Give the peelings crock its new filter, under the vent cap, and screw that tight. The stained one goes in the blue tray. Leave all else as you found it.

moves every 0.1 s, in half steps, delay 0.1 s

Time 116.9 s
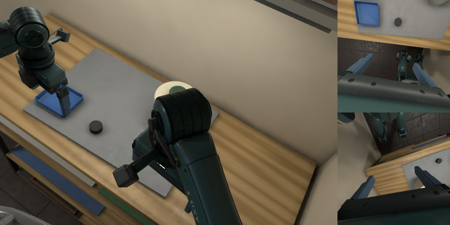C552 R510632309500600499421501561110e534613249 L442656374499600499579500438110e380623337

hold
B501501495
B504504483
B507509466
B511513451
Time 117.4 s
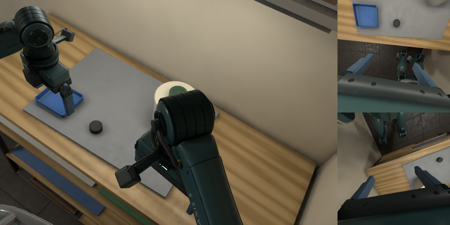C552 R511632309500600500422501563110e534613248 L445656374499600500578500437110e382623339

B513515439
B515517431
B516518428
B516517430
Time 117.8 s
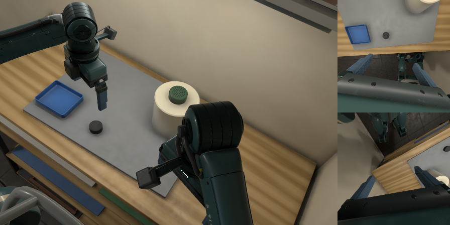C552 R520632305500600499436501577110e532613242 L468656382499600500564500423110e397623357

B514515436
B511513447
B508509462
B504505479
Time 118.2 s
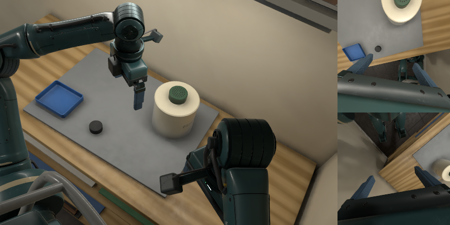C552 R528632300500600499450501587110e529613235 L490656385499600500550501413110e418623374

hold
hold
hold
hold
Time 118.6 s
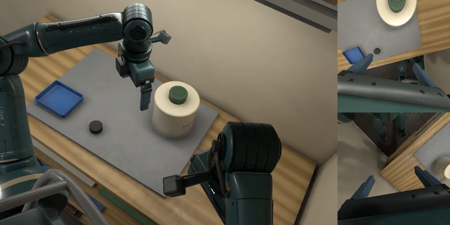C552 R529632299500600499452501588110e528613234 L493656385499600500548500412110e422623377

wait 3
R500492500e500492500 L500492500e500492500
R500476500e500476500 L500476500e500476500
R500460500e500462500 L500460500e500460500
R500450500e497454503 L500450500e501454499
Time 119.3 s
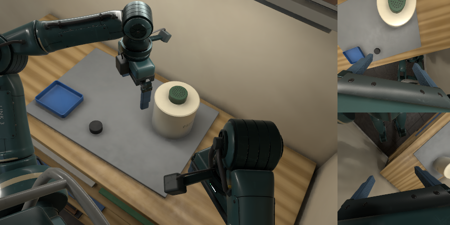C552 R529629299500600499452501588110e528611234 L493653385499600500548500412110e422621376

R500444500e493452504 L500444500e503452497
R500450500e497456503 L500450500e501454499
R500456500e500456500 L500456500e500456500
R500460500e503458500 L500460500e500456500
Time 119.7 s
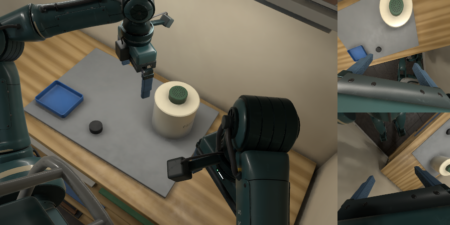C552 R529618299500600499452501588110e527601235 L493642385499600500548500412110e422611376

R500456500e500456500 L500458500e500456500
R500456500e500456500 L500456500e500456500
R500462500e503458497 L500462500e497458503
R500478500e507466493 L500478500e496468504
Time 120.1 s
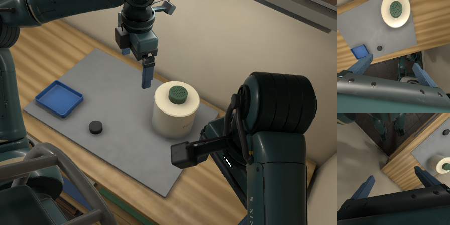C552 R529611299500600499452501588110e527592235 L493635385499600500548500412110e422602376

hold
hold
hold
hold
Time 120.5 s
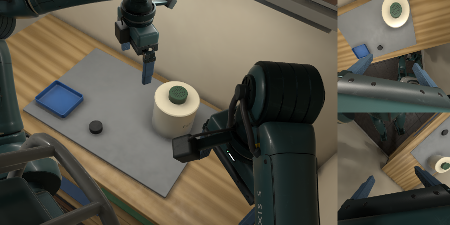C552 R529607299500600499452501588110e528588234 L493631385499600500548500412110e422598377

hold
E507500
E529501
E560503
E587504
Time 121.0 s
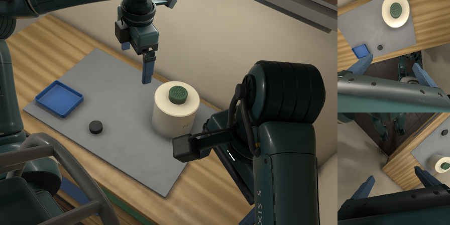C552 R529607299500600499452501588110e528588234 L493631385499600500548500412110e422598377

E596504
E582504
E552502
hold
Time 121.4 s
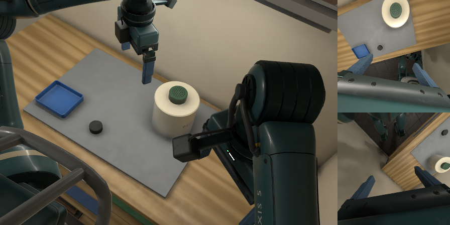C552 R529607299500600499452501588110e528588234 L493631385499600500548500412110e422598377

hold
hold
hold
hold
hold
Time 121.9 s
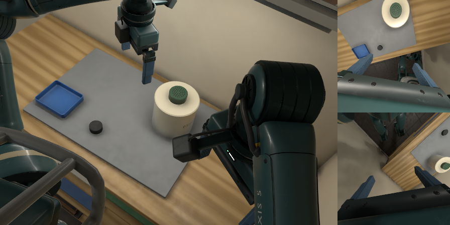C552 R529607299500600499452501588110e528588234 L493631385499600500548500412110e422598377

R501502502 L500500500500502500500
R501504504501500502500
R501508508503502503500 L500504500500506500500
R500510513504504505500 L503506501500510500500
R500514519506504506500 L503508503500512500500
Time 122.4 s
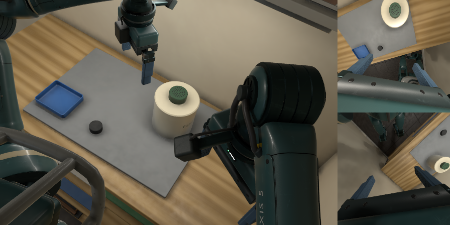C552 R529608300499600501453499588110e529588234 L493631385499600500545500411110e422598377

R502518523507504508500 L503512503500514500500
R502522523507504508500 L503514503500518500500
R500522525508506510496 L504516505500522500497
R502524529508508512500 L506516504500524500500
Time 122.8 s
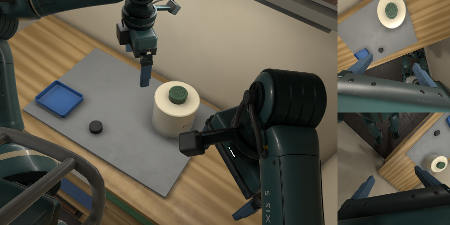C552 R529612305493600505456492589110e531590235 L494634386499600500534500406110e422600378

R502528531510508511500 L506518504500524500495
R501530534511508513500 L508520506500526500500
R501528534511508513500 L508520506500530500500
R500528536509510514500 L507520508500530500500
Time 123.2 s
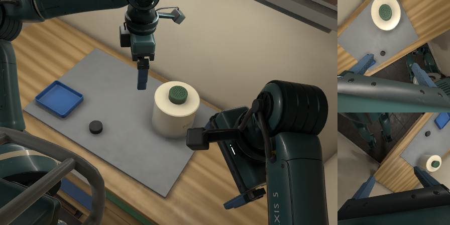C552 R530617312485598513462482591106e535593236 L495638387499600500516500401105e423602380

R500528536509510514496 L507522508500530500500
R501530538510510516500e513516508 L509522507500532500500
R501530538510512516500 L509522507500534500496
R501528538509512514500 L511520507500532500500
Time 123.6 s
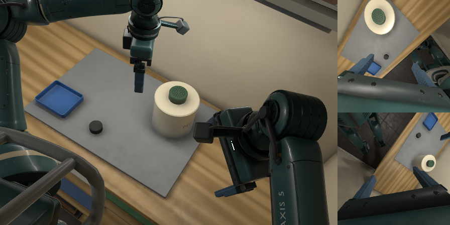C552 R530624319476595521471472592102e539597238 L496642388499600500493500400101e424605383

R500528536509512514500 L511520507500532500500
R500530536510512516500 L512520509500532500500
R499530534508512516496 L510520509500532500500
R498528537508512516500 L510520511500532500500
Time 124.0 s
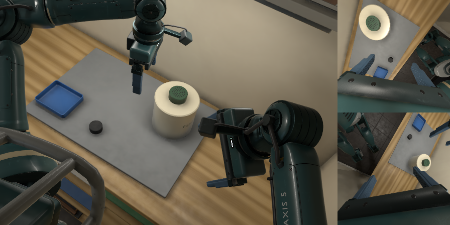C552 R530630327468590529483464592102e542601239 L499646390499600501470500405101e426607384

R499528539508512516500 L512520511500532500496
R499528539507512514500 L514518510500532500500
R500528536507514514500 L516518509500532500500
R498528537508514516500 L514518510500532500500
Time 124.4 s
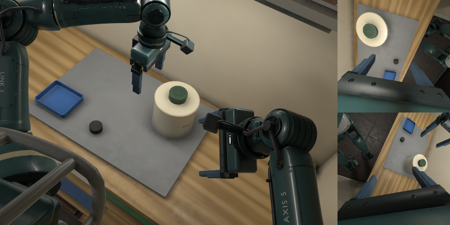C552 R530636335461585537495458591098e545606242 L501650392499600501449500414097e428609386

R500526536508514516496 L514518510500532500497
R498526537506512517500 L514516510500532500500
R498526537506514517495e508518512 L515516512499532498500
R498526537506514517500 L515516512501532497500
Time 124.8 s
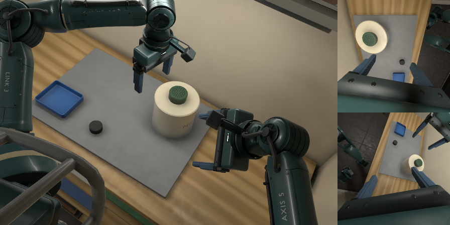C552 R530640342456578544508455589094e548612244 L503654395499600501432500427094e431610387

R500526536505514515500 L515516512502532499500
R501528538505514515500 L517516511500532500500
R501526538506516517497 L517514511500530500496
R499526539504516518500 L517514511500532500500
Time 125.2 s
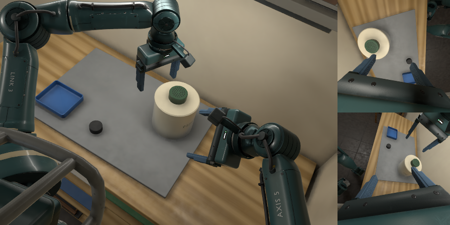C552 R529646350452571551522453586093e550616247 L507657397500600501417500444094e434612389

R499526539504516518500 L517514511500532500495
R498526537504516518500 L515516514500532500500
R500526536504516518500 L515514514500532500500
R500526536503514516500 L517512511500532500500
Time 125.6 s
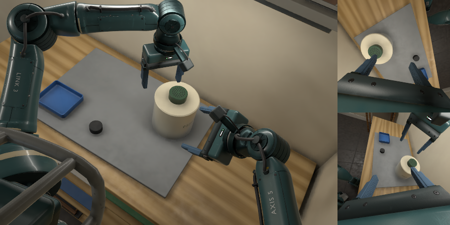C552 R529652359450562560540455580090e552622251 L510660400500600501405500468089e437613389

R500528536503516516496 L517514513500532500500
R498528537504516518500 L517514513500532500500
R498526537504516518500 L517514513500532500496
R498526537504516518500 L517514511501532497500
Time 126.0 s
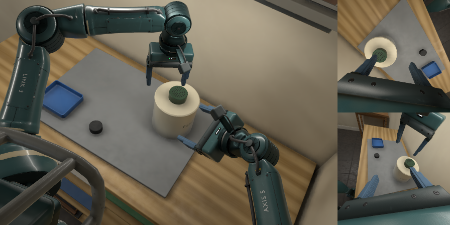C552 R529658366449554567553459574086e552628254 L514663403500600501400500491089e441615390

R498526537502516518500 L515514512501532497500
R498526537502518516500 L515514512500532500500
R499526539502518516496 L517514511500532500500
R501526538502516516500 L517514513500532500500
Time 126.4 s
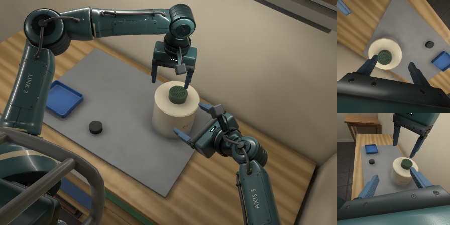C552 R529663374452547574567465566086e552634258 L517666406501600501401500514085e444616390

R501526540502516518496 L515514514500532500496
R499524539502518518500 L517516511500532500500
R500524536502518518500e489518523 L516516509500530500500
R500526536502518516500e488522526 L514516510500530500500
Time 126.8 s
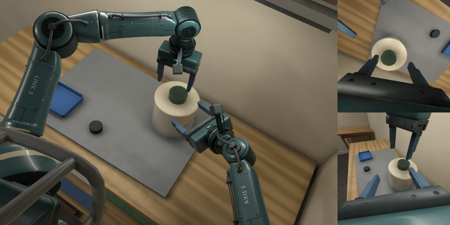C552 R529668382455540580578474557081e551641263 L521669408501600501407500537081e448618391

R500528536500516517500e486528526 L514514510502528499500
R500528536500516517500 L513516508500528500500
R499526534500516517497 L511516507500526500497
R499522532501516515500 L508516506500524500500
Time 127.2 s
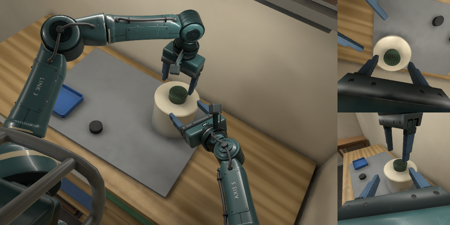C552 R529674390460534585587484547081e548646269 L524673411501600500417500555081e452620391

R500520530500516513497 L506514506500522500500
R499518526500514513500 L504514505500520500500
R500516523500512511500 L503514503499516498500
R498514520499508509500 L503510501499514498500
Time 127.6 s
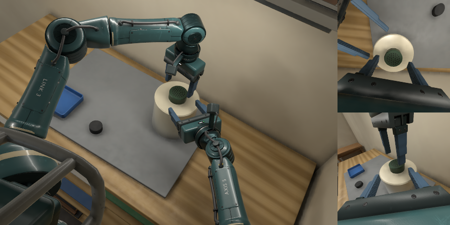C552 R529677395466531589592492538077e544650273 L525675412501600500425500566078e454622391

R499512515500508506500 L500508500500510500500
R499508509500506506500 L500506500500508500500
R499504504
L500500500500502500500
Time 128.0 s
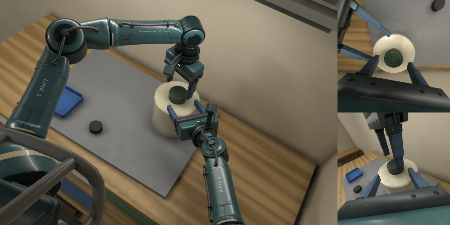C552 R529680399469529590594498533077e542653275 L526677412501600500431501572078e453623391

R501500502 L500500500
hold
hold
L501502502500500500497
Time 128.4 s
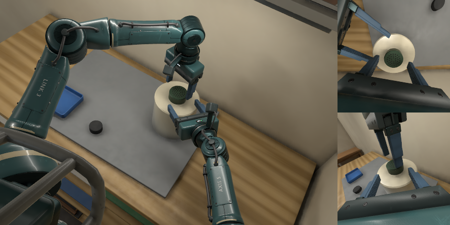C552 R529680399469529590594498533077e542653276 L526677412501600500432501573078e453623391

R501502502 L501504504
R501504504 L504508505
R501506504 L506512504
R501506504 L503516503
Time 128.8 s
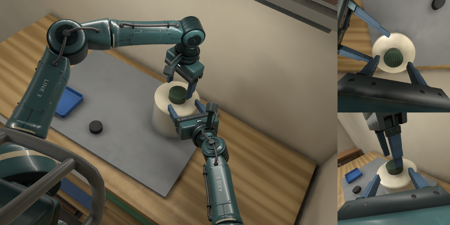C552 R529680400469529590594498533077e541654276 L526678413501600500432501573075e454623392

R501506504 L500516500502500499497
R501506504 L498516501
R503506501500502500500 L500516500
R503506501 L501518502
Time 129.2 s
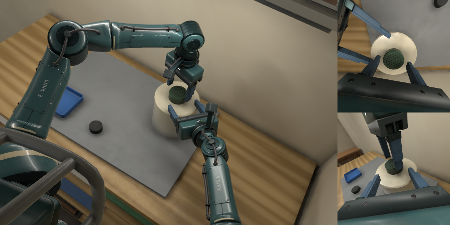C552 R529682400469529590594498533077e540655277 L526681413501600501432500573072e454624392

R503506501 L500518500500500500497
R499506503 L500516500
R498506501 L500514500
R500506500 L500510500
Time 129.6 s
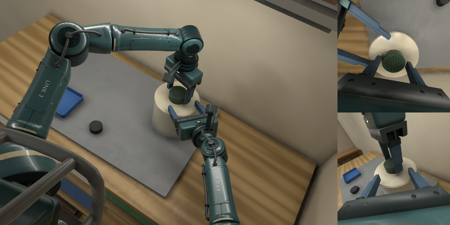C552 R530683401470529591595498532077e540656277 L526685413501600501432500573069e454625392

R502504499 L500508500
hold
hold
R500500500
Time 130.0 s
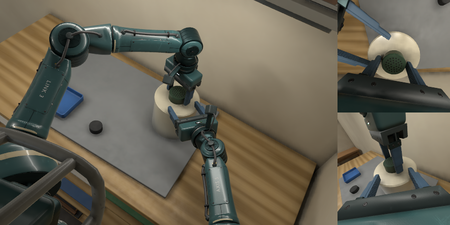C552 R530684401470529591595498532077e540657277 L526687413501600501432500573069e454626393

hold
R500502500
R500506500
R500512500
R500514500
R500518500
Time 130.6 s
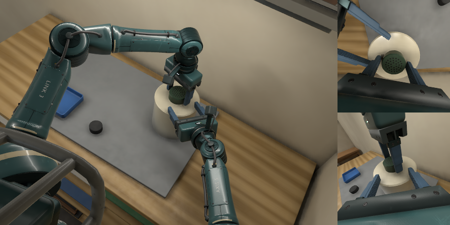C552 R530684401470529591595498532077e540657277 L526686413501600501432500573069e454626393

R500522500 L501502502
hold
R500524500
hold
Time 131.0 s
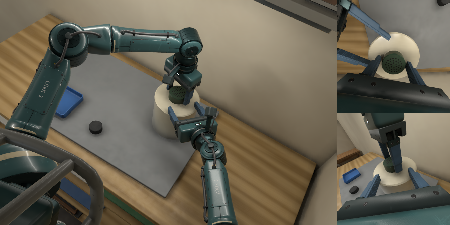C552 R530684400470527591595498532077e540659277 L526686413502600501432500573069e454626393

hold
L501502504500500500494
hold
hold
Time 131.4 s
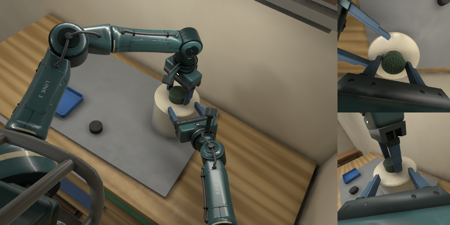C552 R530684400470527591595498532077e540659277 L526686413502600501432500573063e454626393

hold
L501502504498500501460
L501502504498500501460
L501502504500500500490
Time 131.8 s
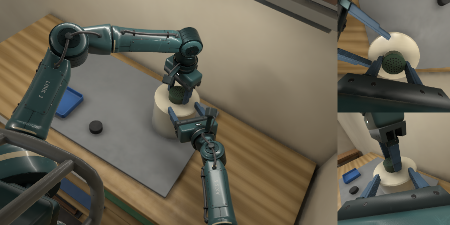C552 R530684400470527592595498532077e540659277 L526686413501600501432500573058e454626393

L501502504500500500490
L501502504500500500490
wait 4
L501502504500494500500
L501502504500488500500
L501502504500482500500
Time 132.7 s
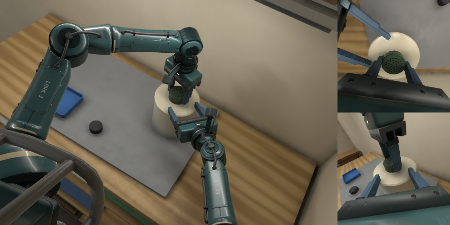C552 R530684400470527592595498532077e540659277 L526686413502600501431500572058e454626393

L501502504500476500500
L501502504500470500500
L501502504500466500500
L501502504500462500500
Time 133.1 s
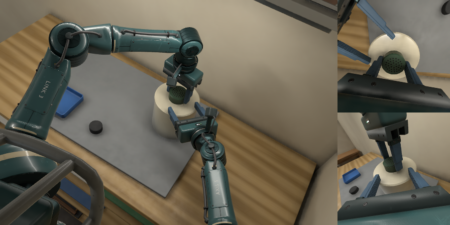C552 R530684400470527592595498532077e540659277 L526686413501600501422500563058e454626392

L501502504500460500500
L501502504500458500500
L501502504500458500500
L501502502500460500500
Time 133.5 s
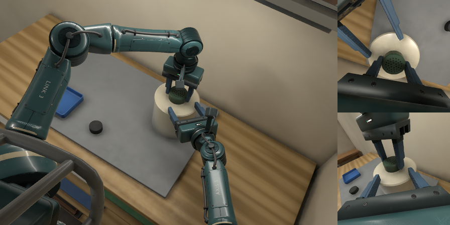C552 R530684400470527592595498532077e540659277 L526686412501600502407500536058e455625392

L501502502498460501500
L501502502498460501500
L501502502500460500500
L501502504500460500500
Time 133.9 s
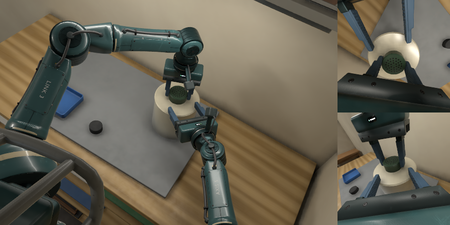C552 R530684400470527591595498532077e540659277 L526686412500600501400500507058e455624391

R498526501 L501502504500460500500
L501502504500460500500
L501502504500462500500
L501502504500476500500
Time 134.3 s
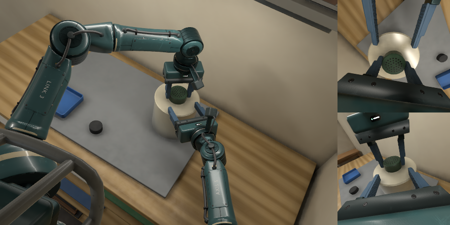C552 R530684400470527592595498532077e540659277 L526686412500600502402500482058e455623391

hold
hold
L499502504500484500500
L499502503500468500500
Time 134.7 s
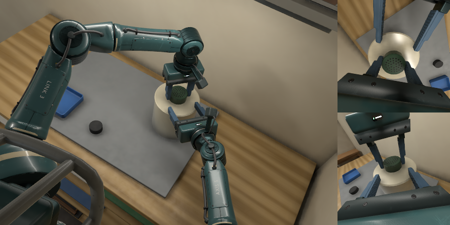C552 R530684400470527592595498532077e540659277 L526686412500600502405500468058e455623391

L501502502500450500500
L501502502500438500500
L501502502500428500500
L501502502500424500500
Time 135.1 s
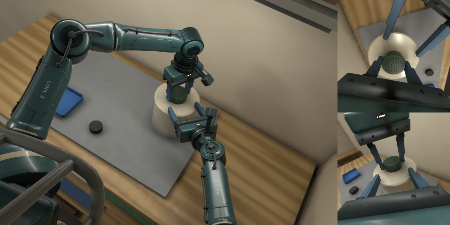C552 R530684400470527592595498532077e540659277 L526686411499600502420500440058e456621390

L501502502500420500500
L501502502500420500500
L501502502500420500500
L501502502500420500500
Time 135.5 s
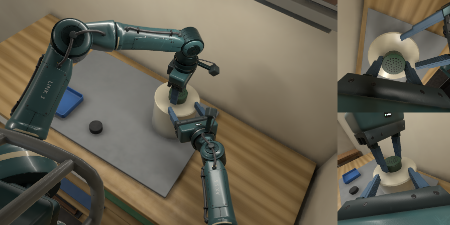C552 R530684400470527592595498532077e540659277 L526686411499600501465500406058e457620389

L501502502500418500500
L501502502500418500500
L501502502500418500500
L501502502500420500500
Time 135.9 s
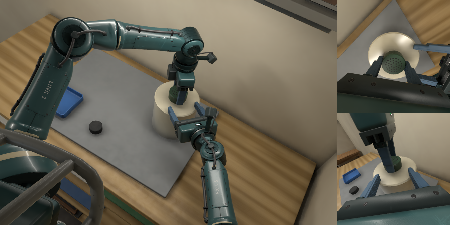C552 R530684400470527592595498532077e540659277 L527686411498600500522500402058e457618388

L501502502500420500500e494502502
L501502502500420500500
L501502502500420500500
L501502502500420500500e497502503
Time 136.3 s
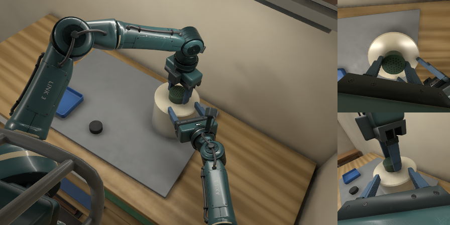C552 R530684400470527592595498532077e540659277 L527686411499600499572500430058e457617388

L501502502500418500500
L501502502500418500500
L501502502500420500500e498502501
L501504502500420500500
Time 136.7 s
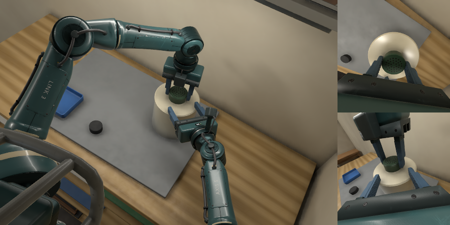C552 R530684400470527592595498532077e540659277 L528686411500600499598500481058e457616387

L501504502498420501500
L503502501498420501500e497504503
L503502501500420500500
L501502502500420500500
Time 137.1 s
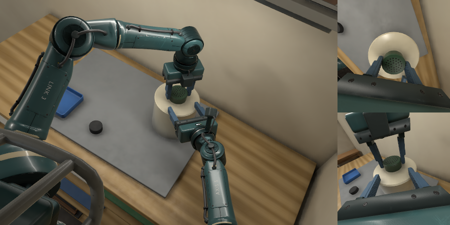C552 R530684400470527592595498532077e540659277 L528686412500600499593500538058e457617388

L503502501500420500500e498502501
L503502501500420500500
L501502502499422498500
L501502502500426500500
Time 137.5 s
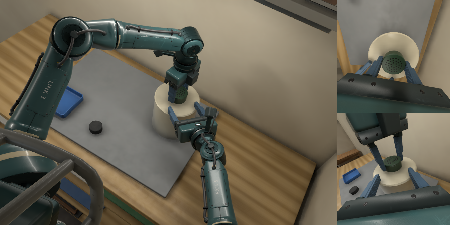C552 R530684400470527592595498532077e540659277 L528686412501600499557500582058e457617388

L501502502500440500500
L501502502500456500500
L501502502500476500500
hold
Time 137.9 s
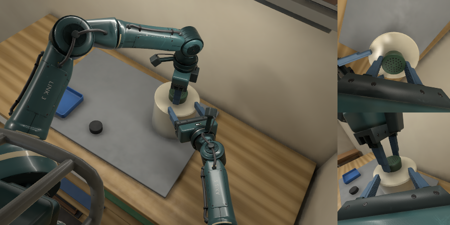C552 R530684400470527592595498532077e540659277 L527686413501600500520500598058e458615386

hold
L501502502500498500500
L501502502500486500500
L501502504500474500500
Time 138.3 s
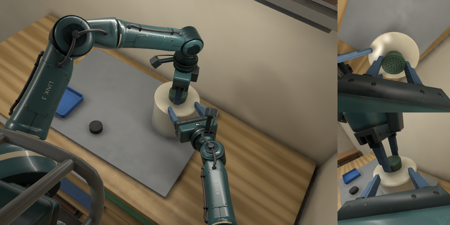C552 R530684400470527592595498532077e540659277 L527686413501600500512500599058e458615386

L501500504500470500500
L501500504500472500500
L501500504500482500500
hold
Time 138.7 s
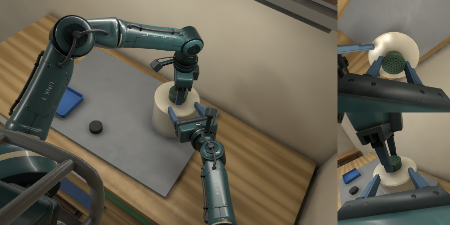C552 R530684400470526592595498532077e540659277 L527686413501600500493500600058e458614386

L503500503
L503498503
hold
L501502504
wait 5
L503502503500500500514
L503502503500500500509
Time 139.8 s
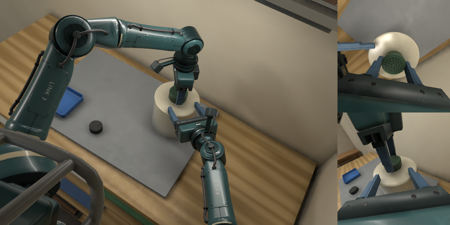C552 R530684400470527592595498532077e540659277 L527686413501600500490500599058e458614385

hold
hold
L501504502500504500500
L501504502500518500500
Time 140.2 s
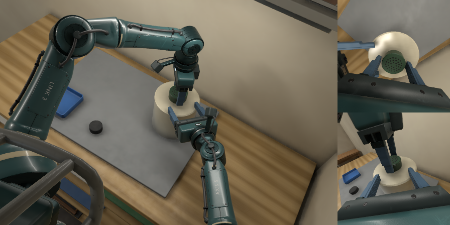C552 R530684400470527592595498532077e540659277 L527685413502600500490500599067e459614385

L501504502500536500500
L501504502499558503500
L501504504498576501500
L501504504500588500500
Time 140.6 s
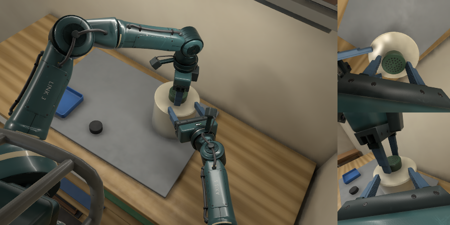C552 R530684400470527592595498532077e540659277 L527686413501600500514500599067e458615386

L501504502500596500500
L503502501500600500500
L503502503500602500500
L501502504500602500500
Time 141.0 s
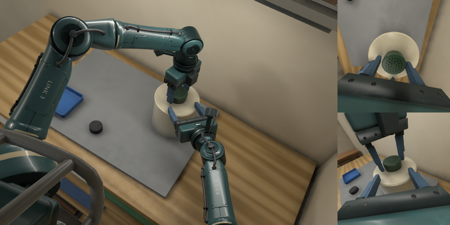C552 R530684400470527592595498532077e540659277 L528686412501600499566500575067e456618388

L501504504501602502500
L501504502499602503500
L501504502498602501500
L501504502500600500500
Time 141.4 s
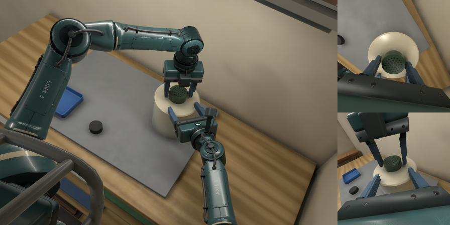C552 R530684400470527592595498532077e540659277 L528686411500600499599500511067e456621390

L501504502500600500500
L501502502500602500500
L501502504500602500500
L501502504500600500500
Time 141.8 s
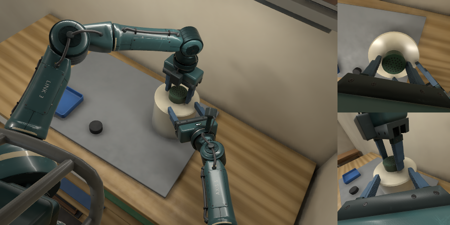C552 R530684400470527592595498532077e540659277 L527686411499600499576500435067e455623391

L501504504499600503500
L501504502499600503500
L503504501500602500500
L503504503500602500500
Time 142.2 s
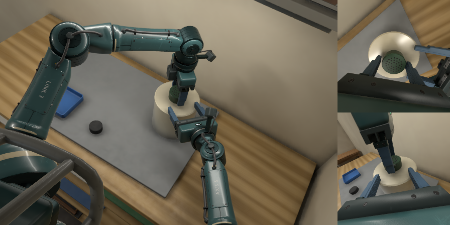C552 R530684400470527592595498532077e540659277 L526686410498600500514500401067e455625392

L503504503500600500500
L501502504500594500500e500498500
L501502502500586500500
L501502504500568500500
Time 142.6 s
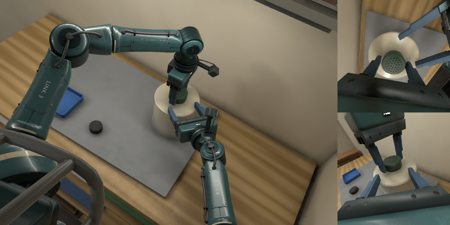C552 R530684400470527592595498532077e540659277 L526686411499600501453500412067e454626393

L501504504500550500500
L501502504500528500500
hold
hold
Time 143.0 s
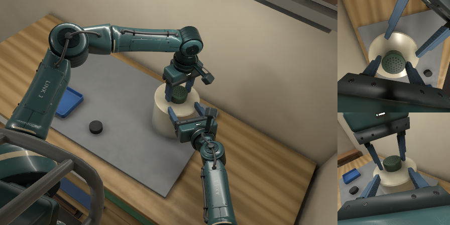C552 R530684400470527592595498532077e540659277 L525686411500600502418501442067e454626393

L501504504498498501460
L503504503498498501460
L503504501500500500460
L501502502500500500460
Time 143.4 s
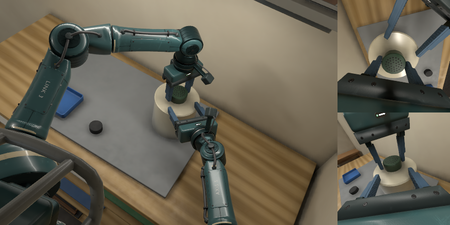C552 R530684400470527592595498532077e540659277 L525686412500600501418500442058e454626393

L501502502500500500490
L501502502500500500490
L501502502500500500490
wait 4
L503502501500484500500
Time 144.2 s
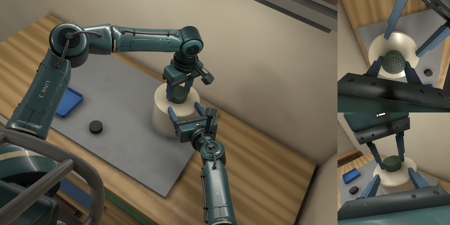C552 R530684400470527592595498532077e540659277 L525686412500600501418500442058e454626393

L503500501500468500500
L503500501500450500500
L503500501500438500500
L503500501500430500500
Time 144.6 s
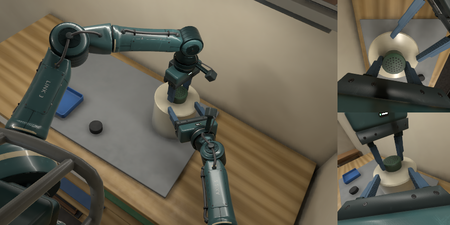C552 R530684400470527592595498532077e540659277 L526686411499600501436500423058e455626392

L503500501500424500500
L503500501500420500500
L503500501500420500500
L503500501500420500500
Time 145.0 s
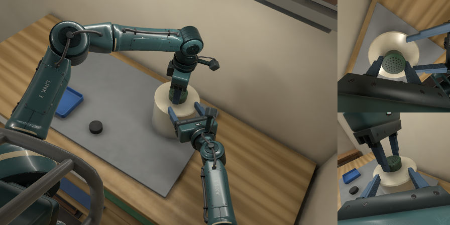C552 R530684400470527592595498532077e540659277 L526686411499600501486500401058e455624392

L503500501500420500500
L503500503500418500500
L503500503500418500500
L503500503500420500500
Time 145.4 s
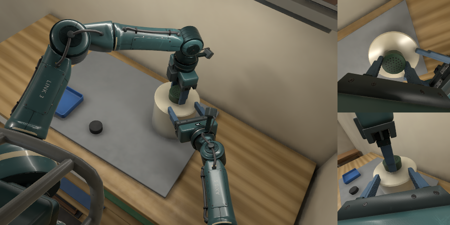C552 R530684400470527592595498532077e540659277 L527685410498600500543500410058e455622391

L503500503500420500500
L503500503500424500500
L503500503500432500500
L503500503500444500500
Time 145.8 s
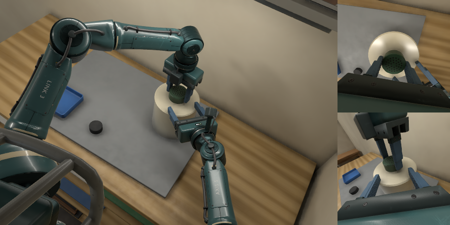C552 R530684400470527592595498532077e540659277 L527685411499600499584500446058e456620390

L503500503500458500500
L503500503500476500500
hold
hold
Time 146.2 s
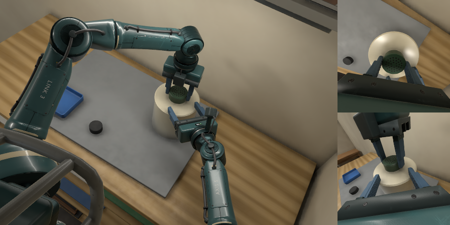C552 R530684400470527592595498532077e540659277 L528685411499600499595500469058e456619389

L501500504500486500500
L501500504500468500500
L501500504500450500500
L501500504500440500500
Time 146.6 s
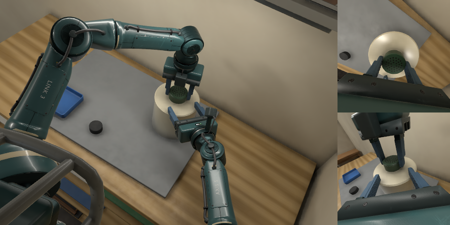C552 R530684400470527592595498532077e540659277 L528685411499600499598500479058e457618389

L501500504500430500500
L501500504500422500500
L501500504500420500500e501496497
L501500504500420500500e497504503
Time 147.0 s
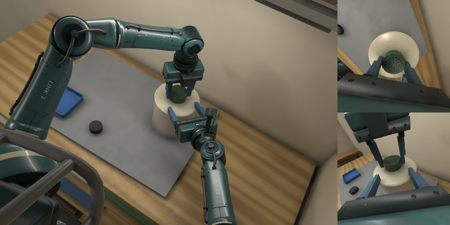C552 R530684400470527592595498532077e540659277 L528685411500600499594500535058e457617387

L499500504500418500500
L499500504500418500500
L499500504500420500500e498500501
L499500504500420500500
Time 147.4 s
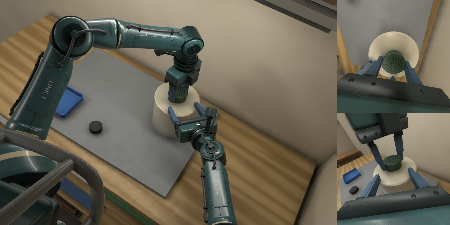C552 R530684400470526592595498532077e540659277 L528685412501600499559500580058e457616387

L499500504500424500500
L499500504500432500500
L499500503500444500500
L499500503500456500500
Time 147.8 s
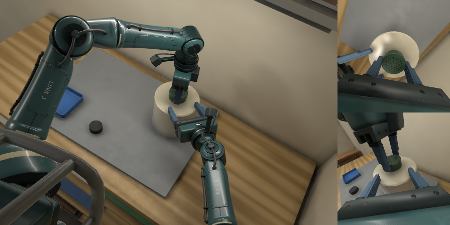C552 R530684400470526592595498532077e540659277 L527685413502600500512500599058e458616387

L501500502500476500500
hold
hold
L499502504500500500514
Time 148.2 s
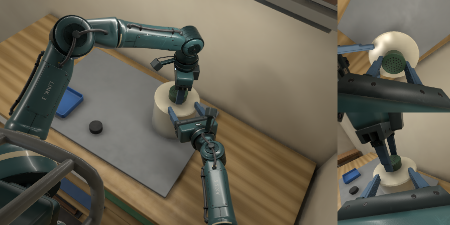C552 R530684400470527592595498532077e540659277 L527685413502600500497500600058e458615386

L499502504500502500509
L499502504500518500500
L501504502500538500500
L501504502500558500500
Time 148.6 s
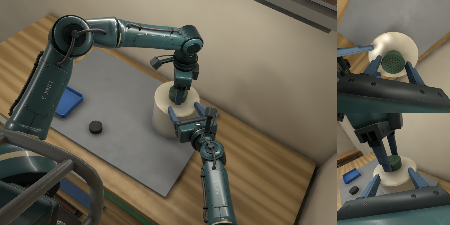C552 R530684400470527592595498532077e540659277 L527685413502600500505500600067e458615386

L501504502501574502500
L503504501499590503500
L503506503498600501500
L501504504500606500500
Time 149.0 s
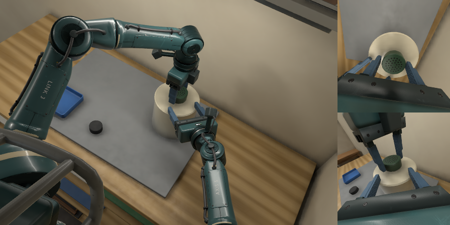C552 R530684400470527592595498532077e540659277 L528685412501600499558500581067e457617388

L501502504500606500500
L501502502500606500500
L501504504498604501500
L501504504500606500500
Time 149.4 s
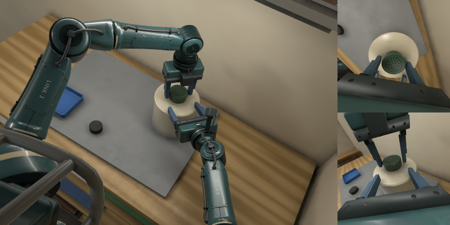C552 R530684400470527592595498532077e540659277 L528685412501600499598500519067e456620390

L501504504500606500500
L501502502500606500500
L501504502501606502500
L501504504501606502500
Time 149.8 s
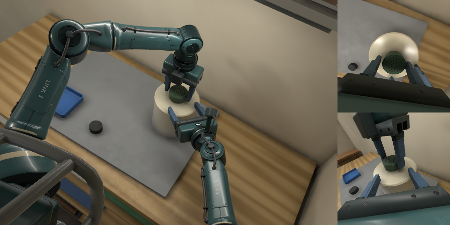C552 R530684400470527592595498532077e540659277 L527685411500600499584500446067e455623391

L503502503500604500500
L503502503498604501500
L501504502498606501500
L501504504500606500500
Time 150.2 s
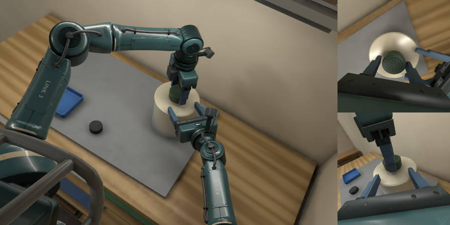C552 R530684400470527592595498532077e540659277 L527685411499600500524500403067e455625392

L501504504500606500500
L503504501500606500500
L501504504500604500500
L501502504500606500500
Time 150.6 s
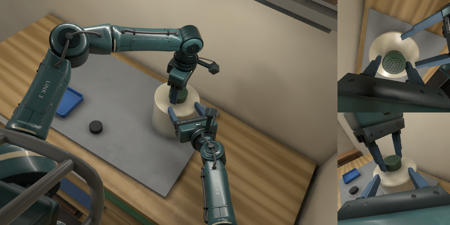C552 R530684400470527592595498532077e540659277 L526685411499600501450500413067e454626393

L501502504500606500500e502498499
L503502501500606500500e502488495
L503502501500606500500
L501502502500606500500
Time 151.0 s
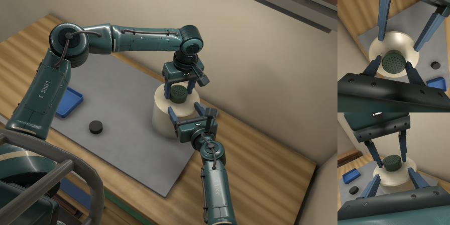C552 R530684400470527592595498532077e540659277 L525685412500600501404500471067e454626393

L501504504500604500500
L501502504500596500500e501494497
L501502504500586500500
L501502502500568500500
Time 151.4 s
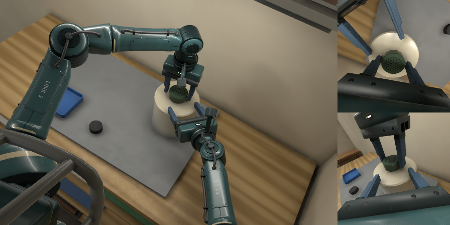C552 R530684400470527592595498532077e540659277 L526685413501600501409500541067e454626393

L501504502500550500500
L503504503500528500500
hold
hold
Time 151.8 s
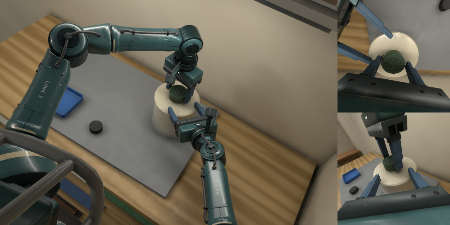C552 R530684400470527592595498532077e540659277 L526685413502600501426500567067e454626393

L501502502500498500460
L501502502500500500460
L501504504500500500460
L501504504498500501460
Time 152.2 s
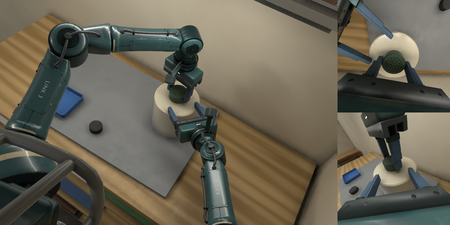C552 R530684400470527592595498532077e540659277 L526685413502600501426500567059e454626393

L501504504498500501490
L501504504500500500490
L501504504500500500490
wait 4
L501504504500484500500
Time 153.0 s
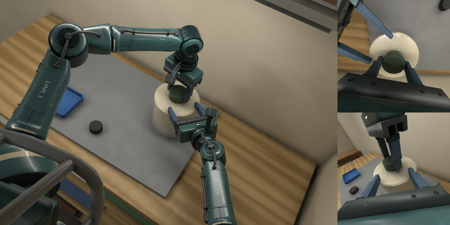C552 R530684400470527592595498532077e540659277 L526685413502600501426500567058e454626393

L501502504500466500500
L499502504500450500500
L499502504498438501500
L501502504498428501500
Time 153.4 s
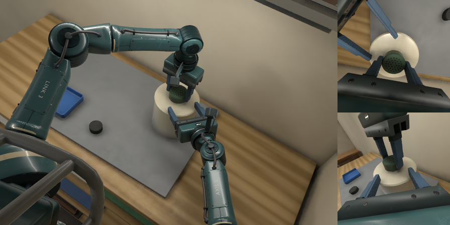C552 R530684400470527592595498532077e540659277 L526685413501600501414501551058e454626392

L501502504500422500500
L501502504500420500500
L501502504500420500500
L501504504500420500500
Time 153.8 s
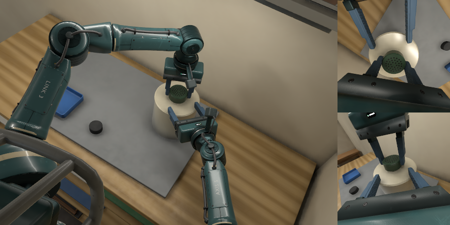C552 R530684400470527592595498532077e540659277 L526685412500600501400500499058e455624392

L501504504500420500500
L501504504500420500500
L501504504500420500500
L501504504500418500500
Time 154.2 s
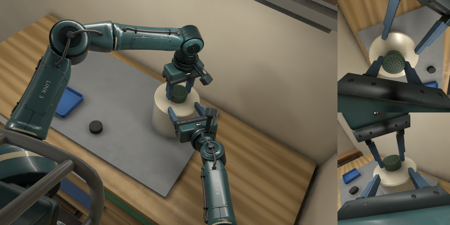C552 R530684400470527592595498532077e540659277 L526685411500600501417500445058e455622391

L501504504500418500500
L501504504500420500500
L501504504500420500500
L501502504500420500500
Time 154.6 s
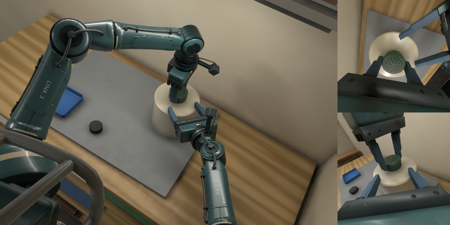C552 R530684400470527592595498532077e540659277 L526685411499600501455500411058e456620390

L501502504500420500500
L503502503500420500500
L503504503500420500500
L503504503500424500500
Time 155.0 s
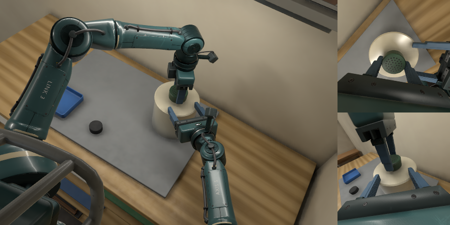C552 R530684400470527592595498532077e540659277 L526685411498600500518500402058e457618388

L503504503500432500500
L503504503500444500500
L502502506500458500500
L502502506500476500500
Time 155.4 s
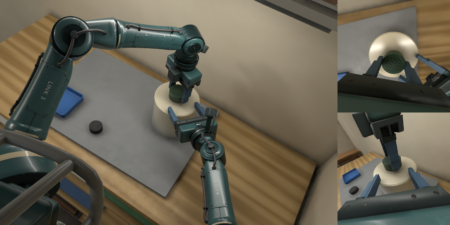C552 R530684400470527592595498532077e540659277 L527684411499600500562501422058e458617387

hold
hold
L502502506500486500500
L502500506500468500500e497502503
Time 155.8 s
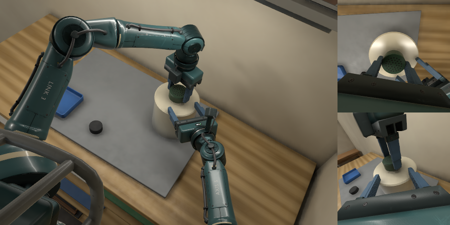C552 R530684400470527592595498532077e540659277 L527684411499600499570500429058e458616387

L502500506500450500500e494510508
L502500506500440500500
L502500506500430500500
L502502506500426500500e499498498
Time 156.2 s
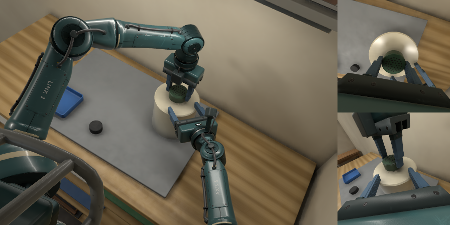C552 R530684400470527592595498532077e540659277 L527684411499600499586500449058e457617388

L502500506500424500500e496502501
L502500506500424500500
L502502506500424500500
L502502506500424500500e496502501
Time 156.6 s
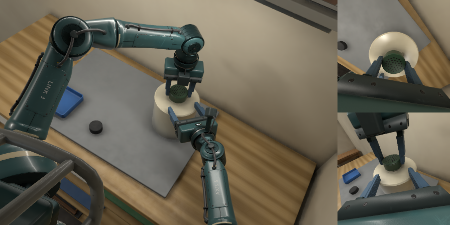C552 R530684400470527592595498532077e540659277 L528684411500600498600500500058e457617387

L502502506500424500500
L499502504500422500500
L501502504500424500500e498500501
L502502506500424500500
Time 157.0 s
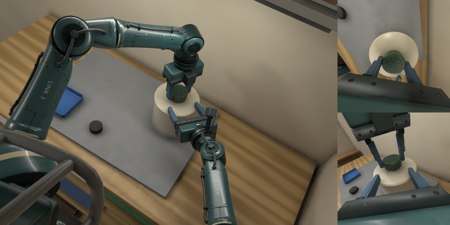C552 R530684400470527592595498532077e540659277 L528684412500600498585500552058e457616387

L501502504500424500500e498500501
L501502504500424500500
L501502504500428500500
L501502504500432500500
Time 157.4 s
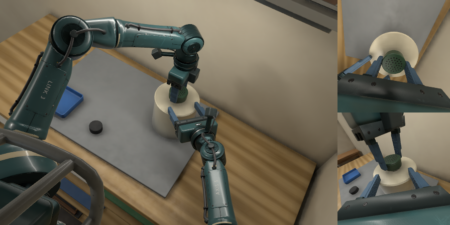C552 R530684400470527592595498532077e540659277 L527684413501600499539500592058e457616387

L501502504500444500500
L501502504500458500500
L501502504500476500500
hold
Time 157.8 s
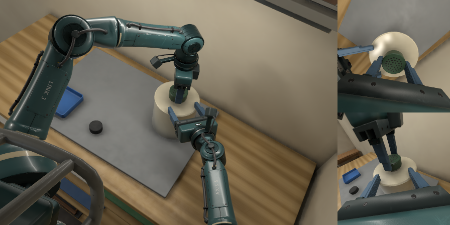C552 R530684400470527592595498532077e540659277 L527684413502600500503500600058e458614386

hold
hold
L501500504
hold
L499498504
hold
L501502502
L501502504
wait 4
L499502504500500500514
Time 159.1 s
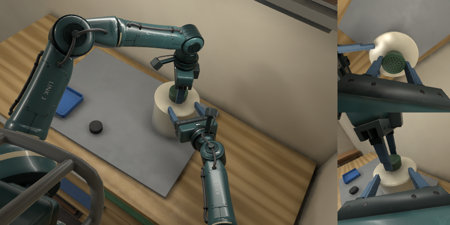C552 R530684400470527592595498532077e540659277 L527684413502600500496500600058e458614386

L499504504500500500508
hold
hold
hold
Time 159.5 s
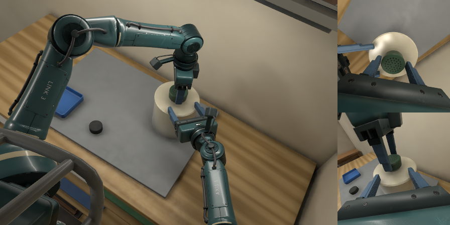C552 R530684400470527592595498532077e540659277 L527684413502600500496500600066e458614386

L503504503501514502500
L503502503501532502500
L503502501500554500500
L501502502498572501500
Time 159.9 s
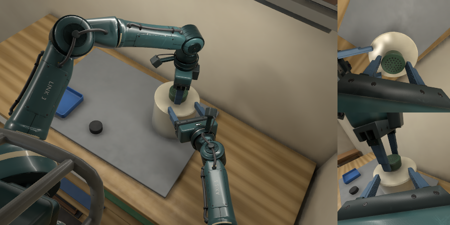C552 R530684400470527592595498532077e540659277 L527684413501600500506500600066e458614386

L499504504498588501500
L501504504500598500500
L501504504500604500500
L503504501500606500500
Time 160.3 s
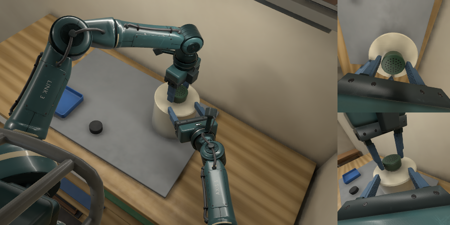C552 R530684400470527592595498532077e540659277 L527684413501600499562500579066e457617388

L503504501498606501500
L501504502498606501500
L503502503500606500500
L503502501500606500500
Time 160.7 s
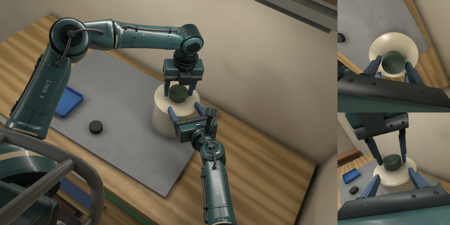C552 R530684400470527592595498532077e540659277 L528684412500600499600500505066e456620390

L503504501500606500500
L501504502500604500500
L501504504501606502500
L501502504500606500500
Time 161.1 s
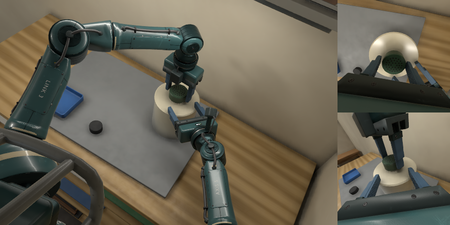C552 R530684400470527592595498532077e540659277 L527684411499600499576500435066e455623391

L501504504500606500500
L501504504500606500500
L503504503501606502500
L501502504501606502500
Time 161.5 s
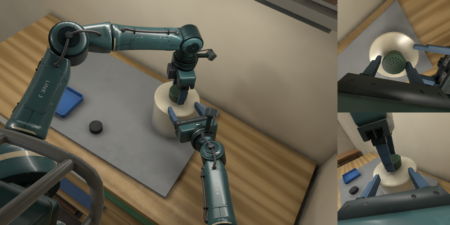C552 R530684400470527592595498532077e540659277 L526684411499600500510501401066e454625392

L501502502498606501500
L501504502498604501500
L501504504500604500500e500500500
L501504504500606500500
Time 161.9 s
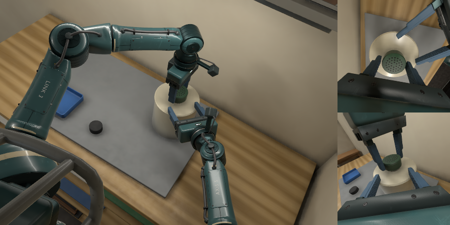C552 R530684400470527592595498532077e540659277 L526684411499600501439500421066e454626393

L503502501500606500500
L503502501500606500500e500498500
L503502503500606500500
L501502504500606500500
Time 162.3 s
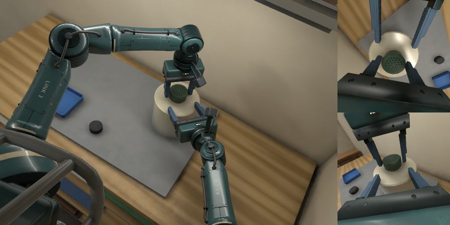C552 R530684400470527592595498532077e540659277 L526684412500600501401501485066e454626393

L501504504500598500500
L501504504500588500500
L501504502500570500500e501492497
L501506502500552500500
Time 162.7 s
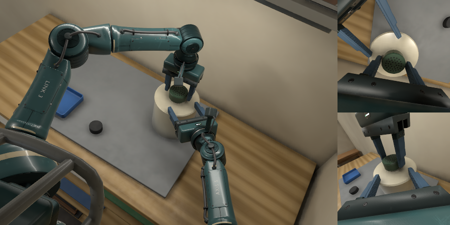C552 R530684400470527592595498532077e540659277 L526684413501600501410500544066e454627393

L503504501500530500500
hold
hold
L501504504500500500460
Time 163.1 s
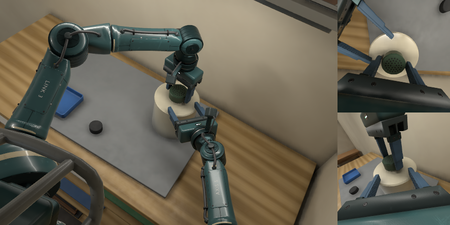C552 R530684400470527592595498532077e540659277 L526685413501600501424500565066e454626393

L501504504500500500460
L501504502498500501460
L501504502498500501490
L501504502500500500490
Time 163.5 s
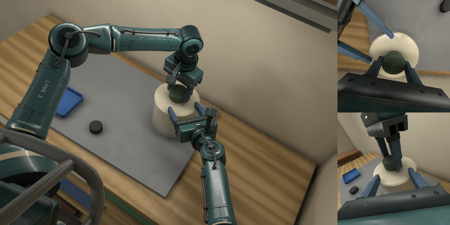C552 R530684400470527592595498532077e540659277 L526685413501600501424501565058e454626393

L501504504500500500490
hold
hold
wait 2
L501502502500484500500
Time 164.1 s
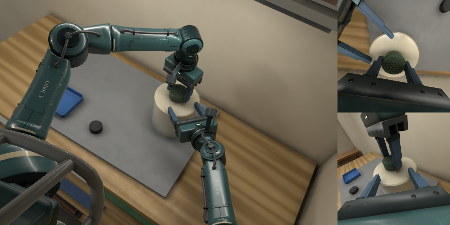C552 R530684400470527592595498532077e540659277 L526685413502600501424500565058e454626393

L501502502500466500500
L501502504498450501500
L501502504498438501500
L501502504500428500500
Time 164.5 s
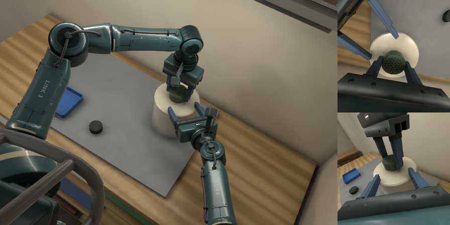C552 R530684400470527592595498532077e540659277 L526685413501600501412500548058e454626393

L501502504500424500500
L501502504500420500500
L501502502500420500500
L501502502500420500500
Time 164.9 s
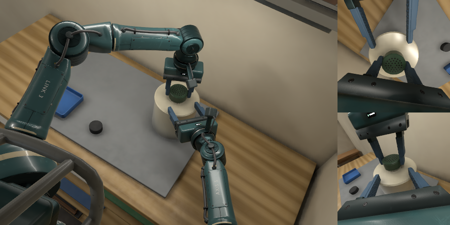C552 R530684400470527592595498532077e540659277 L526685412501600501400501504058e455624392

L501502502498420501500
L501502502498420501500
L501502502500420500500
L501504502500420500500
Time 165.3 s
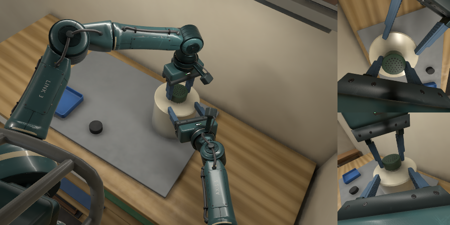C552 R530684400470527592595498532077e540659277 L525684411500600501418501442058e455622391

L501504504498420501500
L501502504498420501500
L501502504500420500500
L501502502501420502500e507484489
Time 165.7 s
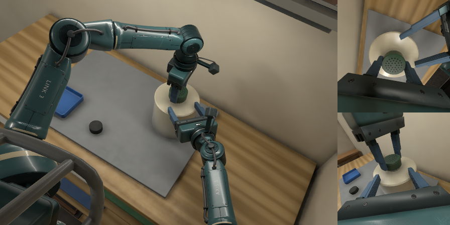C552 R530684400470527592595498532077e540659277 L526685411499600501457500410058e456620390

L501504502498420501500
L501502504498420501500
L501502504500420500500
L501502502500424500500
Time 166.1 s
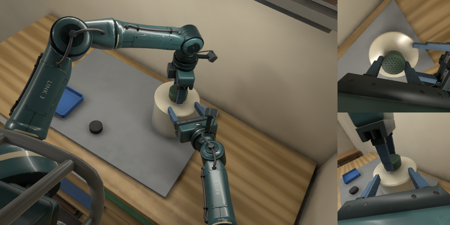C552 R530684400470527592595498532077e540659277 L526685411499600500520500402058e457618388

L501502502500432500500e500498500
L501500504498444501500
L501500504498458501500
L501502502500476500500
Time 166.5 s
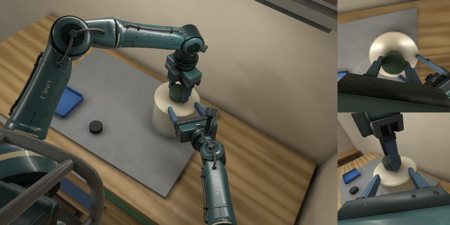C552 R530684400470527592595498532077e540659277 L527684411499600499564500423058e457617387

L503502501
hold
hold
L501504504
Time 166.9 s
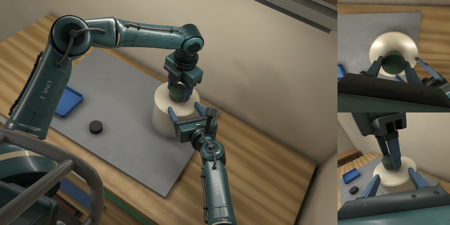C552 R530684400470527592595498532077e540659277 L527684411499600499572500430058e457616387

hold
L502504506
L502506506
L504506505
hold
L501504504
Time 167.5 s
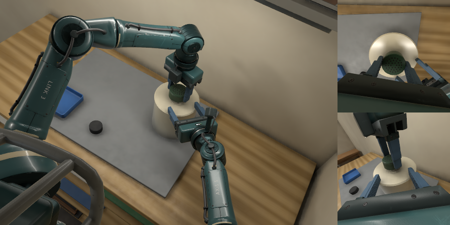C552 R530684400470527592595498532077e540659277 L527684411499600500572500430058e457616387

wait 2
L501502504
L501500504
L501498504
L501498504
L503496501
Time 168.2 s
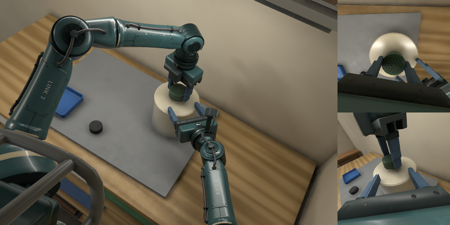C552 R530684400470527592595498532077e540659277 L527684411499600499572500430058e457616387

L503492501
L503490503
L502492506
L501492504
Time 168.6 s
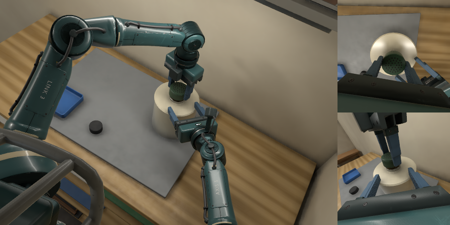C552 R530684400470527592595498532077e540659277 L527682411499600500572500430058e457616387

L501490504
L501490504
L501490504
L501492502
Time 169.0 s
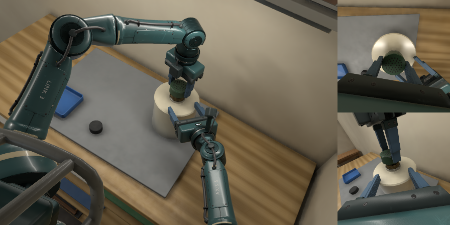C552 R530684400470527592595498532077e540659277 L527679412499600499572500430058e457615386

L501492502
L503492501
L503490503
L503492503e499502503
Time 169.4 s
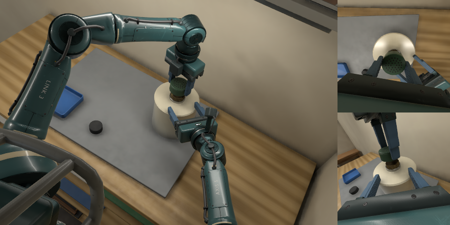C552 R530684400470527592595498532077e540659277 L527677411499600499572500430058e457614386

L501492502e498506505
L501492504e498508505
L501490504e499506504
L501496504
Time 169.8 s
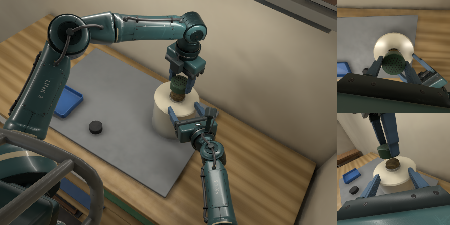C552 R530684400470527592595498532077e540659277 L527674411499600499572500430058e457615387

hold
hold
L496502499
L488502496
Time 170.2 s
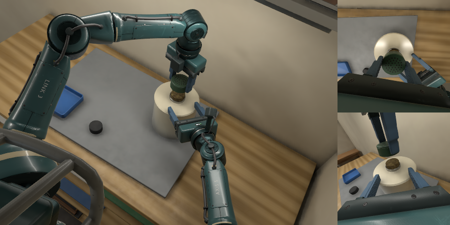C552 R530684400470527592595498532077e540659277 L527674411499600499572500430058e456615387

L476498493500502500500
L468496488498504501500
L458496483498506501500
L450496479499506503500
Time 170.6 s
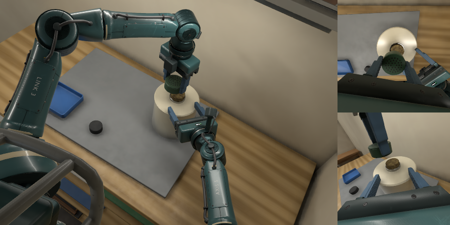C552 R530684400470527592595498532077e540659277 L523673409499600499571500429058e451614388

L444496475501506502500
L442498474500506500500
L440504475498508501500
L440510475498506501500
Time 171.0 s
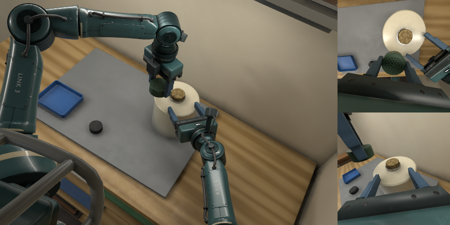C552 R530684400470527592595498532077e540659277 L511671404499600500567501426058e437613389

L442518474499506503500
L444526473499506503500
L447536476499508503500
L455544480498508501500
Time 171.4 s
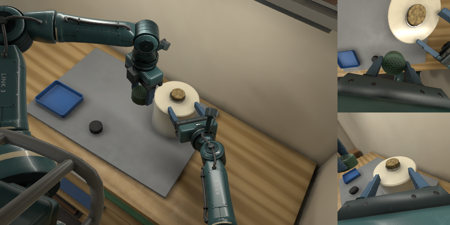C552 R530684400470527592595498532077e540659277 L498674398499600500564501423058e424618391

L465554485498506501500
L475560490500506500500
L483566495500508500500
L489568498498508501500
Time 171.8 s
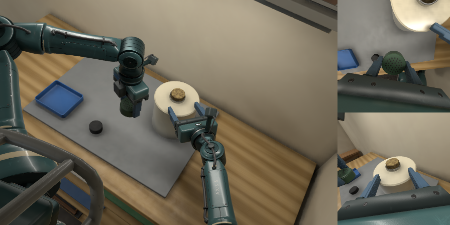C552 R530684400470527592595498532077e540659277 L490686394499600500559500419058e415626393

L492570501498506501500
L497570503500506500500
L499568503500506500500
L499568503500508500500
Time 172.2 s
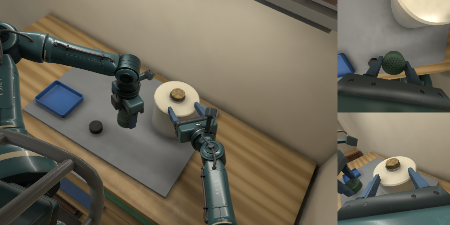C552 R530684400470527592595498532077e540659277 L488701393499600499555500417058e414631394

L499566503500508500500
L501564502500506500500e517512507
L503556503500504500500e517510507
L504548505500504500500
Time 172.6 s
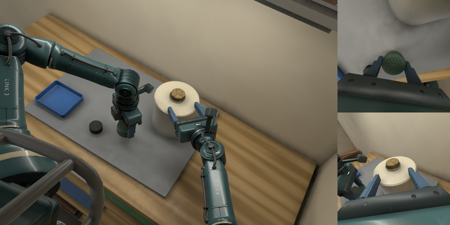C552 R530684400470527592595498532077e540659277 L488714393498600500551501414058e417634396

L503534503
L501522504500502500500
hold
L501504502
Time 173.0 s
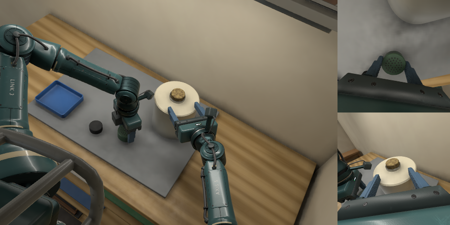C552 R530684400470527592595498532077e540659277 L488720394498600500549501413058e420634397

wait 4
L503502501
hold
hold
L501502502
hold
hold
hold
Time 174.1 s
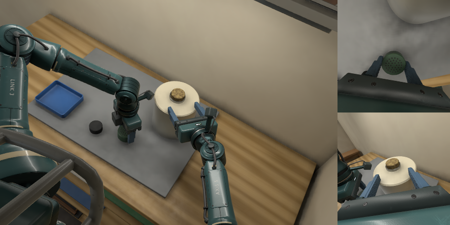C552 R530684400470527592595498532077e540659277 L488720393498600500549501413058e420634397

L501506502
L501508502
L501510502
L501510502
L501510502
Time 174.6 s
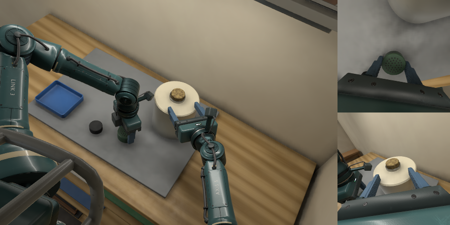C552 R530684400470527592595498532077e540659277 L488721393498600500549501413058e420634397

hold
L503506503
L501502502
L501502502
hold
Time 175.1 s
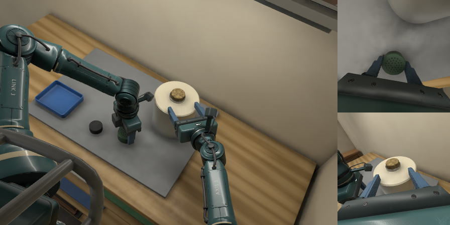C552 R530684400470527592595498532077e540659277 L488722393498600500549501413058e420635397

hold
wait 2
L503502503500500500514
L503502503500500500512
L501502502
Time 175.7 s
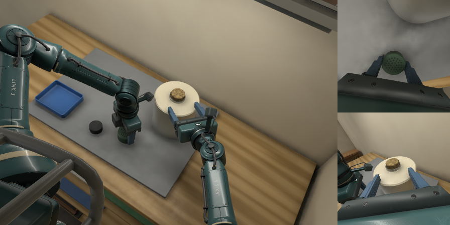C552 R530684400470527592595498532077e540659277 L488722393498600500549501413058e421634397

hold
L501500502
L503496501
L503488501
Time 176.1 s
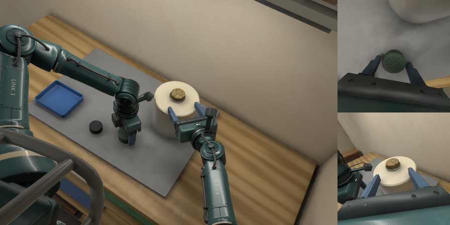C552 R530684400470527592595498532077e540659277 L488721393498600500549501413070e420635397

L500478500
L501468502
L501460504
L501452504
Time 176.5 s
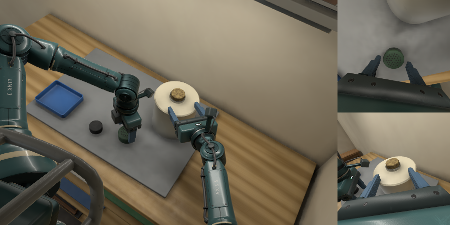C552 R530684400470527592595498532077e540659277 L488715393498600500549501413070e418634396

L501448502
L503446501
L505444502
L508442504
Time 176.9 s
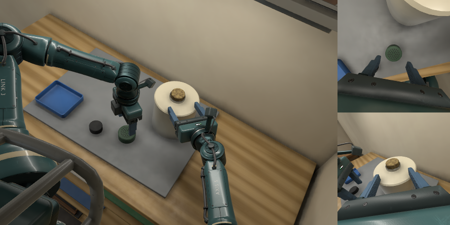C552 R530684400470527592595498532077e540659277 L488704393499600500549501413070e415633395

L509442507
L512442509498500501487
L514444510
L520446510
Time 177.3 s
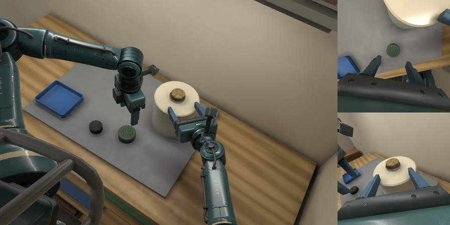C552 R530684400470527592595498532077e540659277 L489693394499600500549500413067e415629394

L526450512500500500500
L531452515
L535458520
L542464521
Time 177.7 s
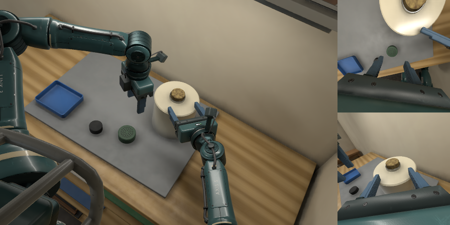C552 R530684400470527592595498532077e540659277 L495680396499600500549500413057e419622392

L547474524
L552482526
L554486527
L557492529
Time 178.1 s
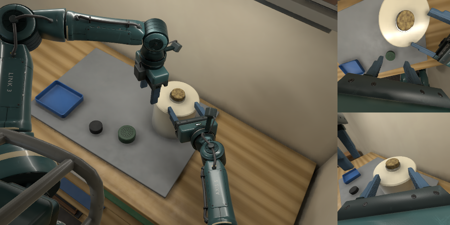C552 R530684400470527592595498532077e540659277 L505674401498600499549500413057e429615391

L557498529
L557508529
L556514531
L552518528
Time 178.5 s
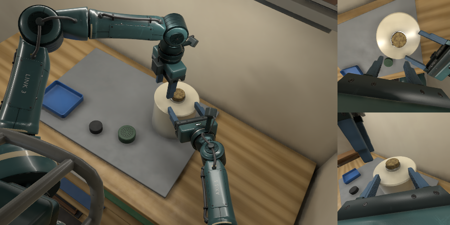C552 R530684400470527592595498532077e540659277 L516674406498600499549500413057e442613389

L549520523
L540524518
L531528515
L520524510
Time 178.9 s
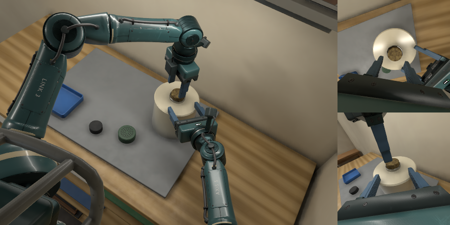C552 R530684400470527592595498532077e540659277 L525678410498600499549500413057e454616388

L511518507
L506512504
hold
hold
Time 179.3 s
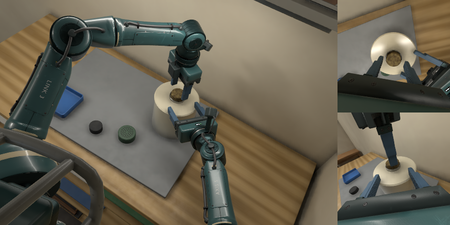C552 R530684400470527592595498532077e540659277 L527681411499600500549500413057e457617388

hold
L501504502
L501510502
L501514504500500500496
L501516504
L501514502
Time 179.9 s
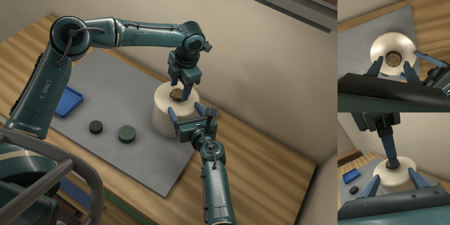C552 R530684400470527592595498532077e540659277 L527682411499600500549500413054e457618388

L501514502
L501514502
L501514504
L501512504
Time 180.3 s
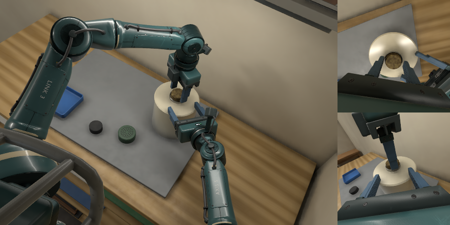C552 R530684400470527592595498532077e540659277 L527684411499600500549500413053e457618389

hold
hold
hold
L503504501500500500496
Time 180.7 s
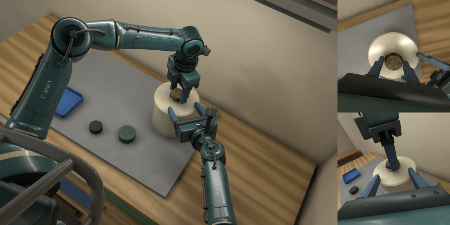C552 R530684400470527592595498532077e540659277 L527686411499600500549500413053e457619389

hold
L501502504500500500496
L501502504
L501502504498500501496
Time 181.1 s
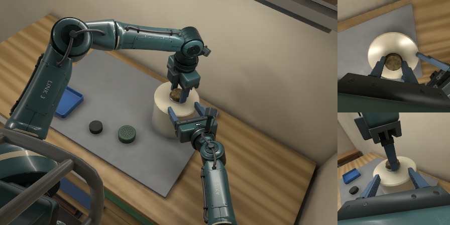C552 R530684400470527592595498532077e540659277 L527686411499600500549501413045e457619389

hold
L503504501500500500496
hold
hold
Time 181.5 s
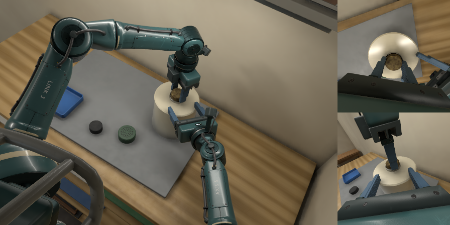C552 R530684400470527592595498532077e540659277 L527686411499600499549500413043e457619389

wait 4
L501506504
hold
hold
L501504504
L501502504
L501498504
L501492504
L501490504
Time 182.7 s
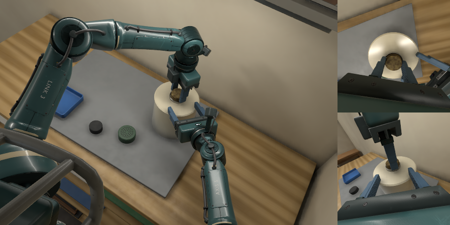C552 R530684400470527592595498532077e540659277 L527686411499600500549501413043e457619389

L503490503
L503492503
L501492502
L501494502
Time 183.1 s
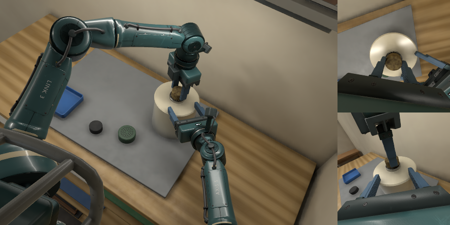C552 R530684400470527592595498532077e540659277 L527683411499600500549500413043e456618388

hold
hold
L501502504
hold
L501500504
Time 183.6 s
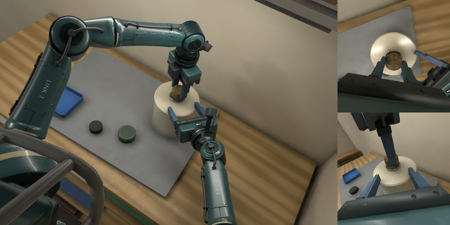C552 R530684400470527592595498532077e540659277 L527681411499600500549501413043e456618388

L499496503
L494486502
L483476506498496501500
L471472508498494501500
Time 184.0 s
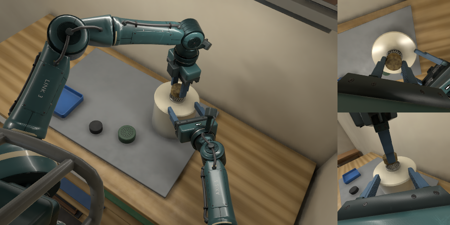C552 R530684400470527592595498532077e540659277 L526680411499600500549501413043e455617388

L455474510500492500500
L441478513500492500500
L428484513498492501500
L422490515499490503500
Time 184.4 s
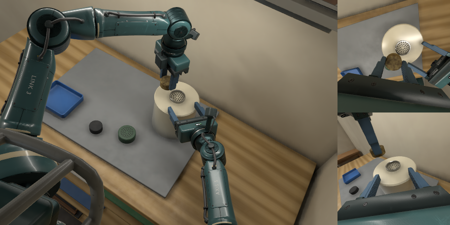C552 R530684400470527592595498532077e540659277 L515673413499600500554500416043e446615389

L416494515499490503500
L414498516500490500500
L414502514500490500500
L416508515499490503500
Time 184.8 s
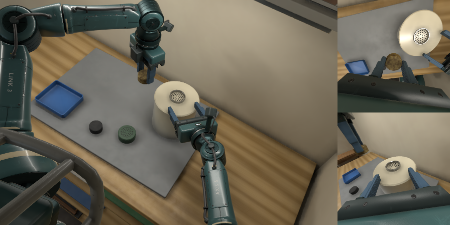C552 R530684400470527592595498532077e540659277 L500672415500600500559500419043e429617391

L417510517499490503500
L416514519499490503500e426570507
L416516519501490502500e430586506
L419518518499490503500
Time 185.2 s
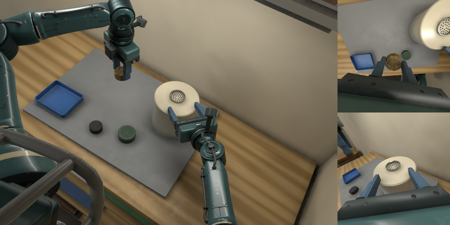C552 R530684400470527592595498532077e540659277 L480673418499600499566500425043e412628393

L431518514499490503500
L445518511499492503500
L455518510501494502500e487588500
L467514508498496501500e488550496
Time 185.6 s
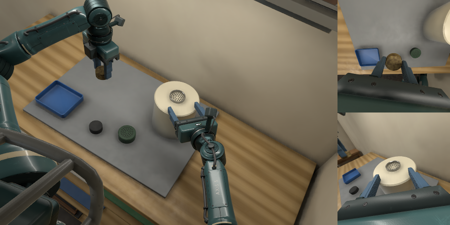C552 R530684400470527592595498532077e540659277 L467677420500600499570500429043e403648393

L475512507499496503500e483516493
Re497500503 L481508507e485500493
L483508506501498502500e483504493
L485508505500498500500e485508493
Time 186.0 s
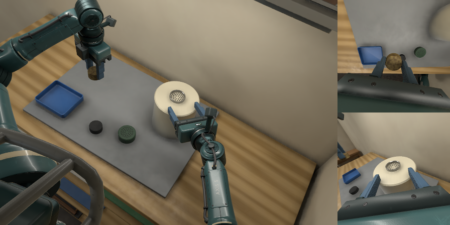C552 R530684400470526592595498532077e540659277 L461678421499600499572500430043e400655392

L485508505500498500500e487506494
L483510506e485506493
L483510506498498501500
L480510505500496500500
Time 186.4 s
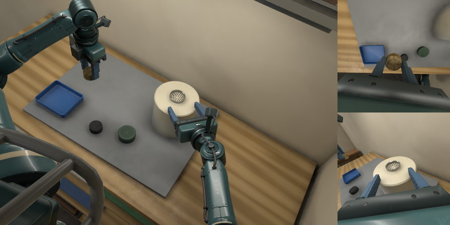C552 R530684400470527592595498532077e540659277 L458680421499600499572500431043e397656391

L461522510500494500500e472520482
L438534511500492500500e458530470
L426544513498490501500e453538464
L428548513498488501500e457538462
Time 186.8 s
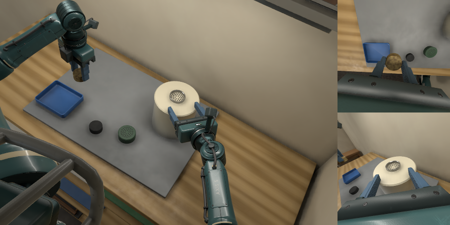C552 R530684400470527592595498532077e540659277 L447685423500600499576500435043e392660387

L433558513501488502500
L438566511501490502500
L450570507500492500500
L462574505500490500500
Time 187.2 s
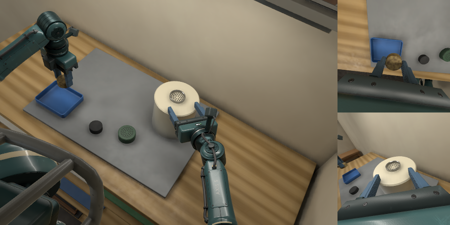C552 R530684400470527592595498532077e540659277 L435695425499600499580500440043e383668379

L473574503500490500500
L480572503498492501500
L486562503500494500500
L492552503500494500500
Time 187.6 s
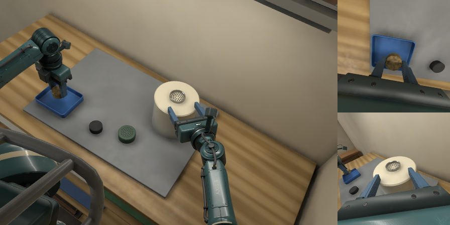C552 R530684400470527592595498532077e540659277 L428711425499600498584500446043e379674373

L499536504
L501524504e503516497
L503512501500498500500e503514497
Le501508497
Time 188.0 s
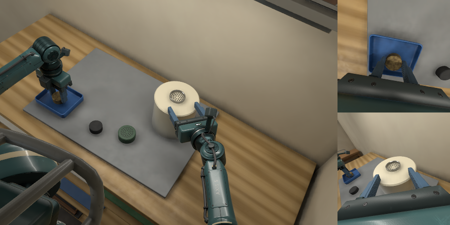C552 R530684400470527592595498532077e540659277 L427718425500600499585500448043e378676371

L501502502
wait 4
L501500504
hold
hold
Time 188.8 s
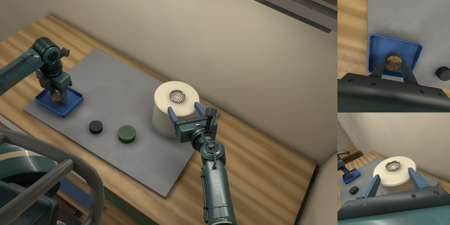C552 R530684400470527592595498532077e540659277 L427718425500600499586500449043e379677370

hold
L503504501
L503506503
L501508504
L501510504
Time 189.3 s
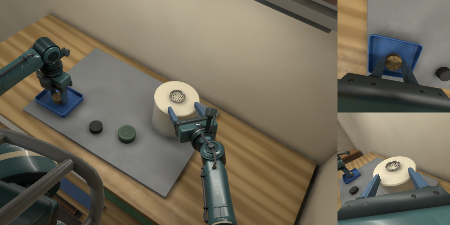C552 R530684400470527592595498532077e540659277 L427718426500600499586500449043e379677371

L501508502
L501506502
L501506502
hold
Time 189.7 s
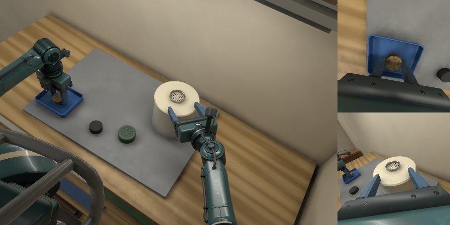C552 R530684400470527592595498532077e540659277 L427719426500600499586500449043e379677370

L501506502
L501506502
L501508502
hold
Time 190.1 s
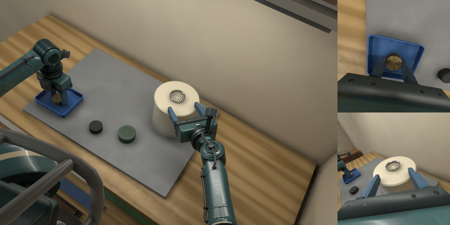C552 R530684400470527592595498532077e540659277 L427720426500600499586500449043e379678370

L501502502
hold
hold
L503502503
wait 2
L501502502500500500514
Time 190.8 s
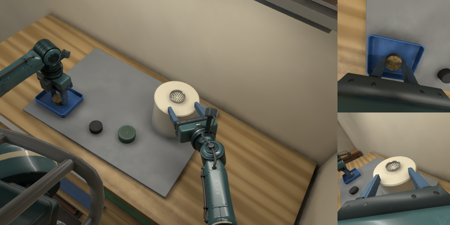C552 R530684400470527592595498532077e540659277 L427720426500600499586500449043e379678370

hold
hold
hold
hold
L503498501498502501500
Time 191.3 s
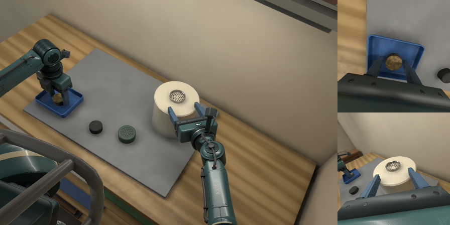C552 R530684400470527592595498532077e540659277 L427720426500600499586500449057e379678370

L503490501498504501500
L506476500500508500500
L509464497501510502500
L516456492501512502500
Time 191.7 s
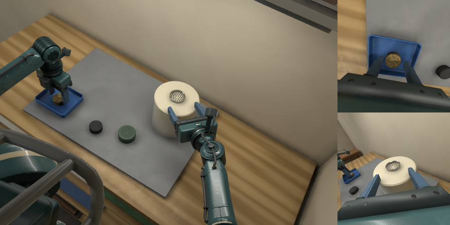C552 R530684400470527592595498532077e540659277 L428716425500600499584500445057e379677371

L526454484500514500500
L534458477498516501500
L541464473498516501500
L546474469500516500500
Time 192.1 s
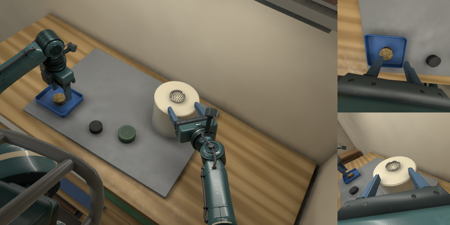C552 R530684400470527592595498532077e540659277 L433707421499600499577500437057e380675373

L549482466500516500500
L551490465498516501500
L551494463498516501500e510482518
L551500463500516500500
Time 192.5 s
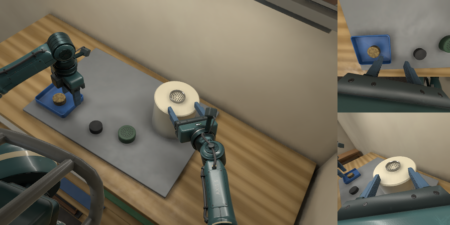C552 R530684400470527592595498532077e540659277 L442703414499600500571501429057e383674376

L551506463500516500500
L551514465497516499500
L548522468497514499500
L545530471500516500500
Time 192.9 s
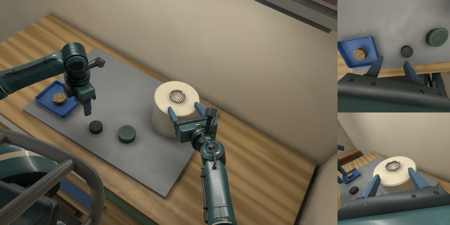C552 R530684400470527592595498532077e540659277 L452704406498600500562501422057e385670380

L541538473500516500500
L532542478500514500500
L524542485500512500500
L514536493499510498500
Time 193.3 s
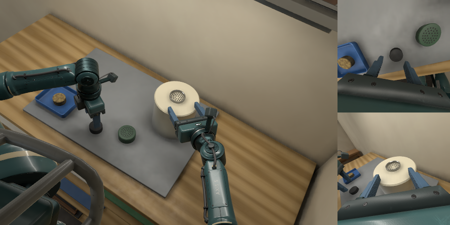C552 R530684400470527592595498532077e540659277 L460712399498600500552501415057e388667383

L508526497497508499500e502508499
L502516499e501510497
L503506501500500500500
hold
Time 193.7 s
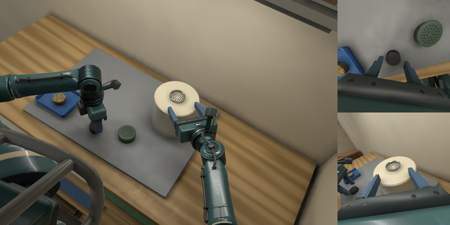C552 R530684400470527592595498532077e540659277 L462716398498600500548500412057e389668384

hold
L501506504
L502510506500500500496
L500516506
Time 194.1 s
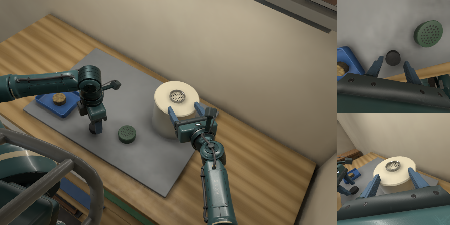C552 R530684400470527592595498532077e540659277 L462716398499600500549501413057e389668383

L500516506
L499516504
L501514502
L501510502
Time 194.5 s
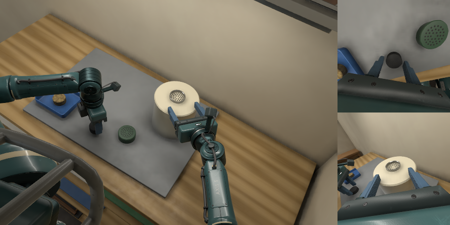C552 R530684400470527592595498532077e540659277 L462719399499600500549501413053e389668383

L501506502
hold
hold
L503502501498500501496
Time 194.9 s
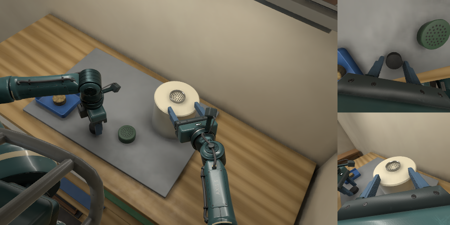C552 R530684400470527592595498532077e540659277 L462720399499600500549501413053e389668383

hold
L501502504500500500496
L501502504
L501502502500500500496
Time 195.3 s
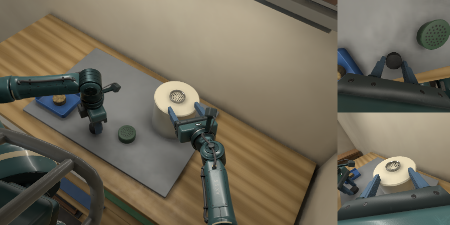C552 R530684400470527592595498532077e540659277 L462720399499600500549501413045e389668383

hold
L501502502500500500496
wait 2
L503498503
L503490501
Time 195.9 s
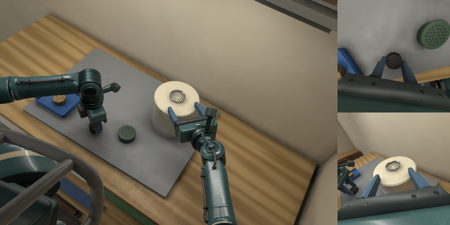C552 R530684400470527592595498532077e540659277 L462720399499600500549501413043e388668383

L503478501
L500470500
L503458501
L505448502
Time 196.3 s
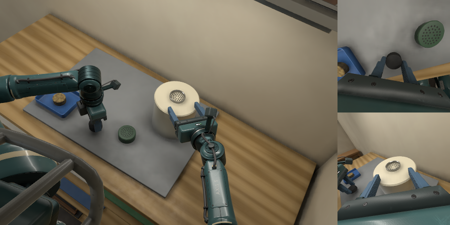C552 R530684400470527592595498532077e540659277 L462716399499600500549501413043e389668383

L508440504
L510436503
L514436504
L519436506
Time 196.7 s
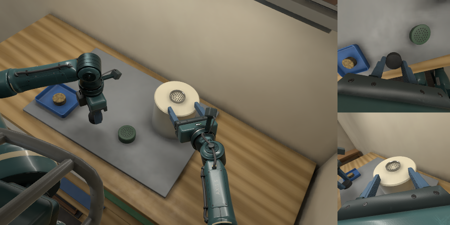C552 R530684400470527592595498532077e540659277 L463703399499600500549501413043e391667385

L526438508
L531440508498500501500
L536444511
L541446513
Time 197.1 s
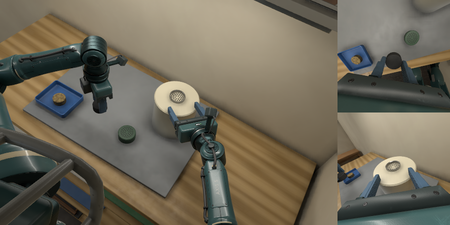C552 R530684400470527592595498532077e540659277 L467690400499600500549501413043e397659390

L549452512
L555458512
L560464513
L562468514e553446511
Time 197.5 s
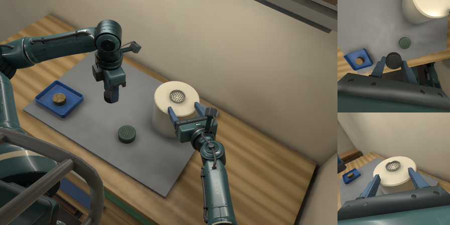C552 R530684400470527592595498532077e540659277 L477679402498600499549500413043e406646394

L567474515
L569482514
L571486515
L570490513
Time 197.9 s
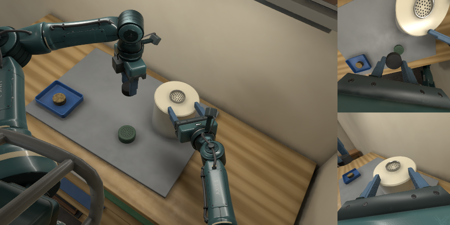C552 R530684400470527592595498532077e540659277 L490673404498600499549500413043e418635396

L572494513
L573498514e567460491
L572504517
L570510518
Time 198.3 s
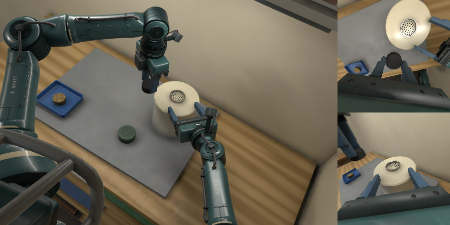C552 R530684400470527592595498532077e540659277 L503671406498600499549500413043e432626395

L569516516
L567520515
L556526514
L547532513
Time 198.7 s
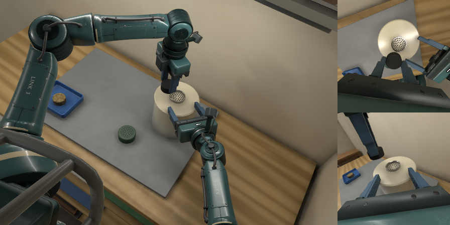C552 R530684400470527592595498532077e540659277 L517672408498600499549500413043e446623393

L534532511
L524530508
L513526506
L506520504
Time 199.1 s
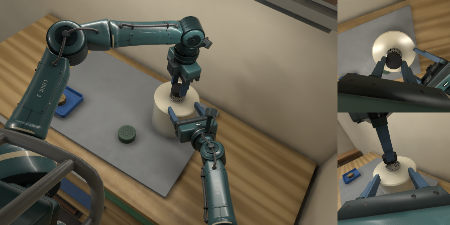C552 R530684400470526592595498532077e540659277 L526678410499600499549500413043e454624392

hold
hold
hold
L501504502
L499508503
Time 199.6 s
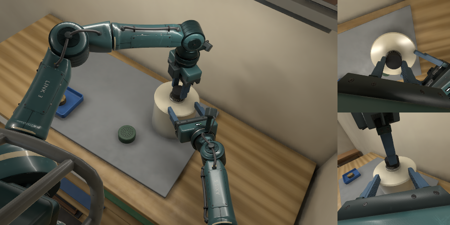C552 R530684400470527592595498532077e540659277 L527681411499600500549500413043e455625392

L499510504
L499510504
L501510504
L501510502
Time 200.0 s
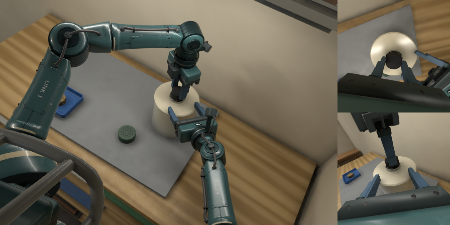C552 R530684400470527592595498532077e540659277 L527682411499600500549500413043e454626392

L501508502
L503508501
L503508503
L503508503
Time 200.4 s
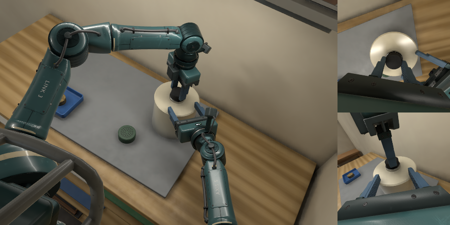C552 R530684400470527592595498532077e540659277 L527683411499600500549500413043e454626393

L501508504
L501508502
L501508502
Le503492497
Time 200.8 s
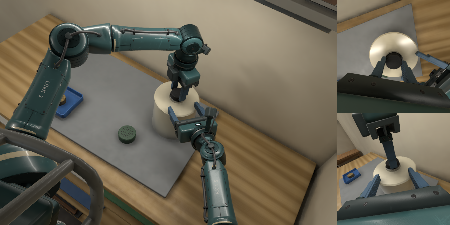C552 R530684400470527592595498532077e540659277 L527684411499600500549500413043e454626393

Le500500500
hold
hold
hold
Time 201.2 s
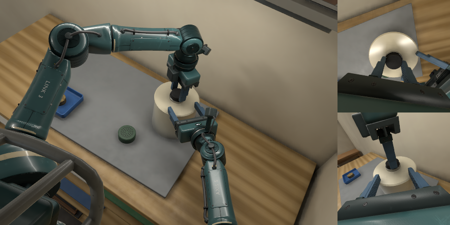C552 R530684400470527592595498532077e540659277 L527685411499600500549500413043e454626393

hold
hold
L501502504500500500514
L501502504500500500511
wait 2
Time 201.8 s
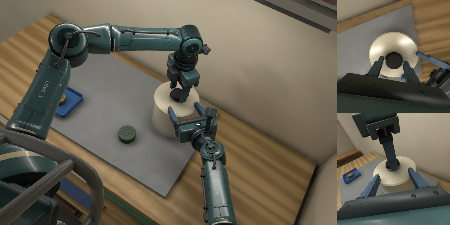C552 R530684400470527592595498532077e540659277 L527685411499600500549500413054e454626393

hold
L503500503498498501500
L503496503
L501486502500496500500
L496476501500496500503
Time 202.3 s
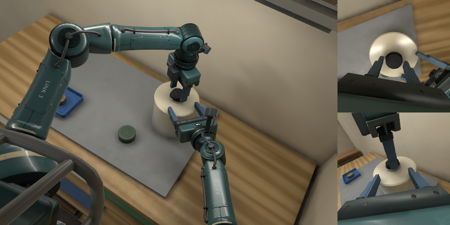C552 R530684400470527592595498532077e540659277 L527684411499600499549500413054e455626393

L489468498500494500500
L481464494500492500500
L471464489500490500500
L460470484499490503503
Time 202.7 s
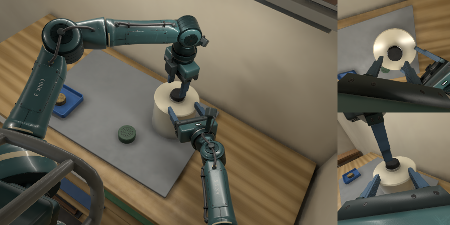C552 R530684400470527592595498532077e540659277 L524676409499600500554500416057e452623392

L453478481499490503500
L448486478498490501500
L444494480500490500500
L444500480500490500503
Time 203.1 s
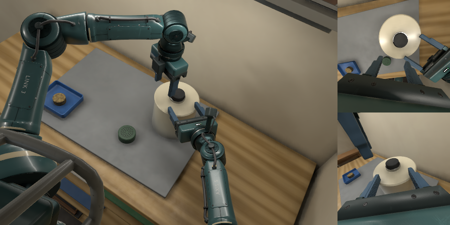C552 R530684400470527592595498532077e540659277 L515672405499600500559500419060e441621393

L446508479498490501500
L448516478498490501500
L450524479499488503500
L453528481499488503503e451536507
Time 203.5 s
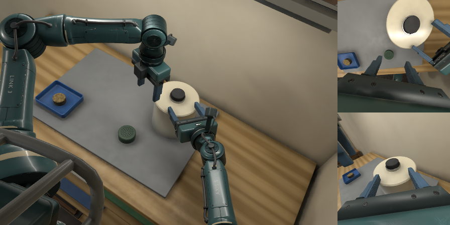C552 R530684400470527592595498532077e540659277 L502673400499600500566500425063e428625395

L459534485498490501500
L464544487498490501500
L471550489498490501500
L475554490500490500503
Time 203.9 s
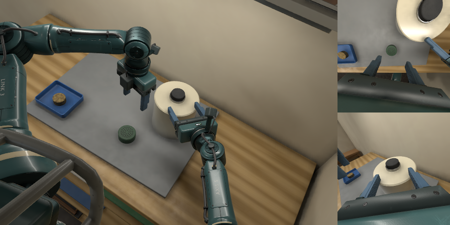C552 R530684400470527592595498532077e540659277 L494679397499600499571500430066e419632396

L478558491500490500500
L483560493500490500500
L488560496498490501500
L493560498498490501503
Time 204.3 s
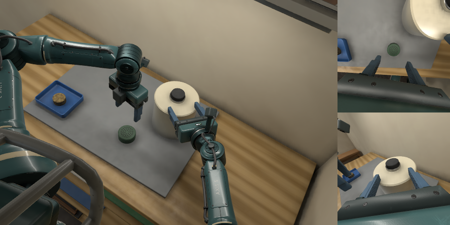C552 R530684400470527592595498532077e540659277 L489692394499600499577500436069e413639396

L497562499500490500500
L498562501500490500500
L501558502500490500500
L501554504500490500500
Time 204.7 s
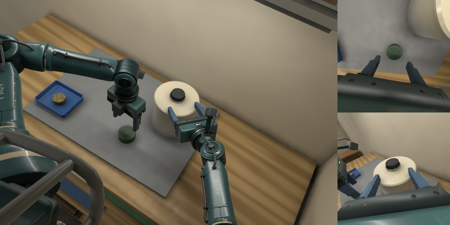C552 R530684400470527592595498532077e540659277 L488704394499600499581500441072e413642396

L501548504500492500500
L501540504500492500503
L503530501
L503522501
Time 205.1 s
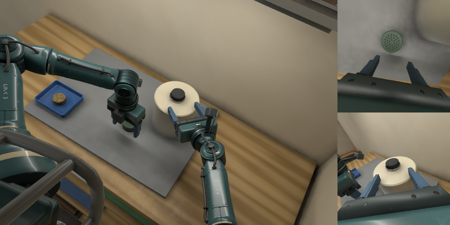C552 R530684400470527592595498532077e540659277 L488713394499600499585500447075e414643397

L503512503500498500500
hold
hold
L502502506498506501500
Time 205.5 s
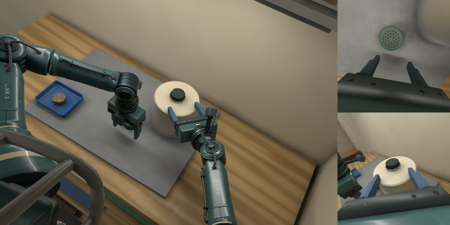C552 R530684400470527592595498532077e540659277 L488715394499600499585501447075e415642397

L502500512498514501500
L502498518500522500500
L504498522500528500500
L504500524500532500500
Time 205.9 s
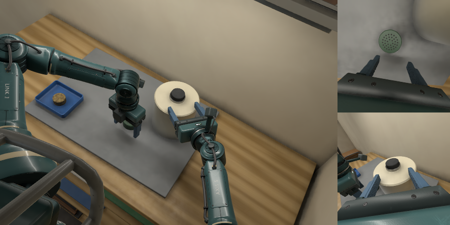C552 R530684400470527592595498532077e540659277 L488715396499600499578500438075e415642397

L505500526500534500500
L505500526500534500500
L506500528498534501500
L507502527498532501500
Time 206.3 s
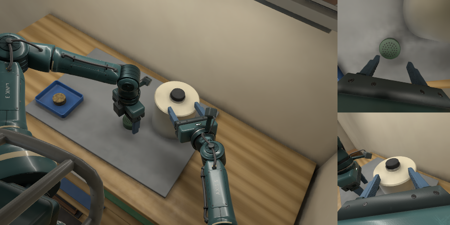C552 R530684400470527592595498532077e540659277 L489714401499600499561500421075e416642397

L507504525500532500500
L509506525500532500500
L508510523500532500500
L509508518500526500500
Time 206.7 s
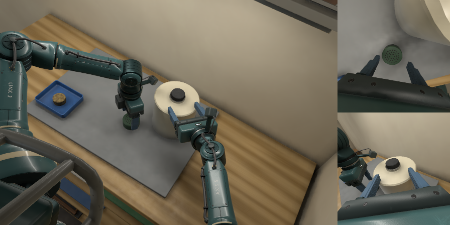C552 R530684400470527592595498532077e540659277 L490714406499600499541500409075e418640397

L507506513500518500500
L505504509
hold
hold
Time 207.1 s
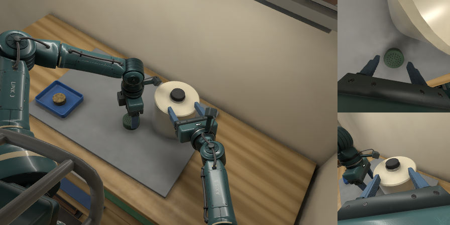C552 R530684400470527592595498532077e540659277 L491715408499600499531500405075e420639398

hold
L501506502
L501510502500500500497
L501514502
L501516502
L501518502
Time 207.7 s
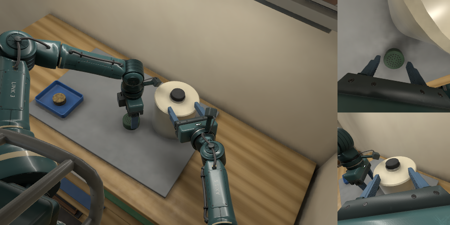C552 R530684400470527592595498532077e540659277 L491716407499600500531500405072e420640398

L503518501500500500496
L503518501e511492500
L501518502e508488499
L501514502
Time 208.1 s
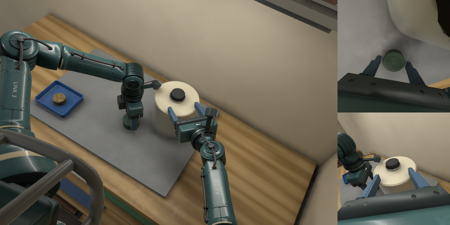C552 R530684400470527592595498532077e540659277 L491720407499600500531500405068e421639398

L501512502
hold
hold
hold
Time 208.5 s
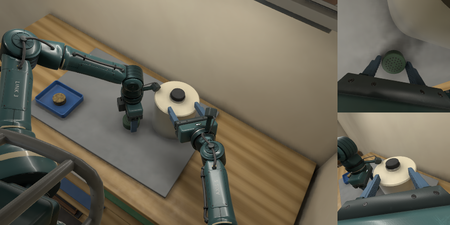C552 R530684400470527592595498532077e540659277 L490722407499600500531500405068e422638398

L501502504500500500460
L501502504500500500460
L501502502500500500460
L501504502500500500490
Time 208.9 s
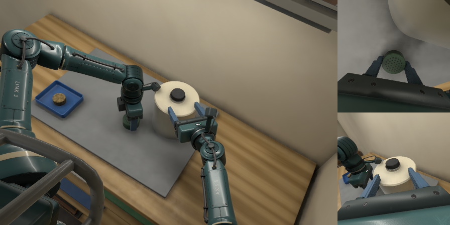C552 R530684400470527592595498532077e540659277 L490722407499600500531500405059e422638398

L503504501500500500490
L503504501500500500490
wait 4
L501500504
L499496504499500503500
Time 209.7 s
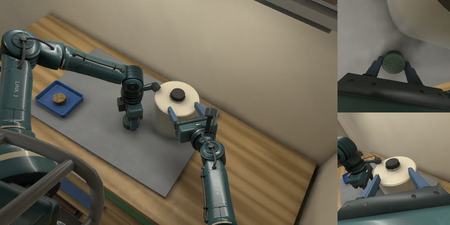C552 R530684400470527592595498532077e540659277 L491722407499600500531501405059e422638398

L499488503
L501482502
L501474502
L501468502
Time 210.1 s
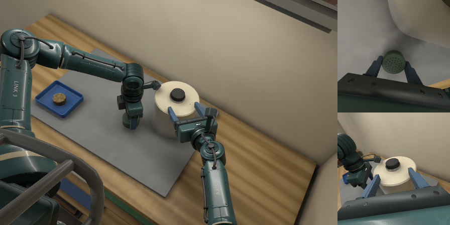C552 R530684400470527592595498532077e540659277 L490720407498600500531501405059e422638398

L501462502
L501456502
L501450502500498500500
L501448502500494500500
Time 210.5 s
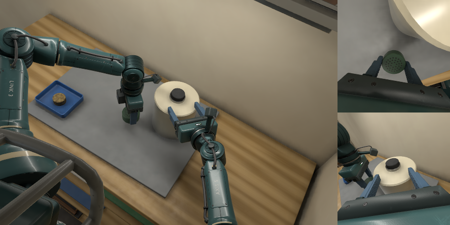C552 R530684400470527592595498532077e540659277 L490711407498600500531501405059e419637397

L501450502498486501500
L503454501498480501500
L503464503500474500500
L504472505500470500500
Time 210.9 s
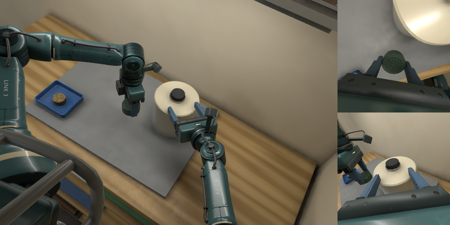C552 R530684400470527592595498532077e540659277 L490700407499600499539500408059e417635396

L505476502498466501500
L505476502498464501500
L505476502501464502500e502494499
L505476502500464500500
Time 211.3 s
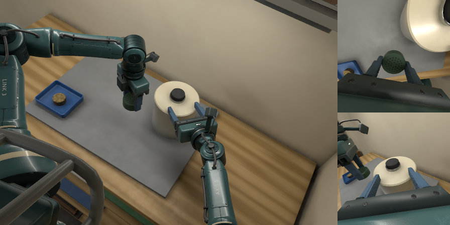C552 R530684400470527592595498532077e540659277 L491694407499600499560500420059e417633396

L507476502500464500500
L507474502500464500500
L508474504500464500500
L510474505498464501500
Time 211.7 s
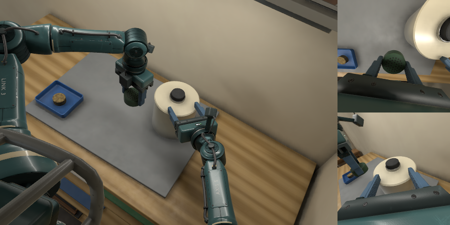C552 R530684400470527592595498532077e540659277 L492689407499600499576500435059e418631395

L512476504498464501500
L512476504500464500500
L511478502500462500500
L513478502500462500500
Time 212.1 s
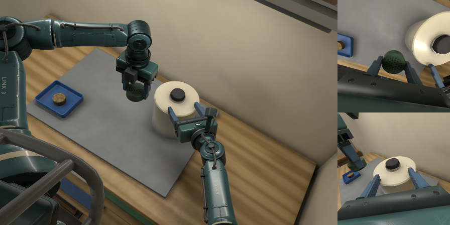C552 R530684400470527592595498532077e540659277 L494682408499600499592500461059e420627394

L516480503500464500500
L518480504500464500500
L521482505500464500500
L523484505500464500500
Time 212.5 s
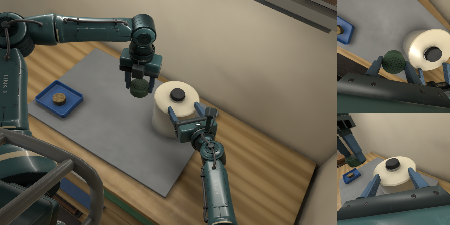C552 R530684400470527592595498532077e540659277 L497677408500600499599500487059e423623393

L523488505500464500500
L525490506500464500500
L526490508498464501500
L528490507498464501500
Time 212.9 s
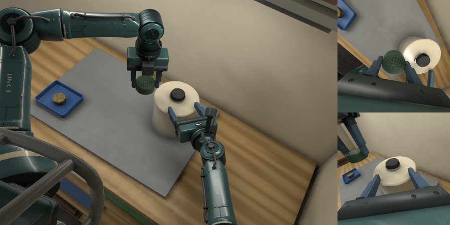C552 R530684400470527592595498532077e540659277 L502674409500600499599500513059e428619392

L527492505499464498500e527492497
L527496505502464499500
L527498505500464500500
L529498505500464500500
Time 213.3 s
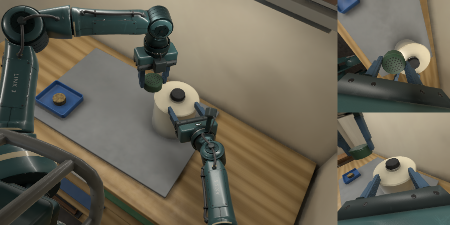C552 R530684400470526592595498532077e540659277 L507672410501600499592500539059e434616391

L530500506500464500500
L530502506500464500500
L530504506500464500500
L530504506499464498500
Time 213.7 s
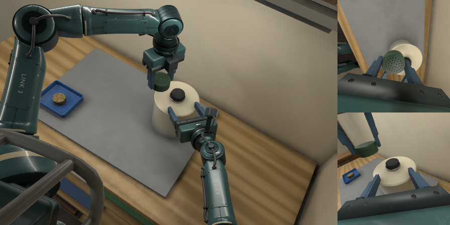C552 R530684400470527592595498532077e540659277 L513671411501600499579500562059e440614389

L528506507499464498500
L528508507500464500500
L528510507500464500500
L528514507500464500500
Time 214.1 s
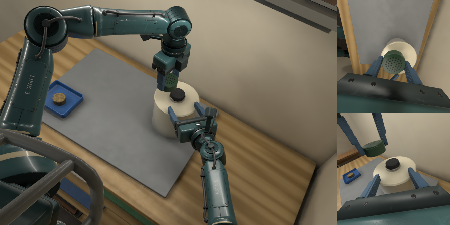C552 R530684400470527592595498532077e540659277 L519671412502600499560500580059e446612388

L525514506500464500500
L524516507500464500500
L521516505500464500500
L518520504500464500500
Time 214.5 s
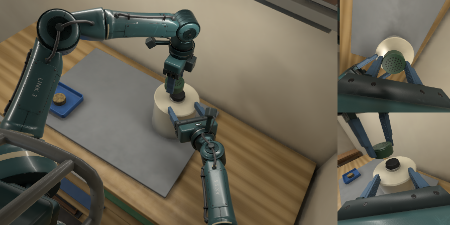C552 R530684400470527592595498532077e540659277 L524674413502600500537500593059e452612386

L516520503500464500500
L512520504500466500500
L508518504498472501500
L506516504498478501500
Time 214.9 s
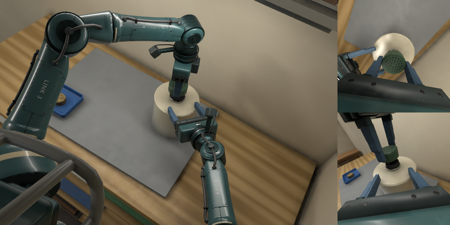C552 R530684400470527592595498532077e540659277 L526677413502600500512500599059e456613385

L505510502500484500500
L503506503500490500500
L503504501
L501504502500498500500
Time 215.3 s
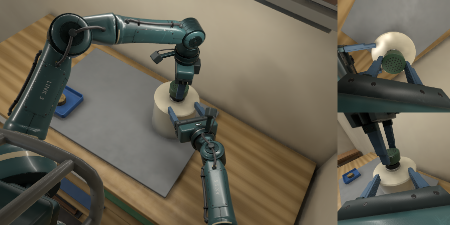C552 R530684400470527592595498532077e540659277 L527679413502600500499500600059e457613385

hold
hold
L501504504
L503506503498500501500
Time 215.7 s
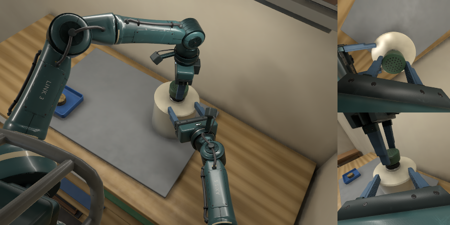C552 R530684400470527592595498532077e540659277 L527679413502600500498500600059e457613385

L503510501
L503510501
L501512502
L501514504
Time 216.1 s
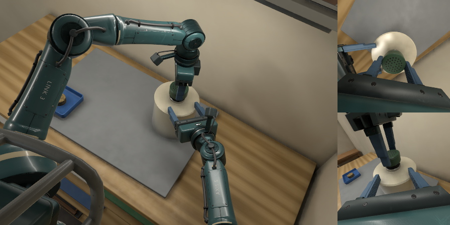C552 R530684400470527592595498532077e540659277 L527680413502600500498500600059e457613385

L501514504
L503512503
L503512501
L503510501
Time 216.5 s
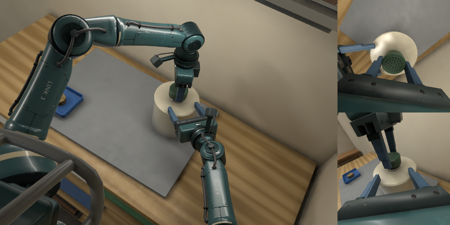C552 R530684400470527592595498532077e540659277 L527683413502600500498500600059e458614386

L501508504
L501508504
hold
L501506504
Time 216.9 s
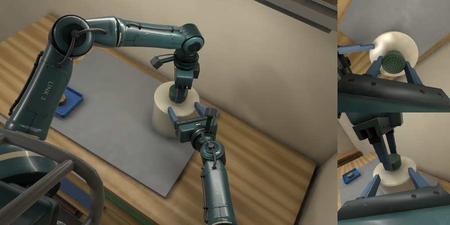C552 R530684400470527592595498532077e540659277 L527684413502600500498500600059e458615386

L501506504
hold
L503506503
hold
L501508504
L501504504
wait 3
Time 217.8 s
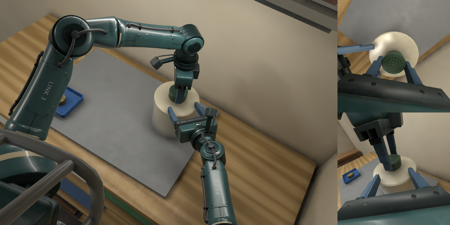C552 R530684400470527592595498532077e540659277 L527684413501600500498500600059e458615386

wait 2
L501504504500508500500
L501506502500518500500
L501506502500530500500
L501506502500538500500
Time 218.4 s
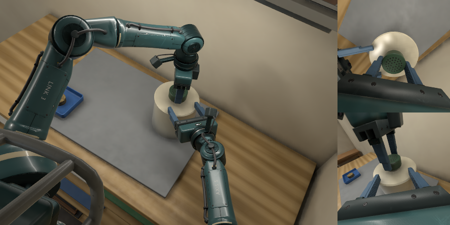C552 R530684400470527592595498532077e540659277 L527684413502600499507500600059e458615386

L503506501500548500500
L503506501500558500500
L503506501500568500500
L503506501500574500500
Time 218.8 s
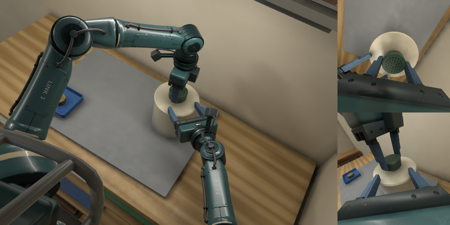C552 R530684400470527592595498532077e540659277 L527684413501600499542500591059e457616387

L501506502500578500500
L501506504500580500500
L501506504500578500500
L501506504500578500500
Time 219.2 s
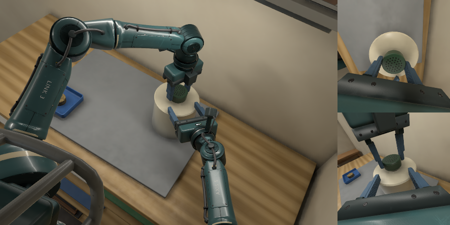C552 R530684400470527592595498532077e540659277 L528684412500600499583500555059e456619389

L501506504500578500500
L503506503500578500500
L503506503500578500500
L503506503500578500500
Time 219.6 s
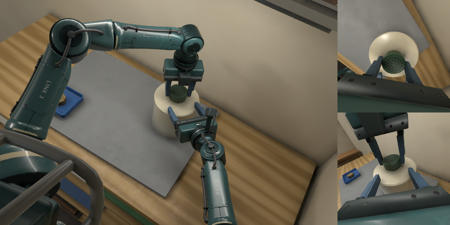C552 R530684400470527592595498532077e540659277 L528684411499600499600501503059e456621390

L503506503500580500500
L503506503500578500500
L503506503500578500500
L503506503500578500500
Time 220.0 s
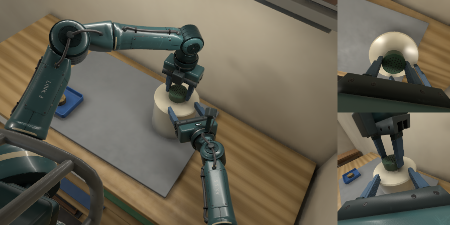C552 R530684400470527592595498532077e540659277 L527684411499600499586501449059e455622391

L503506503500578500500
L503506503500578500500
L503506503500578500500
L503504503500578500500
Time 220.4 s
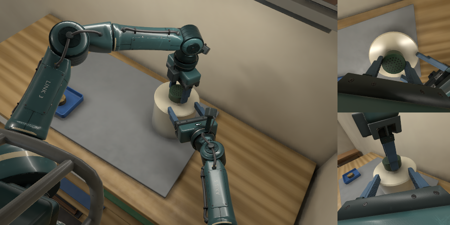C552 R530684400470527592595498532077e540659277 L527684411498600500546501411059e455624392

L503504503500578500500
L503504503500578500500
L503504503500578500500
L503504503500578500500
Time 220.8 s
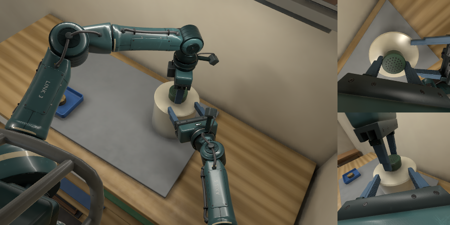C552 R530684400470527592595498532077e540659277 L526685411498600501499501400059e455625392

L503504503500578500500
L503504503500578500500e500498500
L503504503500578500500
L503504503500578500500
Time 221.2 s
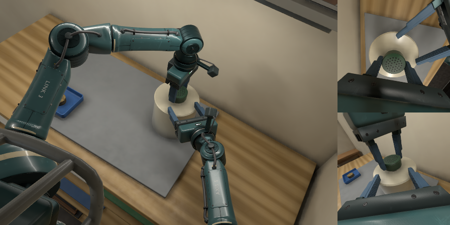C552 R530684400470527592595498532077e540659277 L526685411499600501446501416059e454626393

L503504503500578500500
L503504501500578500500
L503504501500578500500e501494497
L503504501500578500500
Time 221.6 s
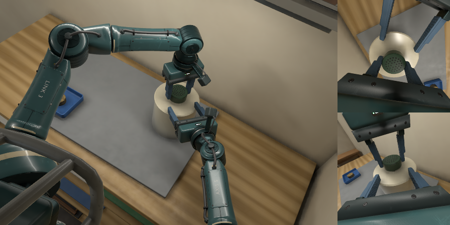C552 R530684400470527592595498532077e540659277 L525685412500600502407501464059e454627393

L503504501500578500500
L503504501500578500500
L503504501500578500500
L503504501500578500500e501494497
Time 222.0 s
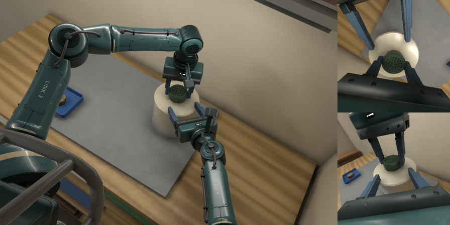C552 R530684400470527592595498532077e540659277 L526685412501600502402501519059e454627393

L503504501500574500500
L503504501500568500500
L503504501500556500500
L503504501500542500500
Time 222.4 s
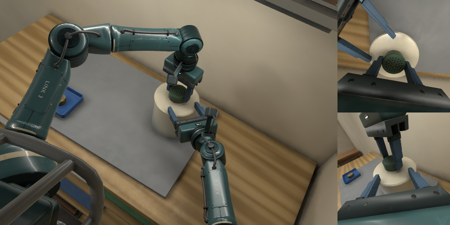C552 R530684400470527592595498532077e540659277 L526685413501600501424500565059e454626393

L503504501500524500500
hold
hold
L501504504500500500514
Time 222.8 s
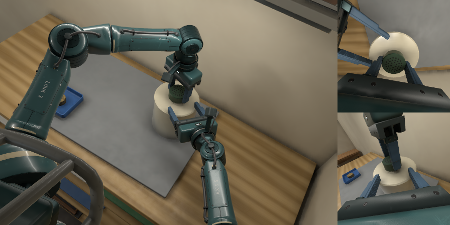C552 R530684400470527592595498532077e540659277 L526685413502600501434500575059e454627393

L501504504500500500508
hold
hold
L501502502498496501500
L503502501498484501500
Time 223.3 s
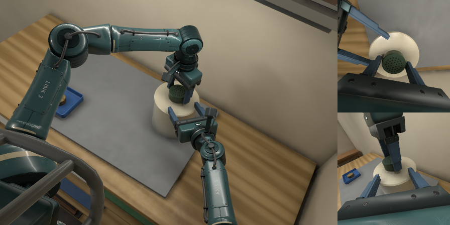C552 R530684400470527592595498532077e540659277 L526685413502600501434500575067e454627393

L503502503500466500500
L501502504500444500500
L501504504500426500500
L501504504500410500500
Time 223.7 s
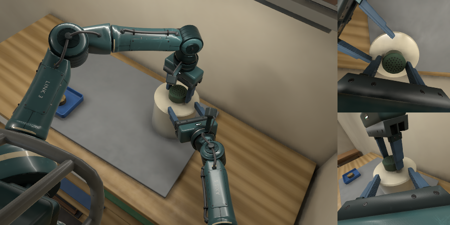C552 R530684400470527592595498532077e540659277 L526685413502600501419501558067e454626393

L503504503500398500500
L503502501500392500500
L501504504498392501500
L501504504498392501500
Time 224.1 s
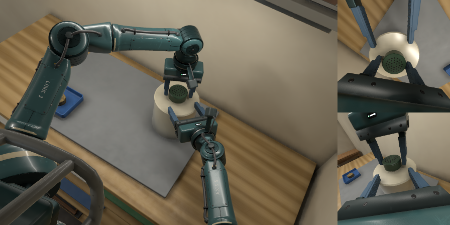C552 R530684400470527592595498532077e540659277 L526685412501600502400501492067e455624392

L501502504500392500500
L501502502500392500500
L500502500500392500500
L501502502500392500500
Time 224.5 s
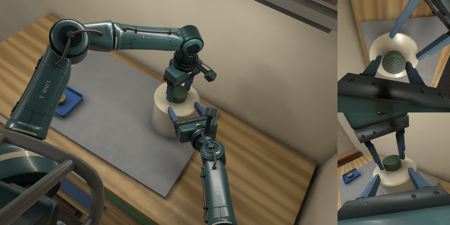C552 R530684400470527592595498532077e540659277 L526685411500600502435501424067e455621390

L503502501498392501500
L501504504498392501500
L501504504500390500500
L501502502500392500500
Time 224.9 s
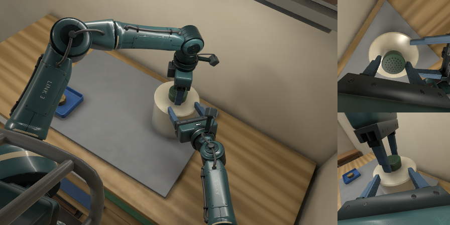C552 R530684400470527592595498532077e540659277 L526685411499600501507501400067e457619389

L503502501500392500500e502492495
L503504503500392500500
L501504504500392500500e500500500
L501502502498392501500
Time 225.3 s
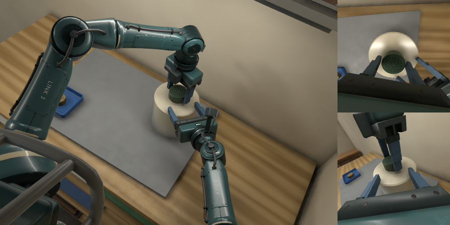C552 R530684400470527592595498532077e540659277 L527685411499600500575501434067e457617387

L501504502497390499500e498500501
L503504503500392500500e497504503
L503504503500392500500
L501504504500392500500e500500500
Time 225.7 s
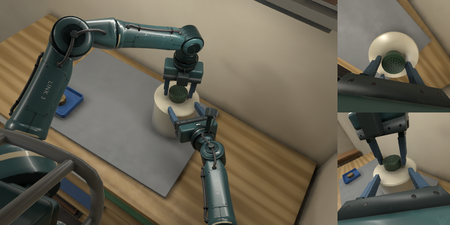C552 R530684400470527592595498532077e540659277 L528685411500600499600500496067e457617388

L501502502500392500500e498500501
L501502502500392500500
L501502502500392500500e498500501
L501502504500402500500
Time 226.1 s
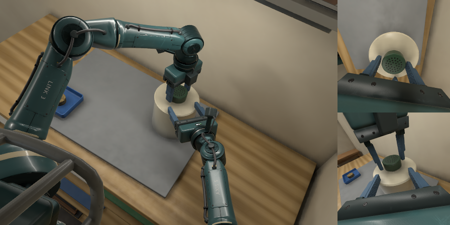C552 R530684400470527592595498532077e540659277 L528685412500600499574501567067e457616387

L501504504498414501500
L501502504500434500500
L501504502500454500500
L501504502500476500500
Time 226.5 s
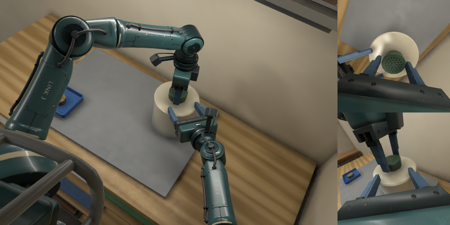C552 R530684400470527592595498532077e540659277 L527685413501600499511501599067e458616387

hold
hold
L501502504500500500460
L501502504500500500460
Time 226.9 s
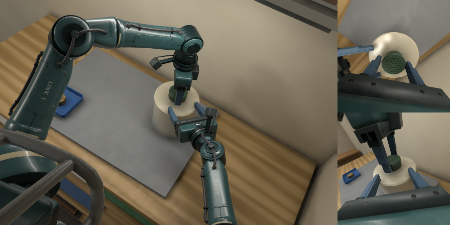C552 R530684400470527592595498532077e540659277 L527685413501600500500500600067e458615386

L503504503500500500460
L503504503498500501490
L503504503498500501490
L501504504500500500490
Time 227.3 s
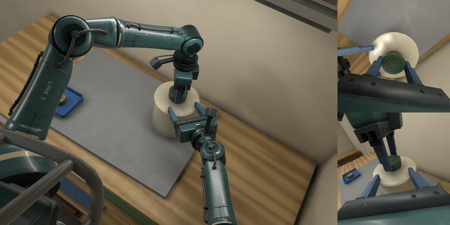C552 R530684400470527592595498532077e540659277 L527685413501600500500500600058e458615386

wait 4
L503504503500516500500
L503504503500534500500
L503504503500550500500
L503504503498560501500
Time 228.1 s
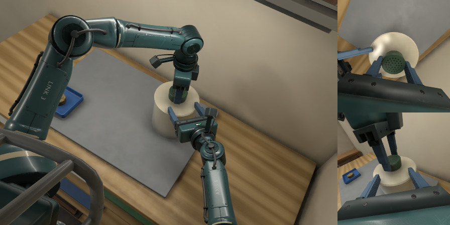C552 R530684400470527592595498532077e540659277 L527685413501600500507500600058e457615387

L503504503498572501500
L503504501500580500500
L503504501500582500500
L503504501498584501500
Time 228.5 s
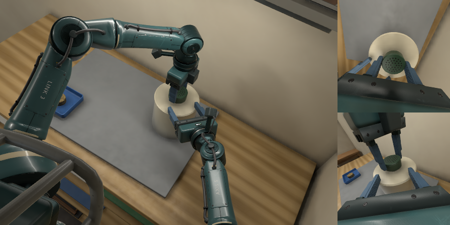C552 R530684400470527592595498532077e540659277 L527685413501600499557500582058e457618388

L503506501498584501500
L503504501500584500500
L503504501500582500500
L503504501498584501500
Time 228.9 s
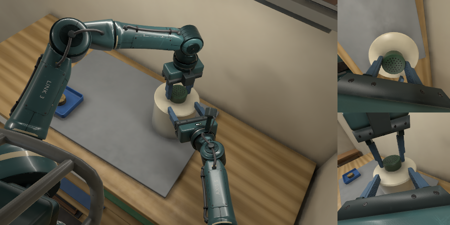C552 R530684400470527592595498532077e540659277 L528685412500600499593500535058e456620389

L503504501498584501500
L503504501500584500500
L501504502500582500500
L501504502501582502500
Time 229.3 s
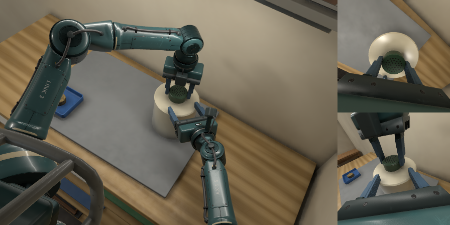C552 R530684400470527592595498532077e540659277 L527685411499600499597500476058e455622391

L501504502501584502500
L501504502500584500500
L501504502501584502500
L501504502501584502500
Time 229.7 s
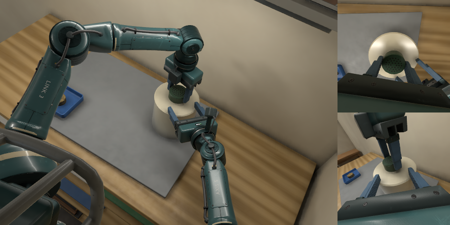C552 R530684400470527592595498532077e540659277 L527685411499600500572500431058e455624391

L501504502500582500500
L501504502501582502500
L501504502501584502500
L501504504500584500500
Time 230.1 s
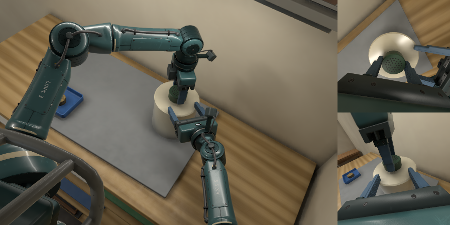C552 R530684400470527592595498532077e540659277 L527685411499600500521500402058e455625392

L501504504500584500500
L501504504500582500500
L501504504500582500500e497498499
L501504504500584500500
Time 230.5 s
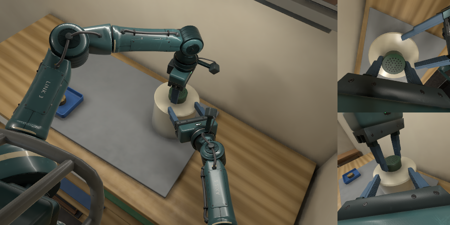C552 R530684400470527592595498532077e540659277 L526685411499600501462500408058e454627393

L501504504502584499500
L501504504500584500500
L501504504500584500500e499494498
L501504504502582499500
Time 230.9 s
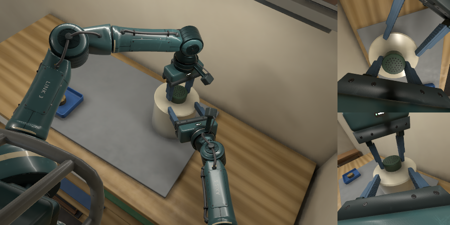C552 R530684400470526592595498532077e540659277 L526685411500600501416500445058e454627393

L501504504500582500500
L501504504500584500500
L503504503500584500500e499496498
L503504503500582500500
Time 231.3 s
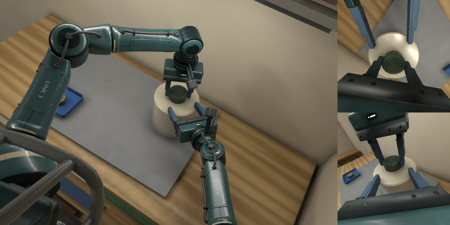C552 R530684400470527592595498532077e540659277 L525685412500600501400500510058e454627393

L503504503500576500500
L503504503500568500500
L503504503500556500500
L503504503500544500500
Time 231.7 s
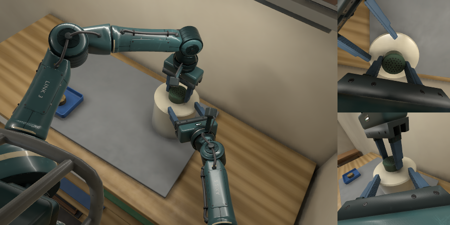C552 R530684400470527592595498532077e540659277 L526685413501600501420500560058e454627393

L503504503500526500500
hold
hold
L503504503500498500515
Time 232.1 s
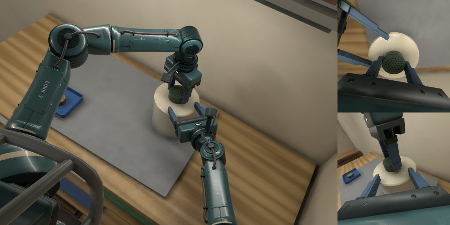C552 R530684400470527592595498532077e540659277 L526685413501600501434500575058e454627393

L503504503500498500509
hold
hold
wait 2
L501502502500498500500
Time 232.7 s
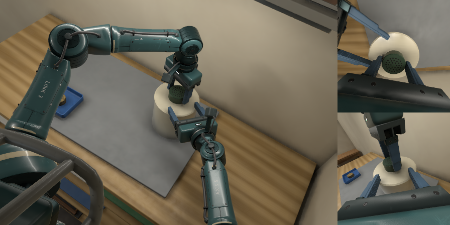C552 R530684400470527592595498532077e540659277 L526686413501600501434500575067e454627393

L501502502500484500500
L501502504500468500500
L503502503498446501500
L501502504498426501500
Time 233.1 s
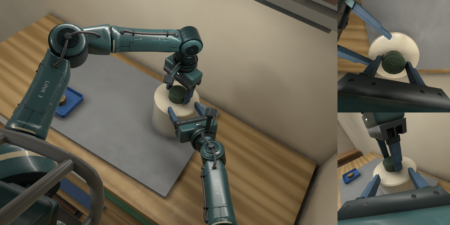C552 R530684400470527592595498532077e540659277 L526685413501600501426500567067e454627393

L501504504500408500500
L503502501500396500500
L503504501500392500500
L503502501500392500500
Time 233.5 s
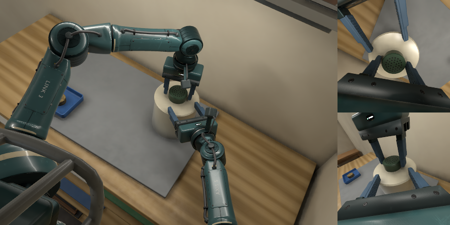C552 R530684400470527592595498532077e540659277 L526685412501600502402501521067e454625392

L501504502500392500500
L501504502500392500500
L501504504500392500500
L503502503500392500500
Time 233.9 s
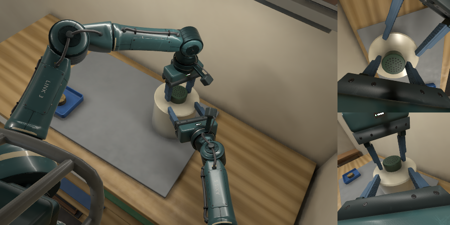C552 R530684400470527592595498532077e540659277 L525685411500600502421501438067e455622391

L501502504498392501500
L501502502498392501500
L501504502500390500500
L501504502500390500500
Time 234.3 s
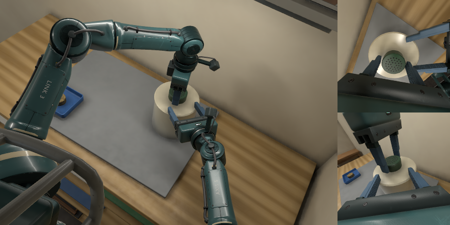C552 R530684400470527592595498532077e540659277 L526685411499600501487501401067e456620389

L501502504500392500500
L501502504500392500500
L503504503500392500500e502494495
L501504504500392500500
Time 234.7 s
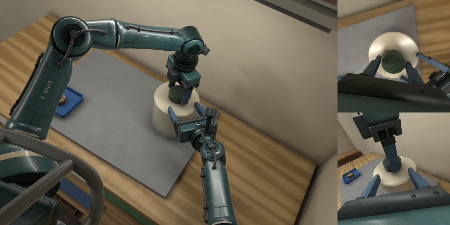C552 R530684400470527592595498532077e540659277 L527685411498600500561501421067e457617388

L501504504498392501500e499506503
L503502503499392498500
L501504504500390500500e498502501
L503502501500392500500
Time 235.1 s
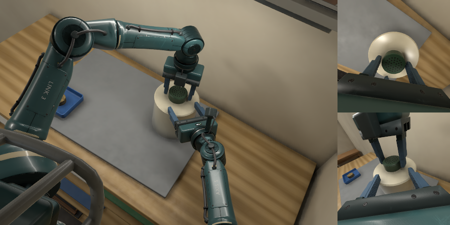C552 R530684400470527592595498532077e540659277 L528686411499600499599501486067e457617388

L503504501500392500500e500500500
L503502501500392500500e497504503
L501504504498392501500
L501502504500392500500e497502503
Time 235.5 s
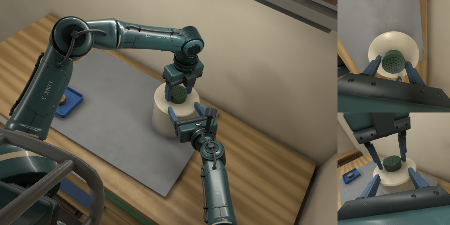C552 R530684400470527592595498532077e540659277 L528685412500600499580501560067e457617387

L501502504500402500500
L501504502500414500500
L503504503500434500500
L503504503500452500500
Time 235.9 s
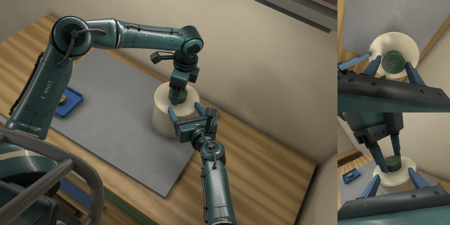C552 R530684400470527592595498532077e540659277 L527686413501600499522501598067e457616387

L501504504500474500500
hold
hold
L501502504500502500460
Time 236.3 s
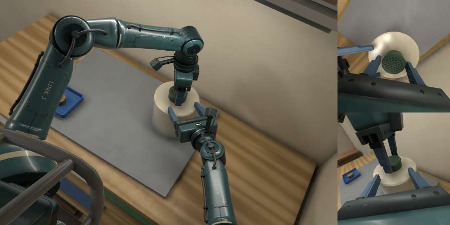C552 R530684400470527592595498532077e540659277 L527686413501600500500500600067e458615387

L501502504500500500460
L503502501498500501460
L503504503498500501490
L503504503500500500490
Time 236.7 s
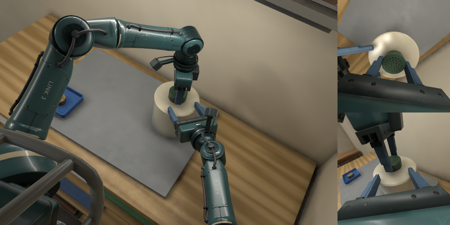C552 R530684400470527592595498532077e540659277 L527685413501600500500500600058e458615387

L501504504500500500490
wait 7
L501506504
hold
hold
L501506504500516500500
L501506504500534500500
L501506504500550500500
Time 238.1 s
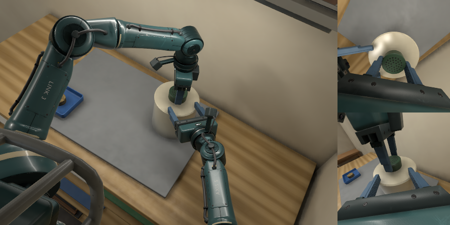C552 R530684400470527592595498532077e540659277 L527685413501600500503500600058e458616387

L501506504500562500500
L501506504500574500500
L501506504498580501500
L501506504500584500500
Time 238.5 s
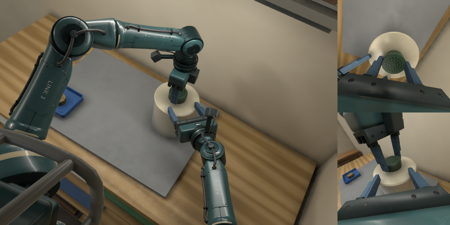C552 R530684400470527592595498532077e540659277 L527686413501600499544500590058e457617388

L501506504500584500500
L502506506500584500500
L502506506500584500500
L502506506500584500500
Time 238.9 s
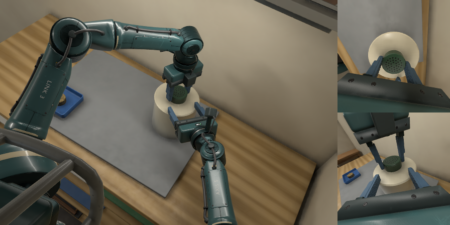C552 R530684400470527592595498532077e540659277 L528686412500600499587500550058e456620389

L502504506500584500500
L502504506500584500500
L502506506500584500500
L502506506500584500500
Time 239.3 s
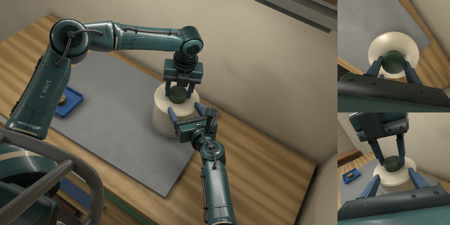C552 R530684400470527592595498532077e540659277 L528686411500600499600500492058e455622391

L502506506500584500500
L502506506500584500500
L502506506500584500500
L502506506500586500500
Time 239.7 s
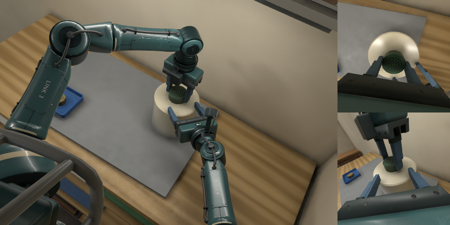C552 R530684400470527592595498532077e540659277 L527686411499600499582500443058e455624391

L502506506500584500500
L504506505500584500500
L504506505500584500500
L502506506500584500500
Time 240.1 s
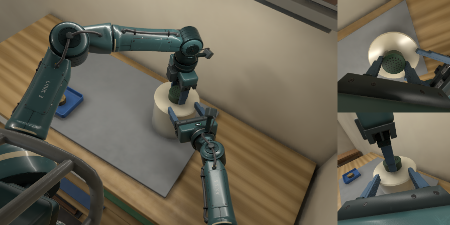C552 R530684400470527592595498532077e540659277 L526686411499600500529500404058e455625392

L502506506500584500500
L504506505500576500500
L504504505500566500500e499498498
L504504505500554500500
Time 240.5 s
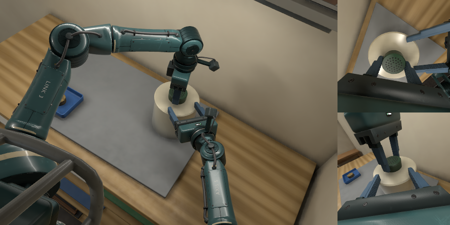C552 R530684400470527592595498532077e540659277 L526686411499600501472500404058e455627393

L503504503500546500500
L503504503500538500500
L503504503500532500500
L503504503500526500500
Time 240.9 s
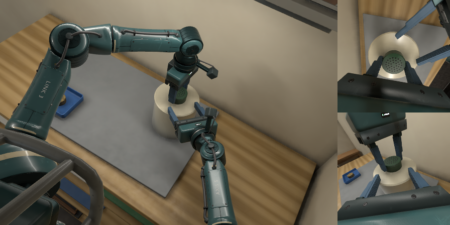C552 R530684400470527592595498532077e540659277 L526686411499600501441500419058e455626393

L503504503500522500500
L503504503500520500500
L503504503500518500500
L503504503500518500500
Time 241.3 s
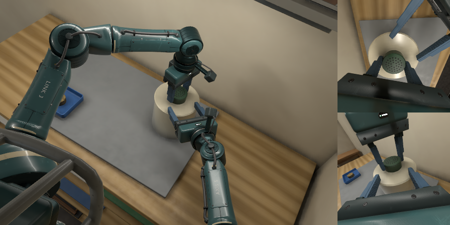C552 R530684400470527592595498532077e540659277 L525686411499600501428500430058e454627393

L503504501500520500500
L503504501500520500500
L503504503500520500500
L503504503500520500500e501492496
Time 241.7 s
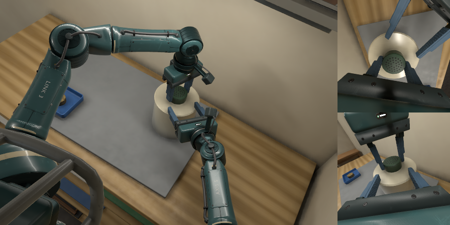C552 R530684400470527592595498532077e540659277 L525686412499600501420500439058e454627393

L503504503500520500500
L503504503500518500500
L503504503500518500500
L503504503500520500500
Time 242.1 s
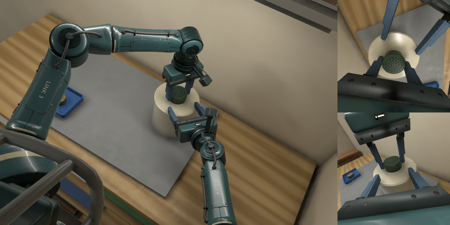C552 R530684400470527592595498532077e540659277 L525686412500600501412500453058e455626392

L503504503500520500500
L503504503500520500500
L503504503500520500500
L503504503500520500500
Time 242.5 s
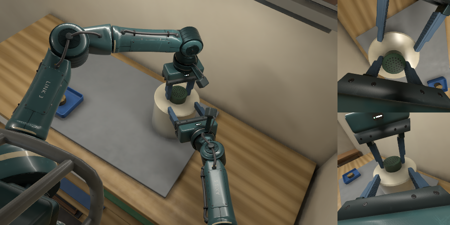C552 R530684400470527592595498532077e540659277 L525686412500600501406500465058e455626393

L503504503500518500500
L503504503500518500500
L504504505500520500500
L503504503500520500500
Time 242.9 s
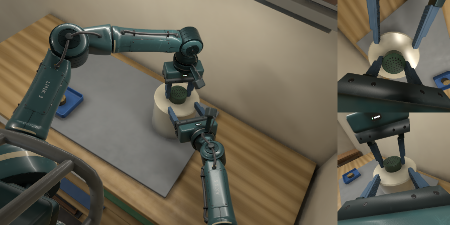C552 R530684400470527592595498532077e540659277 L525686412500600501402500479058e454627393

L501504504500518500500
L503504503500518500500
L503504503500520500500
L503504503500520500500
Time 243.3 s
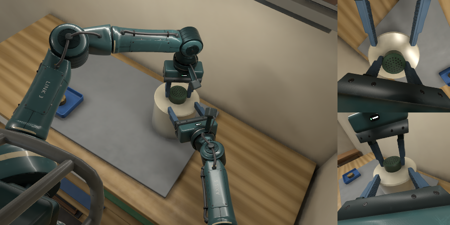C552 R530684400470527592595498532077e540659277 L525686412500600501400500492058e454627393

L501504504500520500500
L501504504500522500500
L501504504500522500500
L501504502500518500500
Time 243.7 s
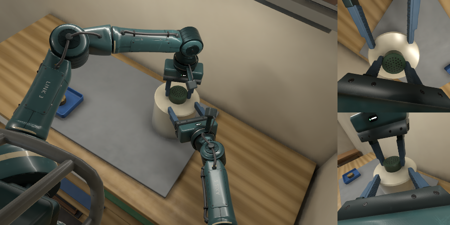C552 R530684400470527592595498532077e540659277 L526686412500600501400500504058e454627393

L499504503500512500500
L499504503500510500500
L499504503500510500500
L499504503500510500500e499492498
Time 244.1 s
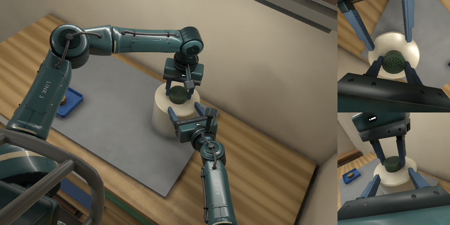C552 R530684400470526592595498532077e540659277 L526686412501600501401501513058e454627393

L497504503500510500500
L497504503500510500500
L501502502500500500500
hold
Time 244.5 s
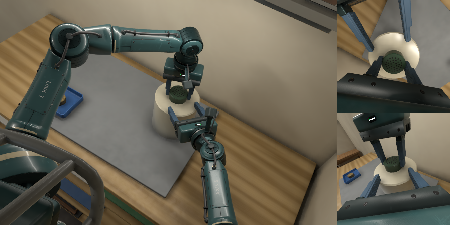C552 R530684400470526592595498532077e540659277 L526686412501600502402501518058e454626393

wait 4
L501502502498502501500
hold
L501502502498504501500
L501502502500506500500
L501502502500508500500
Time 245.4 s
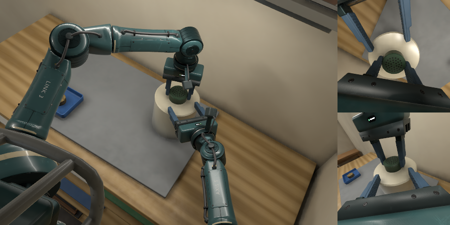C552 R530684400470527592595498532077e540659277 L526686412501600502402501517058e454626393

L501504502500508500500
L501504502500508500500
hold
hold
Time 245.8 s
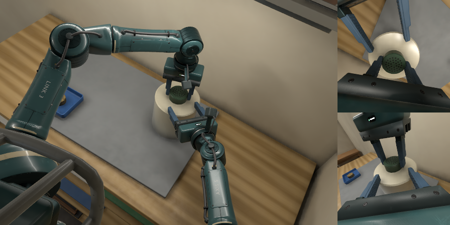C552 R530684400470526592595498532077e540659277 L526686412501600502402501520058e454626393

L501504504500506500500
hold
L501504504500506500500
hold
L499504504500506500500
hold
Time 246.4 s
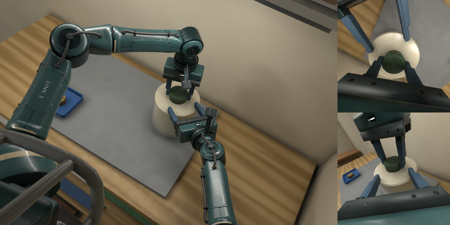C552 R530684400470526592595498532077e540659277 L526686412501600501402501521058e455627393

L501504504
L501504504500506500500
hold
hold
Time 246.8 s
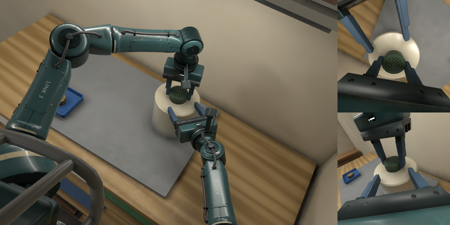C552 R530684400470527592595498532077e540659277 L526686413501600501403501523058e455627393

L501504504500506500500
L501504504500508500500
hold
L501504502500508500500
hold
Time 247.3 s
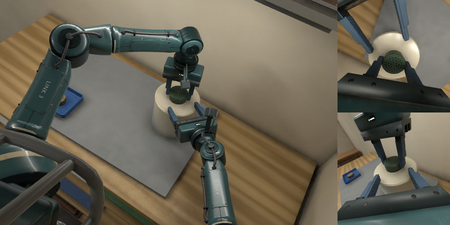C552 R530684400470527592595498532077e540659277 L526686413501600501403501524058e455627393

hold
L501504502500506500500
L501502502500508500500
L501502502500510500500
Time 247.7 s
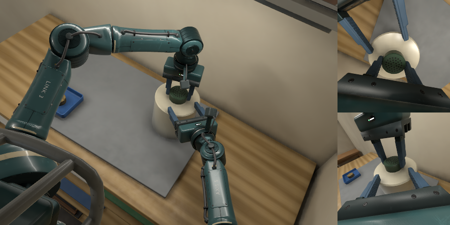C552 R530684400470526592595498532077e540659277 L526686413501600501403501526058e454627393

L501502502500510500500
L501502504500508500500
L501502504501508502500
L499502504501508502500
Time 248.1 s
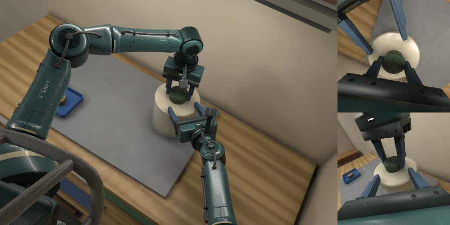C552 R530684400470527592595498532077e540659277 L526686413502600501404501529058e454627393

L499502504500508500500
L501502502500508500500
L501502502501508502500
L501502502501508502500
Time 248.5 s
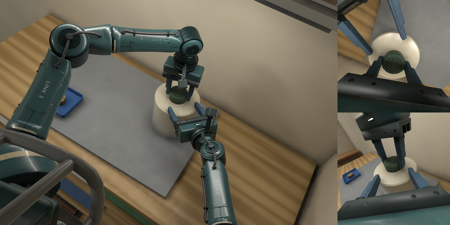C552 R530684400470527592595498532077e540659277 L526686413502600501405501532058e454627393

L501502502501510502500
L501502502501510502500
hold
L501504502500508500500
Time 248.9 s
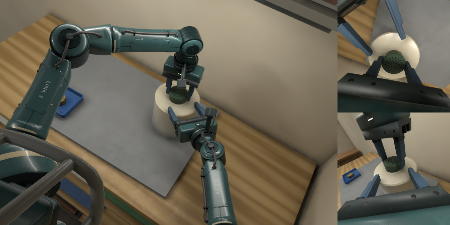C552 R530684400470526592595498532077e540659277 L526686413501600501406501535058e454627393

L501504502500510500500
hold
L501502502501508502500
L501502502501508502500
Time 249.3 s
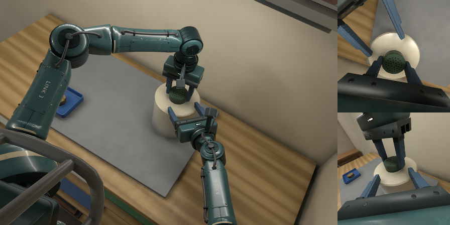C552 R530684400470526592595498532077e540659277 L526686413502600501408501538058e454627393

L501502502501510502500
hold
L501502502500508500500
L501502502500508500500e501490496
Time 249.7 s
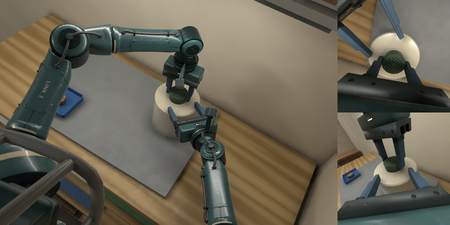C552 R530684400470526592595498532077e540659277 L526686413501600501409501541058e454627393

L501502502500508500500e502486495
hold
L501502502501506502500
hold
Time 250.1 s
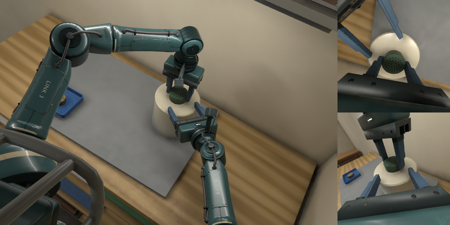C552 R530684400470526592595498532077e540659277 L526686413502600501410501543058e455625392

hold
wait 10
L501502502500506500500
L501502502500508500500
L501502502501510502500
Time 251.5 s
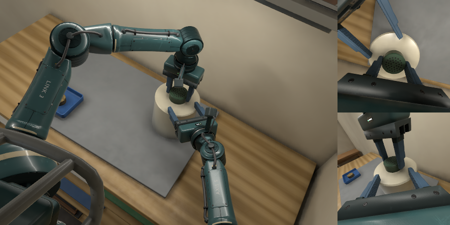C552 R530684400470527592595498532077e540659277 L526686413502600501410501545058e455625392

L501502502501512502500
L501502502500512500500
L499502503502510499500
L499504503500510500500
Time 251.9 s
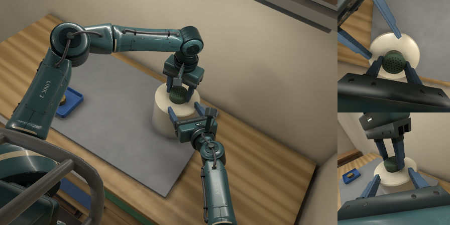C552 R530684401470526592595498532077e540659277 L526686413501600500412501548058e455626392

L499504503501512502500
L501504502501512502500
L499504503501510502500
L499504503501510502500
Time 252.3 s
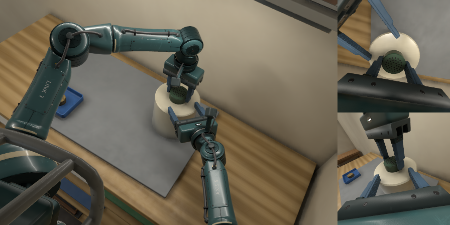C552 R530684400470526592595498532077e540659277 L527686413502600501416501553058e455626392

L499504503501510502500
L499502503501512502500
L498502501500512500500
L498502501500510500500
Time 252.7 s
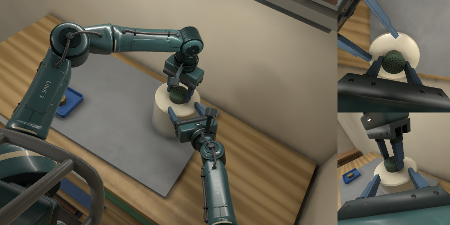C552 R530684400470527592595498532077e540659277 L527686413502600501418501557058e455626392

L499502503501510502500
L499502503499510503500
L499502503501510502500
L499502503500510500500
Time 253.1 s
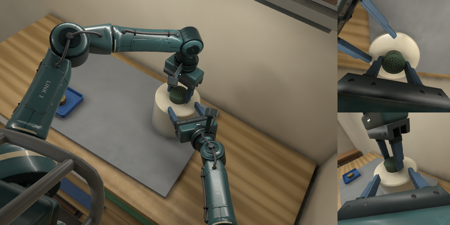C552 R530684400470526592595498532077e540659277 L527686413502600501421501561058e455626392

L499502503500512500500
L499502503501512502500
L499502504501510502500
L499502504501510502500
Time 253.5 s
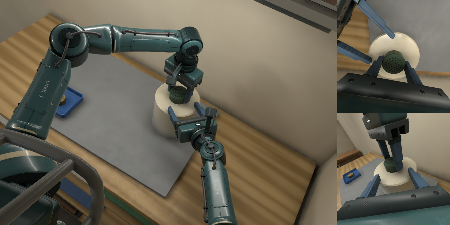C552 R530684400470526592595498532077e540659277 L527686413502600500424501565058e454626393

L499502503501512502500
L499502503500512500500
L499502503500510500500
L499502503500510500500
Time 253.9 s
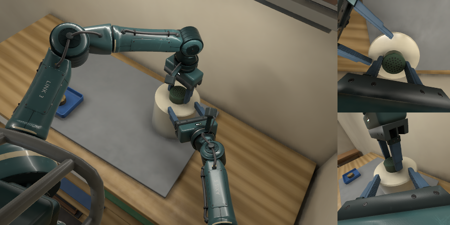C552 R530684400470526592595498532077e540659277 L527686413502600500428501569058e454626393

L499504503501510502500
L499504503501510502500
L499504504501510502500
L499504504501512502500
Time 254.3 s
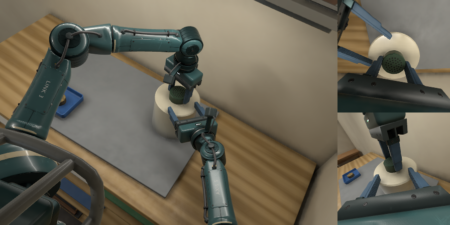C552 R530684400470527592595498532077e540659277 L527686413502600500431501572058e454626393

L499504504500512500500
L501502504500510500500
L501502504500510500500
L501502504500510500500
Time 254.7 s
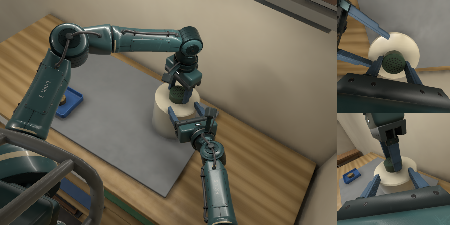C552 R530684400470527592595498532077e540659277 L527686413502600500435501576058e454626393

L501502504500512500500
L501502504502512499500
L501502504502510499500
L501502502501510502500
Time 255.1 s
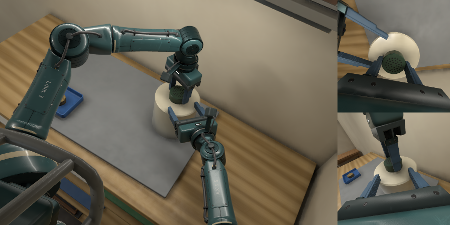C552 R530684400470526592595498532077e540659277 L527686413502600500439501579058e454627393

L501502502501510502500
hold
hold
L501502502500506500514
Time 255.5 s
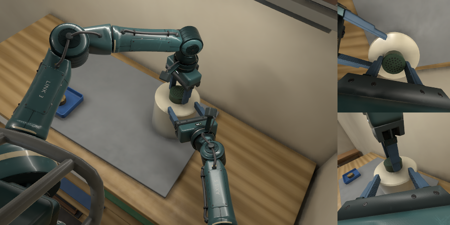C552 R530684400470526592595498532077e540659277 L527686413502600500442501581058e454627393

L501502502500506500511
hold
L503504503
hold
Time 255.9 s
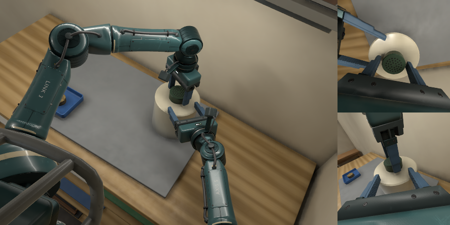C552 R530684400470527592595498532077e540659277 L527686413502600500444501583069e454627393

L501500504
L501494504
L501484504
L503478501
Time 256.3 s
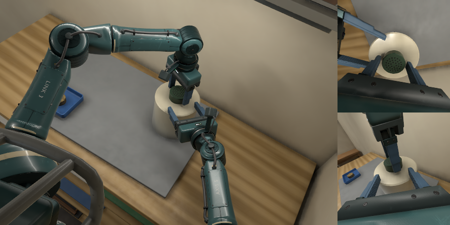C552 R530684400470527592595498532077e540659277 L527685413502600500444501583069e454626393

L501474502
L501474504501500502507
L503476503
L503482503
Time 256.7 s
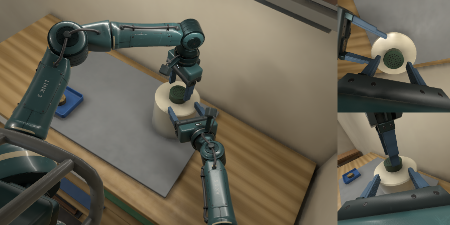C552 R530684400470527592595498532077e540659277 L527679413502600500444501583075e454624392

L501492504
hold
hold
R500520500 L501498502500496500500
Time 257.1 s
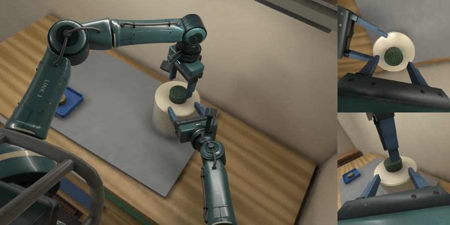C552 R530684400470527592595498532077e540659277 L527677413501600501444500583076e455623391

R500512500 L498490501500492500504
R501498496 L491480499500488500500
R500484487 L482474496498484501504
R501468478 L472470493498478501500
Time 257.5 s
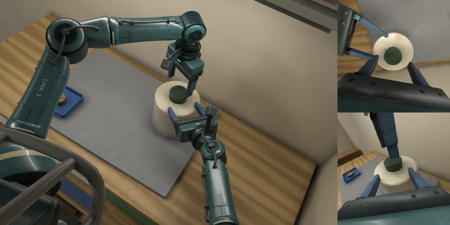C552 R530684400470528591595498532077e540658277 L526674413501600501440500580080e454622391

R500460470497500499504 L463470492500474500504
R502464463 L458474489500474500500
R503468461498500501508 L456478490500474500503
R504474456498498501500 L454480489500474500500
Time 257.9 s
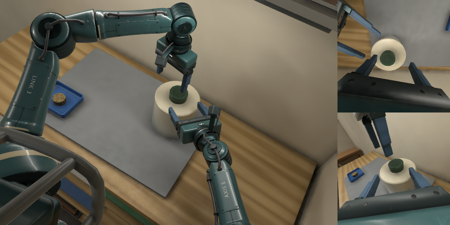C552 R530676393470530591595498532085e546649271 L517668411502600500425501567091e446620392

R503478454500498500505 L454482489500474500504
R502480453 L453484487500474500500
R504482452498500501506 L453486487498474501504
R503482450497500499500 L453488487498474501500
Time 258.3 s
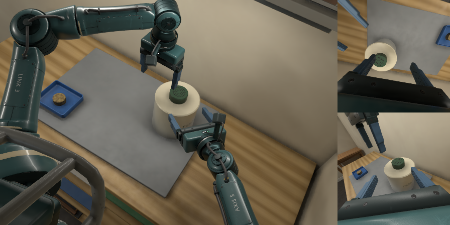C552 R531671384469530590595498533097e552642262 L508664408502600501414501551098e436619393

R503482450497500499506 L451490488499474503504
R501484449 L451492488501476502500
R501488449500498500505 L451494488500476500503
R501490449 L452494490500474500500
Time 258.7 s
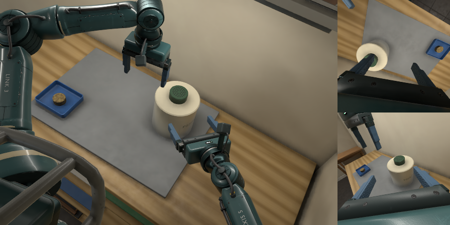C552 R531668374470531590595498532105e556636252 L499662406501600501407501537103e426621393

R502490451 L452494491499474503503
R504492456 L458494489499476503500
R501502502 L520500497502508499500
R501504502501500502500 L536504504
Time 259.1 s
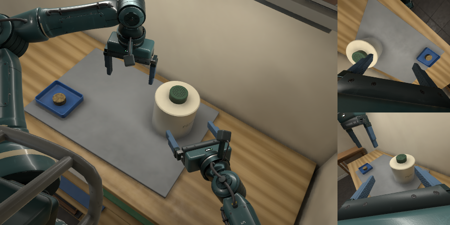C552 R530667368469532590594498533110e558634247 L488661404501600501402501518109e418625393

R501504502
hold
hold
R501498504
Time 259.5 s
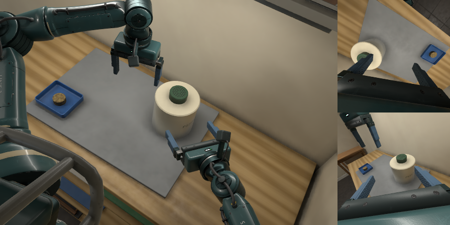C552 R530667369469531590594498533110e558634247 L492661405502600501404501526109e421623393

R496494508
R488486515
R481482517
R481480519
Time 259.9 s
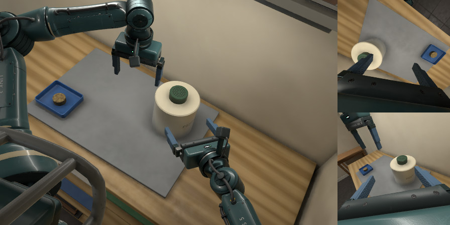C552 R529666370469531590594499533110e557633249 L493661404502600502404501526109e421623393

R485482518
R485484518
R484486516
R488488515
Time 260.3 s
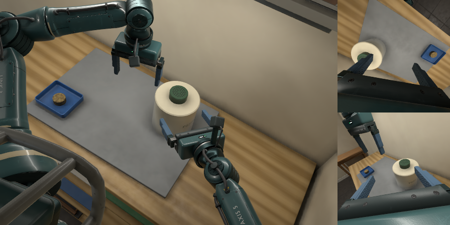C552 R526662374469531590594498533110e554629253 L493661404502600502404501526109e421623393

R493490511
R496494506
hold
hold
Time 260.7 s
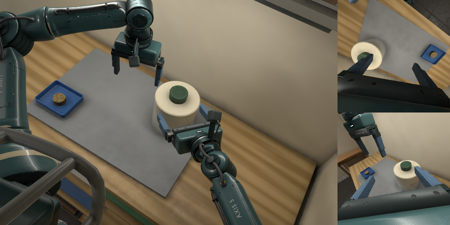C552 R524660376469531590594498533110e552628255 L493661404502600502404501526109e421623393

hold
hold
hold
hold
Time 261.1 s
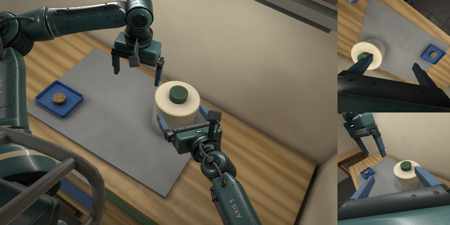C552 R524660376469531590594498533110e552628255 L493661404502600502404501526109e421623393

hold
hold
hold
hold
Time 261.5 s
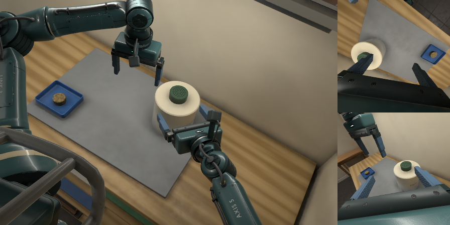C552 R524660376469531590594498533110e552628255 L493661404502600502404501526109e421623393

done
